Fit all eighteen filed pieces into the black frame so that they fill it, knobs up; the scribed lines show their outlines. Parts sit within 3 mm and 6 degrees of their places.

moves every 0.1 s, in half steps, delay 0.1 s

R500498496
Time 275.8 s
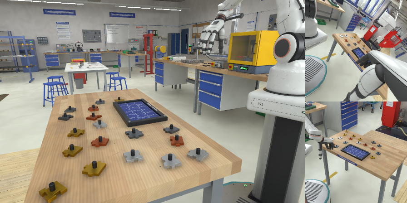C516 R596510552500600499427500431136t521485675i530648677m506649678r482650673l460647646e635422480

Ri499500500m500498500
Ri497500500m500473498r500485502l500497502
Ri494500500m501437479r501441491l502469509
Ri493500499m502424446r502417458l509424494
Rm503446440r503431425l510415454
Rm502479458r502470436l506447436
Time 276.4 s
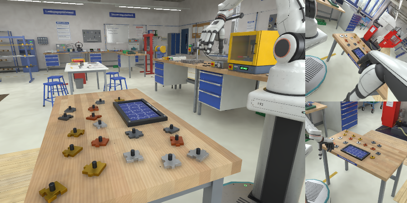C516 R596510552500600499427500431103t521484675i523645677m507572638r484572645l467586649e635422480

Rm501496484l501488453
Rm500499491r501500492l500502479
Rm500500494r501500497
Rl501499496
R494500494l501500498
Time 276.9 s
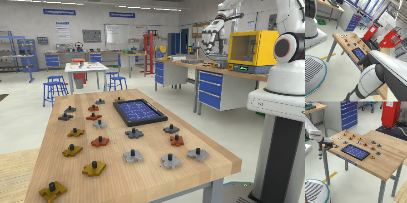C516 R596510552500600499427500431097t521484675i522643678m509562606r486557595l469555586e635422480

R487498491500500502500
R481498487498502506500
R475498482497502508500
R466498476497502508500
R458496473495502510500
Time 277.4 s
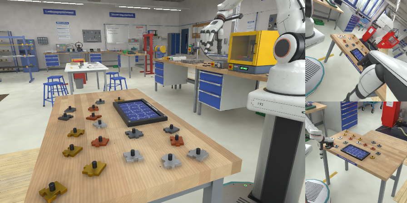C516 R591510549496600497427495432097t521484675i522643678m509562606r486557594l470555585e634421479

R452494469493502513500
R448494466493504515500
R441492462493506517500
R439490456491506519500
R435488452487506521500
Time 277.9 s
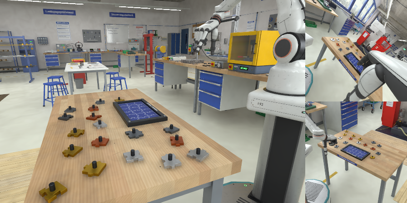C516 R576509540483598492426482435097t521484675i522643678m509562606r486557594l470555585e633420475

R430486449487508521500
R428484447485510521500
R428480443484510523500
R426478439484510523500
R426476439482512523500
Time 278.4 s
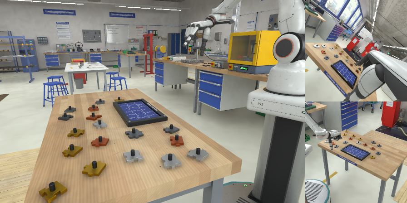C516 R555504525464591482426460445097t521484675i522643678m509562606r486557594l470555585e632418469

R430474439480514523500
R432472439478516524500
R434472438476518524500
R438472440473518522500
R440472440473520522500
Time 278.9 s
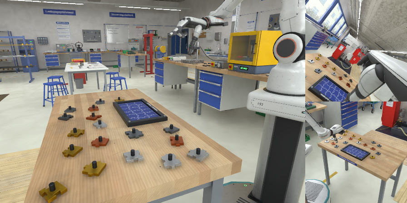C516 R534496508444578471430437466097t521484675i522643678m509562606r486557594l470555585e632416462

R440472442475522520500
R442476444477522520500
R444482448481522517500
R446490450489522513500
R449496451499520508500
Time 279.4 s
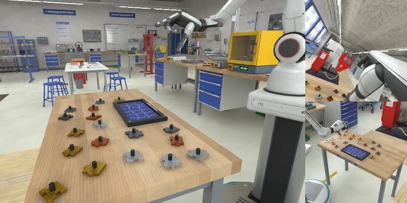C516 R517489494427561470437422494097t521484675i522643678m509562606r486557594l470555585e635415453

R453502455508516505500
R453504455514512503500
R455506453520510499500
R456506449526508496500
R460508447530504496500
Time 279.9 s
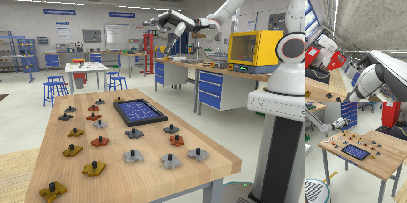C516 R503490482423563487438422493097t521484675i522643678m509562606r486557594l470555585e638414447

R462508446534502496500
R463508450534504494500
R465508452535504490500
R467508456535502490500
R466508466535502488500
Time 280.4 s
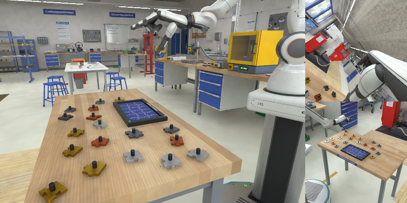C516 R492494470428569510431433472097t521484675i522643678m509562606r486557594l470555585e641414445

R466510474533504486500
R467508480531504484500
R469510484531502482500
R467510488531500482500
R469512488529500480500
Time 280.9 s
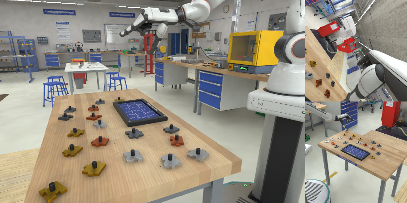C516 R484498466441573533421456457097t521484675i522643678m509562606r486557594l470555585e636414446

R473512484527498478500
R477514480524496476500
R478516475522494474500
R484516469520492475500
R487516463516488475500
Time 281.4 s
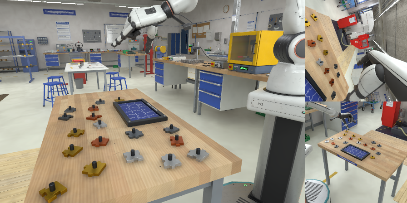C516 R477502462457575549416486447097t521484675i522643678m509562606r486557594l470555585e626416446

R491516457514484475500
R495516450512482475500
R498514444512482473500
R502512442508480475500
R504512440506478476500
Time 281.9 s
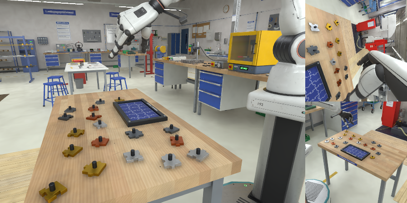C516 R476507449468578554426515434097t521484675i522643678m509562606r486557594l470555585e616418443

R506512437504478478500
R510510435502476478500
R512506435502474478500
R514504435501474480500
R514504435499476482500
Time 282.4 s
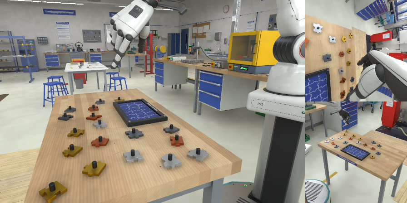C516 R478510431472581552449533421097t521484675i522643678m509562606r486557594l470555585e608421440

R516504437497476482500
R516502439497476482500
R516500443497476486500
R518498445495478486500
R519498449495480488500
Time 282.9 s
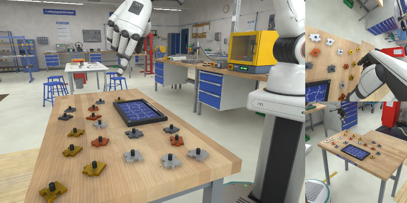C516 R483511413473586544475538411097t521484675i522643678m509562606r486557594l470555585e602424436

R517498453495480488500
R517496457495482490500
R515494461495484492500
R516496465495486492500
R512496469495488492500
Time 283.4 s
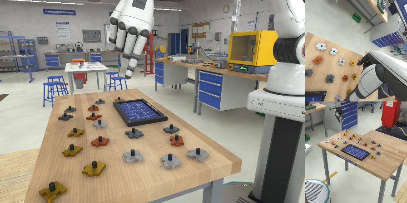C516 R487511400474589537495536407097t521484675i522643678m509562606r486557594l470555585e599426433

R510496475496490494500
R511496481496492496500
R509498485498494496500
R507498489498494498500
R504498494
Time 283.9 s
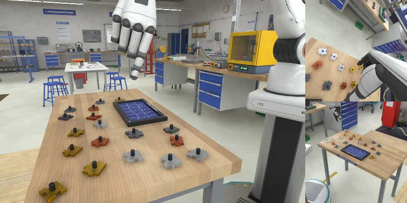C516 R489511394475591532504534406097t521484675i522643678m509562606r486557594l470555585e597427432

hold
hold
hold
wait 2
R504496502
R506496504
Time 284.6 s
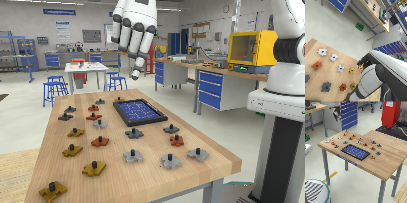C516 R489510393475592531505533406097t521484675i522643678m509562606r486557594l470555585e597427432

hold
hold
hold
B501497497
B503487487
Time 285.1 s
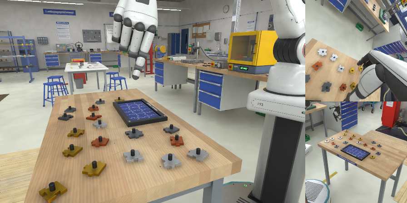C516 R489510394475592531505534406097t521484675i522643678m509562606r486557594l470555585e597427433

B506474473
B509461460
B512451451
B513445444
B513442440
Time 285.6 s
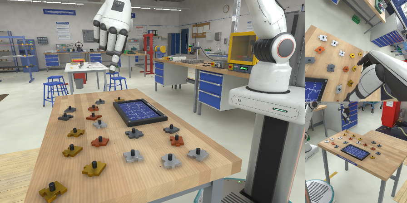C516 R463510433480591535490534406097t521484675i522643678m509562606r486557594l470555585e576427455

B512444442
B511448447
B509456455
R505496496500500500500 B508466464
B505480478
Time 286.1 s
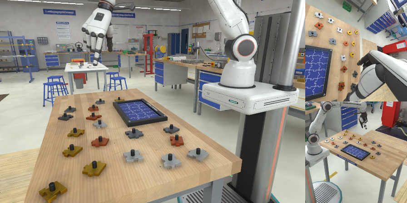C516 R441510486487592537473533410097t521484675i522643678m509562606r486557594l470555585e556427485

hold
hold
hold
hold
hold
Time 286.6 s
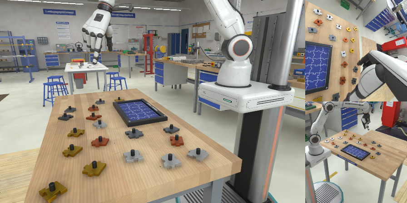C516 R440510489488592538472533410097t521484675i522643678m509562606r486557594l470555585e554427487

hold
hold
R503500501
R503506501e500508500
R503518501e500520500
R502528499e500532500
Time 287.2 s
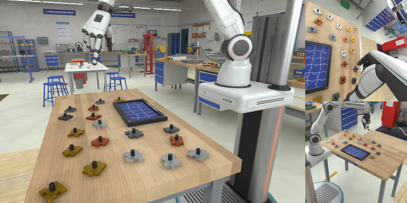C516 R440512489488592538472533410097t521484675i522643678m509562606r486557594l470555585e554429487

R502538499e500538500
R504546500e500540500
R504548500e500540500
R503542501e500540500
R502538499e500540500
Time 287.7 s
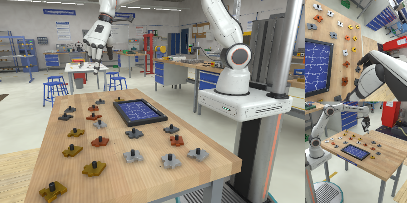C516 R440524489488592538472533410097t521484675i522643678m509562606r486557594l470555585e554440487

R502536499e500540500
R503536501e500540500
R503536501e500540500
R503538501e500542500
R502538499e500542500
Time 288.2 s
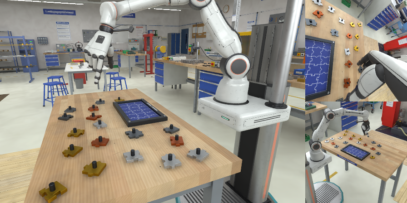C516 R440535489488592538472533410097t521484675i522643678m509562606r486557594l470555585e554451487

R503538501e500542500
R503540501e500542500
R503538501e500540500
R504536498e500540500
R504538498e500542500
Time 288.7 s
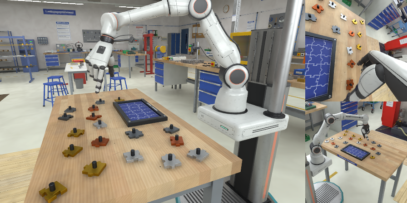C516 R440546489488592538472533410097t521484675i522643678m509562606r486557594l470555585e554463487

R503536501e500542500
R503530501e500542500
R503520501e500532500
hold
hold
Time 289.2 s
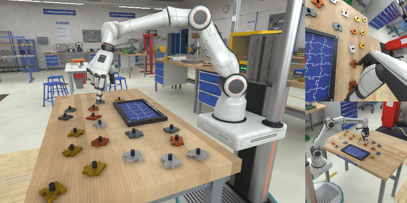C516 R440555489488592538472533410097t521484675i522643678m509562606r486557594l470555585e554472487

R502500499
hold
hold
R500502485492500497500t500502501i499500500
R498508466482500495500t500507501i500495500
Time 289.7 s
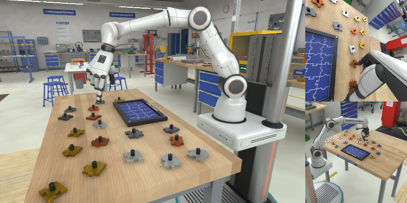C516 R440555488488592537472533410097t521484675i522643678m509562606r486557594l470555585e553472487

R495512445480500494500t500511501i500490500
R494512426479500492500t500514501i500489500
R494510406480502494500i500490500
R493512393478502495500i500489500
R492510387478500495500t500503498i500490499
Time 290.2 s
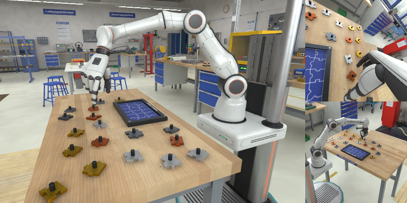C516 R438558468495598519473517405073t522501678i521628678m509562606r486557594l470555585e547476484

R492512387478500495500t500508500i500490500
R493510389478502495500t500511500i500488500
R493510389478502495500t500512500i500488500
R493512384t500510500i500488500
R492512383t500510500i500488500
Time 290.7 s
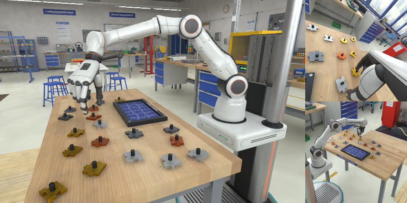C516 R436562435501600501472501404051t522514677i522609678m509562606r486557594l470555585e540482477

R494510382t500510500i500488500
R494510386496502502500t500510500i500488500
R494510395t500511500i500495500
R492512407t500511500i500495500
R495512423t500512500
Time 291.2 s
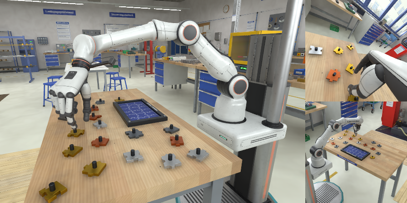C516 R434565404502600500472501404028t522529677i522594678m509562606r486557594l470555585e535490464

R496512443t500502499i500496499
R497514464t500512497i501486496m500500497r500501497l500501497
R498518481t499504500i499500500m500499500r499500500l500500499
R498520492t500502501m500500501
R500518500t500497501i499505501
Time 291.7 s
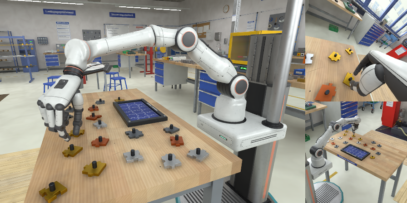C516 R433570392501600500472500404011t521542676i522587677m509562605r486557593l470556584e533495460

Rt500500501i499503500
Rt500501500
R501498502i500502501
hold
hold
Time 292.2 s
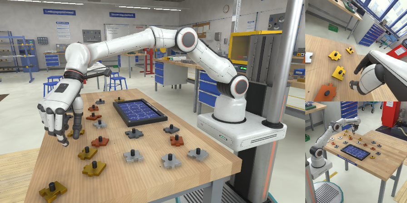C516 R432572392501600499472499404014t522541677i522591678m509562606r485557594l470555584e533494460

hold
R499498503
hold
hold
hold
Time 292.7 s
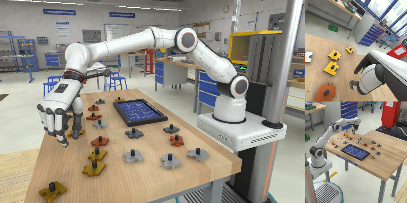C516 R432573392501600499472499404014t522541677i522591678m509562606r485557594l470555584e533495460

R521496497
R542496492
R567496482501500502500
R581498476
R578498477
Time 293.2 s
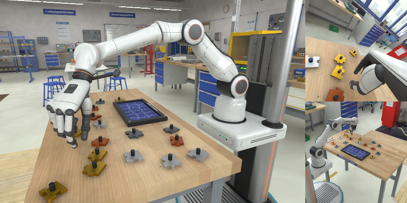C516 R445572389500600499471499404014t521541677i522591678m509562606r485557594l469555584e542484460

R561498483
R540498491
R524498495
R513498499
hold
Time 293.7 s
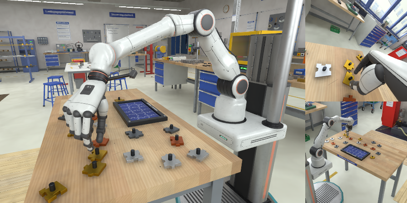C516 R455572386500600500471500404014t521541677i522591678m509562606r485557594l469555584e549478460

hold
hold
R502510499t500505500i500494500
R502524499
R502528499t500505500i500493500
R501522502t500504500i501494500
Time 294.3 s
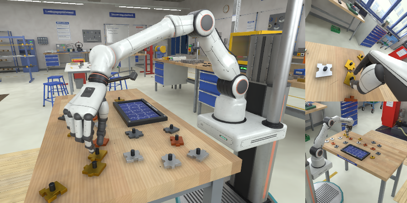C516 R455576385501600500472500404007t522546677i522586679m509562606r485557594l469555584e548480460

R501512502t500504500i501494500
Rt500504500i501493500
R503504503t500499500i501493500
Ri501493499
Rt500506498i501494497m500500499r500500499
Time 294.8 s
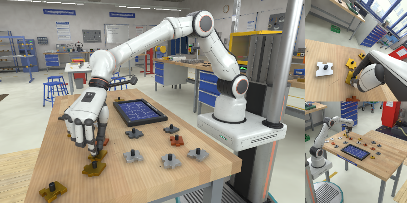C516 R455578385500600499472499404002t522547677i523579680m509562606r485557594l469555584e548480460

Rt500513497i501491496m500499495r500501496l501501497
Rt501517495i502488495r500500496l501501496
R503500501t501515496m500500495r500500496
R503490501m500500495r500500496l501501496
R503478503500502500500r500501496
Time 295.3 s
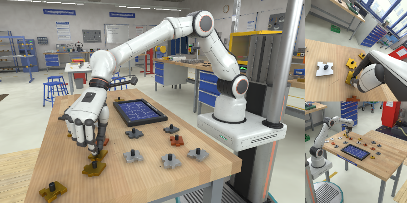C516 R455578385500600499472500404000t521549677i523578678m509562600r486557589l470556580e548480460

R506462513500510500500m500500496r500501496l501501497
R509454524500522500500m500500496r500501496l500501497
R512452536500536500500
R517458547500546500500t503514496m500500496r500501496l500501497
R519472551501550502500m500500496l500501497
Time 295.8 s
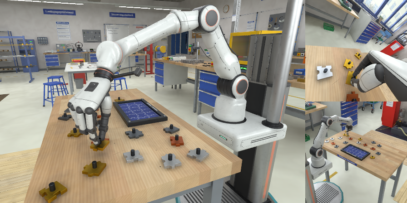C516 R457569391501600499452499412000t521549677i523578678m509562594r486558583l469558575e560471465

R518486549503550501500
R517494547502550499500m500501497r499502498
R516496545502546499500
R516496543503542501500
R516496543504542500500
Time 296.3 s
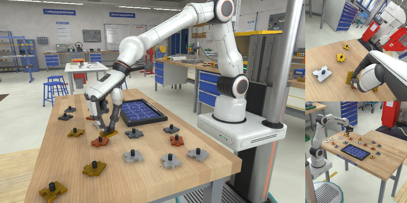C516 R462566404501600498417499444000t521549677i523578678m509563589r485560580l469559572e573464471

R516498543504542500500
R513498542503542501500
R514498544503542501500
R515498548504548500500
R519496555504554500500
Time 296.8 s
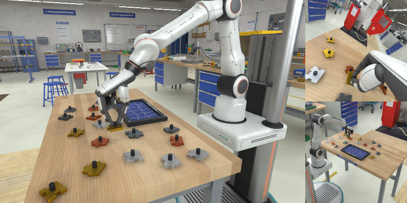C516 R466566416500600498402500482000t521549677i523578678m509563589r485560580l469559572e581461473

R520496559504560500500
R523496564504566500500
R523496569504568500500
R524496571504570498500
R523496569504570498500
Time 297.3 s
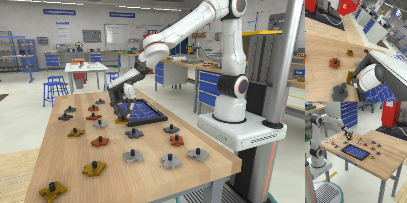C516 R471566432499600498409500541000t521549677i523578678m509563589r485560580l469559572e585460474

R523498569504570498500
R523500569504568498500
R521500561503564497500
R517500552503554497500
R513502542503542497500
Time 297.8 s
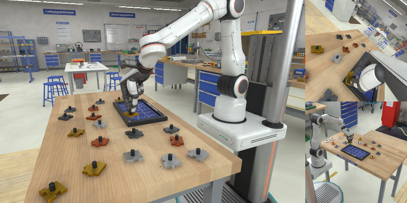C516 R477566450498600498451500587000t521549677i523578678m509563589r485560580l469559572e581462473

R511508533503532497500t504514496i502488496m500501500r500501499
R507516521504520498500
R504522514504512498500
R503522507
R502516504
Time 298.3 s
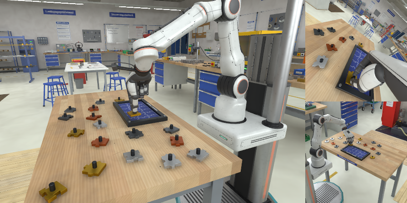C516 R479570457499600500471499596000t522549677i524578679m509564589r486561579l469559572e576463471

hold
hold
hold
R503498503500504500500
R505502506500506500500
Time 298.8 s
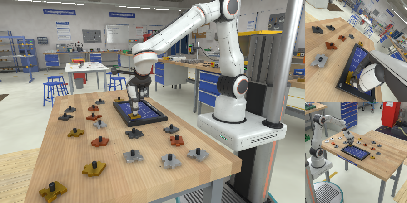C516 R479572457499600501472499596000t522549677i524578679m509564589r486561579l469559572e576463470

R504504505500504500500
R503506503
R503508501
R501510502
R500512500498502501500
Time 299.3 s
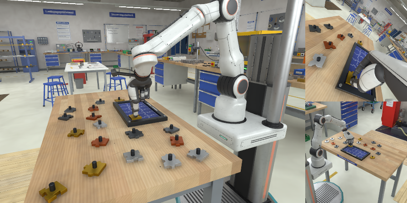C516 R479574457499600501474499597000t522549677i524578679m509564589r486561579l469559572e575464470

R502512499
R503506501
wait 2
Rt501507498i500494498
Rt499500500i500499500
Rt500499500i500501500
R503502501t500499500i500502500
R503500501t501498500i500503500
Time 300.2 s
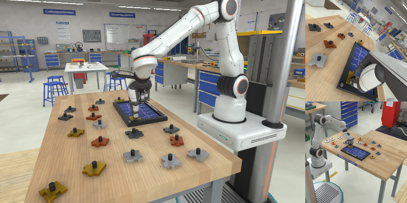C516 R479576457499600500475499597003t522548677i523579679m509564589r486561579l469559572e574464470

R501498502t501497500i500503500
R501484502t500492500i498512500m500497504r500500504l501498504
R504470498500498500500i498512500m500499505r500498505l500498504
R514462487500488500500t499497500i498508500m500499510r500497510l501497508
R529464471500476500500m500501507l500499505
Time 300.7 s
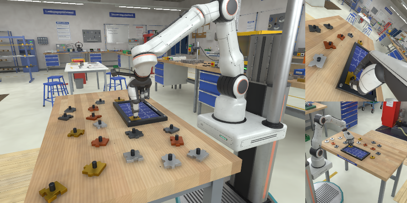C516 R480572457499600500473500596016t522540677i522591678m509562594r486559584l469557576e577463471

R545472450500462500500m500500504r500500505l501500504
R561482432500448500500m500500503r500500503l501500502
R574486417500436500500m500500503r500500503l501500502
R584488409499428498500m499500503l500500502
R585494403499426498500m499500503r500500502l500500502
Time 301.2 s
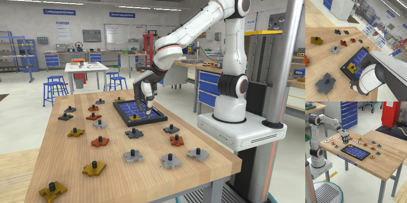C516 R495566439499600501432498573015t522541677i521592679m509562601r486558592l470556582e596459480

R584500404497426499500m500500503
R578502411497432497500m500500503l501499501
R571500421497438497500
R557504437497450497500
R543512454496464495500
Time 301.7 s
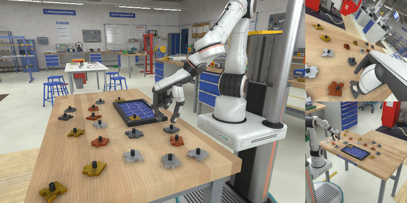C516 R517566415498600502402498518015t522541677i521592679m509562605r486557594l470555584e605459491

R528518470496476495500
R516520482495486498500
R506520493
R502518499497498499500
R501510502
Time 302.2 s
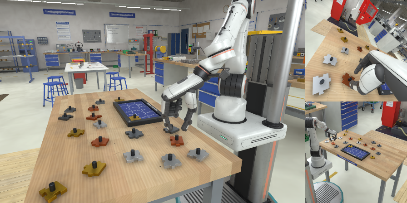C516 R523571408499600500400499502015t522541677i521592679m509562605r486557594l470555584e604459491

hold
hold
hold
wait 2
R498500501
hold
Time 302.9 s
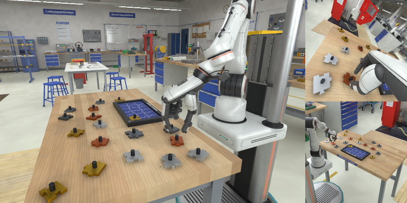C516 R523572408499600499400499501015t522541677i521592679m509562605r486557594l470555584e604459491

R498500501
hold
hold
R499512503t500504500i501495500
R499526503t500506500i501493500
R499528503i501493500
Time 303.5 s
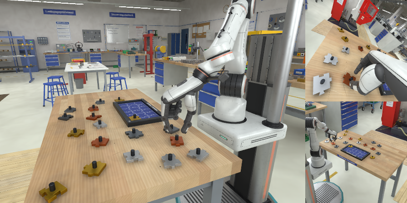C516 R522574408500600499400500501012t522543677i522590679m509562605r486557594l470555584e603459489

R501522502t500505500i501493500
R501514502t499505500i500493500
Rt499505500i500493500
Rt500501499
R501502502t500506498i501494498m500500499r500500499
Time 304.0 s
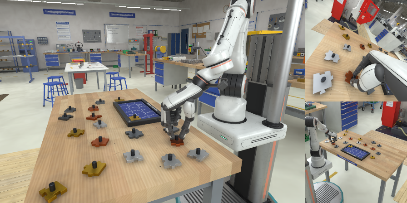C516 R522578408500600499400500501002t521548678i522581680m509562605r486557594l470555584e602459487

R501502502t501509497i502491496m500500496r500500496l500501497
R501500502i502491496m500499495l501500496
Rt501511497i502489496m500500495r500500496l501501496
R498498501t501511497i502488496m500500495r500500496l501501496
R500488500t501512497i502487496m500500496r500500496
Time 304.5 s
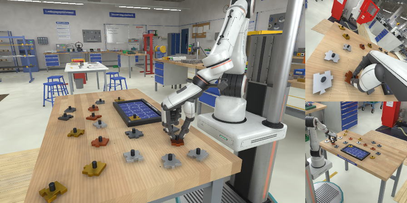C516 R522578408500600499400500501000t521550676i523579678m509562600r486557589l470556580e602459487

R499474503500502500500t501513497i502486496m500500496r500501496l500501497
R490460518500510500500t501513496m500500496r500501496l500501497
R481454535500520500500m500500496r500501496l500501497
R468456554500534500500m500500496r500501496l500501497
R455462574500548500500
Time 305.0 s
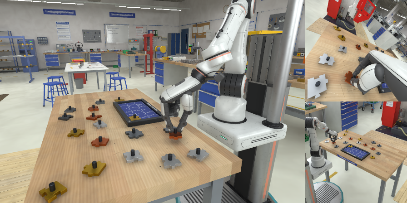C516 R520570413499600499401500513000t521550677i523579679m509562593r486558583l470558575e606459491

R444476589502558499500m500501497r499502498l500501498
R438486604502566499500
R437494606503568501500
R437498608504568500500m500501499r500501499
R441500602504564500500
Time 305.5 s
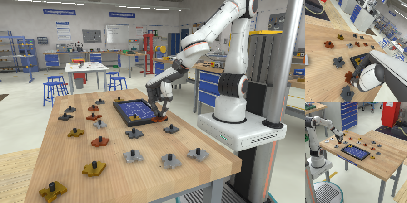C516 R504565439500600498424501565000t521550676i523579679m509563590r486560580l469559572e601459485

R447500590505558502500
R457502570505546502500
R468508554505536502500
R479514536503524501500
R488520521503514501500
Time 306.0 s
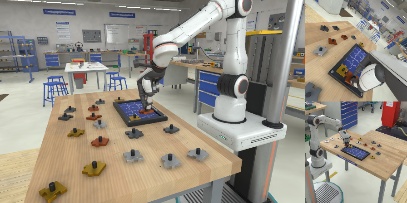C516 R492567459500600499459501591000t521550676i523579679m509564589r486561580l469559572e591459478

R496522511
R500518504
R501508502
hold
hold
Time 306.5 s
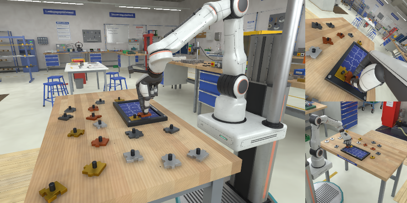C516 R490571461499600500463500593000t521550676i523579679m509564589r486561580l469559572e588460477

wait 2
R502500504500502500500
R503504505t502514496
R503504505500502500500
R503504503
R503508501
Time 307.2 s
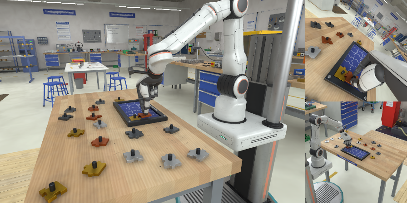C516 R491572462499600500464499593000t521550676i523579679m509564589r486561580l469559572e587460477

R502512499
R500512500
R501510502
R501506502
hold
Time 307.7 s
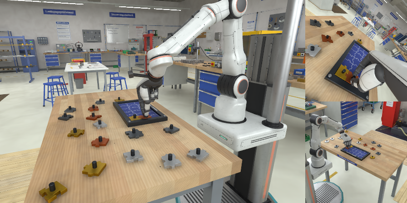C516 R491576461499600501464499593000t521550676i523579679m509564589r486561580l469559572e586460476

hold
Rt501507498i501493498
Rt499500500i500499500
Rt500499500i500501500
R501498502t500498500i500501500
Ri500502500
R503496501t500498500i499503500
R503484501t500493500i498511499m500497504r500499502l501498504
R500470504t500492500m500499505r500497509l500498504
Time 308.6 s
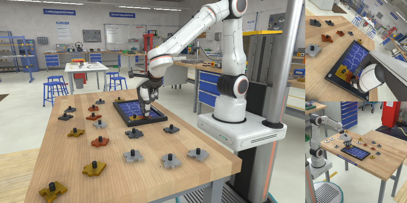C516 R491575462500600501464499593005t521547677i523582679m509564589r486561580l469559572e587460476

R490462518500498500500t500495500m500499510l501498508
R481464535500494500500t501499500r500499504l501498506
R467474557500492500500m500500504r500500503l500500504
R456482577500490500500i500499500m500500503r500499504l500500502
R449490594500486500500m500500503l500500503
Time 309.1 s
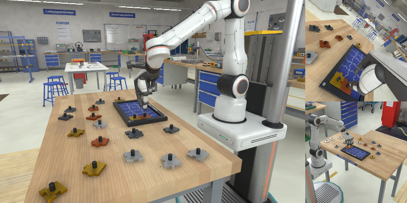C516 R485567471500600500460500592015t522541677i521592678m509562599r486558589l469556581e590459480

R442494608501484502500r500500503
R439496612502484504500m499500503r500500502l501500502
R439498612502484504500m499500503l501500501
R439496612502484504500m500500503
R437498612502484504500
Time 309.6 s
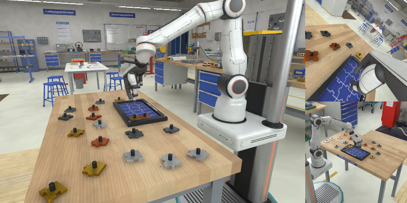C516 R469566500501600499446502584015t522541677i522592678m509561604r486557593l470556584e584460483

R439498612503484503500
R438498610504486505500
R442498599503486505500
R449500590502488504500
R461504573502490504500
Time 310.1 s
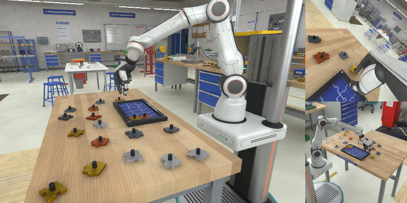C516 R452566529501600499434502575015t522541677i522592678m509562605r486557594l470556584e570464490

R470510555503492505500
R480516538
R490520522503498503500
R497522508
R500518500501500502500
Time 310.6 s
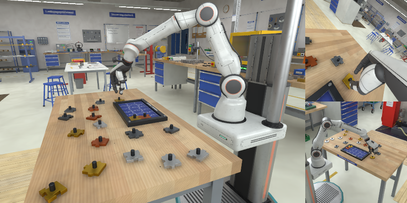C516 R446570541500600500430500571015t522541677i522592678m509562605r486557594l470556584e564467494

R502510499
hold
hold
hold
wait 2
R505498496
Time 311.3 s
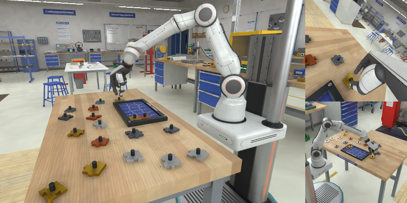C516 R446572541499600500430500571015t522541677i522592678m509562605r486557594l470556584e564467494

hold
hold
hold
R503510501t500503500i500496500
R503522503t500505500i501494500
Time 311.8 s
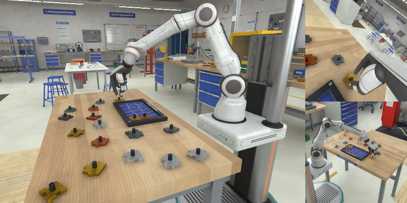C516 R446573541499600500430500571013t522542677i522591678m509562605r486557594l470556584e564467494

R503526501t500505500i501494500
R502522499t500505500i501494500
R502514499t499504500i500494500
Rt499504500i500494500
R502500499t500505500i501494500
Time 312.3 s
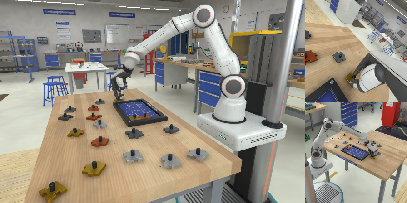C516 R446578541499600500430500571002t521549677i522582679m509562605r486557594l470556584e562468495

R502500499t500505500i500499499
Rt501503499i501495498
Rt501507497i502490496m500500497r500501497l500500498
Rt501511496i502485496m500499495r500500496l501500496
R502498499t501512496i502486496r500500496
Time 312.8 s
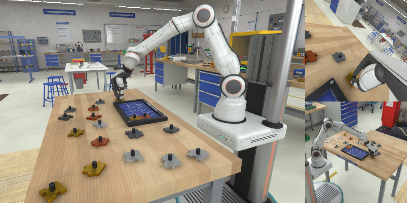C516 R446578541499600500430500571000t521550676i523580678m509562603r486557591l470556582e562468495

R502488499m500500495r500500496l501501496
R505474496500498500500t501513496m500500495r500500496l501501496
R513460485500490500500r500501496
R527452468500482500500m500500496r500501496l500501497
R543452445500470500500m500500496r499501496l500501497
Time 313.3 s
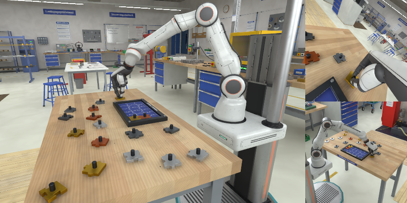C516 R449571537499600500425500566000t521550676i523579679m509561596r487557585l470557577e568465493

R555460428500460500500
R564474418498454501500m500501496r499501497l500501497
R565486413497450499500
R566492410497450499500
R565496411497450499500t502513496m500502498r500502499l500501499
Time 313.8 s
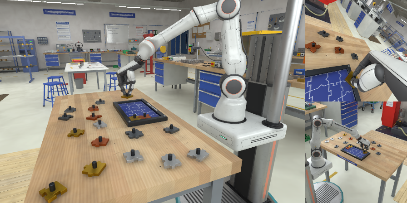C516 R466565515499600501404498529000t521550676i523579679m509563591r486558581l469559573e591459486

R564498413497452497500
R565498413497450497500
R566496410495448498500r500502499
R572498403495444498500
R578498398497442497500
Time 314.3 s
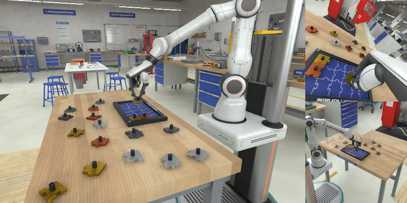C516 R484565491499600501402499480000t521550676i523579679m509565589r486561579l469560572e608459482

R576498401497444497500
R566500410494450496500
R554502427494458496500
R542504443497468497500
R528512461496478495500
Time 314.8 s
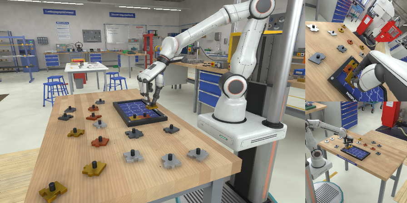C516 R501566469498600501419499441000t521550676i523579679m509565589r486561579l469560572e620461481

R516520477496486495500
R507522490497492497500
R504520498t503513496
R501512502
R500504500
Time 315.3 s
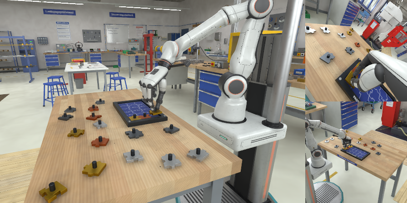C516 R503571466500600500423500436000t521551676i523579679m509565589r486561579l469560572e616460482

hold
hold
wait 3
R498498501
hold
hold
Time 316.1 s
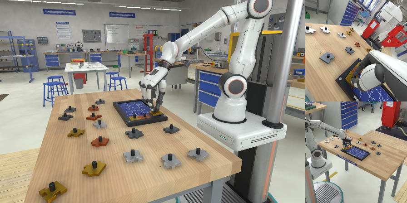C516 R503571466500600499423500436000t521551676i523579679m509565589r486561579l469560572e616460482

hold
R498502501500512500500
R496504502500520500500
R498504501500514500500
R500506500501506502500
R501510502
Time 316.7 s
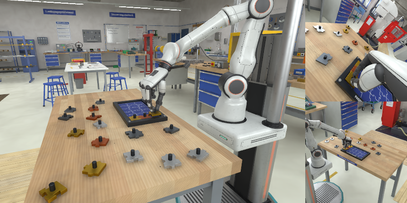C516 R502573466501600499417500444000t521551676i523579679m509565589r486561579l469560572e617460482

R501512502
R500512500
R502512499
hold
R501502502t504513497
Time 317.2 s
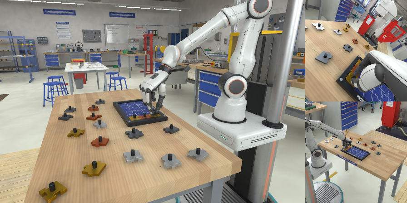C516 R502576466500600500417500444000t521550676i523579678m509564589r486561579l469560572e616460482

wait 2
Rt502507498i501494498
Rt500500499i500499500
Rt500499500i500501500
Rt500498500i500502500
R501500502t500498500i500502500
R500498500t500498500i499503500
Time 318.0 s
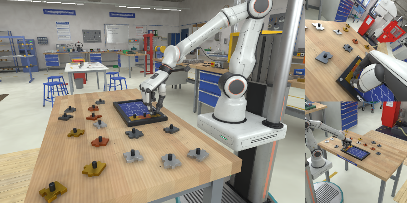C516 R502576466500600499417499444004t521548677i523581679m509564589r486561579l469560572e616460482

R500484500t500493500i498511499m500497504r500498505l501498504
R498470501i498511499m500499505l500498504
R486462513t500496500i499508500m499498510r500497509l501497508
R469464528m499501507r500499506l500499505
R448474544m500500504r499500505l500500504
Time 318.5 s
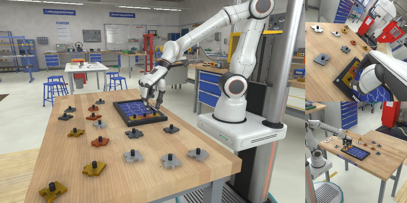C516 R499568469499600500417499444015t521541677i522593678m509562598r486558588l469556580e616460482

R430484559m500500503r500500503l500500502
R414492571m500500503r500500503l501500502
R403496576500500500500i500499500m500500503l501500502
R400498579m500500503r500499502l501500502
R399498582m500500503l500499502
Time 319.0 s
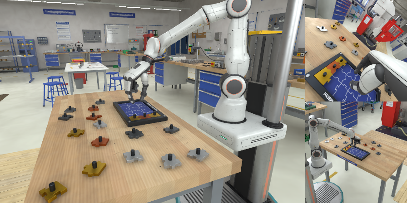C516 R475566488501600499417500444015t521541677i522592678m509562602r486558592l470557583e589459487

R403498580501500502500m500500503r500499501
R403498580r500500501l501499501
R404498579
R406498578502500504500
R404498577
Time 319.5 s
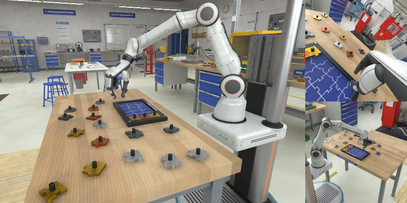C516 R448566510502600499418501443015t521541677i522592678m509562605r486557594l470555585e562469498

R402498578
R410498572
R419498564
R435502550
R451508536
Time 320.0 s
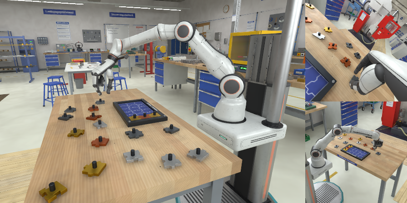C516 R424567529502600499418501443015t521541677i522592678m509562605r486557594l470555585e541487511

R468512521
R482516513
R493518503
R499518498
hold
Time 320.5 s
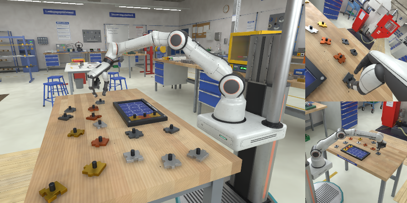C516 R419572533501600499418500443015t521541677i522592678m509562605r486557594l470555585e536494513

R502500499
hold
hold
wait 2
R505494497
hold
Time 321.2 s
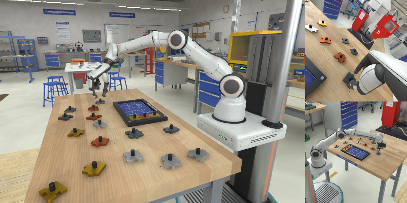C516 R419572533500600499418500443015t521541677i522592678m509562605r486557594l470555585e536493513

hold
hold
R503510497t500503500i500496500
R503522497t500505500i500494500
R502528499t500505500i500494500
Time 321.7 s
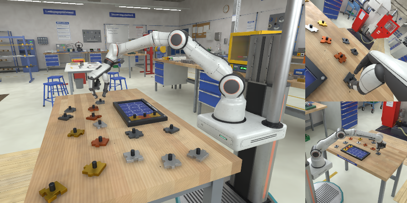C516 R419575532500600499418500443010t521544677i522589679m509562605r486557594l470555585e536494513

R502522499t500505500i501494500
R504510498t500505500i501494500
Rt500505500i501494500
R503498501t500505500i501494500
Rt500501499i500498499
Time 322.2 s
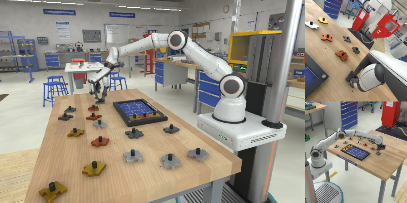C516 R419578533500600499418500443000t522550677i523581679m509562605r486557594l470555585e535494513

Rt500505498i500494498m500500499r500500499l500500499
Rt500510497i501489496m500499495r500500496l500500496
Rt501513496i502487495l501500496
R504496498m500500495r500500496l501501496
R504486498t501513496m500500495r500500496l501501496
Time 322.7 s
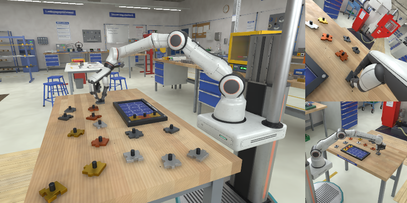C516 R419578533500600499418500443000t521551676i523580678m509561600r486557590l470556581e535494513

R505472497i502487496r500500496
R514458487500508500500m500500496r500501496l500501497
R526452470500520500500m500500496r500501496l500501497
R540454453500530500500
R553458443500538500500m500500496r499501496l500501497
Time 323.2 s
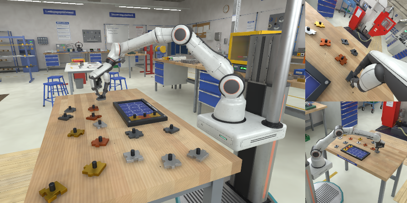C516 R424569527500600499411500455000t521551676i523580678m509562594r487558584l470557575e544483507

R557472438500544500500
R557484437502544499500m500501497r499501497l500501498
R557492437502542499500
R551494443502538499500m500502498r500502499l500501499
R542496452502532499500
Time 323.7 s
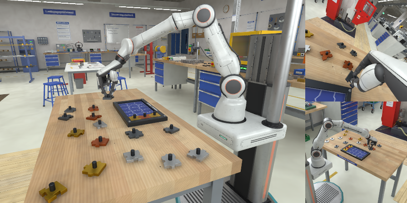C516 R439565510499600499400499495000t521551676i523580678m510563590r486559580l469559573e566466493

R539496456501530497500
R537496456501530497500
R537498456502530499500
R539498456502530499500
R537498456501528497500
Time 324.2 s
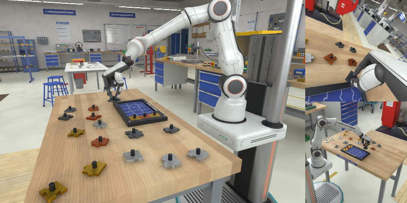C516 R449565498498600499403499525000t521551676i523580678m510564589r486560580l469559572e578461486

R535498457503528497500
R540498453503532497500
R547498445501538497500
R553498443501542497500
R556498439501544497500
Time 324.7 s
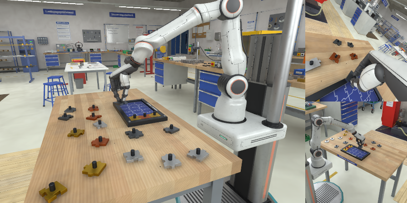C516 R461566484498600499417499555000t521551676i523580678m510564589r486560580l469559572e587460482

R559496431501548497500
R553498438503544497500
R539502451503534497500
R526512466500524496500
R517520479498514496500
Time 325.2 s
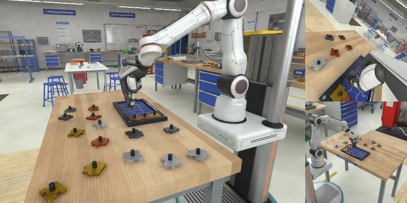C516 R474566469497600500442498581000t521551676i523580678m510564589r486560580l469559572e587460479

R509522491498506496500
R504518498
R503512501
hold
hold
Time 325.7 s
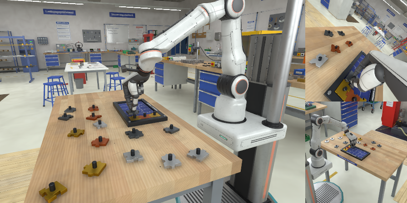C516 R475571468499600500444500583000t521551676i523580678m510564589r486560580l469559572e584460477

hold
hold
R499498503
hold
R499500503
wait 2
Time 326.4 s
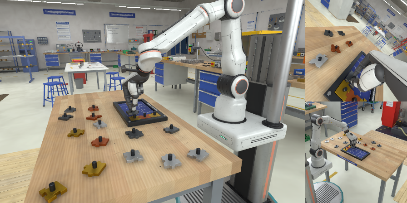C516 R474572468499600500444500583000t521551676i523580678m510564589r486560580l469559572e584460477

hold
R501502502500504500500
R501506502
R501510502500502500500
R501510502
R500512500
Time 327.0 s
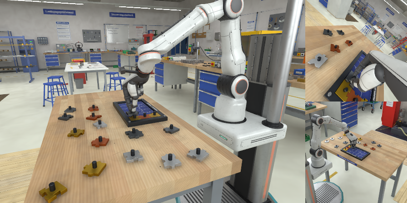C516 R474574468499600500446500584000t521551676i523580678m510564589r486560580l469559572e582461477

R500512500
R503508501
R503500501
hold
hold
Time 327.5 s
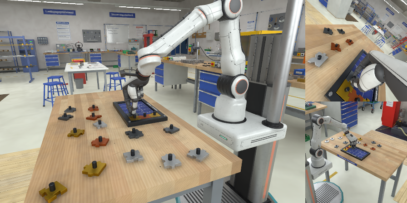C516 R474576468499600500445500584001t521550677i523580679m510564589r486560580l469559572e581461476

Rt501506498i501494498
Rt501500500i500499500
R501498502t500499500i500501500
Rt500499500i500502500
Rt500498500i500502500
R501494502t500498500i499503500
R502482499t500492500i499509500m500497504r500499502l501497503
R499468498t500493500i499509500m500499505r500497509l501496505
R483462501500492500500t500496500m499499510l501497508
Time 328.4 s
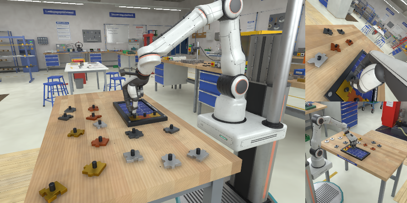C516 R474573468499600500446500584010t521544677i522587678m510562591r486559581l469557574e583461477

R463464501500480500500m499500507r500499504
R437474502500468500500m500500504r500500503
R416484504500458500500m500500503r500500503l501500503
R396492504500450500500m500500503
R384492503499442503500m500500503r500500503l500500503
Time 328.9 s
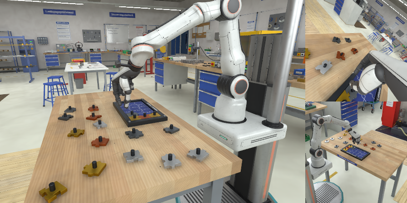C516 R458566468501600500425500566014t521542677i522592679m509562600r486557591l470555582e576462477

R387494503499444503500m500500503r500500503l500500502
R403496505498452505500m500500503
R420502504498460505500m499500503
R440508503498468505500
R461514502498480505500
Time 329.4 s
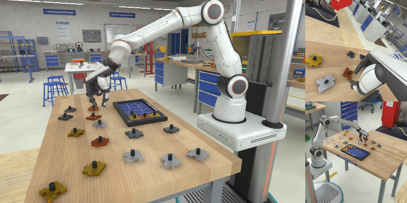C516 R432566469502600500403502525014t521542677i522592679m509562605r486557594l470555585e560468479

R478518501498490505500
R489520501498496505500
R498518501
R502512499
R502502499
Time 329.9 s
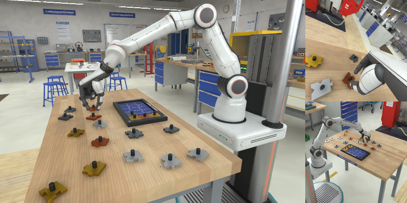C516 R427572469500600500402500518014t521542677i522592679m509562605r486557594l470555585e557470479

R503498501500500500500
R503498501
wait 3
R500512500t500505500i500493500
R500524500
R500528500t500505500i500493499
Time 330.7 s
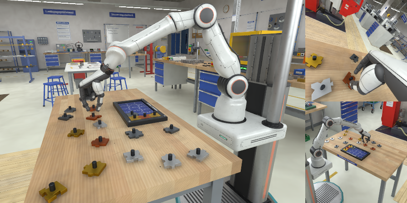C516 R427574469500600500402500518010t521544677i522588679m509562605r486557594l470555585e556471479

R500520500t500504500i501493500
R502512499t500504500i501494500
R502504499t500504500i501494500
R503500501t500505500i500499499
Rt500503499i500495498
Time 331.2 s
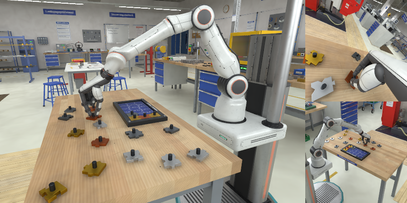C516 R427578469500600500402500518000t521550677i523581679m508562605r486557594l470555585e554472479

Rt500507498i501490497m500500497r500500497l500501498
Rt501511496i503485495m501499495r500500496l501501496
Rt501512496r500500496
Rt501513496i502486496m500500495r500500496l501501496
R503486501m500500495r500500496l501501497
R505474502500502500500r500501496l501501497
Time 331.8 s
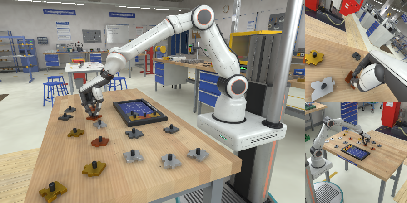C516 R427578469500600500402500518000t521550677i523579679m509561599r486557588l470557579e555471479

R523460507500512500500m500500496r500501496l500501497
R550454512500526500500m500500496r499501496l500500497
R579454519500542500500m500500496r499501496l500501497
R604458525500556500500m500501496r499501496l500501497
R619472529502564499500
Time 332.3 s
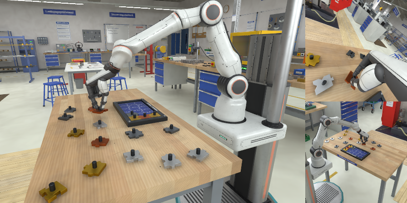C516 R440568472499600499409499542000t521550677i523578679m509562593r486558582l470558574e570464479

R621488533503566497500m500501497r500502498l500501498
R603498528502556495500
R583504521502544495500
R557512513502530495500
R535520508502518495500
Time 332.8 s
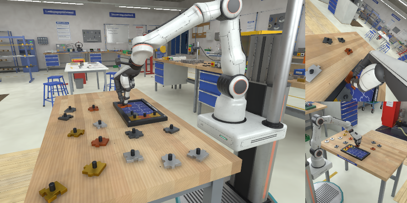C516 R467566479497600499441499581000t521550677i523578679m509563589r486560580l469560572e584460479

R518522505
R505522502501502497500
R501510502
hold
R503496501499500498500
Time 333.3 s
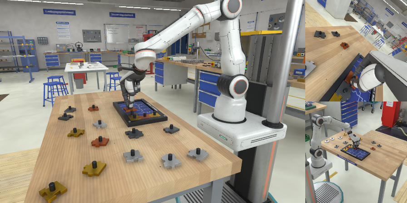C516 R470571480499600500446499584000t521550677i523578679m509563589r486560580l469560572e582461479

R502498499
R500498500
hold
R499500503500504500500
R500502504500508500500
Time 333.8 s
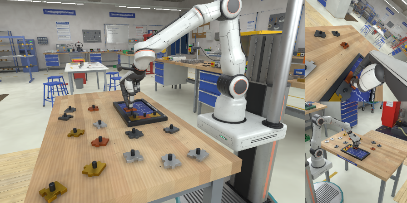C516 R470571480500600500446500584000t521550677i523578679m509563589r486560580l469560572e581461479

R500504504500508500500
R501504502
R500508500
R502510499t503514496m500501500r499501500
R503512501
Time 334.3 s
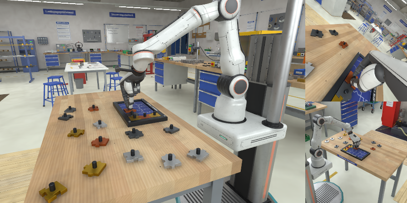C516 R469574480500600500450500587000t521550677i523579679m509563589r486560580l469560572e579461478

R503514501
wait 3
Rt501507498i501493498
Rt500501500i500499500
Rt500499500i500501500
Rt500499500i500501500
R502498499t500498500i500502500
R502494499t500497500i499502500
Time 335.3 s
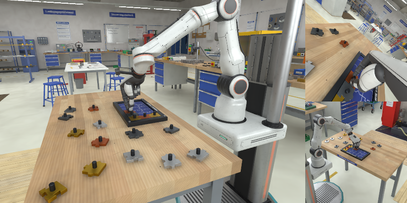C516 R469576480500600500450500587003t521548677i523580679m509564589r485561580l469560572e578462478

R502482499t500493500i498510499m500500503r500498503l500499502
R502470499t500492499i498514498m500498509r500499505l501497507
R509462485500496500500t500496500i499509499m500499506r501496507l501498505
R515464466500490500500m499499509r500498508l501498507
R524474443500484500500m499499508r500499507l501499506
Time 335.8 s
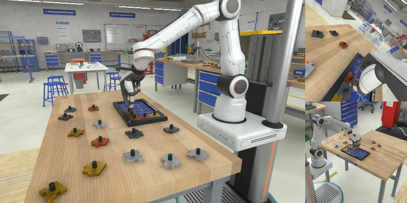C516 R471569478499600500448500585016t521540677i521593678m509563597r486557586l469557578e583460478

R531484424500478500500l501499505
R540490405500474500500t500501500i500498500r500500503
R545492396500472500500m500501502r500500502l500500501
R548496390499470498500l500500501
R547498391497470499500
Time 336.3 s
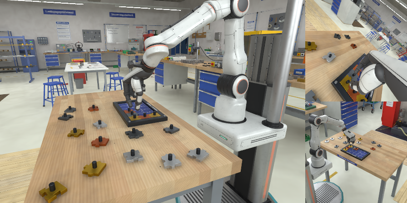C516 R481566453498600501430498571014t521541677i522592678m509562605r486557593l469556584e591459478

R547500392497470497500
R549500392497470497500
R547498392497470497500
R547498391497470497500
R547498391497470497500
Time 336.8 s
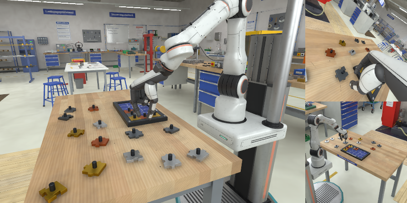C516 R494565423499600501413498549014t521541677i522592678m509562605r486557594l469556584e593459476

R548498390497468497500
R547500392495470498500
R546502393496470500500
R543502401497472499500
R537500413497476497500
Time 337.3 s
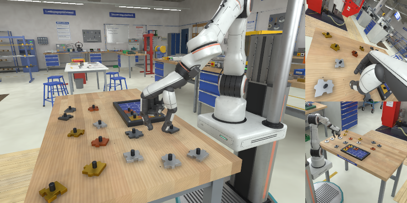C516 R507566393498600501403498522014t521541677i522592678m509562605r486557594l469556584e591460469

R529504429497480497500
R521510446497484499500
R514516467497490499500
R507520481497494497500
R501520493
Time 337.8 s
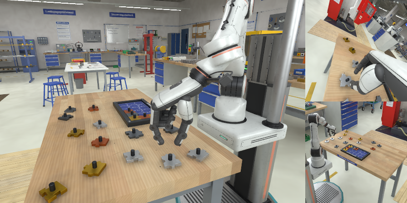C516 R514569377499600501400499508014t521541677i522592678m509562605r486557594l469556584e590462463

R500518500
R501510502498500501500
hold
hold
hold
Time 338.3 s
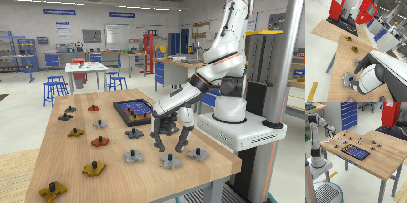C516 R514572376500600500400500507014t521541677i522592678m509562605r486557594l469556584e589462462

hold
hold
R498498505
hold
R499498503
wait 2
R501510502t500504500i500497500
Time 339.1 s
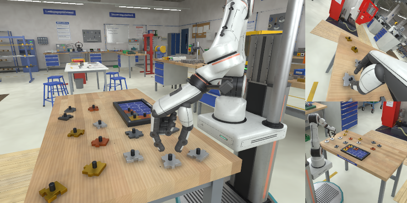C516 R513572377500600500400500507014t521541677i522592678m509562605r486557594l469556584e589462462

R501524502t500506500i500495500
R501528502t500506500i500495500
R500522500t500506500i500495500
R501510502t500505500i500495500
R501504502t500505500i500495500
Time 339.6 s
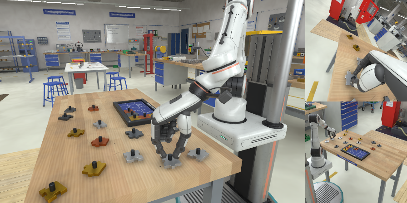C516 R513578376500600500400500507002t521550677i522585678m509562605r486557594l469556584e588463460

Rt500499500i501494500
Rt500502499i500498499
Rt501507498i501495498m500500499r500500499l501500499
Rt501513496i501492497m500499495r500500496l501500496
Rt502514496i502488496
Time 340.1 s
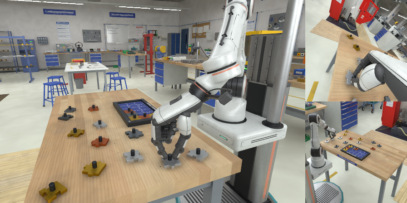C516 R513578376500600500400500507000t521552677i523582678m509562604r486557592l470556583e588463460

R501496502t501513496m500500495r500500496l501501496
R502486504m500500495r500500496l501501496
R499474507r500501496
R494462520500498500500m500500496r500501496l500501497
R491456537m500500496r500501496l500501497
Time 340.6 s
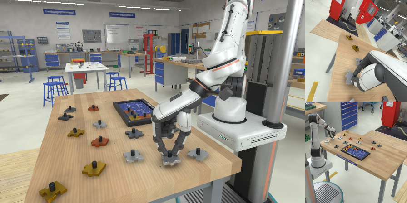C516 R513574378499600500400499506000t521553676i523581678m509562597r486558585l470557577e589462463

R485456562
R479462583500498500500m500500496r500501496l500501497
R472476601500496500500
R470488613500496500500m500501496r499502498l500501498
R467494619
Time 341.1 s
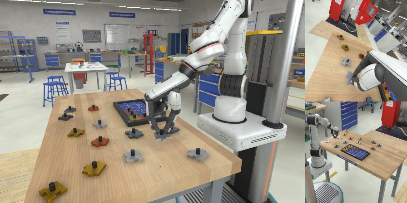C516 R506566401500600499400500504000t521553676i523581678m509563591r486559580l469559573e597459480

R466496617500498500500m500501498r499502499
R468498616
R469498615503498501500
R468498618503496503500
R468498618
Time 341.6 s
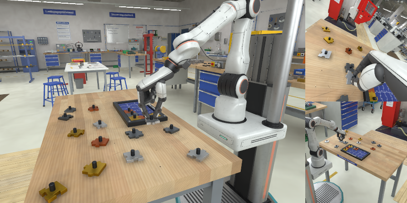C516 R498566433500600499400500500000t521553676i523581678m509564589r485561580l469559572e610460490

R468498618501498502500
R468498616501498502500
R468498607503498501500
R471500595503498501500
R479502578503498501500
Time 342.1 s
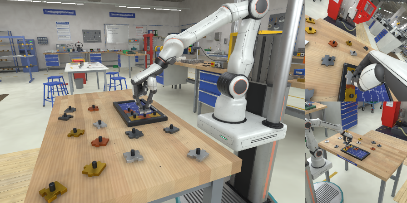C516 R489566462500600498400500497000t521553676i523581678m509564589r485561580l469559572e615460486

R484504560
R490512540
R493522523503500501500
R498524510
R501518502
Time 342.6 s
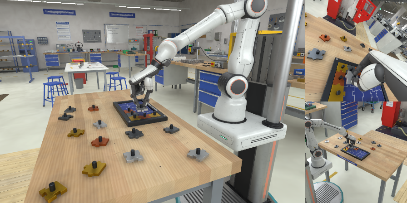C516 R486570472500600499400500497000t521553676i523581678m509564589r485561580l469559572e611459484

R503510501
hold
hold
R500498500
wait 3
R499500498
hold
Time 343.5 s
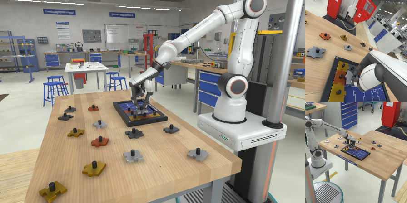C516 R486571472500600499400500497000t521553676i523581678m509564589r485561580l469559572e611459484

hold
hold
R503504501
R503512503500498500500
R503516503
R501514502
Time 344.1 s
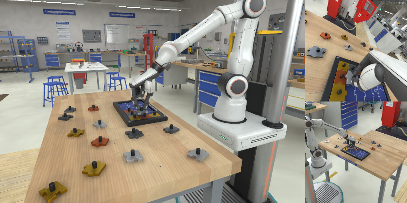C516 R487573472500600499400500496000t521553676i523581678m509564589r485561580l469559572e609459484

R500514500
R500514500t502512496r500501499
R503508501
R503504501
hold
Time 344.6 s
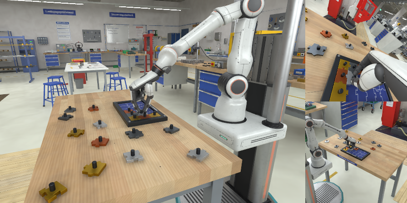C516 R487576473499600499400499496000t521552676i523581678m509564589r486561580l469559572e608459484

hold
Rt501506498i501494498
R502502499t500501500i500499500
Rt500499500i500501500
Rt500498500i500502500
R501500502t500498500i499502500
R501496502t500497500i499503500
R500484500t500491500i498510500m500499506r500497504l501498504
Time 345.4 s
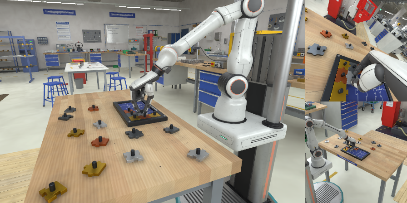C516 R487576473500600499400500496003t521549676i522584678m509564589r486561579l469559572e608459484

R499470498500502500500i499509500r500496505l500498504
R487464491500506500500i499505500m500499511r500498509l501498508
R473464479500510500500i500501500m500500506r500499505l501498506
R454474466500516500500m499502505r500500503l500500504
R438484456500524500500m499500503r500500503l500500502
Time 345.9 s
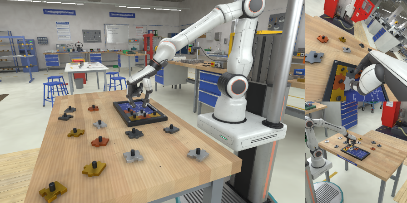C516 R481567468500600499400500504015t521541676i522592678m509563600r486557588l469556581e606459484

R424490445500530500500m500500503r500500503l501500503
R413490436501532502500m500500503r500500503l501500502
R410492434501532502500m500500503r500500503l501500502
R407496433501534502500
R410500434501534502500l500499501
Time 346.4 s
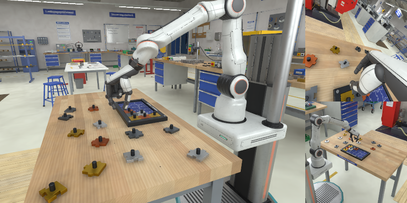C516 R457565451500600499406500534015t521541676i522592678m509562605r486557593l470556584e580461477

R413500435501534502500
R413500436501534502500
R412500437499532503500
R418500441499530503500
R429500447501526502500
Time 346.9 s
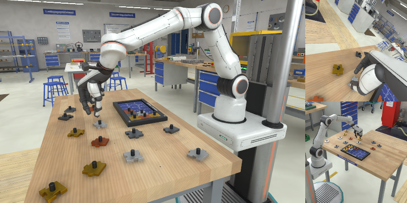C516 R433566433500600500422500563015t521541676i522592678m509562605r486557593l469555585e552476461

R442504456501520502500
R456510467499516503500
R472516482499510503500
R484520490498506501500
R494520496
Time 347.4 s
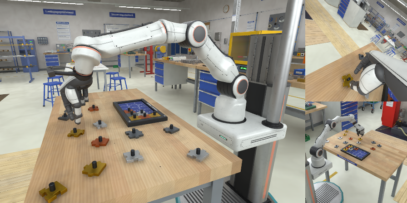C516 R422569425500600500432500573015t521541676i522592678m509562605r486557593l469555585e539491452

R500518500
R501510502
hold
hold
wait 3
R503498503
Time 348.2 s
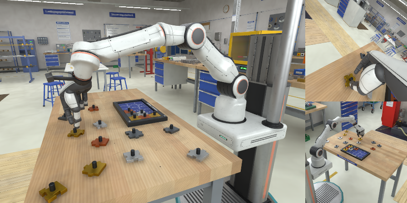C516 R421572425499600500432500573015t521541676i522592678m509562605r486557593l469555585e539491452

hold
hold
hold
R501510502t500504500i500496500
R501524502
R501528502t500504500i500495500
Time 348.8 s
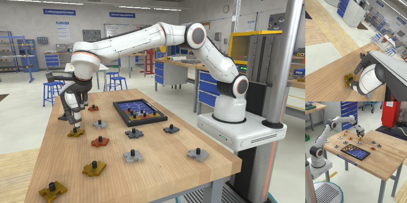C516 R421574425499600500432500573012t521543676i522590678m509562605r486557593l469555585e539492452

R503520501t500504500i500495500
R503510501i500495500
R501504502t500503500i501495500
R501500502t500504500i501495500
Ri501495500
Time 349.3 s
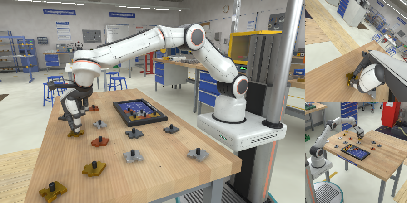C516 R421578425499600500432500573003t521548676i523583678m509562605r486557593l469555585e538492452

Rt500504500i500495500
Rt500502499i500496499
Rt501507498i501492497m500500497r500500497l501501497
Rt501511496i502488495m500499495r500500496l501501496
R503488501t501512496r500500496
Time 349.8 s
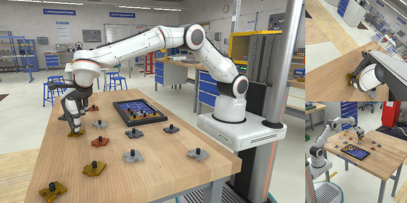C516 R421578425499600500432500573000t521550676i523580678m509562603r486557592l470556583e538492452

R503474503500498500500t501513496i502488496m500500495r500500496l501501496
R512458512501488502500m500500496r500500496
R522452525500478500500t501512497m500500496r500501496l501501497
R535454539500466500500m500500496r500501496l500501497
R548460551500454500500
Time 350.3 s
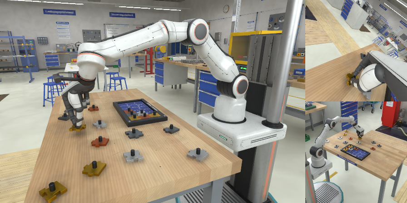C516 R425570429499600500423499564000t522551676i523580678m509562597r486558586l470557578e547481458

R560472558500444500500m500500496r500501496l500501497
R568484566497436499500m500500496l500501497
R561494560497442499500
R550494552498452501500m500501497r499502498l500501498
R544496543499458498500
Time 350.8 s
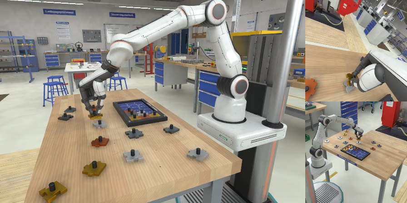C516 R441566444499600500401499516000t521551676i523580678m509562591r486559581l469559573e568465474

R542496543499460498500
R537496538497464499500
R536496534497468499500
R535498532499470498500
R535498532499470498500
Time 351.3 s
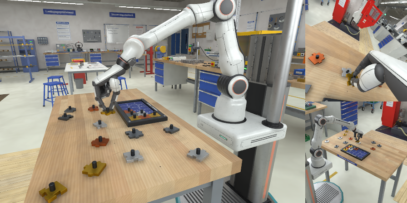C516 R451565454499600500402499481000t521551676i523580678m509563590r486560580l469560572e578462481

R534498535497468499500
R534498535497466499500
R535498532499466498500
R535498532499466498500
R540498539499460498500
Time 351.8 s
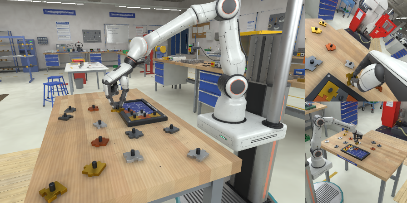C516 R461566463499600500413499451000t521551676i523580678m509563590r486560580l469560572e582460484

R546498547498454496500
R549496550498450496500
R553496553498446496500
R556500554498444496500
R549502548498452496500
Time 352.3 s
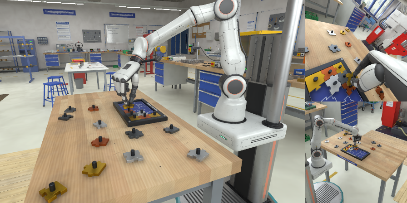C516 R474565477498600500444499417000t521551676i523580678m509563590r486560580l469560572e581461488

R539504537500464496500
R527512525501476493500
R517520514499484494500
R508522507500492496500
R503520503
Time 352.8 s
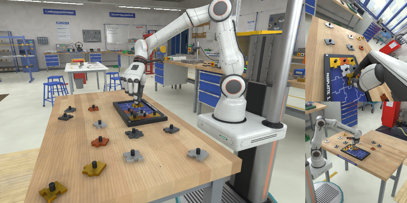C516 R482569484499600499467499406000t521551676i523580678m509563590r486560580l469560572e577462491

R502510499
R502502499
R502498499
hold
hold
hold
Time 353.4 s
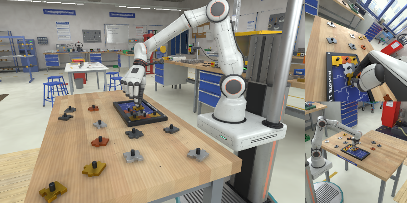C516 R482571485501600500468500405000t521551676i523580678m509563590r486560580l469560572e576462491

hold
R501498497
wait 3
R500502500500496500500
R500508500500492500500
R500512500
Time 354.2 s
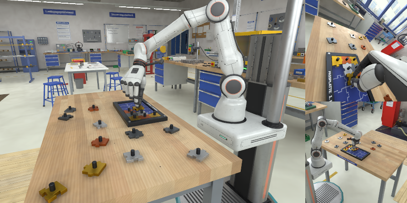C516 R482572484501600500470500405000t521551676i523580678m509563590r486560580l469560572e575463491

R500512500
R502512499
R502512499
R502506499
hold
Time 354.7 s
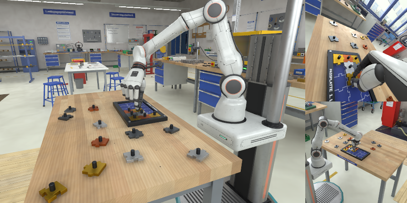C516 R481576484501600500471500404000t522551676i523579678m509563590r486560580l469560572e573463492

hold
Rt500506498i501494498
Rt500501500i500500501
R503500501t500499500i500501500
Rt500499500i500502500
R502498499t500498500i500502499
R502494499t500497500i499503500
R500482500t500492500i498510500m500501504r500499502l501498504
R498470501t500494500m500499506r500497509l500498504
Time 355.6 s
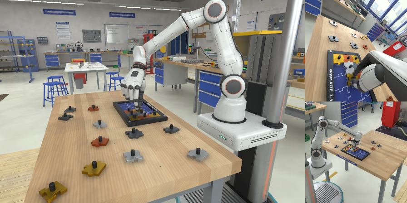C516 R482575484501600500471500404005t521547677i522583678m509563590r486560580l469560572e574463491

R484464499500510500500m500498511l501497508
R464464493500524500500i500502500m500499507r500499504l500499505
R438472489500538500500m499502505r500500503l500500504
R416482486500550500500m499500503r500500503l500500502
R402490483501558502500m500499505l501500502
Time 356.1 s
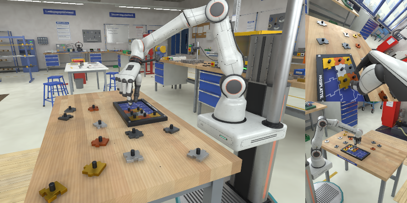C516 R471567483502600499451500413015t521541677i522592678m509563601r486557589l469557581e573463490

R394492480500562504500m500499504r500500503l501500502
R397494481501560506500r500500503l501500502
R409498485503556505500
R416498486503552505500l501499501
R423496485501546506500
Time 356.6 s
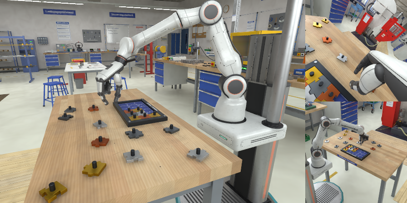C516 R444566478503600499412502452014t521541677i522592678m509562605r486557594l470556584e564467487

R428498487501542506500
R431498490503542505500
R431498488503542505500
R430498486503542505500
R430498486502542504500
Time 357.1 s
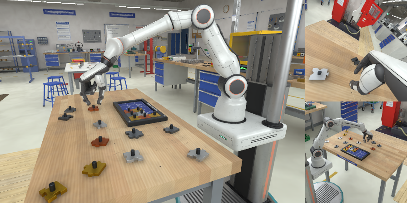C516 R423566474501600498400501491014t521541677i522592678m509562605r486557594l470556584e553472483

R428498487503542503500
R425498486503544503500
R420498484503548503500
R425502486503546503500
R436508490503538503500
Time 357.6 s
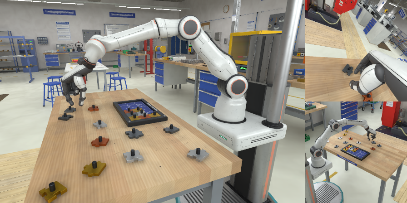C516 R402566470501600498406501534014t521541677i522592678m509562605r486557594l470556584e534488476

R453514493503528503500
R472520495503518503500
R485522496501510502500
R495520498
R500514500501500502500
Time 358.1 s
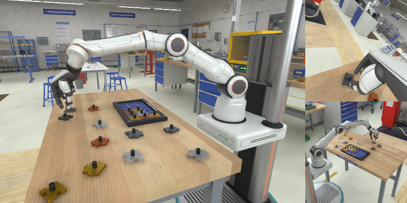C516 R392570469500600499415500552014t521541677i522592678m509562605r486557594l470556584e525501472

R503506501
hold
hold
hold
hold
R500510500t500504500i500496500
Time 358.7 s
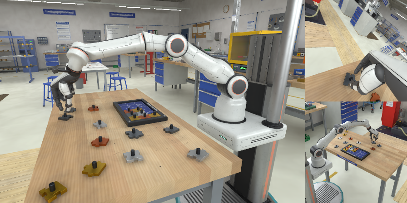C516 R392572469499600499414500552014t521541677i522592678m509562605r486557594l470556584e526500472

R500524500t500505500i500494500
R501528502t500505500i500494500
R501520502t500505500i501494500
R503510501t500504500i501494500
R502504499t500504500i501494500
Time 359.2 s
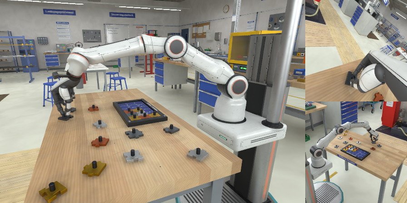C516 R392578469500600499414500552003t521549677i523583679m509562605r486557594l470556584e525501472

Rt500505500i500494500
Rt500501500i500497500
Rt501505498i501494498m500500499r500500499
Rt501510497i502490496m500500496r500500496l500500497
Rt501513496i502487495m500500495l501500496
Rm500500495r500500496
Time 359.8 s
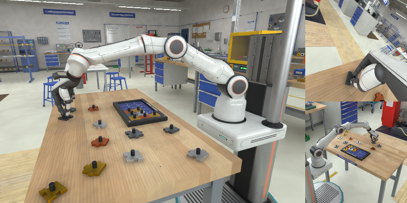C516 R392578469499600500414500552000t521550677i523580678m509562603r486557591l470556582e525501472

R502488499t501514496i502487496m500500496r500500496l501501496
R504474500500498500500m500500496r500500496
R519458502500488500500t502513496m500500496r500501496l500501497
R538452502500478500500m500500496r500501496l500501497
R559454504500466500500m500500496r500501496l500501497
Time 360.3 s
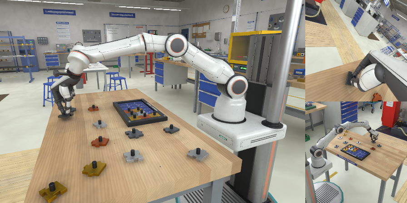C516 R394573469499600500411500546000t521551677i523579679m509562596r486557585l470557577e530494474

R572460504500456500500m500500496r500501496l500501497
R578472508499452498500m500500496l500501497
R580486507497450499500m500501497r499502498l500501498
R578494506497450499500
R574494508497454499500
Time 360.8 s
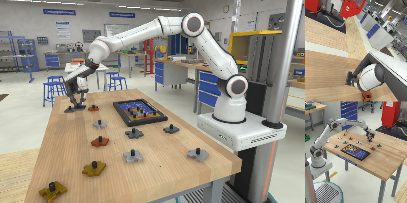C516 R414566470499600500400499505000t521551677i523579679m509563590r486559580l469559573e550474481

R572496509497456497500m500501499r500502499
R571498507498458496500
R571498507498456496500
R574498508497454497500
R574498508497454497500
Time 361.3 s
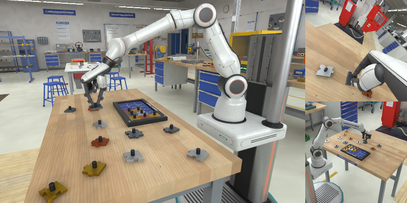C516 R434566472499600501407499463000t521551676i523579679m509565589r486561580l469559572e562467486

R580498507498450496500
R591498507498444496500
R600498507497438497500
R607496508496432495500
R612496508497428495500
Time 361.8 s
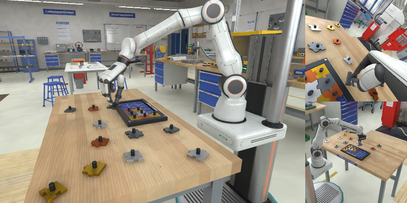C516 R459566475498600500438499421000t521551676i523579679m509565589r486561580l469559572e572464489

R612498508499428494500
R610498509499430494500
R603498508498434492500
R591500507500442491500
R571502507500456491500
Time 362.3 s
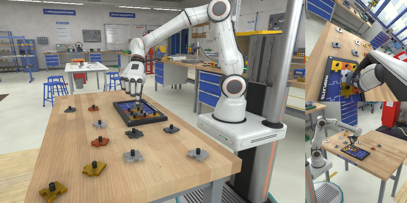C516 R487566477497600500498500400000t521551676i523579679m509565589r486561580l469559572e578462489

R551504505499468494500
R532514503499478494500
R521520502501486493500
R509520500
R502516499
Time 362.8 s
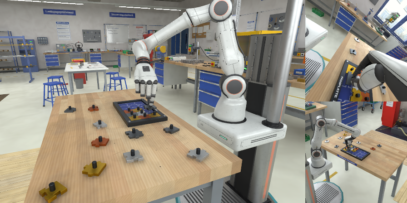C516 R498570478500600500522500402000t521551676i523579679m509565589r486561580l469559572e577462489

hold
hold
hold
R503498501
R503498501500502500500
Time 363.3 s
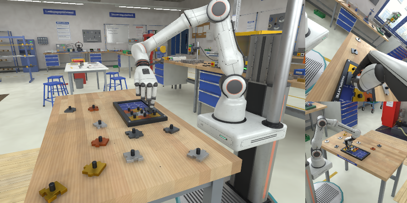C516 R498571478501600500522500402000t521551676i523579679m509565589r486561580l469559572e576462489

R500500500500508500500
R500502500500512500500
R502504499
R502504499
R500508500
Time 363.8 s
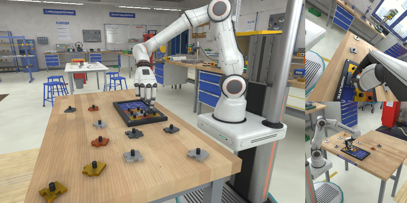C516 R498572478501600500516500401000t521551676i523579679m509565589r486561580l469559572e577462489

R501510502
R501512502
R501512502
hold
hold
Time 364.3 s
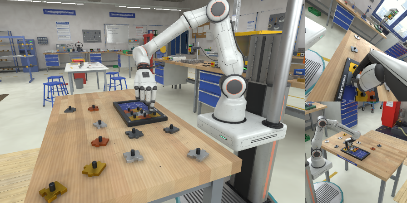C516 R498576478501600500516500401000t521551677i523579679m509565589r486561580l469559572e575462489

R502500499501502502500
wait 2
Rt502509498i501492497
Rt500502499i500498499
Rt500499500i500501500
R502498499t500499500i500502500
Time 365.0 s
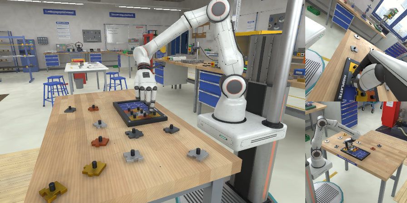C516 R498576478501600500515500401002t521549677i523580678m509565589r486561580l469559572e576462489

Rt500498500i500502500
R501494502t500498500i499503500
R500482500t501494500i499508500m500500503r500499502l500499502
R498470496t501492500i499510500m500498509r500500505l501496504
R491464484499508498500t500495500m500499506r500498505l501498507
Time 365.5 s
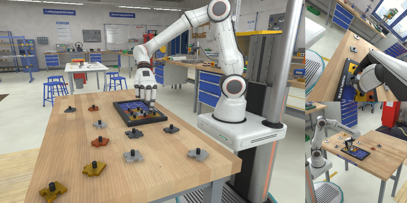C516 R498572478500600500515500401012t521543677i522588678m509564593r486560582l469557574e577462489

R482464471500518500500m500498509r500497509l501499504
R470474450500530500500t500501500m500499507l501500503
R457484431500542500500m500498505r500499507l500500502
R446490417499552503500m499500503r500500503l500500502
R440492407499558503500m499500503r500500502l500500502
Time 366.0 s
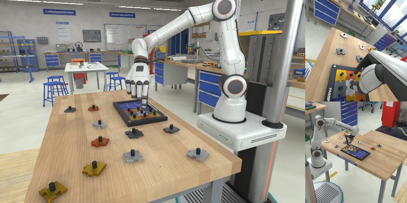C516 R488566462502600500482501402014t521542677i522592678m509561603r486557593l469556580e581461486

R441496406498558505500r500500501l501500502
R443496405499558507500l501500503
R448496412499554507500
R452496421498548505500l500500502
R454498429498544505500
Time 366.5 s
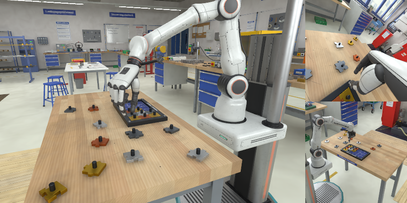C516 R472566438503600501436503423014t521542677i522592679m509561605r486557594l470556584e581461481

R459498435499538507500
R468498444499534507500
R469496446498532505500
R469496446498532505500
R469498448500532504500
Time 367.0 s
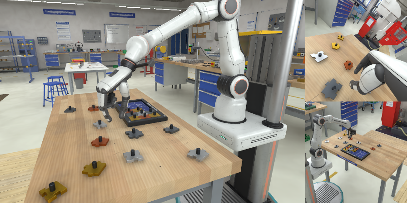C516 R462566422502600499414501449014t521542677i522592679m509561605r486557594l470556584e577462475

R469498448500530504500
R468500451499528503500
R471506452501528502500
R474512459502526504500
R482516471500518504500
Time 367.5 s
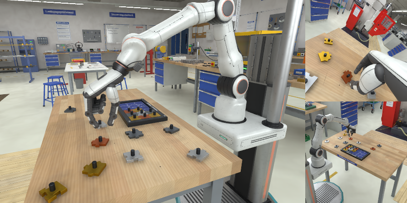C516 R454567408501600499403501474014t521542677i522592679m509561605r486557594l470556584e569466467

R489518485499508503500
R497520497
R501516502501500502500
hold
hold
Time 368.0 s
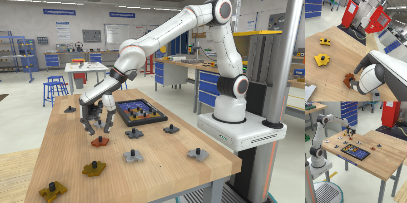C516 R452572406500600499402500478014t521542677i522592679m509561605r486557594l470556584e567467465

hold
hold
hold
R500498504
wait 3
R501512502t500505500i500494500
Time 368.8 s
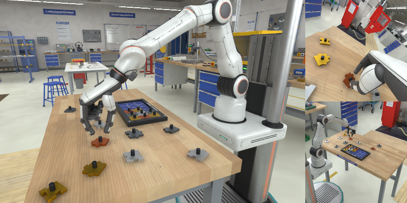C516 R452572407500600499403500478014t521542677i522592679m509561605r486557594l470556584e567467465

R501524502
R503528501t500505500i500493500
R503520501t500505500i500493500
R503512501t500505500i501493500
R501504502t500505500i501493500
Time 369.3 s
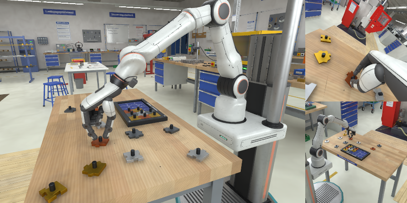C516 R452578406500600500403500478002t521549677i522583679m509561606r486557594l470556584e565468464

R501502502t500501499i500497499
Rt500505498i501493497m500500499r500500499l500500499
Rt501510497i502489496m501500496r500500496l501500496
Rt501513496i502486495m501499495
Rt501513496i502487496m500500495r500500496l501501496
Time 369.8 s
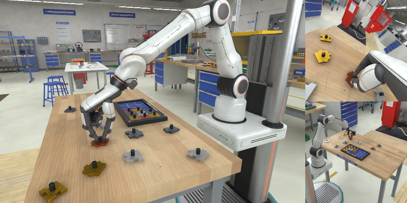C516 R452578406500600499403500478000t521550676i523580678m509562603r486557591l470556582e565468464

R503496501m500500495r500500496l501501496
R501486502m500500495r500500496
R503474505m500500496r499501496l500501497
R509460520500498500500m500500496r499501496l500501497
R519452537500494500500m500500496r500501496l500501497
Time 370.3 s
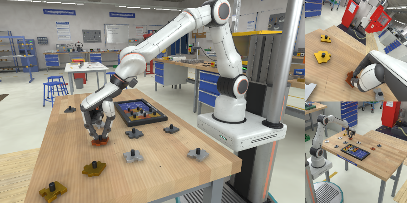C516 R453575407500600500403500478000t521551676i523580679m509562596r486557585l470558576e567467466

R530452561500490500500m500500496r500501496l500501497
R540460578500488500500m500501496
R549474596499486498500t502512497r499502498l500501498
R554486607499484498500
R553494610499482498500m500501498r499502499
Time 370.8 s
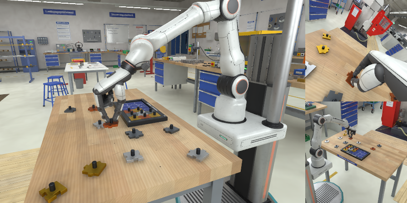C516 R463566427499600499406499467000t521551676i523579678m509563590r486559580l469559572e584460478

R552496608501482497500
R553498610501484497500
R554498612501484497500
R557498615501482497500
R558498616501480497500
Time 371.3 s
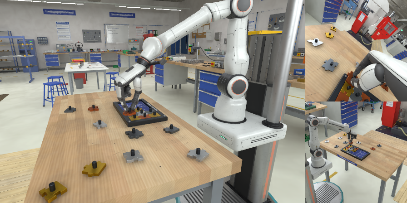C516 R477565457499600499412498452000t521551677i523579678m509564589r485560580l469559572e600459484

R554500607501482497500
R548500599503484497500
R541502585502488495500
R530504565502490495500
R522512547502492495500t503513496r500501499
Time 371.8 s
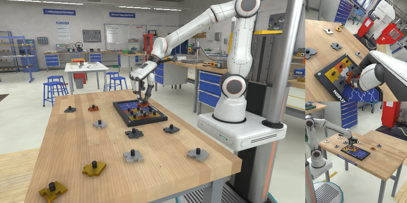C516 R491566484498600498420498440000t521551677i523579678m509564589r485560580l469559572e604459482

R513518529
R507522515503498497500
R503522505
R502514499
R502504499500500500500
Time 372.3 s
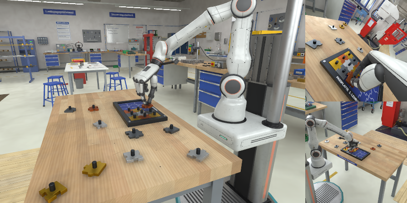C516 R493571489500600499422500437000t521551677i523579679m509564589r486561579l469559572e601459483

hold
hold
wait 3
R499498498
hold
hold
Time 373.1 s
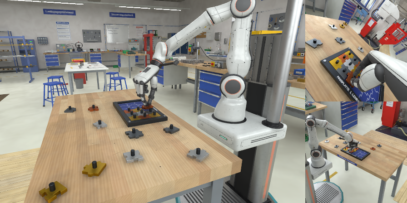C516 R493571489500600499422500437000t521551677i523579679m509564589r486561579l469559572e601459483

R502498499
R499500498500508500500
R499502498500516500500
R499504498500514500500
R500504500
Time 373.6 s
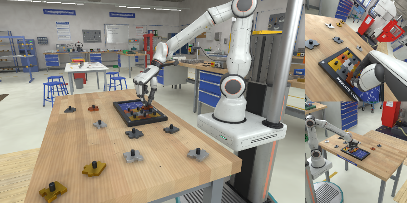C516 R493572489500600499417500444000t521551677i523579679m509564589r486561579l469559572e602459483

R500508500
R502510499
R502512499
R502512499
R502508499
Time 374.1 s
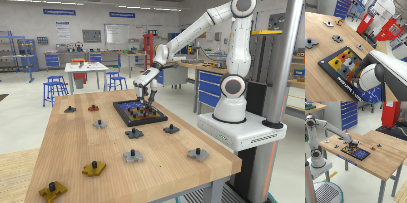C516 R493576489500600499417500444000t521551677i523579678m509564589r486561579l469559572e601459483

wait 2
Rt502506498i501494498
R500500500t500501500i500499500
Rt500499500i500501500
Rt500499500i500502500
Rt500498500i500502500
R500496500t500498500i499503500
R500482500t500492500i498511500m500499506r500498505l501498505
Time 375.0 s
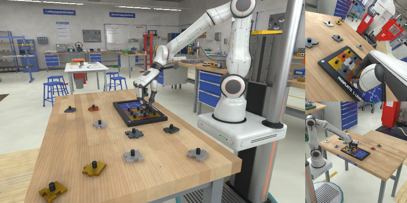C516 R493576489500600499417500444004t521548677i523581679m509564589r486561579l469559572e601459483

R499468498i498511500l500498505
R489462490500496500500t500496500i499507500m500498511r500496506l501497508
R475464479500490500500m499500506r500498507l500499505
R455476464500486500500m499501506r500499506l500500504
R440486451500480500500m500500503r500501505l501500502
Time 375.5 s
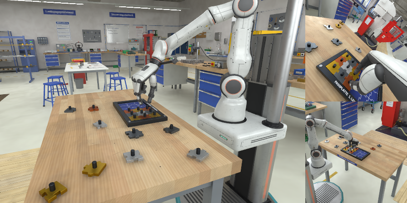C516 R489567485500600499420500440015t521541677i521592679m509562599r486557588l469556580e600459484

R429492440500476500500m500500503r500500503l501500502
R420494431498472501500m500500503r500500503l501500502
R416496428498472501500m500500503l500500502
R417498430499472503500
R416498427497472503500l501499501
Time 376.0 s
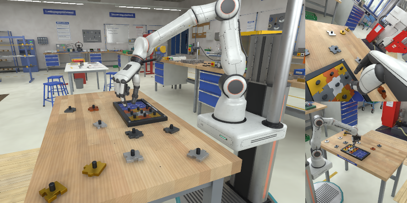C516 R468566468502600500437501422015t521541677i521592679m509562604r486557593l469556584e575462486

R419498429496472502500l501499501
R425498433496474502500
R431502441497478503500
R446506454497482503500
R461510467497486503500
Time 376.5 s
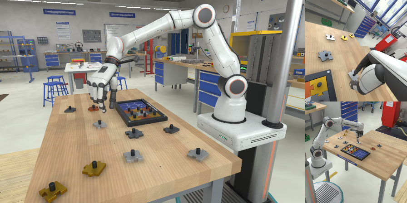C516 R447566450502600501458501409014t521541677i521592679m509562605r486557594l470555585e552473483

R475514479497492503500
R483518488497496503500
R494518496
R498516501
R501510502
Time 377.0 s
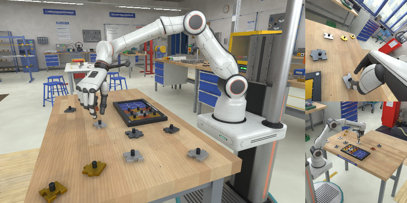C516 R441571445501600500463500407014t521541677i521592679m509562605r486557594l470555585e547477482

R503502501500500500500
hold
hold
hold
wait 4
R503510503t501506500i501493500
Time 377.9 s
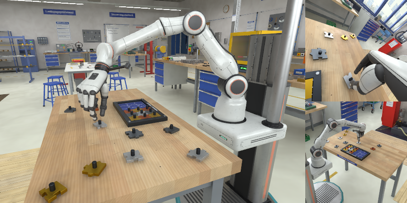C516 R441572446501600499463500407014t521541677i521592679m509562605r486557594l470555585e547477482

R503522503
R501526502t500506500i501493500
R501522502t500505500i501493500
R503514501t500505500i501493500
R503506501t500505500i501493500
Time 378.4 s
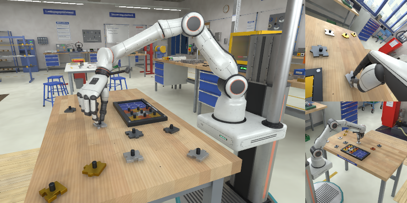C516 R441578446501600499463500407001t522550677i523581679m509562605r486557594l470555585e545478482

Rt500502499i500496499
R502502499t500507498i501491497m500500498r500500498l500500498
R502500499t501511496i502487495m500500495r500500496l501500496
Rt501514496i502487495r500500496
Rm500500495r500500496l501501496
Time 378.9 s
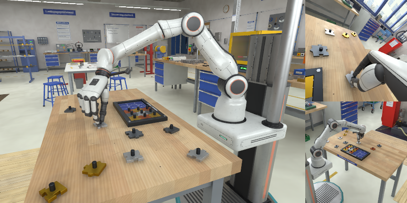C516 R441578446501600499463500407000t521550677i523579679m509562601r486557590l470555581e545478482

Rm500500496r500500496l501501496
R503488501m500500496r500501496
R503474501500502500500m500500496r500501496l500501497
R505460506500512500500m500500496r500501496l500501497
R508454512500524500500m500500496r500501496l500501497
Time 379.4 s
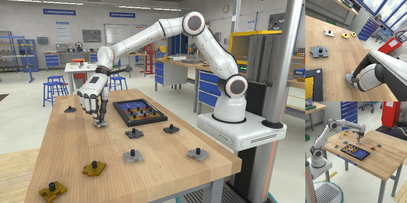C516 R442574446501600499460500408000t521551677i523579678m509562594r486557584l470557576e548476482

R511454519500540500500m500500496r499501496l500501497
R515462524500552500500
R517474527501558502500m500501497r499502498l500501498
R518486529501562502500
R516494526503558501500
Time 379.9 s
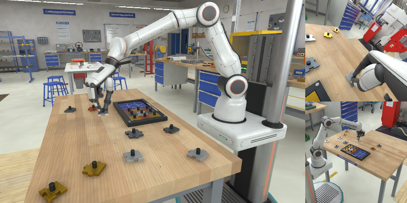C516 R445566453501600498421499439000t521551677i523579678m509563589r486559580l469559572e565466482

R514498522503550501500r500502499
R514498520503546501500
R514498522503544501500
R514498520503542501500
R511500519503540501500
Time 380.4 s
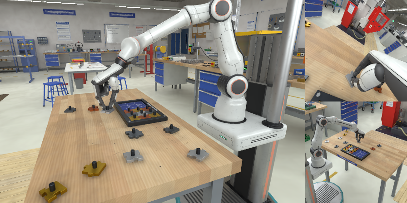C516 R448565459500600498402499479000t521551677i523579678m509564589r486561579l469559572e575462481

R511498519504540498500
R513498518504540498500
R511498519503542501500
R512498521503544501500
R513500523504546498500
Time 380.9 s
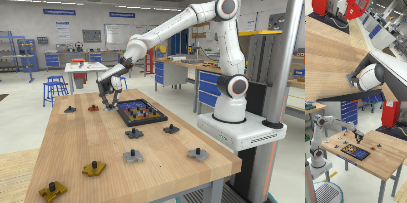C516 R451565464499600498402500519000t521551677i523579678m509563589r486561579l469559572e579461480

R513500527504558498500
R515500533504570498500
R519500536504574498500
R519500537504576498500
R519500537504576498500
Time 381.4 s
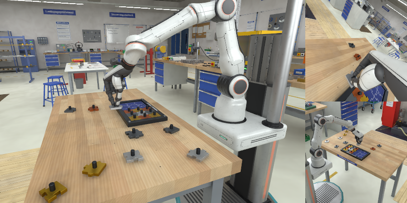C516 R455565473498600498433500575000t521551677i523579678m509564589r486561579l469559572e575463477

R519500537503576497500
R521500536503578497500
R521502536503578497500
R519502537503576497500
R519500537503578497500
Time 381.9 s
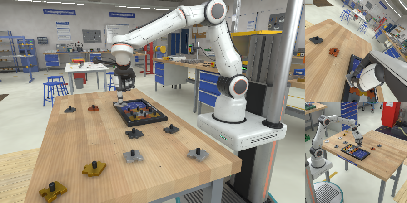C516 R460565483498600500500500600000t521551677i523579678m509564589r486561579l469559572e561468474

R520500533500572496500
R518502529500562496500
R514502526501552497500
R511506519499540498500
R508514512499528498500
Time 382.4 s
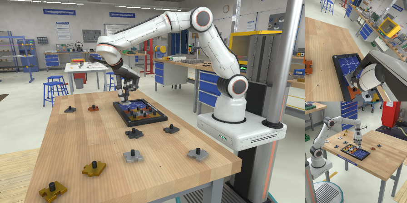C516 R464566491499600501553500585000t521551677i523579678m509564589r486561579l469559572e550474476

R505522506501516497500
R503520503501506497500
R503518503t502513496i502488496m500501500
R501510502
R502502499498500501500
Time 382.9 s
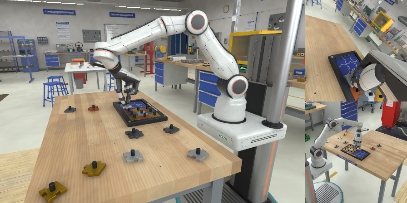C516 R464571492500600501559499581000t521551677i523579678m510564589r486561579l469559572e547477476

R502498499
R503498501
hold
R503500503
R505504502
R505506502
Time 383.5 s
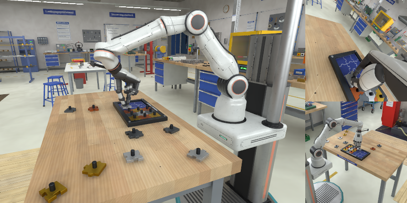C516 R464572492500600500559500581000t521551677i523579678m510564589r486561579l469559572e547477476

R503504501
R501506502
R500512500
R502514499
R504514498
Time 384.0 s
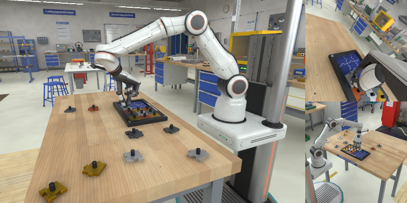C516 R464574492500600500559500581000t522551677i523580679m510564589r486561579l469559572e546477476

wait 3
Rt501507498i501493498
R503500501t500501500i500499500
Rt500499500i500501500
Rt500499500i500501500
R503500501t500498500i500502500
R503496501t500498500i499503500
R503484501t500492499i498510499m500500503r500499502l500499502
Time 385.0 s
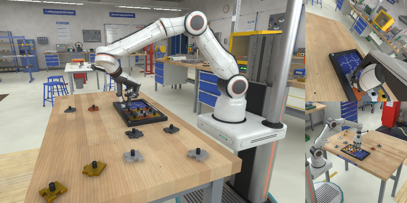C516 R465576492500600500559500581004t521548677i523581679m510564589r486561579l469559572e546477476

R501470497i498511499m500498509r500497509l501497507
R501460482500490500500t500495500i499508500m499499506r500499507l501498505
R499462465500478500500i500503500m499498509r500499504l501497505
R498472439500464500500m499501505r500500503l501499506
R497484418500452500500i500499500m500500503
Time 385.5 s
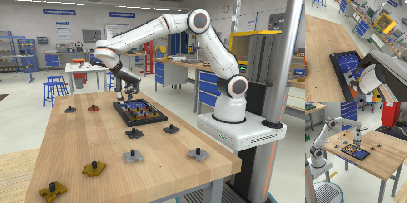C516 R464568487500600500549500587015t521541677i522593678m509562599r486559587l469555579e551474473

R497490398501442502500m500500503r500500503l500501504
R497490387501434502500m500499505r500500503
R498492380501430502500m500500503r500500503
R496496381498432501500m500500502r500499502l501500501
R495498383498432501500r500499502
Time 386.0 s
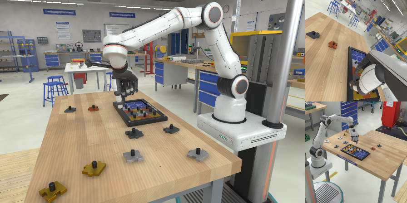C516 R463566456500600502492498600015t521541677i522592678m509562605r486558592l469556584e561470464

R494498386496430502500
R494496386496430502500
R494496382496430502500
R495496383496432502500
R493496384496430502500
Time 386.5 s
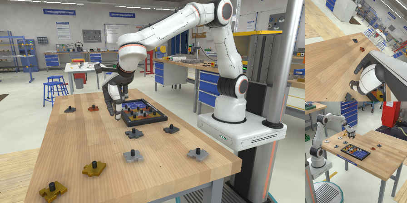C516 R461566424500600502432499573015t521541677i522592678m509562605r486557594l470555585e567469459

R493496384495430503500
R494498386494430501500
R495498383496430500500
R494496386495432503500
R494496395495438503500
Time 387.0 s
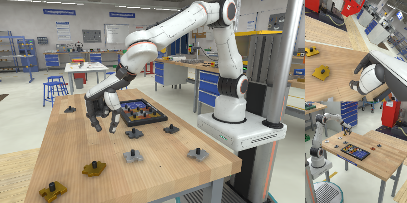C516 R460566391501600502401500515015t521541677i522592678m509562605r486557594l470555585e567470454

R491496409494444501500
R493502426494454501500
R495508447494466501500
R497516464494476501500
R497518479494486501500
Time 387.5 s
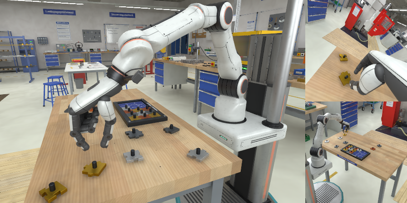C516 R459567369500600501404500471015t521541677i522592678m509562605r486557594l470555585e562475450

R499520494
R499516503
R500510504498500501500
hold
hold
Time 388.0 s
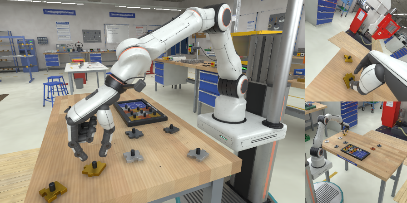C516 R458572367500600500406500467015t521541677i522592678m509562605r486557594l470555585e561475449

hold
hold
hold
R500498504
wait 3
R501510502t500505500i500495500
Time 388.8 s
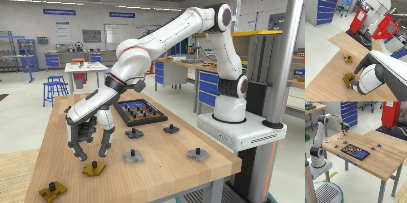C516 R458572368500600499406499467015t521541677i522592678m509562605r486557594l470555585e561475449

R503524503
R503530503t500505500i500494500
R502522504t500505500i501494500
R501512502t500504500i501494500
Rt500505500i501494500
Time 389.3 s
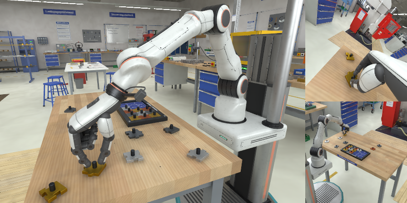C516 R458578368500600499406500467002t522549677i523583679m509562605r486557594l470555585e560476448

R501498502t500505500i501494500
R502500504t500501499i500498499
R502500504t500505498i500494497m500500499r500500499l500500499
Rt500509497i501489496m500500495r500500496l501500496
R501498502t501513496i502487496
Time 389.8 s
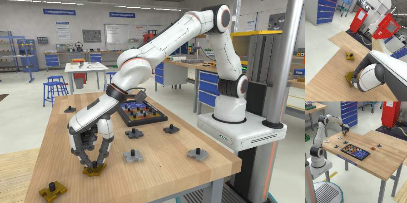C516 R458578368500600499406499467000t521550676i523580678m509562604r486557592l470556583e560476448

R501496502m500500495r500500496l501501496
R501486502m500500496r500500496l501501496
R503474505500502500500m500500496r500500496
R501458522500510500500m500500496r500501496l500501497
R500450542500522500500m500500496r500501496l500501497
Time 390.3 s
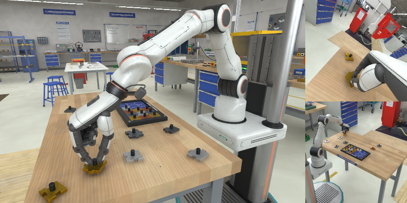C516 R459574369500600499405500470000t521551676i523580678m509562596r486557585l470557577e562475450

R501452570500536500500m500500496r499501496l500501497
R502460591500548500500m500500496r499501496l500501497
R503474613502560499500m500500496l500501497
R502488624502566499500
R502496629502568499500m500501498r500502499l500501499
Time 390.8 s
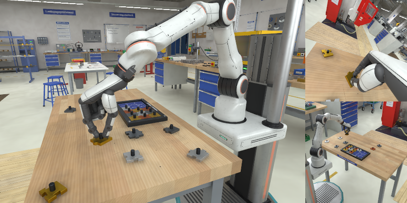C516 R459566395499600498402500518000t521551676i523580678m509563590r486559580l469559573e569469458

R501496632504570498500
R502498633505570497500
R500498634505570497500
R502500633504570498500
R503500635504570498500
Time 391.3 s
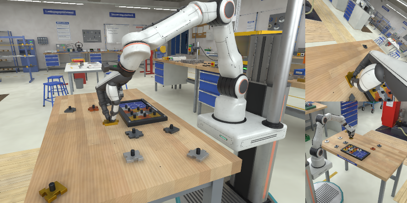C516 R458565430498600498433501574000t521551676i523580678m509564590r486560580l469559572e568467463

R505500634505570497500
R503500631505570497500
R503498631504570498500
R501496632503570497500
R502498633503570497500
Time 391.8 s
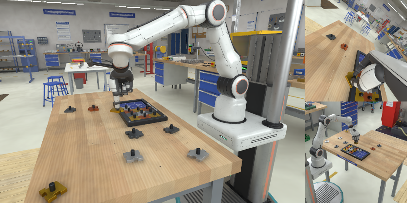C516 R459565467499600499493501600000t521551676i523580678m509564590r486560580l469559572e560470469

R503500631504570498500
R505500621504564498500
R504500608503558497500
R503504589501546497500
R502508567502536499500
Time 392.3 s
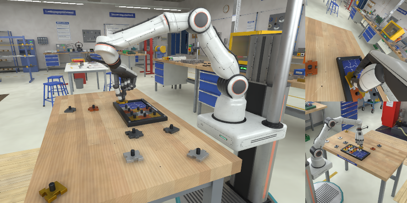C516 R459566497500600500548501588000t521551676i523580678m509564590r486560580l469559572e548476478

R502512543502524499500
R503518525502514499500
R503520512
R502518504
R503510501
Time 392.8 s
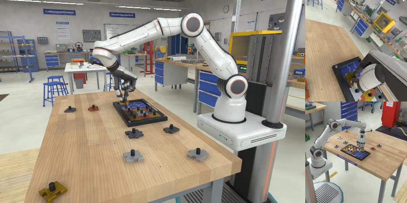C516 R459571504500600500559500581000t521551676i523580678m509564590r486560580l469559572e544479480

hold
hold
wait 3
R504496498
hold
hold
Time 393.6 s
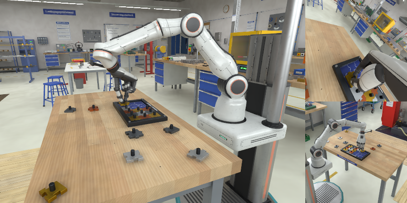C516 R460571504500600501559499581000t521551676i523580678m509564590r486560580l469559572e544479480

R502498499
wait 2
R503502501500502500500
R504506500500504500500
R503510501
R503510501
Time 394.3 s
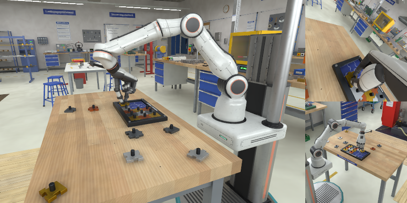C516 R460573504500600501560499580000t521551676i523580678m509564590r486560580l469559572e543479480

R503512501
R504512498
hold
R502500499
hold
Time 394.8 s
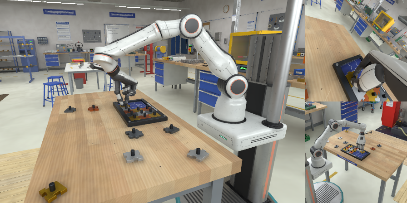C516 R460576504500600501560499580000t521551676i523580678m509564590r486560580l469559572e543480480

hold
Rt501506499i501494498
R502498499t500499500i500499500
Ri500501500
Rt500499500i500502500
Rt500498500i500502500
R503494501t500497500i499503500
R503480501t500492500i498511500m500498504r500500504l501497503
R504468498t500494500m500496506r500498505l500498504
R513462485500498500500i499506500m500499510r500496506l501498508
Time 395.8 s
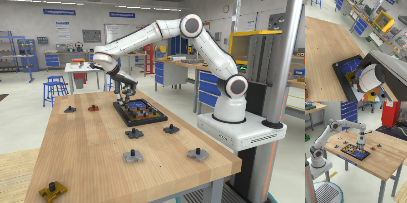C516 R460573504500600501560499580010t521544676i522588678m509562592r486560582l469558574e544479480

R528464470500494500500m500500506r500498507l500500505
R545472449500490500500m499500504r500499506l501500503
R559484431500488500500m499500503r500501505l500500502
R573490414500486500500m500500503r500500503l500500502
R582492405500484500500m500500503r500500503l500500502
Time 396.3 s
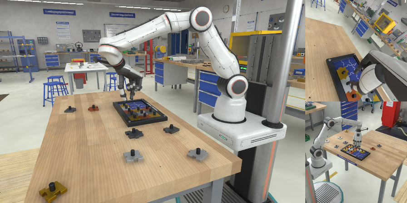C516 R471566491499600501553500585013t521542676i521592679m509561601r486557591l469557581e558470475

R585494402501484497500m500500503l501500502
R586496401499484498500m500501503
R585498402499484498500l501499501
R583498402498484496500l500499501
R582500401498484496500m499501501
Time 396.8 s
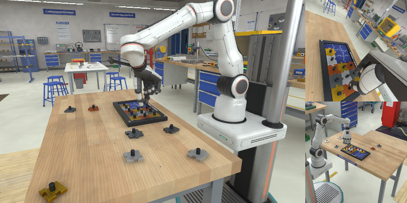C516 R494565463498600502539499592014t521542676i521592679m509561605r486557594l470556584e575463471

R583500402498484496500
R578500411497486497500
R570500422497486497500
R558506436497488497500
R543510449497492497500
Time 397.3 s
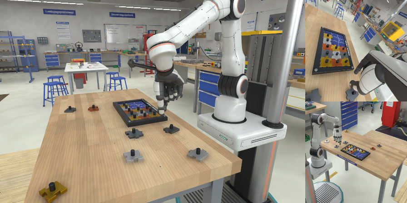C516 R514566439499600502525499597014t521542676i521592679m509562605r486557594l469556584e584462468

R527516468498496496500
R515520480499498498500
R505522491
R500518500
R501510502
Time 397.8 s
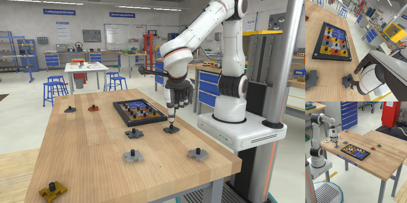C516 R520571432499600502522499598014t521542676i521592679m509562605r486557594l469556584e582462465

hold
hold
R499498503
hold
hold
R499500503
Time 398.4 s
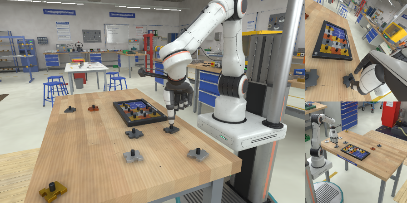C516 R520572432499600501522499598014t521542676i521592679m509562605r486557594l469556584e582462465

hold
hold
hold
R501512502t501505500i501493500
R499524503
R499528503t500504500i501493499
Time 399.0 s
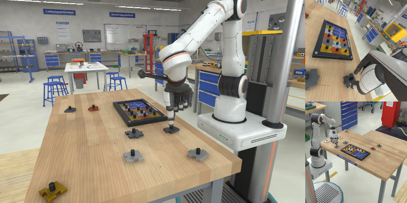C516 R519575432499600501522499598008t522545676i522587679m509562605r486557594l469556584e581463464

R501522502t500504500i501493499
R501514502
Rt500504500i500496500
R501500502t499504500i499501500
Rt499500500i499500500
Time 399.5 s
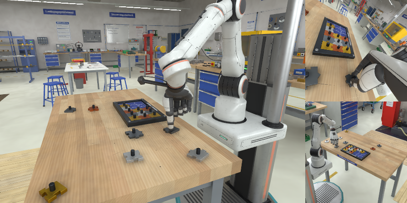C516 R519578432499600501522499598001t521550677i522582678m508562606r486557594l469556584e580463463

Rt500504498i501495498m500500499r500500499l501500499
Rt501508497i502490497m500499495r500500496l501501496
Rt501512496i502488496
R501496502t501511497m500500495r500500496l501501496
R501486502m501500495r500500496l501501497
R499474503500498500500r500500496l501501497
R492464512500490500500m500500496r500501496l500501497
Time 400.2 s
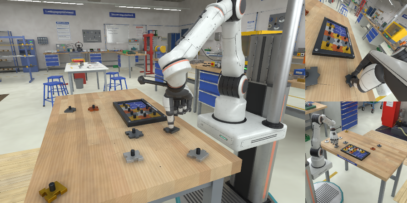C516 R519577432499600501522499598000t521550676i523579677m509562598r486557588l470557578e581463464

R482458524500478500500m500500496r500501496l500501497
R472456539500464500500
R462462552500452500500m500500496r499501496l500501497
R454476563500442500500
R448486568501434502500m500501496r499501497l500501498
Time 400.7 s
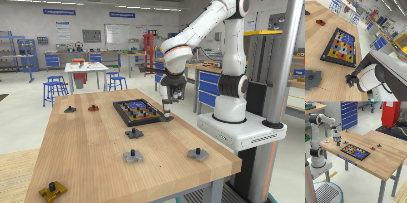C516 R512567442500600500490500599000t521550676i523579677m509562592r486558582l470559574e591460475

R444494574501430502500
R444496574502430504500m500501498r500502499l500500499
R446498573500430504500
R448496573500432504500
R449496570500434504500r499502499
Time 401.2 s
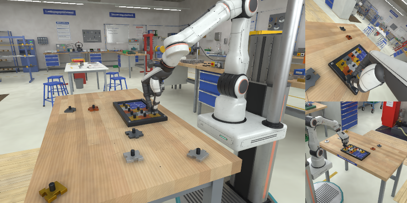C516 R497566461502600499430502572000t521550676i523579677m509564589r486560580l469560572e607459487

R452498564500438504500
R461498553501448506500
R471496542501462506500
R475496536500470504500
R476496533500470504500
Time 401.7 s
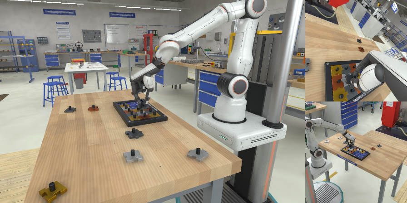C516 R486566475502600499404502530000t521550676i523579677m509564589r485561579l469560572e611459485

R475496531500470504500
R475496531500472504500
R478496530499476503500
R480498529498476501500
R478498528499474503500
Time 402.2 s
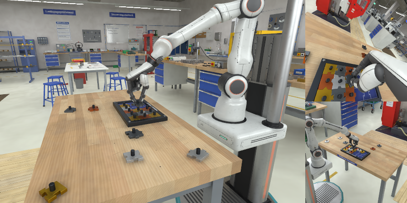C516 R480566484501600499400501503000t521550676i523579677m509564589r485561579l469560572e606459483

R478498528501474502500
R477498531500472500500
R476498533498468501500
R475496536499468503500
R475496536501466502500
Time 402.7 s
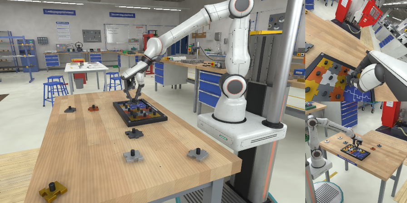C516 R473566492500600499403500475000t521550676i523579677m509564589r485561579l469560572e594459485

R470498540500458500500
R462500551498450501500
R457500559498444501500
R457498559499444498500
R459500554499448498500
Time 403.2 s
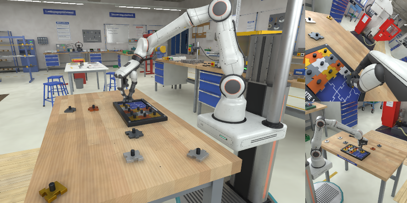C516 R463565505500600499424499435000t521550676i523579677m509564589r485561579l469560572e571464496

R467502544500458500500
R478508534500470500500
R488516521500480500500
R493522510500490500500
R497520503
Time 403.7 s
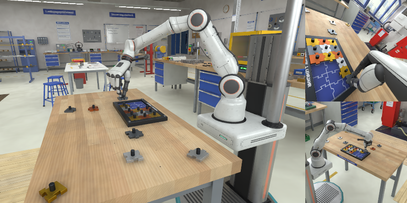C516 R456569515500600499448499415000t521550676i523579677m509564589r485561579l469560572e557473504

R500514500502500499500
hold
R502498499
hold
hold
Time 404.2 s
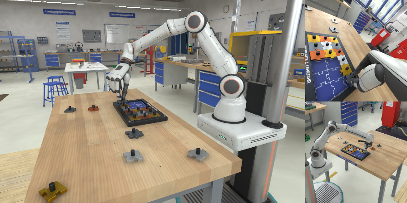C516 R456571515501600500448500414000t521550676i523579677m509564589r485561579l469560572e556473505

hold
hold
R505496497
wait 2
R501496497
hold
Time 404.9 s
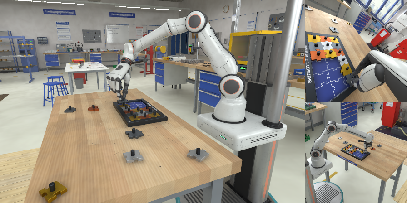C516 R456571515500600500448500414000t521550676i523579677m509564589r485561579l469560572e556473504

hold
R502502499500504500500
R501510497500508500500
R502512495
R503512497
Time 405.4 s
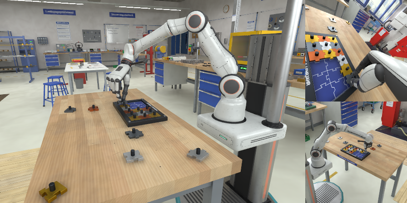C516 R456573514501600499445500416000t521550676i523579677m509564589r485561579l469560572e556473504

R502512499
R502512499
R502506499
R502502499
Rt502512497i501491497
hold
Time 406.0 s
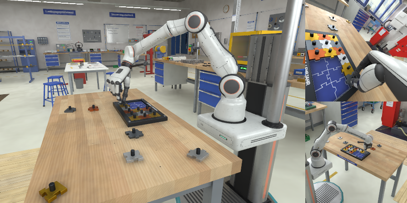C516 R456576514501600500445500416002t522549676i523581678m509564589r485561579l469560572e556473504

Rt502510497i501492497
Rt501504499i501497499
R502500499t500499500i500501500
Rt500499500i500501500
Rt500498500i500502500
Rt500498500i500502500
R502498499t500495500i499505500m500500501r500500501l500500501
R502486499t500491500i498511500m500500503r500499502l500499502
R502472499t500491500i498509500m500498510r500497508l501497507
R505462487t500497500m500499506r500498505l502495507
R510462469t500501500m499499510r500498509l501498507
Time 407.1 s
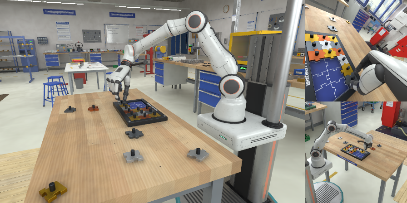C516 R456572514500600500445500416016t521539676i521591677m510562596r485559585l469557577e558472503

R517470446500498500500m499500507r500499507
R523480426500496500500m499500507r500499506l501501504
R528486408500494500500i500499500
R531488395498494501500l501500502
R533492390498494501500
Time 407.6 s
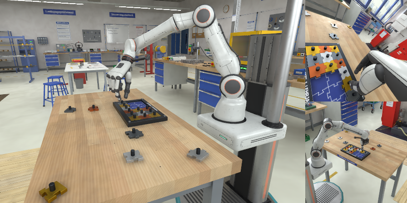C516 R461566495500600500448500415014t521541676i522592678m509561605r486557593l470556584e567466494

R534496387500492500500
R533500390500492500500
R532500393497494499500
R534498392497494499500
R535498389498494501500
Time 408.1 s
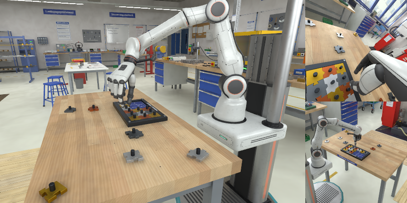C516 R470566465501600500454501411014t521541676i522592678m509562605r486557593l470556584e576462485

R533496390498494501500
R531496391496494502500
R530498398496494502500
R527498410497494499500
R523502426497496499500
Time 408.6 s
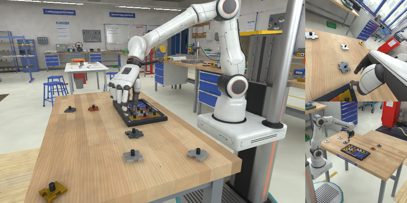C516 R479566435500600501459501409014t521541676i522592678m509562605r486557593l470556584e581461480

R518508443496496502500
R512514464
R506518480
R502520490
R501520497
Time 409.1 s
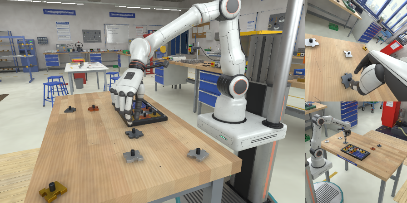C516 R482569423500600500461500408014t521541676i522592678m509562605r486557593l470556584e580461478

R501512502
hold
R499498503500500500500
hold
hold
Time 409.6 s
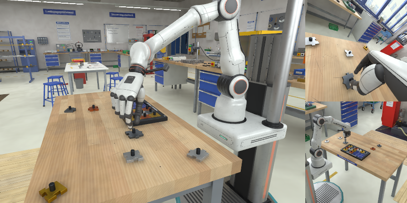C516 R482572423500600499461500408014t521541676i522592678m509562605r486557593l470556584e579461478

hold
hold
hold
R502500504
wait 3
R500512500t500503500i500497500
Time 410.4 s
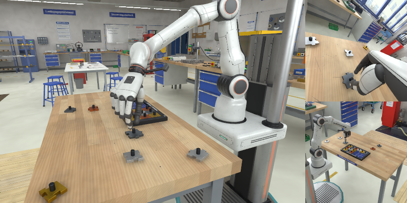C516 R482572423500600499461500408014t521541676i522592678m509562605r486557593l470556584e579461478

R498524501t500504500
R499528503t500504500i500496500
R501522502t500503500i500496500
R503512501t500503500i500496500
R503506501t499503500i500496500
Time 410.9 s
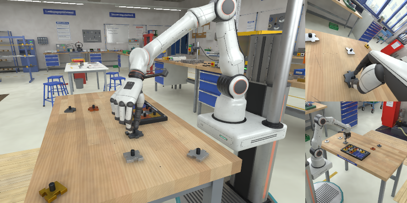C516 R481578423501600499461500408007t522547676i522587678m509562605r486557593l470556584e576462478

Rt499503500i500496500
R501500502t500503500i501496500
Rt500504500i500496500
Rt500499500i500496500
Rt500503499i500497499
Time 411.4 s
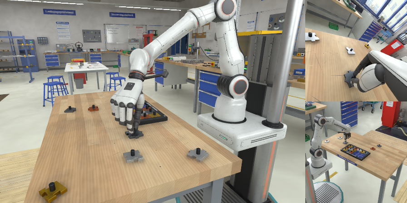C516 R481578423500600499461500408001t521549677i523581678m509562605r486557593l470556584e576462478

R501498502t501508497i501493497m500500496r500501496l500500497
R501488502t502512496i502490496r500500496l501501496
R502474504500502500500t501511497m500500495r500500496
R500460509500510500500m500500495r500500496l501501496
R499452518500522500500r500501496
R499454531500538500500i501490497m500500496r500501496l500501497
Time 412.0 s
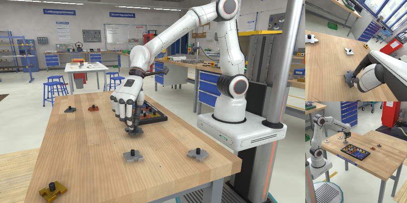C516 R481573424501600499456500410000t521551676i523580677m509562599r486557587l470557579e581461479

R499460540500550500500m500500496r500501496l500501497
R499474540500552500500
R498486538501550502500m500500496r500501496l500501497
R498494538503548501500m500500496l500501497
R501496535503546501500
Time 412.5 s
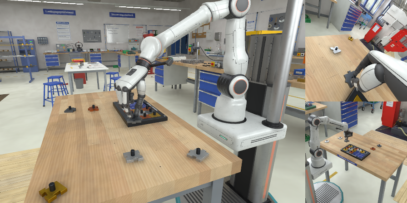C516 R480566434501600498421499439000t521551676i523580678m509563593r486559582l469559574e595459482

R499498531503542501500m500501497r499502498
R498496529503538501500
R499498531503538501500
R499498531503538501500
R501498530503538501500
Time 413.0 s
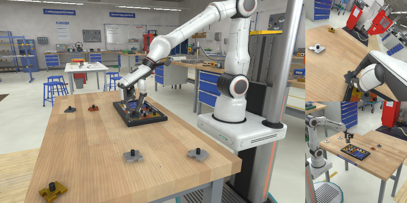C516 R480566443500600498403499475000t521551676i523580678m509564590r485560580l469559572e601459484

R499498531503540501500
R498498534504544498500
R499498540504552498500
R497496546503556501500
R497496550503562501500
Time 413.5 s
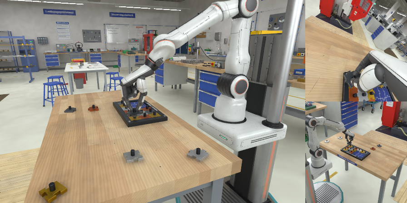C516 R480566453500600498402500519000t521551676i523580678m509564590r485560580l469559572e602459484

R496496554504570498500
R495498557504574498500
R495500557504574498500
R496500559504576498500
R496500559504576498500
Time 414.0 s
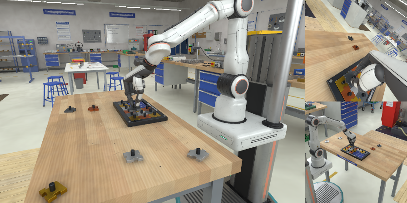C516 R478565468499600498435501576000t521551676i523580678m509564590r485560580l469559572e591459480

R496500559504574498500
R496500559503574497500
R496500559503576497500
R498500558503574497500
R498500554503568497500
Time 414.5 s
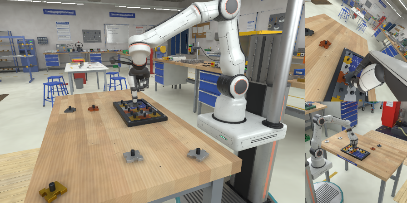C516 R477565484498600499501501600000t521551676i523580678m509564590r485560580l469559572e573463477

R498500547501560497500
R498502538501550497500
R500506529501538497500
R501514522502526499500
R502520514502514499500
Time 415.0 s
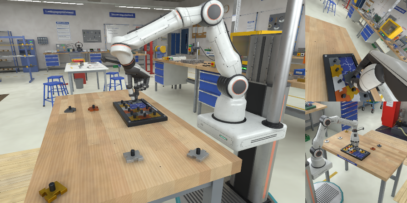C516 R476567495500600500548500588000t521551676i523580678m509564590r485560580l469559572e561468478

R503520505500506500500
R503518501500502500500
hold
R503500501
hold
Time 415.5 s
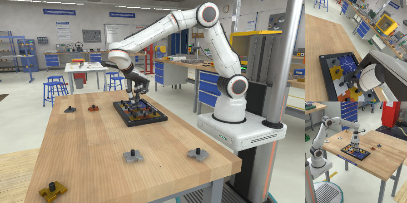C516 R476572496500600501552499586000t521551676i523580678m509564590r485560580l469559572e559469478

hold
R503500501500508500500
R503502501500516500500
R501504502500512500500
R503504501
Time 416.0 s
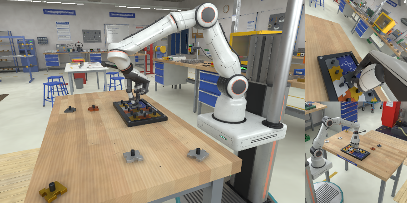C516 R476572496500600501557499582000t521551676i523580678m509564590r485560580l469559572e557470478

R503508501t503510497m500500499
R502510499
R502512499
R503510501
R503506501
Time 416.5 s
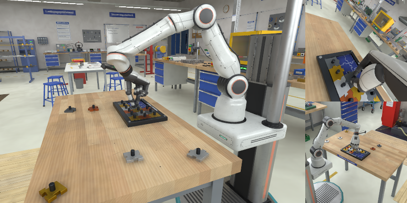C516 R476575496500600501558499581000t522551676i523580678m509564589r485560580l469559572e555471478

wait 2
Rt501505499i501495499
Rt500499500i500499500
R501498502i500501500
Rt500499500i499502500
Rt500499500i499502500
R502496499t500498500i499503500
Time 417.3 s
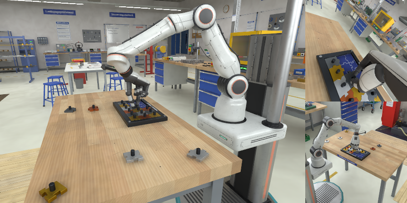C516 R476576497500600501558499582003t521549676i522582678m509564589r485560580l469559572e555471478

R502482499t500492500i499508500m500499506r500500504l501498503
R504468498t500493500i499508500r500498505l501496505
R510462484498494501500i499506500m500498511r501496506l501498507
R520464467500488500500t500499500m500500506r500498508l501499504
R532474446500478500500m500502505
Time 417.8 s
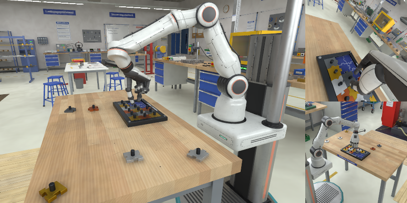C516 R478568493500600501554500584014t521541676i522591678m509562599r486557587l469556579e561468477

R542484428500470500500i500501500m500500503r500501505l500500502
R549490411500464500500m499500503r500500503l500500502
R554492398500460500500m499500503r500500503l500500502
R558494396500460500500m500500503l501500502
R560498395499460498500l501500503
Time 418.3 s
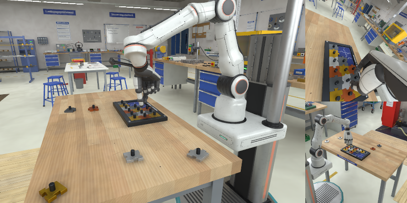C516 R491566467499600502522499598015t521541676i522592678m509563604r486557594l469556582e577462473

R561500397497460499500m500499502
R559500394497458499500
R560498395497458499500
R560498395497458497500
R557498394497458497500
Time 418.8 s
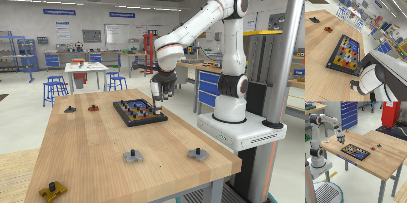C516 R508566438498600502482498598014t521541676i522592678m509562606r486557594l470556584e588460472

R555498395497460497500
R558500396497460497500
R557500394497458497500
R554498398497458499500
R554498398497458497500
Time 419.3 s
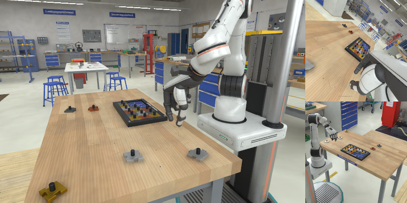C516 R524566409498600502445497584014t521541676i522592678m509562606r486557594l470556584e591461467

R552498403497460497500
R545500416495466498500
R534506431495472498500
R525510449497480497500
R516516468497486499500
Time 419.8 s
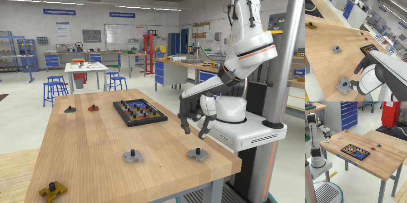C516 R536567387499600501423498564014t521541676i522592678m509562606r486557594l470556584e593462460

R509518481497492499500
R503520492
R499518498
R499510503
hold
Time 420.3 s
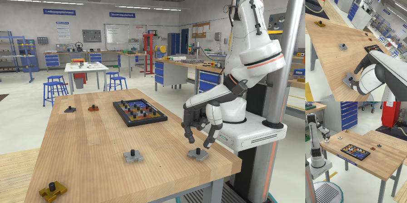C516 R537572384499600500421499561014t521541676i522592678m509562606r486557594l470556584e593463458

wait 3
R499500503
hold
R499498503
R499498503
hold
hold
R501510502t500504500i500495500
R500522500
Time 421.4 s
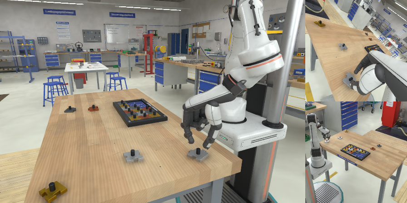C516 R537572384499600500421500561014t521542676i522592678m509562606r486557594l470556584e592463457

R501526502t500504500i500495500
R501522502t500503500i500494500
R501512502t500503500
R499504503t500503500i501494500
R499500503t500503500i501494500
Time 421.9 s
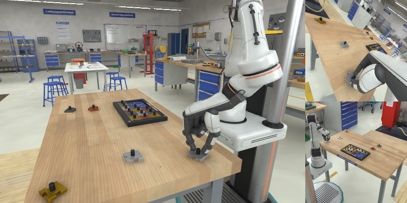C516 R537578384499600500421499561004t521548676i522583678m509562606r486557594l470556584e592464455

Rt500504500i501494500
Rt500501500i500499499
Rt500504499i500494498m500500499r500500499
Rt501508497i502490496m500500496r500500496l500500497
Rt501512496i502486495m500499495l501500496
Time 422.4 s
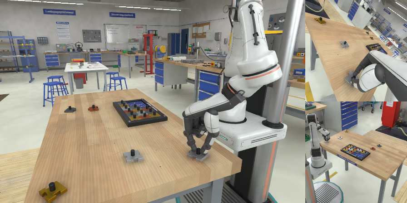C516 R537578384499600500421499561000t521549677i523580678m509562605r486557594l470556584e592464455

R501488502m500500495r500500496l501501496
R498476505500498500500i502488496m500500495r500500496l501501496
R493462519498494501500m500500495r500500496
R486456537498490501500m500500496r500501496l500501497
R477458559500484500500m500500496r500501496l500501497
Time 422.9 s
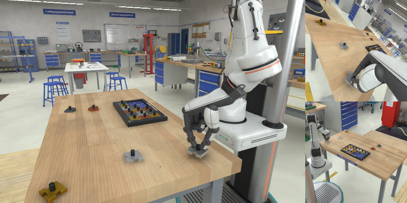C516 R536572387499600499419500559000t521550676i523578678m509562597r486557587l470557578e593461463

R467462577500478500500m500500496r500501496l500501497
R460476595500474500500m500500496r499501496l500501497
R456488606501470502500m500501496l500501497
R457496612501468502500r499502498l500501498
R457498612501470502500m500502498r500502498
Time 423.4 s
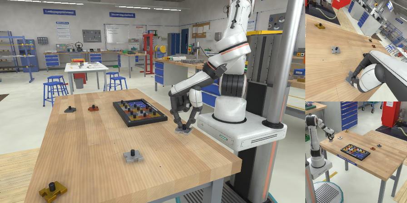C516 R525566411500600499407501537000t521550676i523578678m509563591r486559581l469559573e604459490

R456498610502470504500
R458498605502470504500
R461498597502474504500
R463498587502476504500
R467498581501478502500
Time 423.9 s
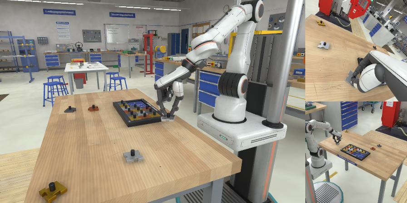C516 R514566439501600499400501509000t521550676i523578678m509564590r486560580l469559572e624464501

R470498573501480502500
R473498565502484504500
R473496561502484504500
R475498560501484502500
R476498557501486502500
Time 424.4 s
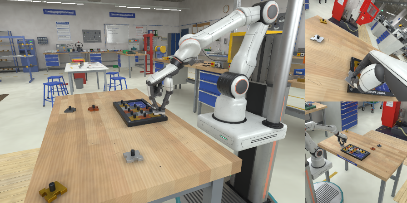C516 R507566457500600499400500490000t521550676i523578678m509564590r486560580l469559572e631465491

R478498557501486502500
R478496557501484502500
R476498557503484501500
R475500560503484501500
R474500563501484502500
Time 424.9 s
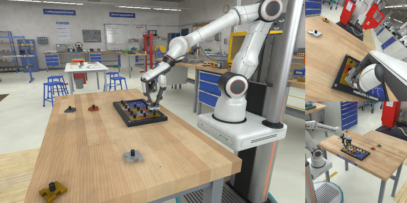C516 R500565473500600499403500476000t521550676i523578678m509564590r486560580l469559572e625462482

R472500564501482502500
R469500571503480501500
R465500582502476499500
R469502576500478500500
R476506562500484500500
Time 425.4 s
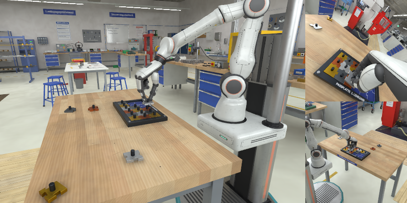C516 R492565492500600499410499457000t521550676i523578678m509564590r486560580l469559572e606459481

R485514540502490499500
R490520522503494501500t502512496i501489496m500500499r500501499
R496522511503496501500
R500520504
R501512502
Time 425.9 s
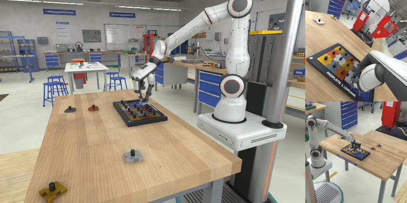C516 R488570501500600499414500450000t522550676i523579678m509564589r486561579l469559572e598459485

R502504499
hold
hold
hold
hold
hold
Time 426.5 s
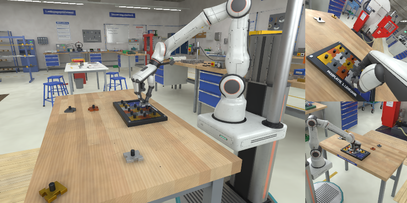C516 R488571501500600500413500450000t522550676i523579678m509564589r486561579l469559572e598459485

R501498497
hold
R502500499
hold
hold
R498502501
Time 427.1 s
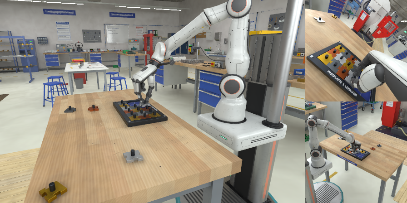C516 R489572500500600500413500450000t522550676i523579678m509564589r486561579l469559572e598459485

R497504499
R497506499
R500506500
R500508500
R500512500
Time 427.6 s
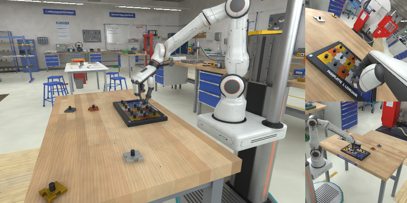C516 R488574500500600500413500450000t522549676i523578678m509564589r486561579l469559572e596459485

R500514500
R502512499
R503506501500502500500
hold
hold
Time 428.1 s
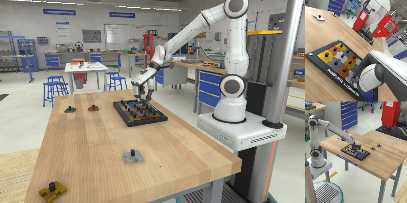C516 R488576500500600499413499451001t522549676i523579678m509564589r486561579l469559572e595459486

Rt501506499i501495499
R502502499t501500500i500499500
Rt500499500i500501500
Rt500498500i500502500
R502500499t500498500i500502500
R503496501t500498500i499503500
R503484501t500493500i498512499m500498506r500498505l501498504
R498470501t500495500m500499506l500498504
R483462501i499508500m500498511r500496506l501497508
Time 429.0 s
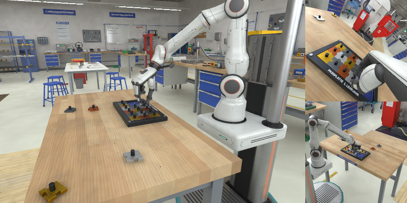C516 R488574500500600499413500451011t521543676i522587677m509563592r486560582l469558574e597459485

R465464501m500500506r500498507l500499505
R439474502m499501505r500499506l501500504
R417484501m499500503r500500506l501500502
R399490500m500500503r500500503l501500502
R388490501m500500503r500500503l500500502
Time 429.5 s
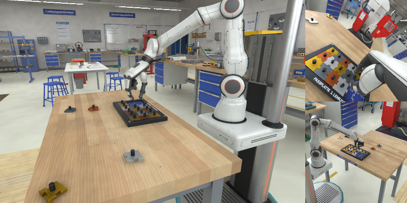C516 R473566501501600500413501451015t521541676i522592678m509562601r486557592l470556582e584460490

R386494502499500503500m500500503l500500502
R384498501m500500503
R386500502l501499501
R386500502
R395500502
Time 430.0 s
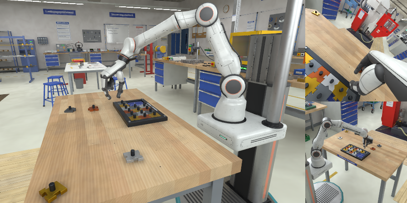C516 R441566501502600499413501450015t521541676i522592678m509562605r486557594l470556584e557471496

R407500503
R426504501
R445510499
R465514501
R480516500
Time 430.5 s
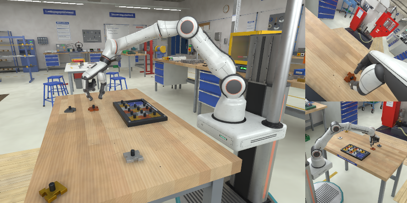C516 R420568502502600499413501450015t521541676i522592678m509562605r486557594l470555584e542482498

R493518499
R499516498
R503510501
R503502501
hold
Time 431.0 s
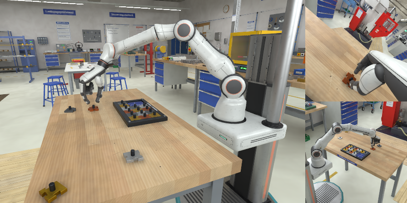C516 R417572502500600499413500451015t521541676i522592678m509562605r486557594l470555584e541483499

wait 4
R504496498
hold
hold
hold
R502510499t500504500i500496500
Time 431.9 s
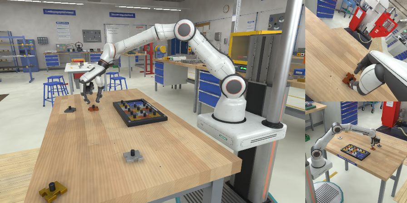C516 R418572502500600499413500451015t521541676i522592678m509562605r486557594l470555584e541483498

R502524499
R502528499i500496500
R503522501t500503500i501496500
R503510501i501496500
R502502499t499503500i500496500
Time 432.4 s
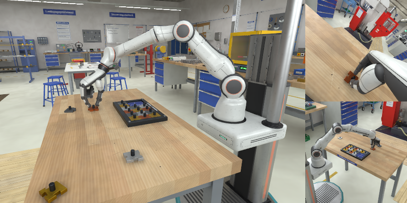C516 R418578502500600499413500451007t522546676i522586678m509562605r486557594l470555584e540484499

R502500499t500503500i500496500
Rt500503500i500496500
Rt500503500i500496500
Rt500498500i501495500
Ri500497500
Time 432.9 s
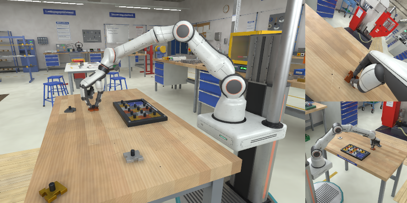C516 R418578502500600499413499451001t521549676i523581678m509562605r486557594l470555584e540484499

R503498501t501504499i501496498m500500499r500500499
R503488501t501510498i501492497m500500496r500500496l500501497
R504474500500502500500t501514497i502489496m500499495l501500496
R513458500500512500500t501512497m500500495r500500496l501501496
R527452501500522500500i502488496m500500495r500500496l501501496
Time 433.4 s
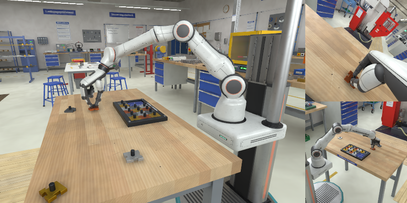C516 R418575502500600499412500452000t522550676i523580678m509562601r486557590l470556581e542482498

R541452503501534502500m500500496r500500496
R553458504503544501500m500500496r500501496l500501497
R557472505502546499500m500500496r499501496l500501497
R557486505502546499500
R553494506501544497500m500500496r499501496l500501497
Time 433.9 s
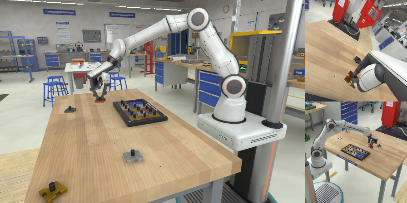C516 R430566503499600499401499488000t522550676i523579678m509562594r486557584l470558576e561468492

R551494505501542497500
R548496504502538499500m500501496r500502497l500501498
R547496502504538498500
R549496502503540497500
R548496504501542497500m500501499r499502499
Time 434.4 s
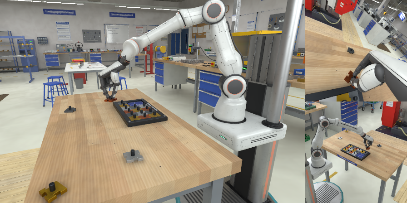C516 R444566504499600499404499527000t522550676i523579678m509563590r486559580l469559573e574463487

R549498506502542499500
R556498507504548498500
R567498507503556497500
R568496508503560497500
R564496510503556497500
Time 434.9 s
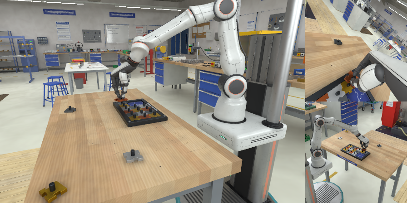C516 R459566506498600499426499568000t522550676i523579678m509564589r485561580l469559573e583460484

R556498507503548497500
R545502506501538497500
R530510504500526496500
R519518502500516496500
R510522502501508497500
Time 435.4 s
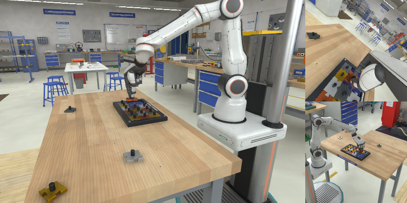C516 R471567508498600499456500590000t522550676i523579678m509564589r485561580l469559573e585460483

R504520500501502497500
R502514499
hold
hold
hold
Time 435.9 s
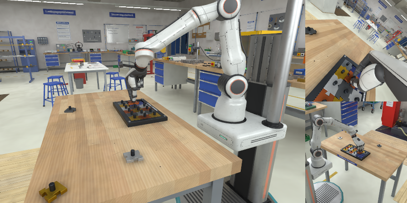C516 R472571508499600500458500591000t522550676i523579678m509564589r485561580l469559573e583460483

R502500504500496500500
R503504505500494500500
R503504505500496500500
R501504502
R502508499
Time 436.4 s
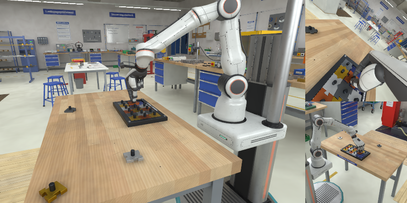C516 R472572509499600500455500589000t522550676i523579678m509564589r485561580l469559573e583460483

R502512499
R502512499
R502510499
R502506499
Rt501512496i502489496
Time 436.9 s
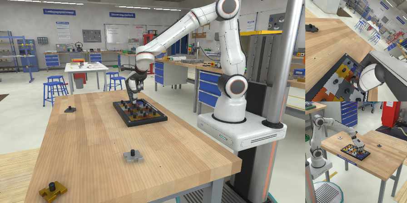C516 R472576508499600500455500589000t522550676i523579678m509564589r485561580l469559573e582461483

R503502501
hold
Rt500509498i501492498
Rt500503499i500497499
Rt500499500i500501500
Rt500499500i500501500
Rt500498500i500502500
Rt500498500i499503500
R502496499t500494500i499508500m500499502r500499502l500499502
R502482499t500491500i498512500m500500503r501496504l500500504
R501468497t500494500m500498509r500498508l501497507
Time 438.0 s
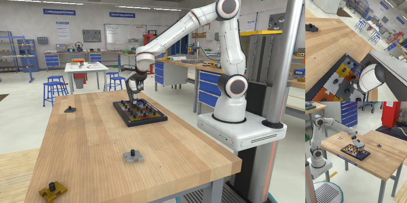C516 R472575508500600500455500589009t521544676i522585678m510564590r485560581l468559574e582461483

R503462483500496500500t500499500i499504500m499499506r500499506l501499504
R505466463500492500500m499499509r500500504l501497505
R507474438500490500500m499500508r500500503l501498504
R508484417500486500500m500500507r500500503l501498504
R510488398500482500500r500500503l501500503
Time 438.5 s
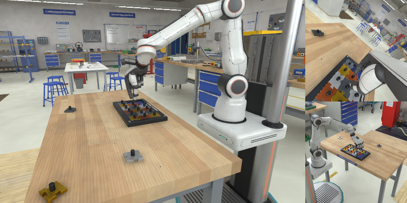C516 R473567498499600501449499586015t521541676i521593678m509562603r486557590l470555582e589460482

R514490386499480498500m500500502r500500503
R512496382497478499500r500500503
R511500380497478499500
R511500380497478499500
R513500380497478497500
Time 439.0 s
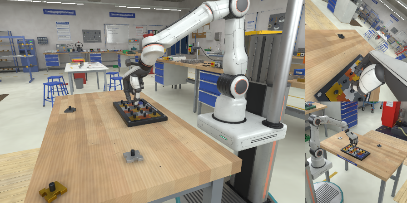C516 R476565467498600502434498575014t521541676i521592678m509562605r486557594l470555585e590459479

R513502380497478497500
R510500379496478500500
R512500378496478500500
R512500378497478499500
R513500380497478499500
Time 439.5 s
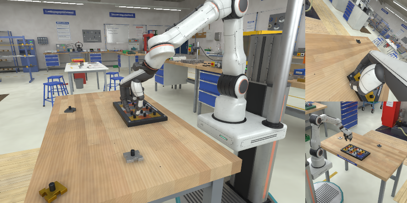C516 R479566433499600501420498560014t521541676i521592678m509562605r486557594l470555585e585461472

R512498378497478497500
R512500382497478497500
R513500384496478500500
R512500393496480500500
R511498405496482500500
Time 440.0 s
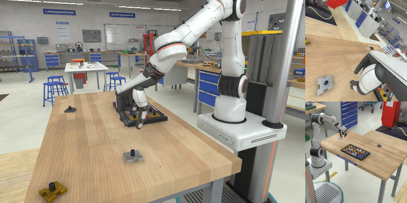C516 R483566400499600501410499543014t521541676i521592678m509562605r486557594l470555585e580464460

R509504423496486500500
R505510443497488499500
R501516464498492501500
R502520479498496501500
R501520493
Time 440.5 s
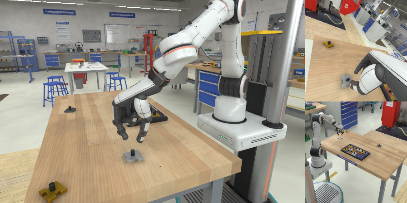C516 R485568383499600501406499533014t521541676i521592678m509562605r486557594l470555585e577468453

R500518500
hold
R502502504
hold
hold
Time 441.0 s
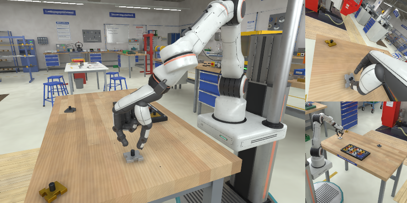C516 R485572382499600500406499533014t521541676i521592678m509562605r486557594l470555585e576468452

hold
hold
R499496503
R498496505
R500498504
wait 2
R501512502t500504500i500496500
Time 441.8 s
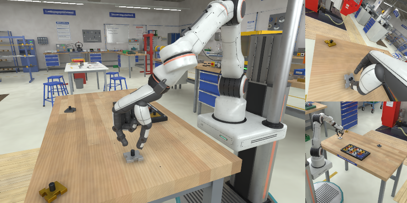C516 R484572383499600500406499533014t521541676i521592678m509562605r486557594l470555585e576468452

R499524503
R500528504t500504500i500495500
R502522504498500501500t500504500i501495500
R501512502t500504500i501495500
R501504502t500504500i501495500
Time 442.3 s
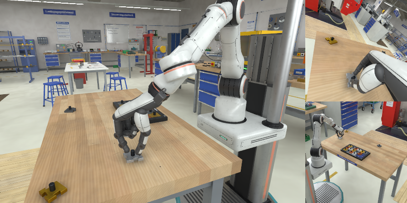C516 R484578383499600500405499533004t522548676i523585678m509562605r486557594l470555585e575469451

Rt500504500i500495500
Rt500501500i500495500
Rt499499500i500495500
Rt500503499i501497499
Rt500509497i501494497m500500497r500500497l500501497
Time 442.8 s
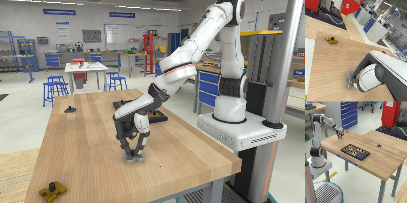C516 R484578383499600500405499533001t521548677i523580679m509562605r486557594l470555585e575469451

R502498504t501515496i502490496m500499495r500500496l501500496
R501486502r500500496l501501496
R500472504t502512497m500500495r500500496l501501496
R499460522t501511497i501488496m500500495r500500496
R497456546r500501496l500501497
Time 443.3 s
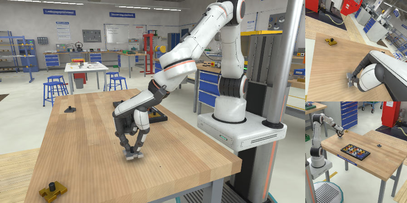C516 R484573384499600500405499533000t522552676i523580678m509562598r486557587l470557579e576468453

R493456571m500500496r500501496l500501497
R490462593i502489496m500500496r500501496l500501497
R486476612
R485488626m500500496r499501497l500501497
R486496632
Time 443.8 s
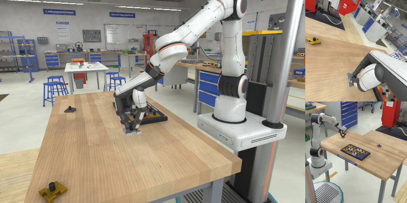C516 R481566411499600499405500532000t521551676i523580678m509562593r486558582l469558574e585461470

R486496632502500499500m500501497r499502498l500501498
R484494633
R485494630m500502498r500502499
R485496630
R486498632
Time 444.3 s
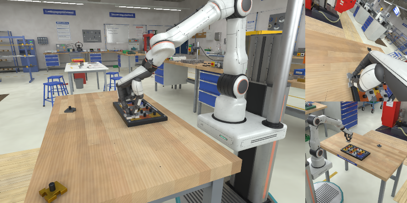C516 R476565446500600499405501532000t521551676i523580678m509564589r486561580l469559572e595459481

R484500633
R484500633503500501500
R484500633
R483500631
R484498628
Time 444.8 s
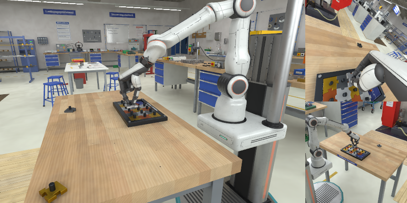C516 R472566482501600498405501531000t521551676i523580678m509564589r486561580l469559572e598459483

R486496632
R488496622
R488498607
R488500585
R493506565503500501500
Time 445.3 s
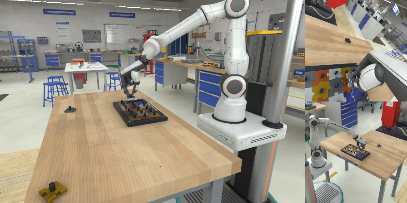C516 R468566513500600499405501532000t521551676i523580678m509564589r486561580l469559572e593459485

R495514542
R496520526
R499520512
R501520502
Rt502511496r500501499
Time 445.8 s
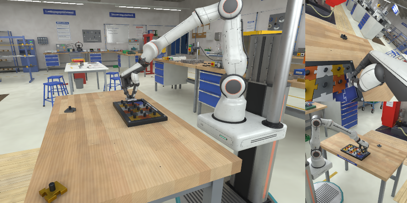C516 R467571520500600499405500531000t521551676i523580678m509564589r486561580l469559572e588460487

R502502499501500502500
hold
hold
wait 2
R501498497
R501500497
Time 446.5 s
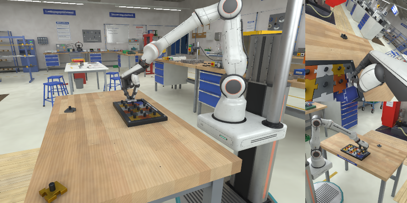C516 R467571520499600500405499531000t522551676i523580678m509564589r486561579l469559572e588460487

hold
hold
hold
R500504500500498500500
R499510498
R501514497500498500500
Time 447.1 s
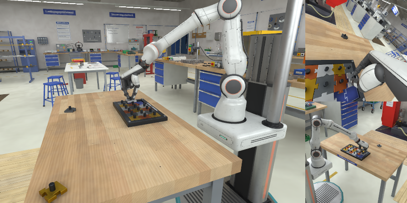C516 R467573519500600500405500530000t522551676i523580678m509564589r486561579l469559572e587460488

R502514499
R503514501
R500514500
R500506500
R502502499
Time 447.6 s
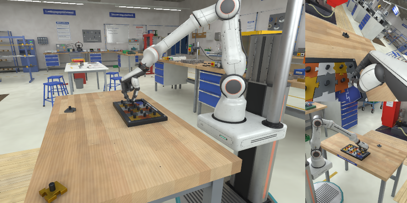C516 R467576519499600500405499530001t522550676i523580678m509564589r486561579l469559572e586460488

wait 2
Rt501506499i501495499
Rt500499500i500499500
R502500499i500501500
Rt500499500i500502500
Rt500498500i499502500
R502496499t500497500i499503500
R502484499t500492500i498510500m500498506r500497504l501498504
R500470496t500494500i499510500m500499506r500496505l500498504
R498462481500498500500i499507500m500498511r500497509l501497508
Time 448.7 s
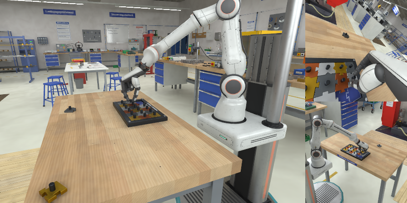C516 R467574519499600500405499530010t522543676i522587678m509563592r486559582l469558574e588460487

R493464461500496500500m500500506r500499507l500499505
R490474436500494500500m499501506r500499505l500500504
R487484414500492500500m499500503r500500503l501500502
R484490393500490500500m500500503r500500503l501500502
R482492379499488498500m500500503r500500503l501500502
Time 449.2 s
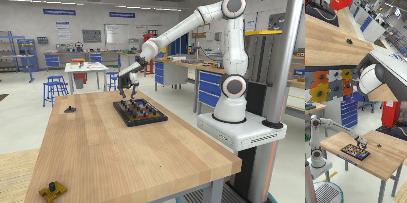C516 R465567503499600500403499525015t522541676i522592678m509562602r486557591l469556582e591459485

R481494372497488499500m500500503l500500502
R478496371498486501500
R479498373498486501500l500499501
R482498374496488500500m500500501
R483498376496488500500
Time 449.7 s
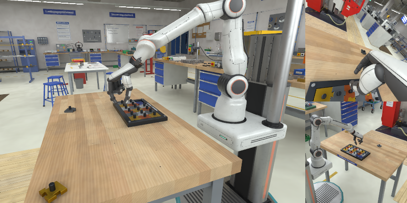C516 R459566468500600501401499513015t522541676i522592678m509562605r486557593l469556584e585460481

R481500377498488501500
R479502373498488501500
R480500375496486502500
R481500372496486500500
R481498377497488499500
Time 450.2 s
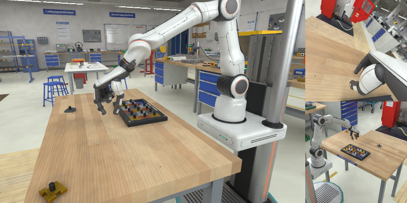C516 R453566433500600501400500502014t522541676i522592678m509561605r486557593l469555584e574463472

R479500378498488501500
R478500376496488502500
R480500379496488502500
R480498379496488502500
R482498379498486501500
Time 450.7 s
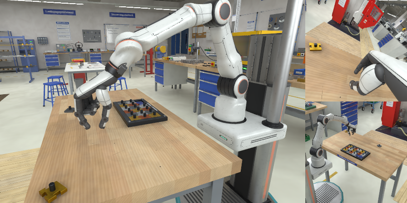C516 R448566398500600500400500491014t522541676i522592678m509561605r486557593l469555584e562472458

R482498379498486501500
R481498377496488502500
R478498376496488502500
R480498386496488502500
R483500400496490502500
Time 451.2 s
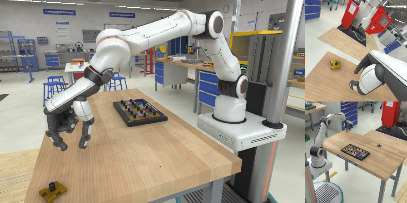C516 R442566364501600501402501479014t522541676i522592678m509561605r486557593l469555584e550488440

R487502420497492503500
R490508441497494503500
R491514462496496502500
R493518479
R495518494
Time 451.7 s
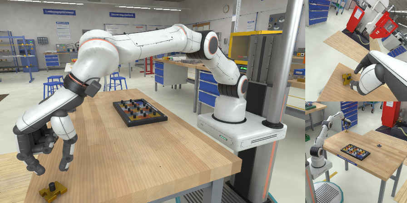C516 R440569346500600500404500473014t522541676i522592678m509561605r486557593l469555584e545502431

R498516501
R500510504
hold
hold
hold
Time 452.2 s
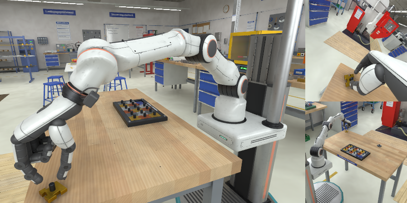C516 R439572345500600499404500473014t522541676i522592678m509561605r486557593l469555584e545502431

hold
hold
R500496504
R501496506
hold
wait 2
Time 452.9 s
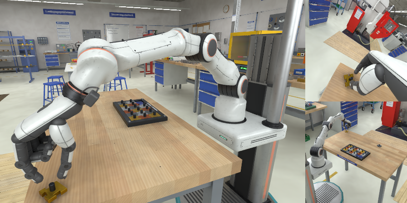C516 R439572346500600499404500473014t522541676i522592678m509561605r486557593l469555584e545502431

R501510502t500504500i500496500
R501522502
R501526502t500504500i500496500
R501520502t499503500i500496500
R502512504t499503500i500496500
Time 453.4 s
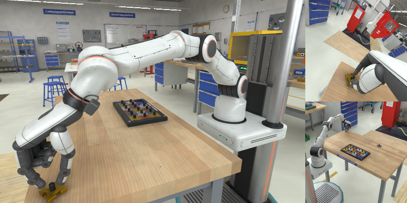C516 R439577345500600499404500473007t522546676i522587678m509562605r486557593l469555584e544503431

R502506504t500503500i501496500
Rt500503500i500496500
Rt500503500i500496500
Rt500503500i500496500
Rt500504500i501495500
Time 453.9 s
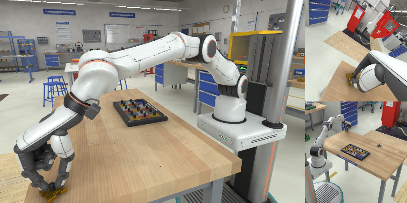C516 R439578346500600499404500473001t521550676i522582678m509562605r486557593l469555584e544503431

Rt500502499i500497499
Rt501506498i501493497m500500497r500501497l501501498
R501488502t501511496i502489495m500499495r500500496l501501496
R503474505i502489496r500500496
R506458522t501511497m500500495r500500496l501501496
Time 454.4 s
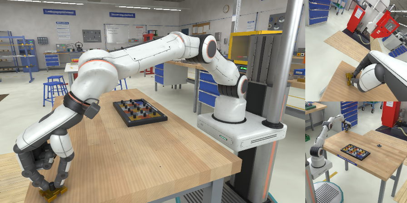C516 R439576346500600499404500473000t521551676i523580677m509561601r486557590l470556581e545502431

R510450542500504500500m500500495r500500496l501501497
R518452567500506500500r500501496l501501497
R524460586500508500500m500500496r500501496l500501497
R529472606500510500500m500500496r499501496l500501497
R533486619501512497500
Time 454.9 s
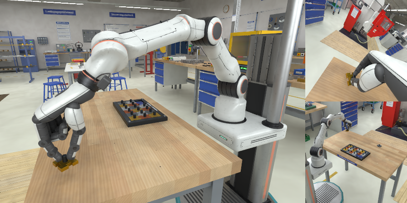C516 R444566365498600499402498479000t521551676i523580678m509562594r486558584l470558575e553483444

R535494625501512497500m500500496r499501497l500501497
R534496623502512499500
R534498623504512498500m500501497r500502498l500501498
R533498624503512497500
R532498622503512497500m500502498r500502499
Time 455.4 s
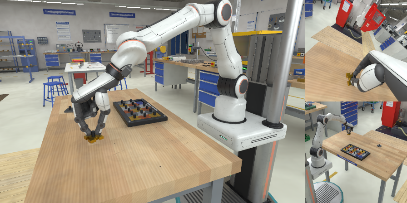C516 R453566398499600498400499490000t521551676i523580678m509562590r486560580l469560572e568468462

R533498625504514498500
R533498624502514499500
R533498624502512499500
R534498621503512497500
R532498617503512497500
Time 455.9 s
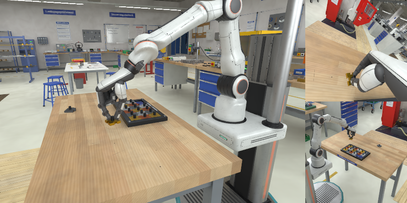C516 R462566432499600498400499502000t521551676i523580678m510564589r486561580l469560572e583461476

R533498619502512499500
R534498623502512499500
R534498621504512498500
R531498620504512498500
R532498622504514498500
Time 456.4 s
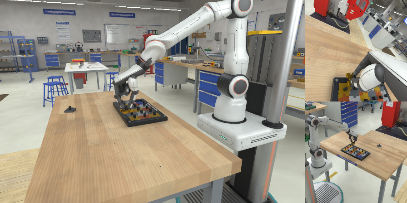C516 R471566465499600498401499514000t521551676i523580678m510564589r486561580l469560572e598459483

R531496620502514499500
R532496622502512499500
R532496622504512498500
R529498612504512498500
R528498599504510498500
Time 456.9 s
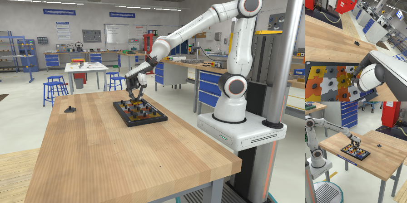C516 R480566497499600498403499525000t521551676i523580678m510564589r486561580l469560572e607459483

R522500580504508498500
R515504561504506498500
R508514542502504499500
R505520526502504499500
R501520513
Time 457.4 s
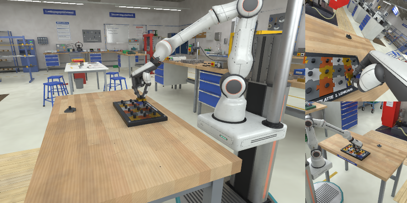C516 R484569512499600499405500530000t521551676i523580678m510564589r486561580l469560572e606459482

R499516503
R500510500
hold
hold
hold
hold
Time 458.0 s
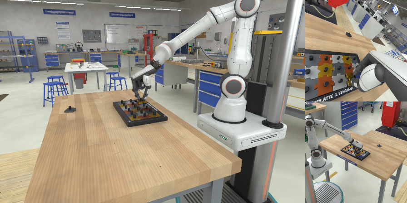C516 R484572513500600499405500531000t521551676i523580678m510564589r486561580l469560572e605459482

hold
hold
R501498497
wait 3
R499504503t502511497
R499510503500498500500
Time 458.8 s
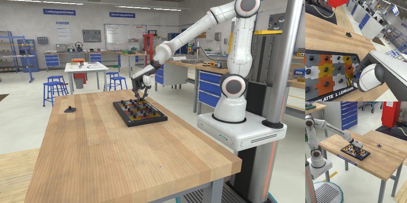C516 R484572512500600500405500531000t521551676i523580678m510564589r486561580l469560572e604459482

R499512503
R501512502
R502514499
R504520498
hold
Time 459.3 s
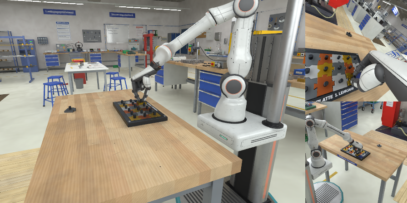C516 R483574513499600500405499530000t522550676i523579677m510564589r486561580l469560572e603459483

R504520498
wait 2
R504512498
R504502498
R504494498
R502486499
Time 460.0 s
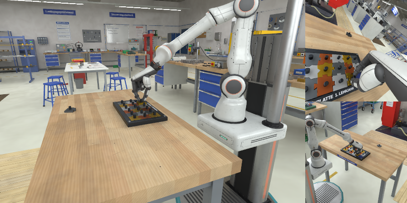C516 R484573513499600499405499530000t522551676i523580678m510564589r486561580l469560572e604459482

R500484500t501511497i502489497
hold
hold
hold
R501504502500498500500
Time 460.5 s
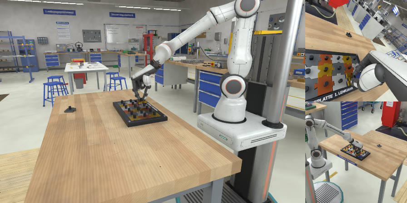C516 R484572513500600500405500530000t522551676i524580678m510564589r486561580l469560572e604459482

R501510502
R500510500500498500500
R500506500
R502504499
R501504497
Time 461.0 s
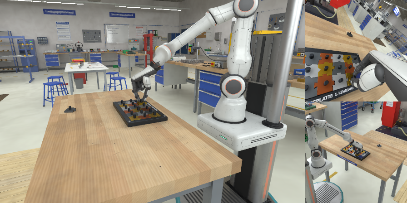C516 R484574513500600500404500528000t522551676i524580678m510564589r486561580l469560572e603459483

hold
R503500501
hold
R501500502
R498500501
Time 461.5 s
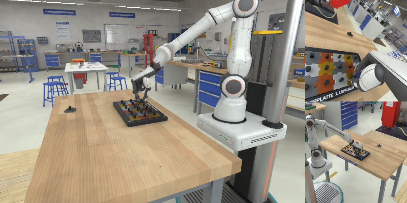C516 R484574513500600500404500528000t522551676i524580678m510564589r486561580l469560572e603459483

hold
R500500500
R502504499
R502508499
R502506499
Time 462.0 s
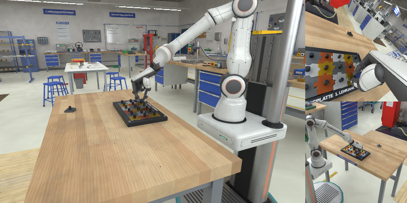C516 R484576513500600500404500528000t522551676i524580678m510564589r486561580l469560572e602459483

R502504499
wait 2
Rt500505498i500494498
R500502500t500499500i500499500
Ri500501500
Rt500499500i500502500
R502500499t500499500i500503500
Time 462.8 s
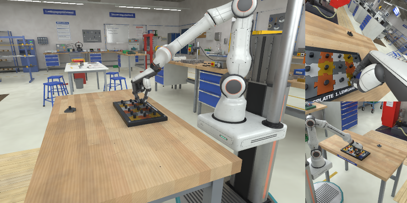C516 R484576513500600500404500528003t522549676i523581678m510564589r486561580l469560572e602459483

R502498499t500497500i500503500
R502484499t500491500i498510500m500498506r500499502l501498504
R497470499t500493500m500499506r500497509l500498504
R483464497500498500500t500496500m499499511l501497508
R464466494500496500500m499500507r500499504l500499505
R439474491500494500500m499501506r500500503l500500504
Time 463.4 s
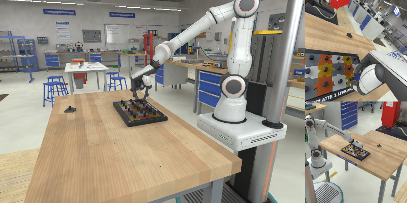C516 R481570512499600500404499527015t521541677i522592678m509562598r486558588l469557579e602459483

R417484487500492500500m500500503r500500503l500500502
R400488484500490500500m500500503l501500502
R391490482501490502500m500500503r500500503l501500502
R384494478499490503500m500500503r500500503l501500502
R384498478499490503500l500499502
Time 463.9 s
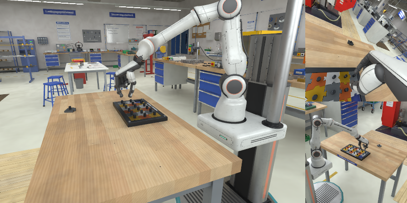C516 R456566508501600500402501519015t521541677i522592678m509562603r486557592l470557583e579461488

R383498479499490503500
R383498479500490504500m500500501
R385498480500488504500
R383496481498488505500l501500500
R383496481498490505500
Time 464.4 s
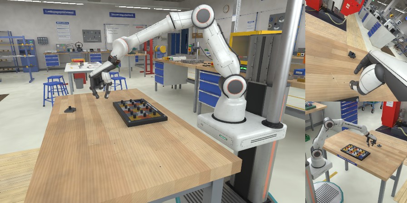C516 R423566503502600500400502509015t521541677i522592678m509562605r486557594l469556584e551474491

R388498481500490504500
R399498481501490506500
R411496484501492506500
R426500488498494505500
R439506491498496505500
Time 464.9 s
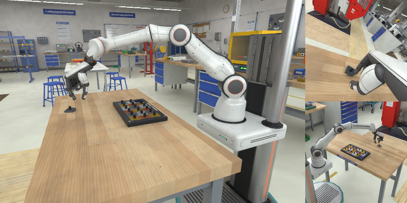C516 R395566498501600500400501500015t521541677i522592678m509562605r486557594l470556584e528496492

R457514493500496504500
R473516495
R486520498
R496518500
R502514499
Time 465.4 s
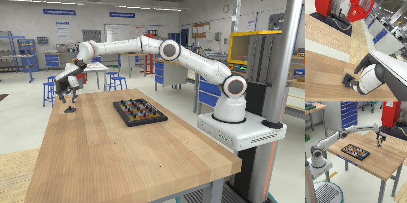C516 R386571496500600500400500497015t521541677i522592678m509562605r486557594l470556584e522506492

hold
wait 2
R503498501
hold
hold
R504496500
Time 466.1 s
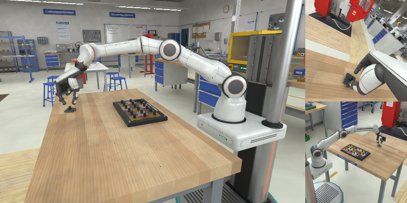C516 R386572496500600499400500497015t521541677i522592678m509562605r486557594l470556584e522505492

hold
hold
hold
R502512499t500503500i500496500
R502524499t500505500i500495500
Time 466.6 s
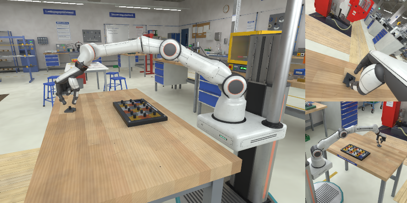C516 R387572497499600499400499497014t521541677i522592678m509562605r486557594l470556584e523505492

R503526501i500494500
R503520501t500504500i501494500
R503512501t500504500i501494500
Rt500504500i501494500
R502498499t500504500i501494500
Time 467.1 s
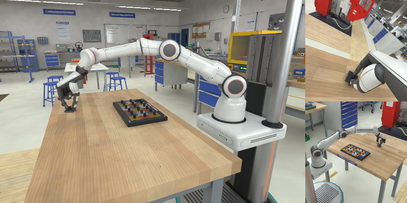C516 R387578497500600499400500497003t522548677i523583678m509562605r486557594l470556584e522505492

Rt500504500i500499500
Rt500502499i500496498
Rt500507498i501492497m500500497r500500498l500500498
Rt501511497i502487496m500499495r500500496l501500496
Rt501512496i502487496r500500496
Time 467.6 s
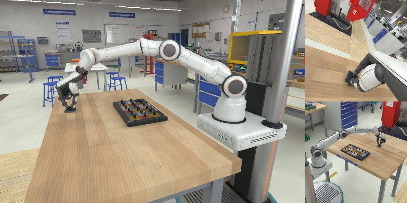C516 R386578497500600499400500497000t521550677i523580678m509562603r486557592l470556582e522506492

R504486498t501512496i502487496m500500495r500500496l501501496
R506474499500502500500m500500495r500500496l501501496
R515458504500510500500r500500496
R530450508500522500500m500500496r500501496l500501497
R548450513500540500500m500500496r499501496l500501497
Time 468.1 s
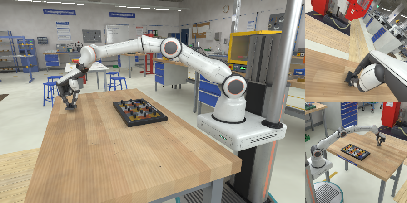C516 R390571498500600499400500506000t521550676i523579678m509561596r487557585l470557577e526499491

R563458517502552499500
R568474519502556499500m500500496r499501497l500501497
R570486518502558499500
R574494521503562497500m500501497r500502498l500501498
R583496523503570497500
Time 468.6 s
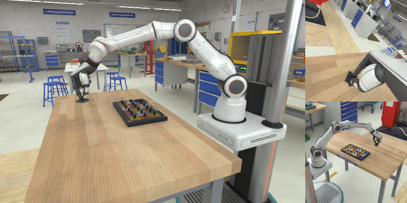C516 R407566503498600498418499557000t521550676i523579678m509562591r486559581l469559573e540482486

R590498524503576497500m500502498r500502498
R593498525502578495500
R590498524502578495500
R589498525504576494500
R590498524504576494500
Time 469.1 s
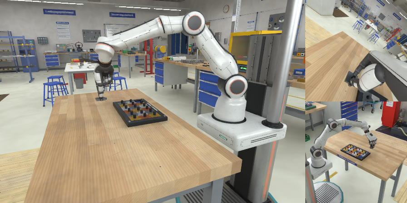C516 R431566510497600499476500597000t521550676i523579678m509564589r486560579l469559572e547477482

R590496524502578495500
R590498527499578494500
R590500527499576494500
R590500527499576494500
R591498526499578494500
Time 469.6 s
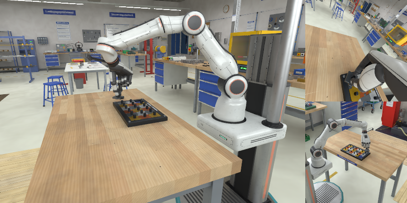C516 R456565517497600501547501588000t521550676i523579678m509564589r486560579l469559572e547476484

R587496526499574494500
R581498522498568496500
R570500518498560496500
R558504515499548494500
R541510512498534496500
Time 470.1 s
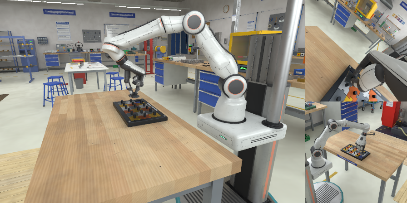C516 R475566523499600501589500547000t521551676i523579678m509564589r486560579l469559572e549475490

R528518507498522496500
R515520504498512496500
R507520501
R504514500
hold
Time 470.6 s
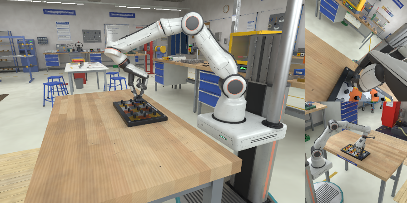C516 R479571525501600500593499536000t521551676i523579678m509564589r486560579l469559572e548476492

hold
hold
R504500498501502502500
R505502497501504502500
R505504497500504500500
R504504500
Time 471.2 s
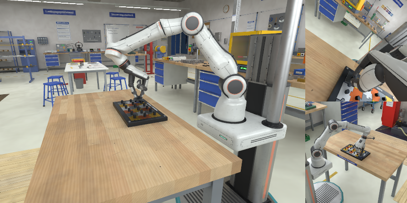C516 R479572524500600501594500535000t521551676i523579678m509564589r486560579l469559572e548476492

R503508501
R502510499
R504512498
R503512501
R501508502
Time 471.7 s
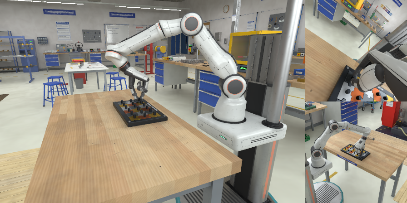C516 R480575524500600501594499534000t521550676i523579678m509564589r486560579l469559572e547477492

R502500499
Rt503513496
hold
Rt502510497i502491497
Rt500503499i500497499
Rt500499500i500501500
Rt500499500
R502498499t500498500i500502500
Rt500498500i500503500
R502494499t500495500i499508500m500499502r500499502l500499502
R503482501t500493500i498511500m500500503r500496504
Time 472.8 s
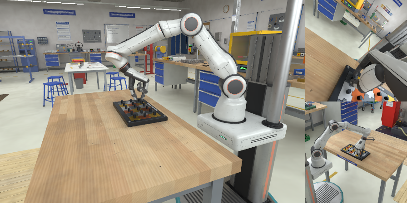C516 R480576524500600501594499534005t521547676i523582678m509564589r486560579l469559572e547477492

R503468501t500495500i498508500m500498510r500498508l501497507
R502456499t500498500i499504500m500499506r500499506l501498505
R503450497m499499509r500500504l501497505
R511446486m499500508r500500503l501498504
R522444472r500500503
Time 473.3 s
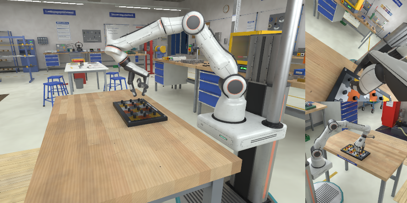C516 R480565524500600501594500534015t521541676i521592678m509562600r486557588l469555580e551474491

R537444452r500500503l501500503
R545450435r500500503
R551456428m500500501r500500503l500501502
R551460428
R543466441l500501501
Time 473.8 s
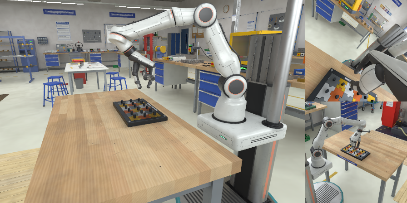C516 R491551508499600501594500534014t521541676i521592678m509562605r486557593l470555584e565466485

R532472455
R523478469
R513484481
R506492493
hold
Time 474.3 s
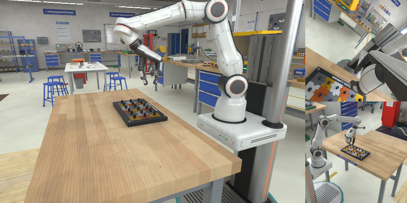C516 R497545499500600501594500534014t521541676i521592678m509562605r486557594l470555584e570464483

R502500499
hold
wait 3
R500500500
hold
hold
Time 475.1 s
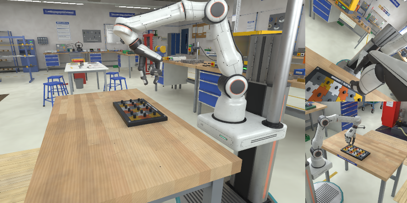C516 R497545498500600501594500534014t521541676i521592678m509562605r486557594l470555584e570464483

hold
hold
hold
hold
hold
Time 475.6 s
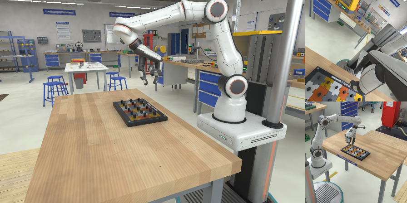C516 R497545498500600501594500534014t521541676i521592678m509562605r486557594l470556584e570464483

hold
hold
hold
hold
hold
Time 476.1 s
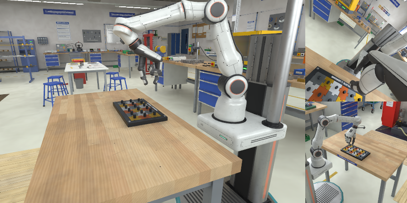C516 R497545498500600501594500534014t521541676i521592678m509562605r486557594l470556584e570464483

done
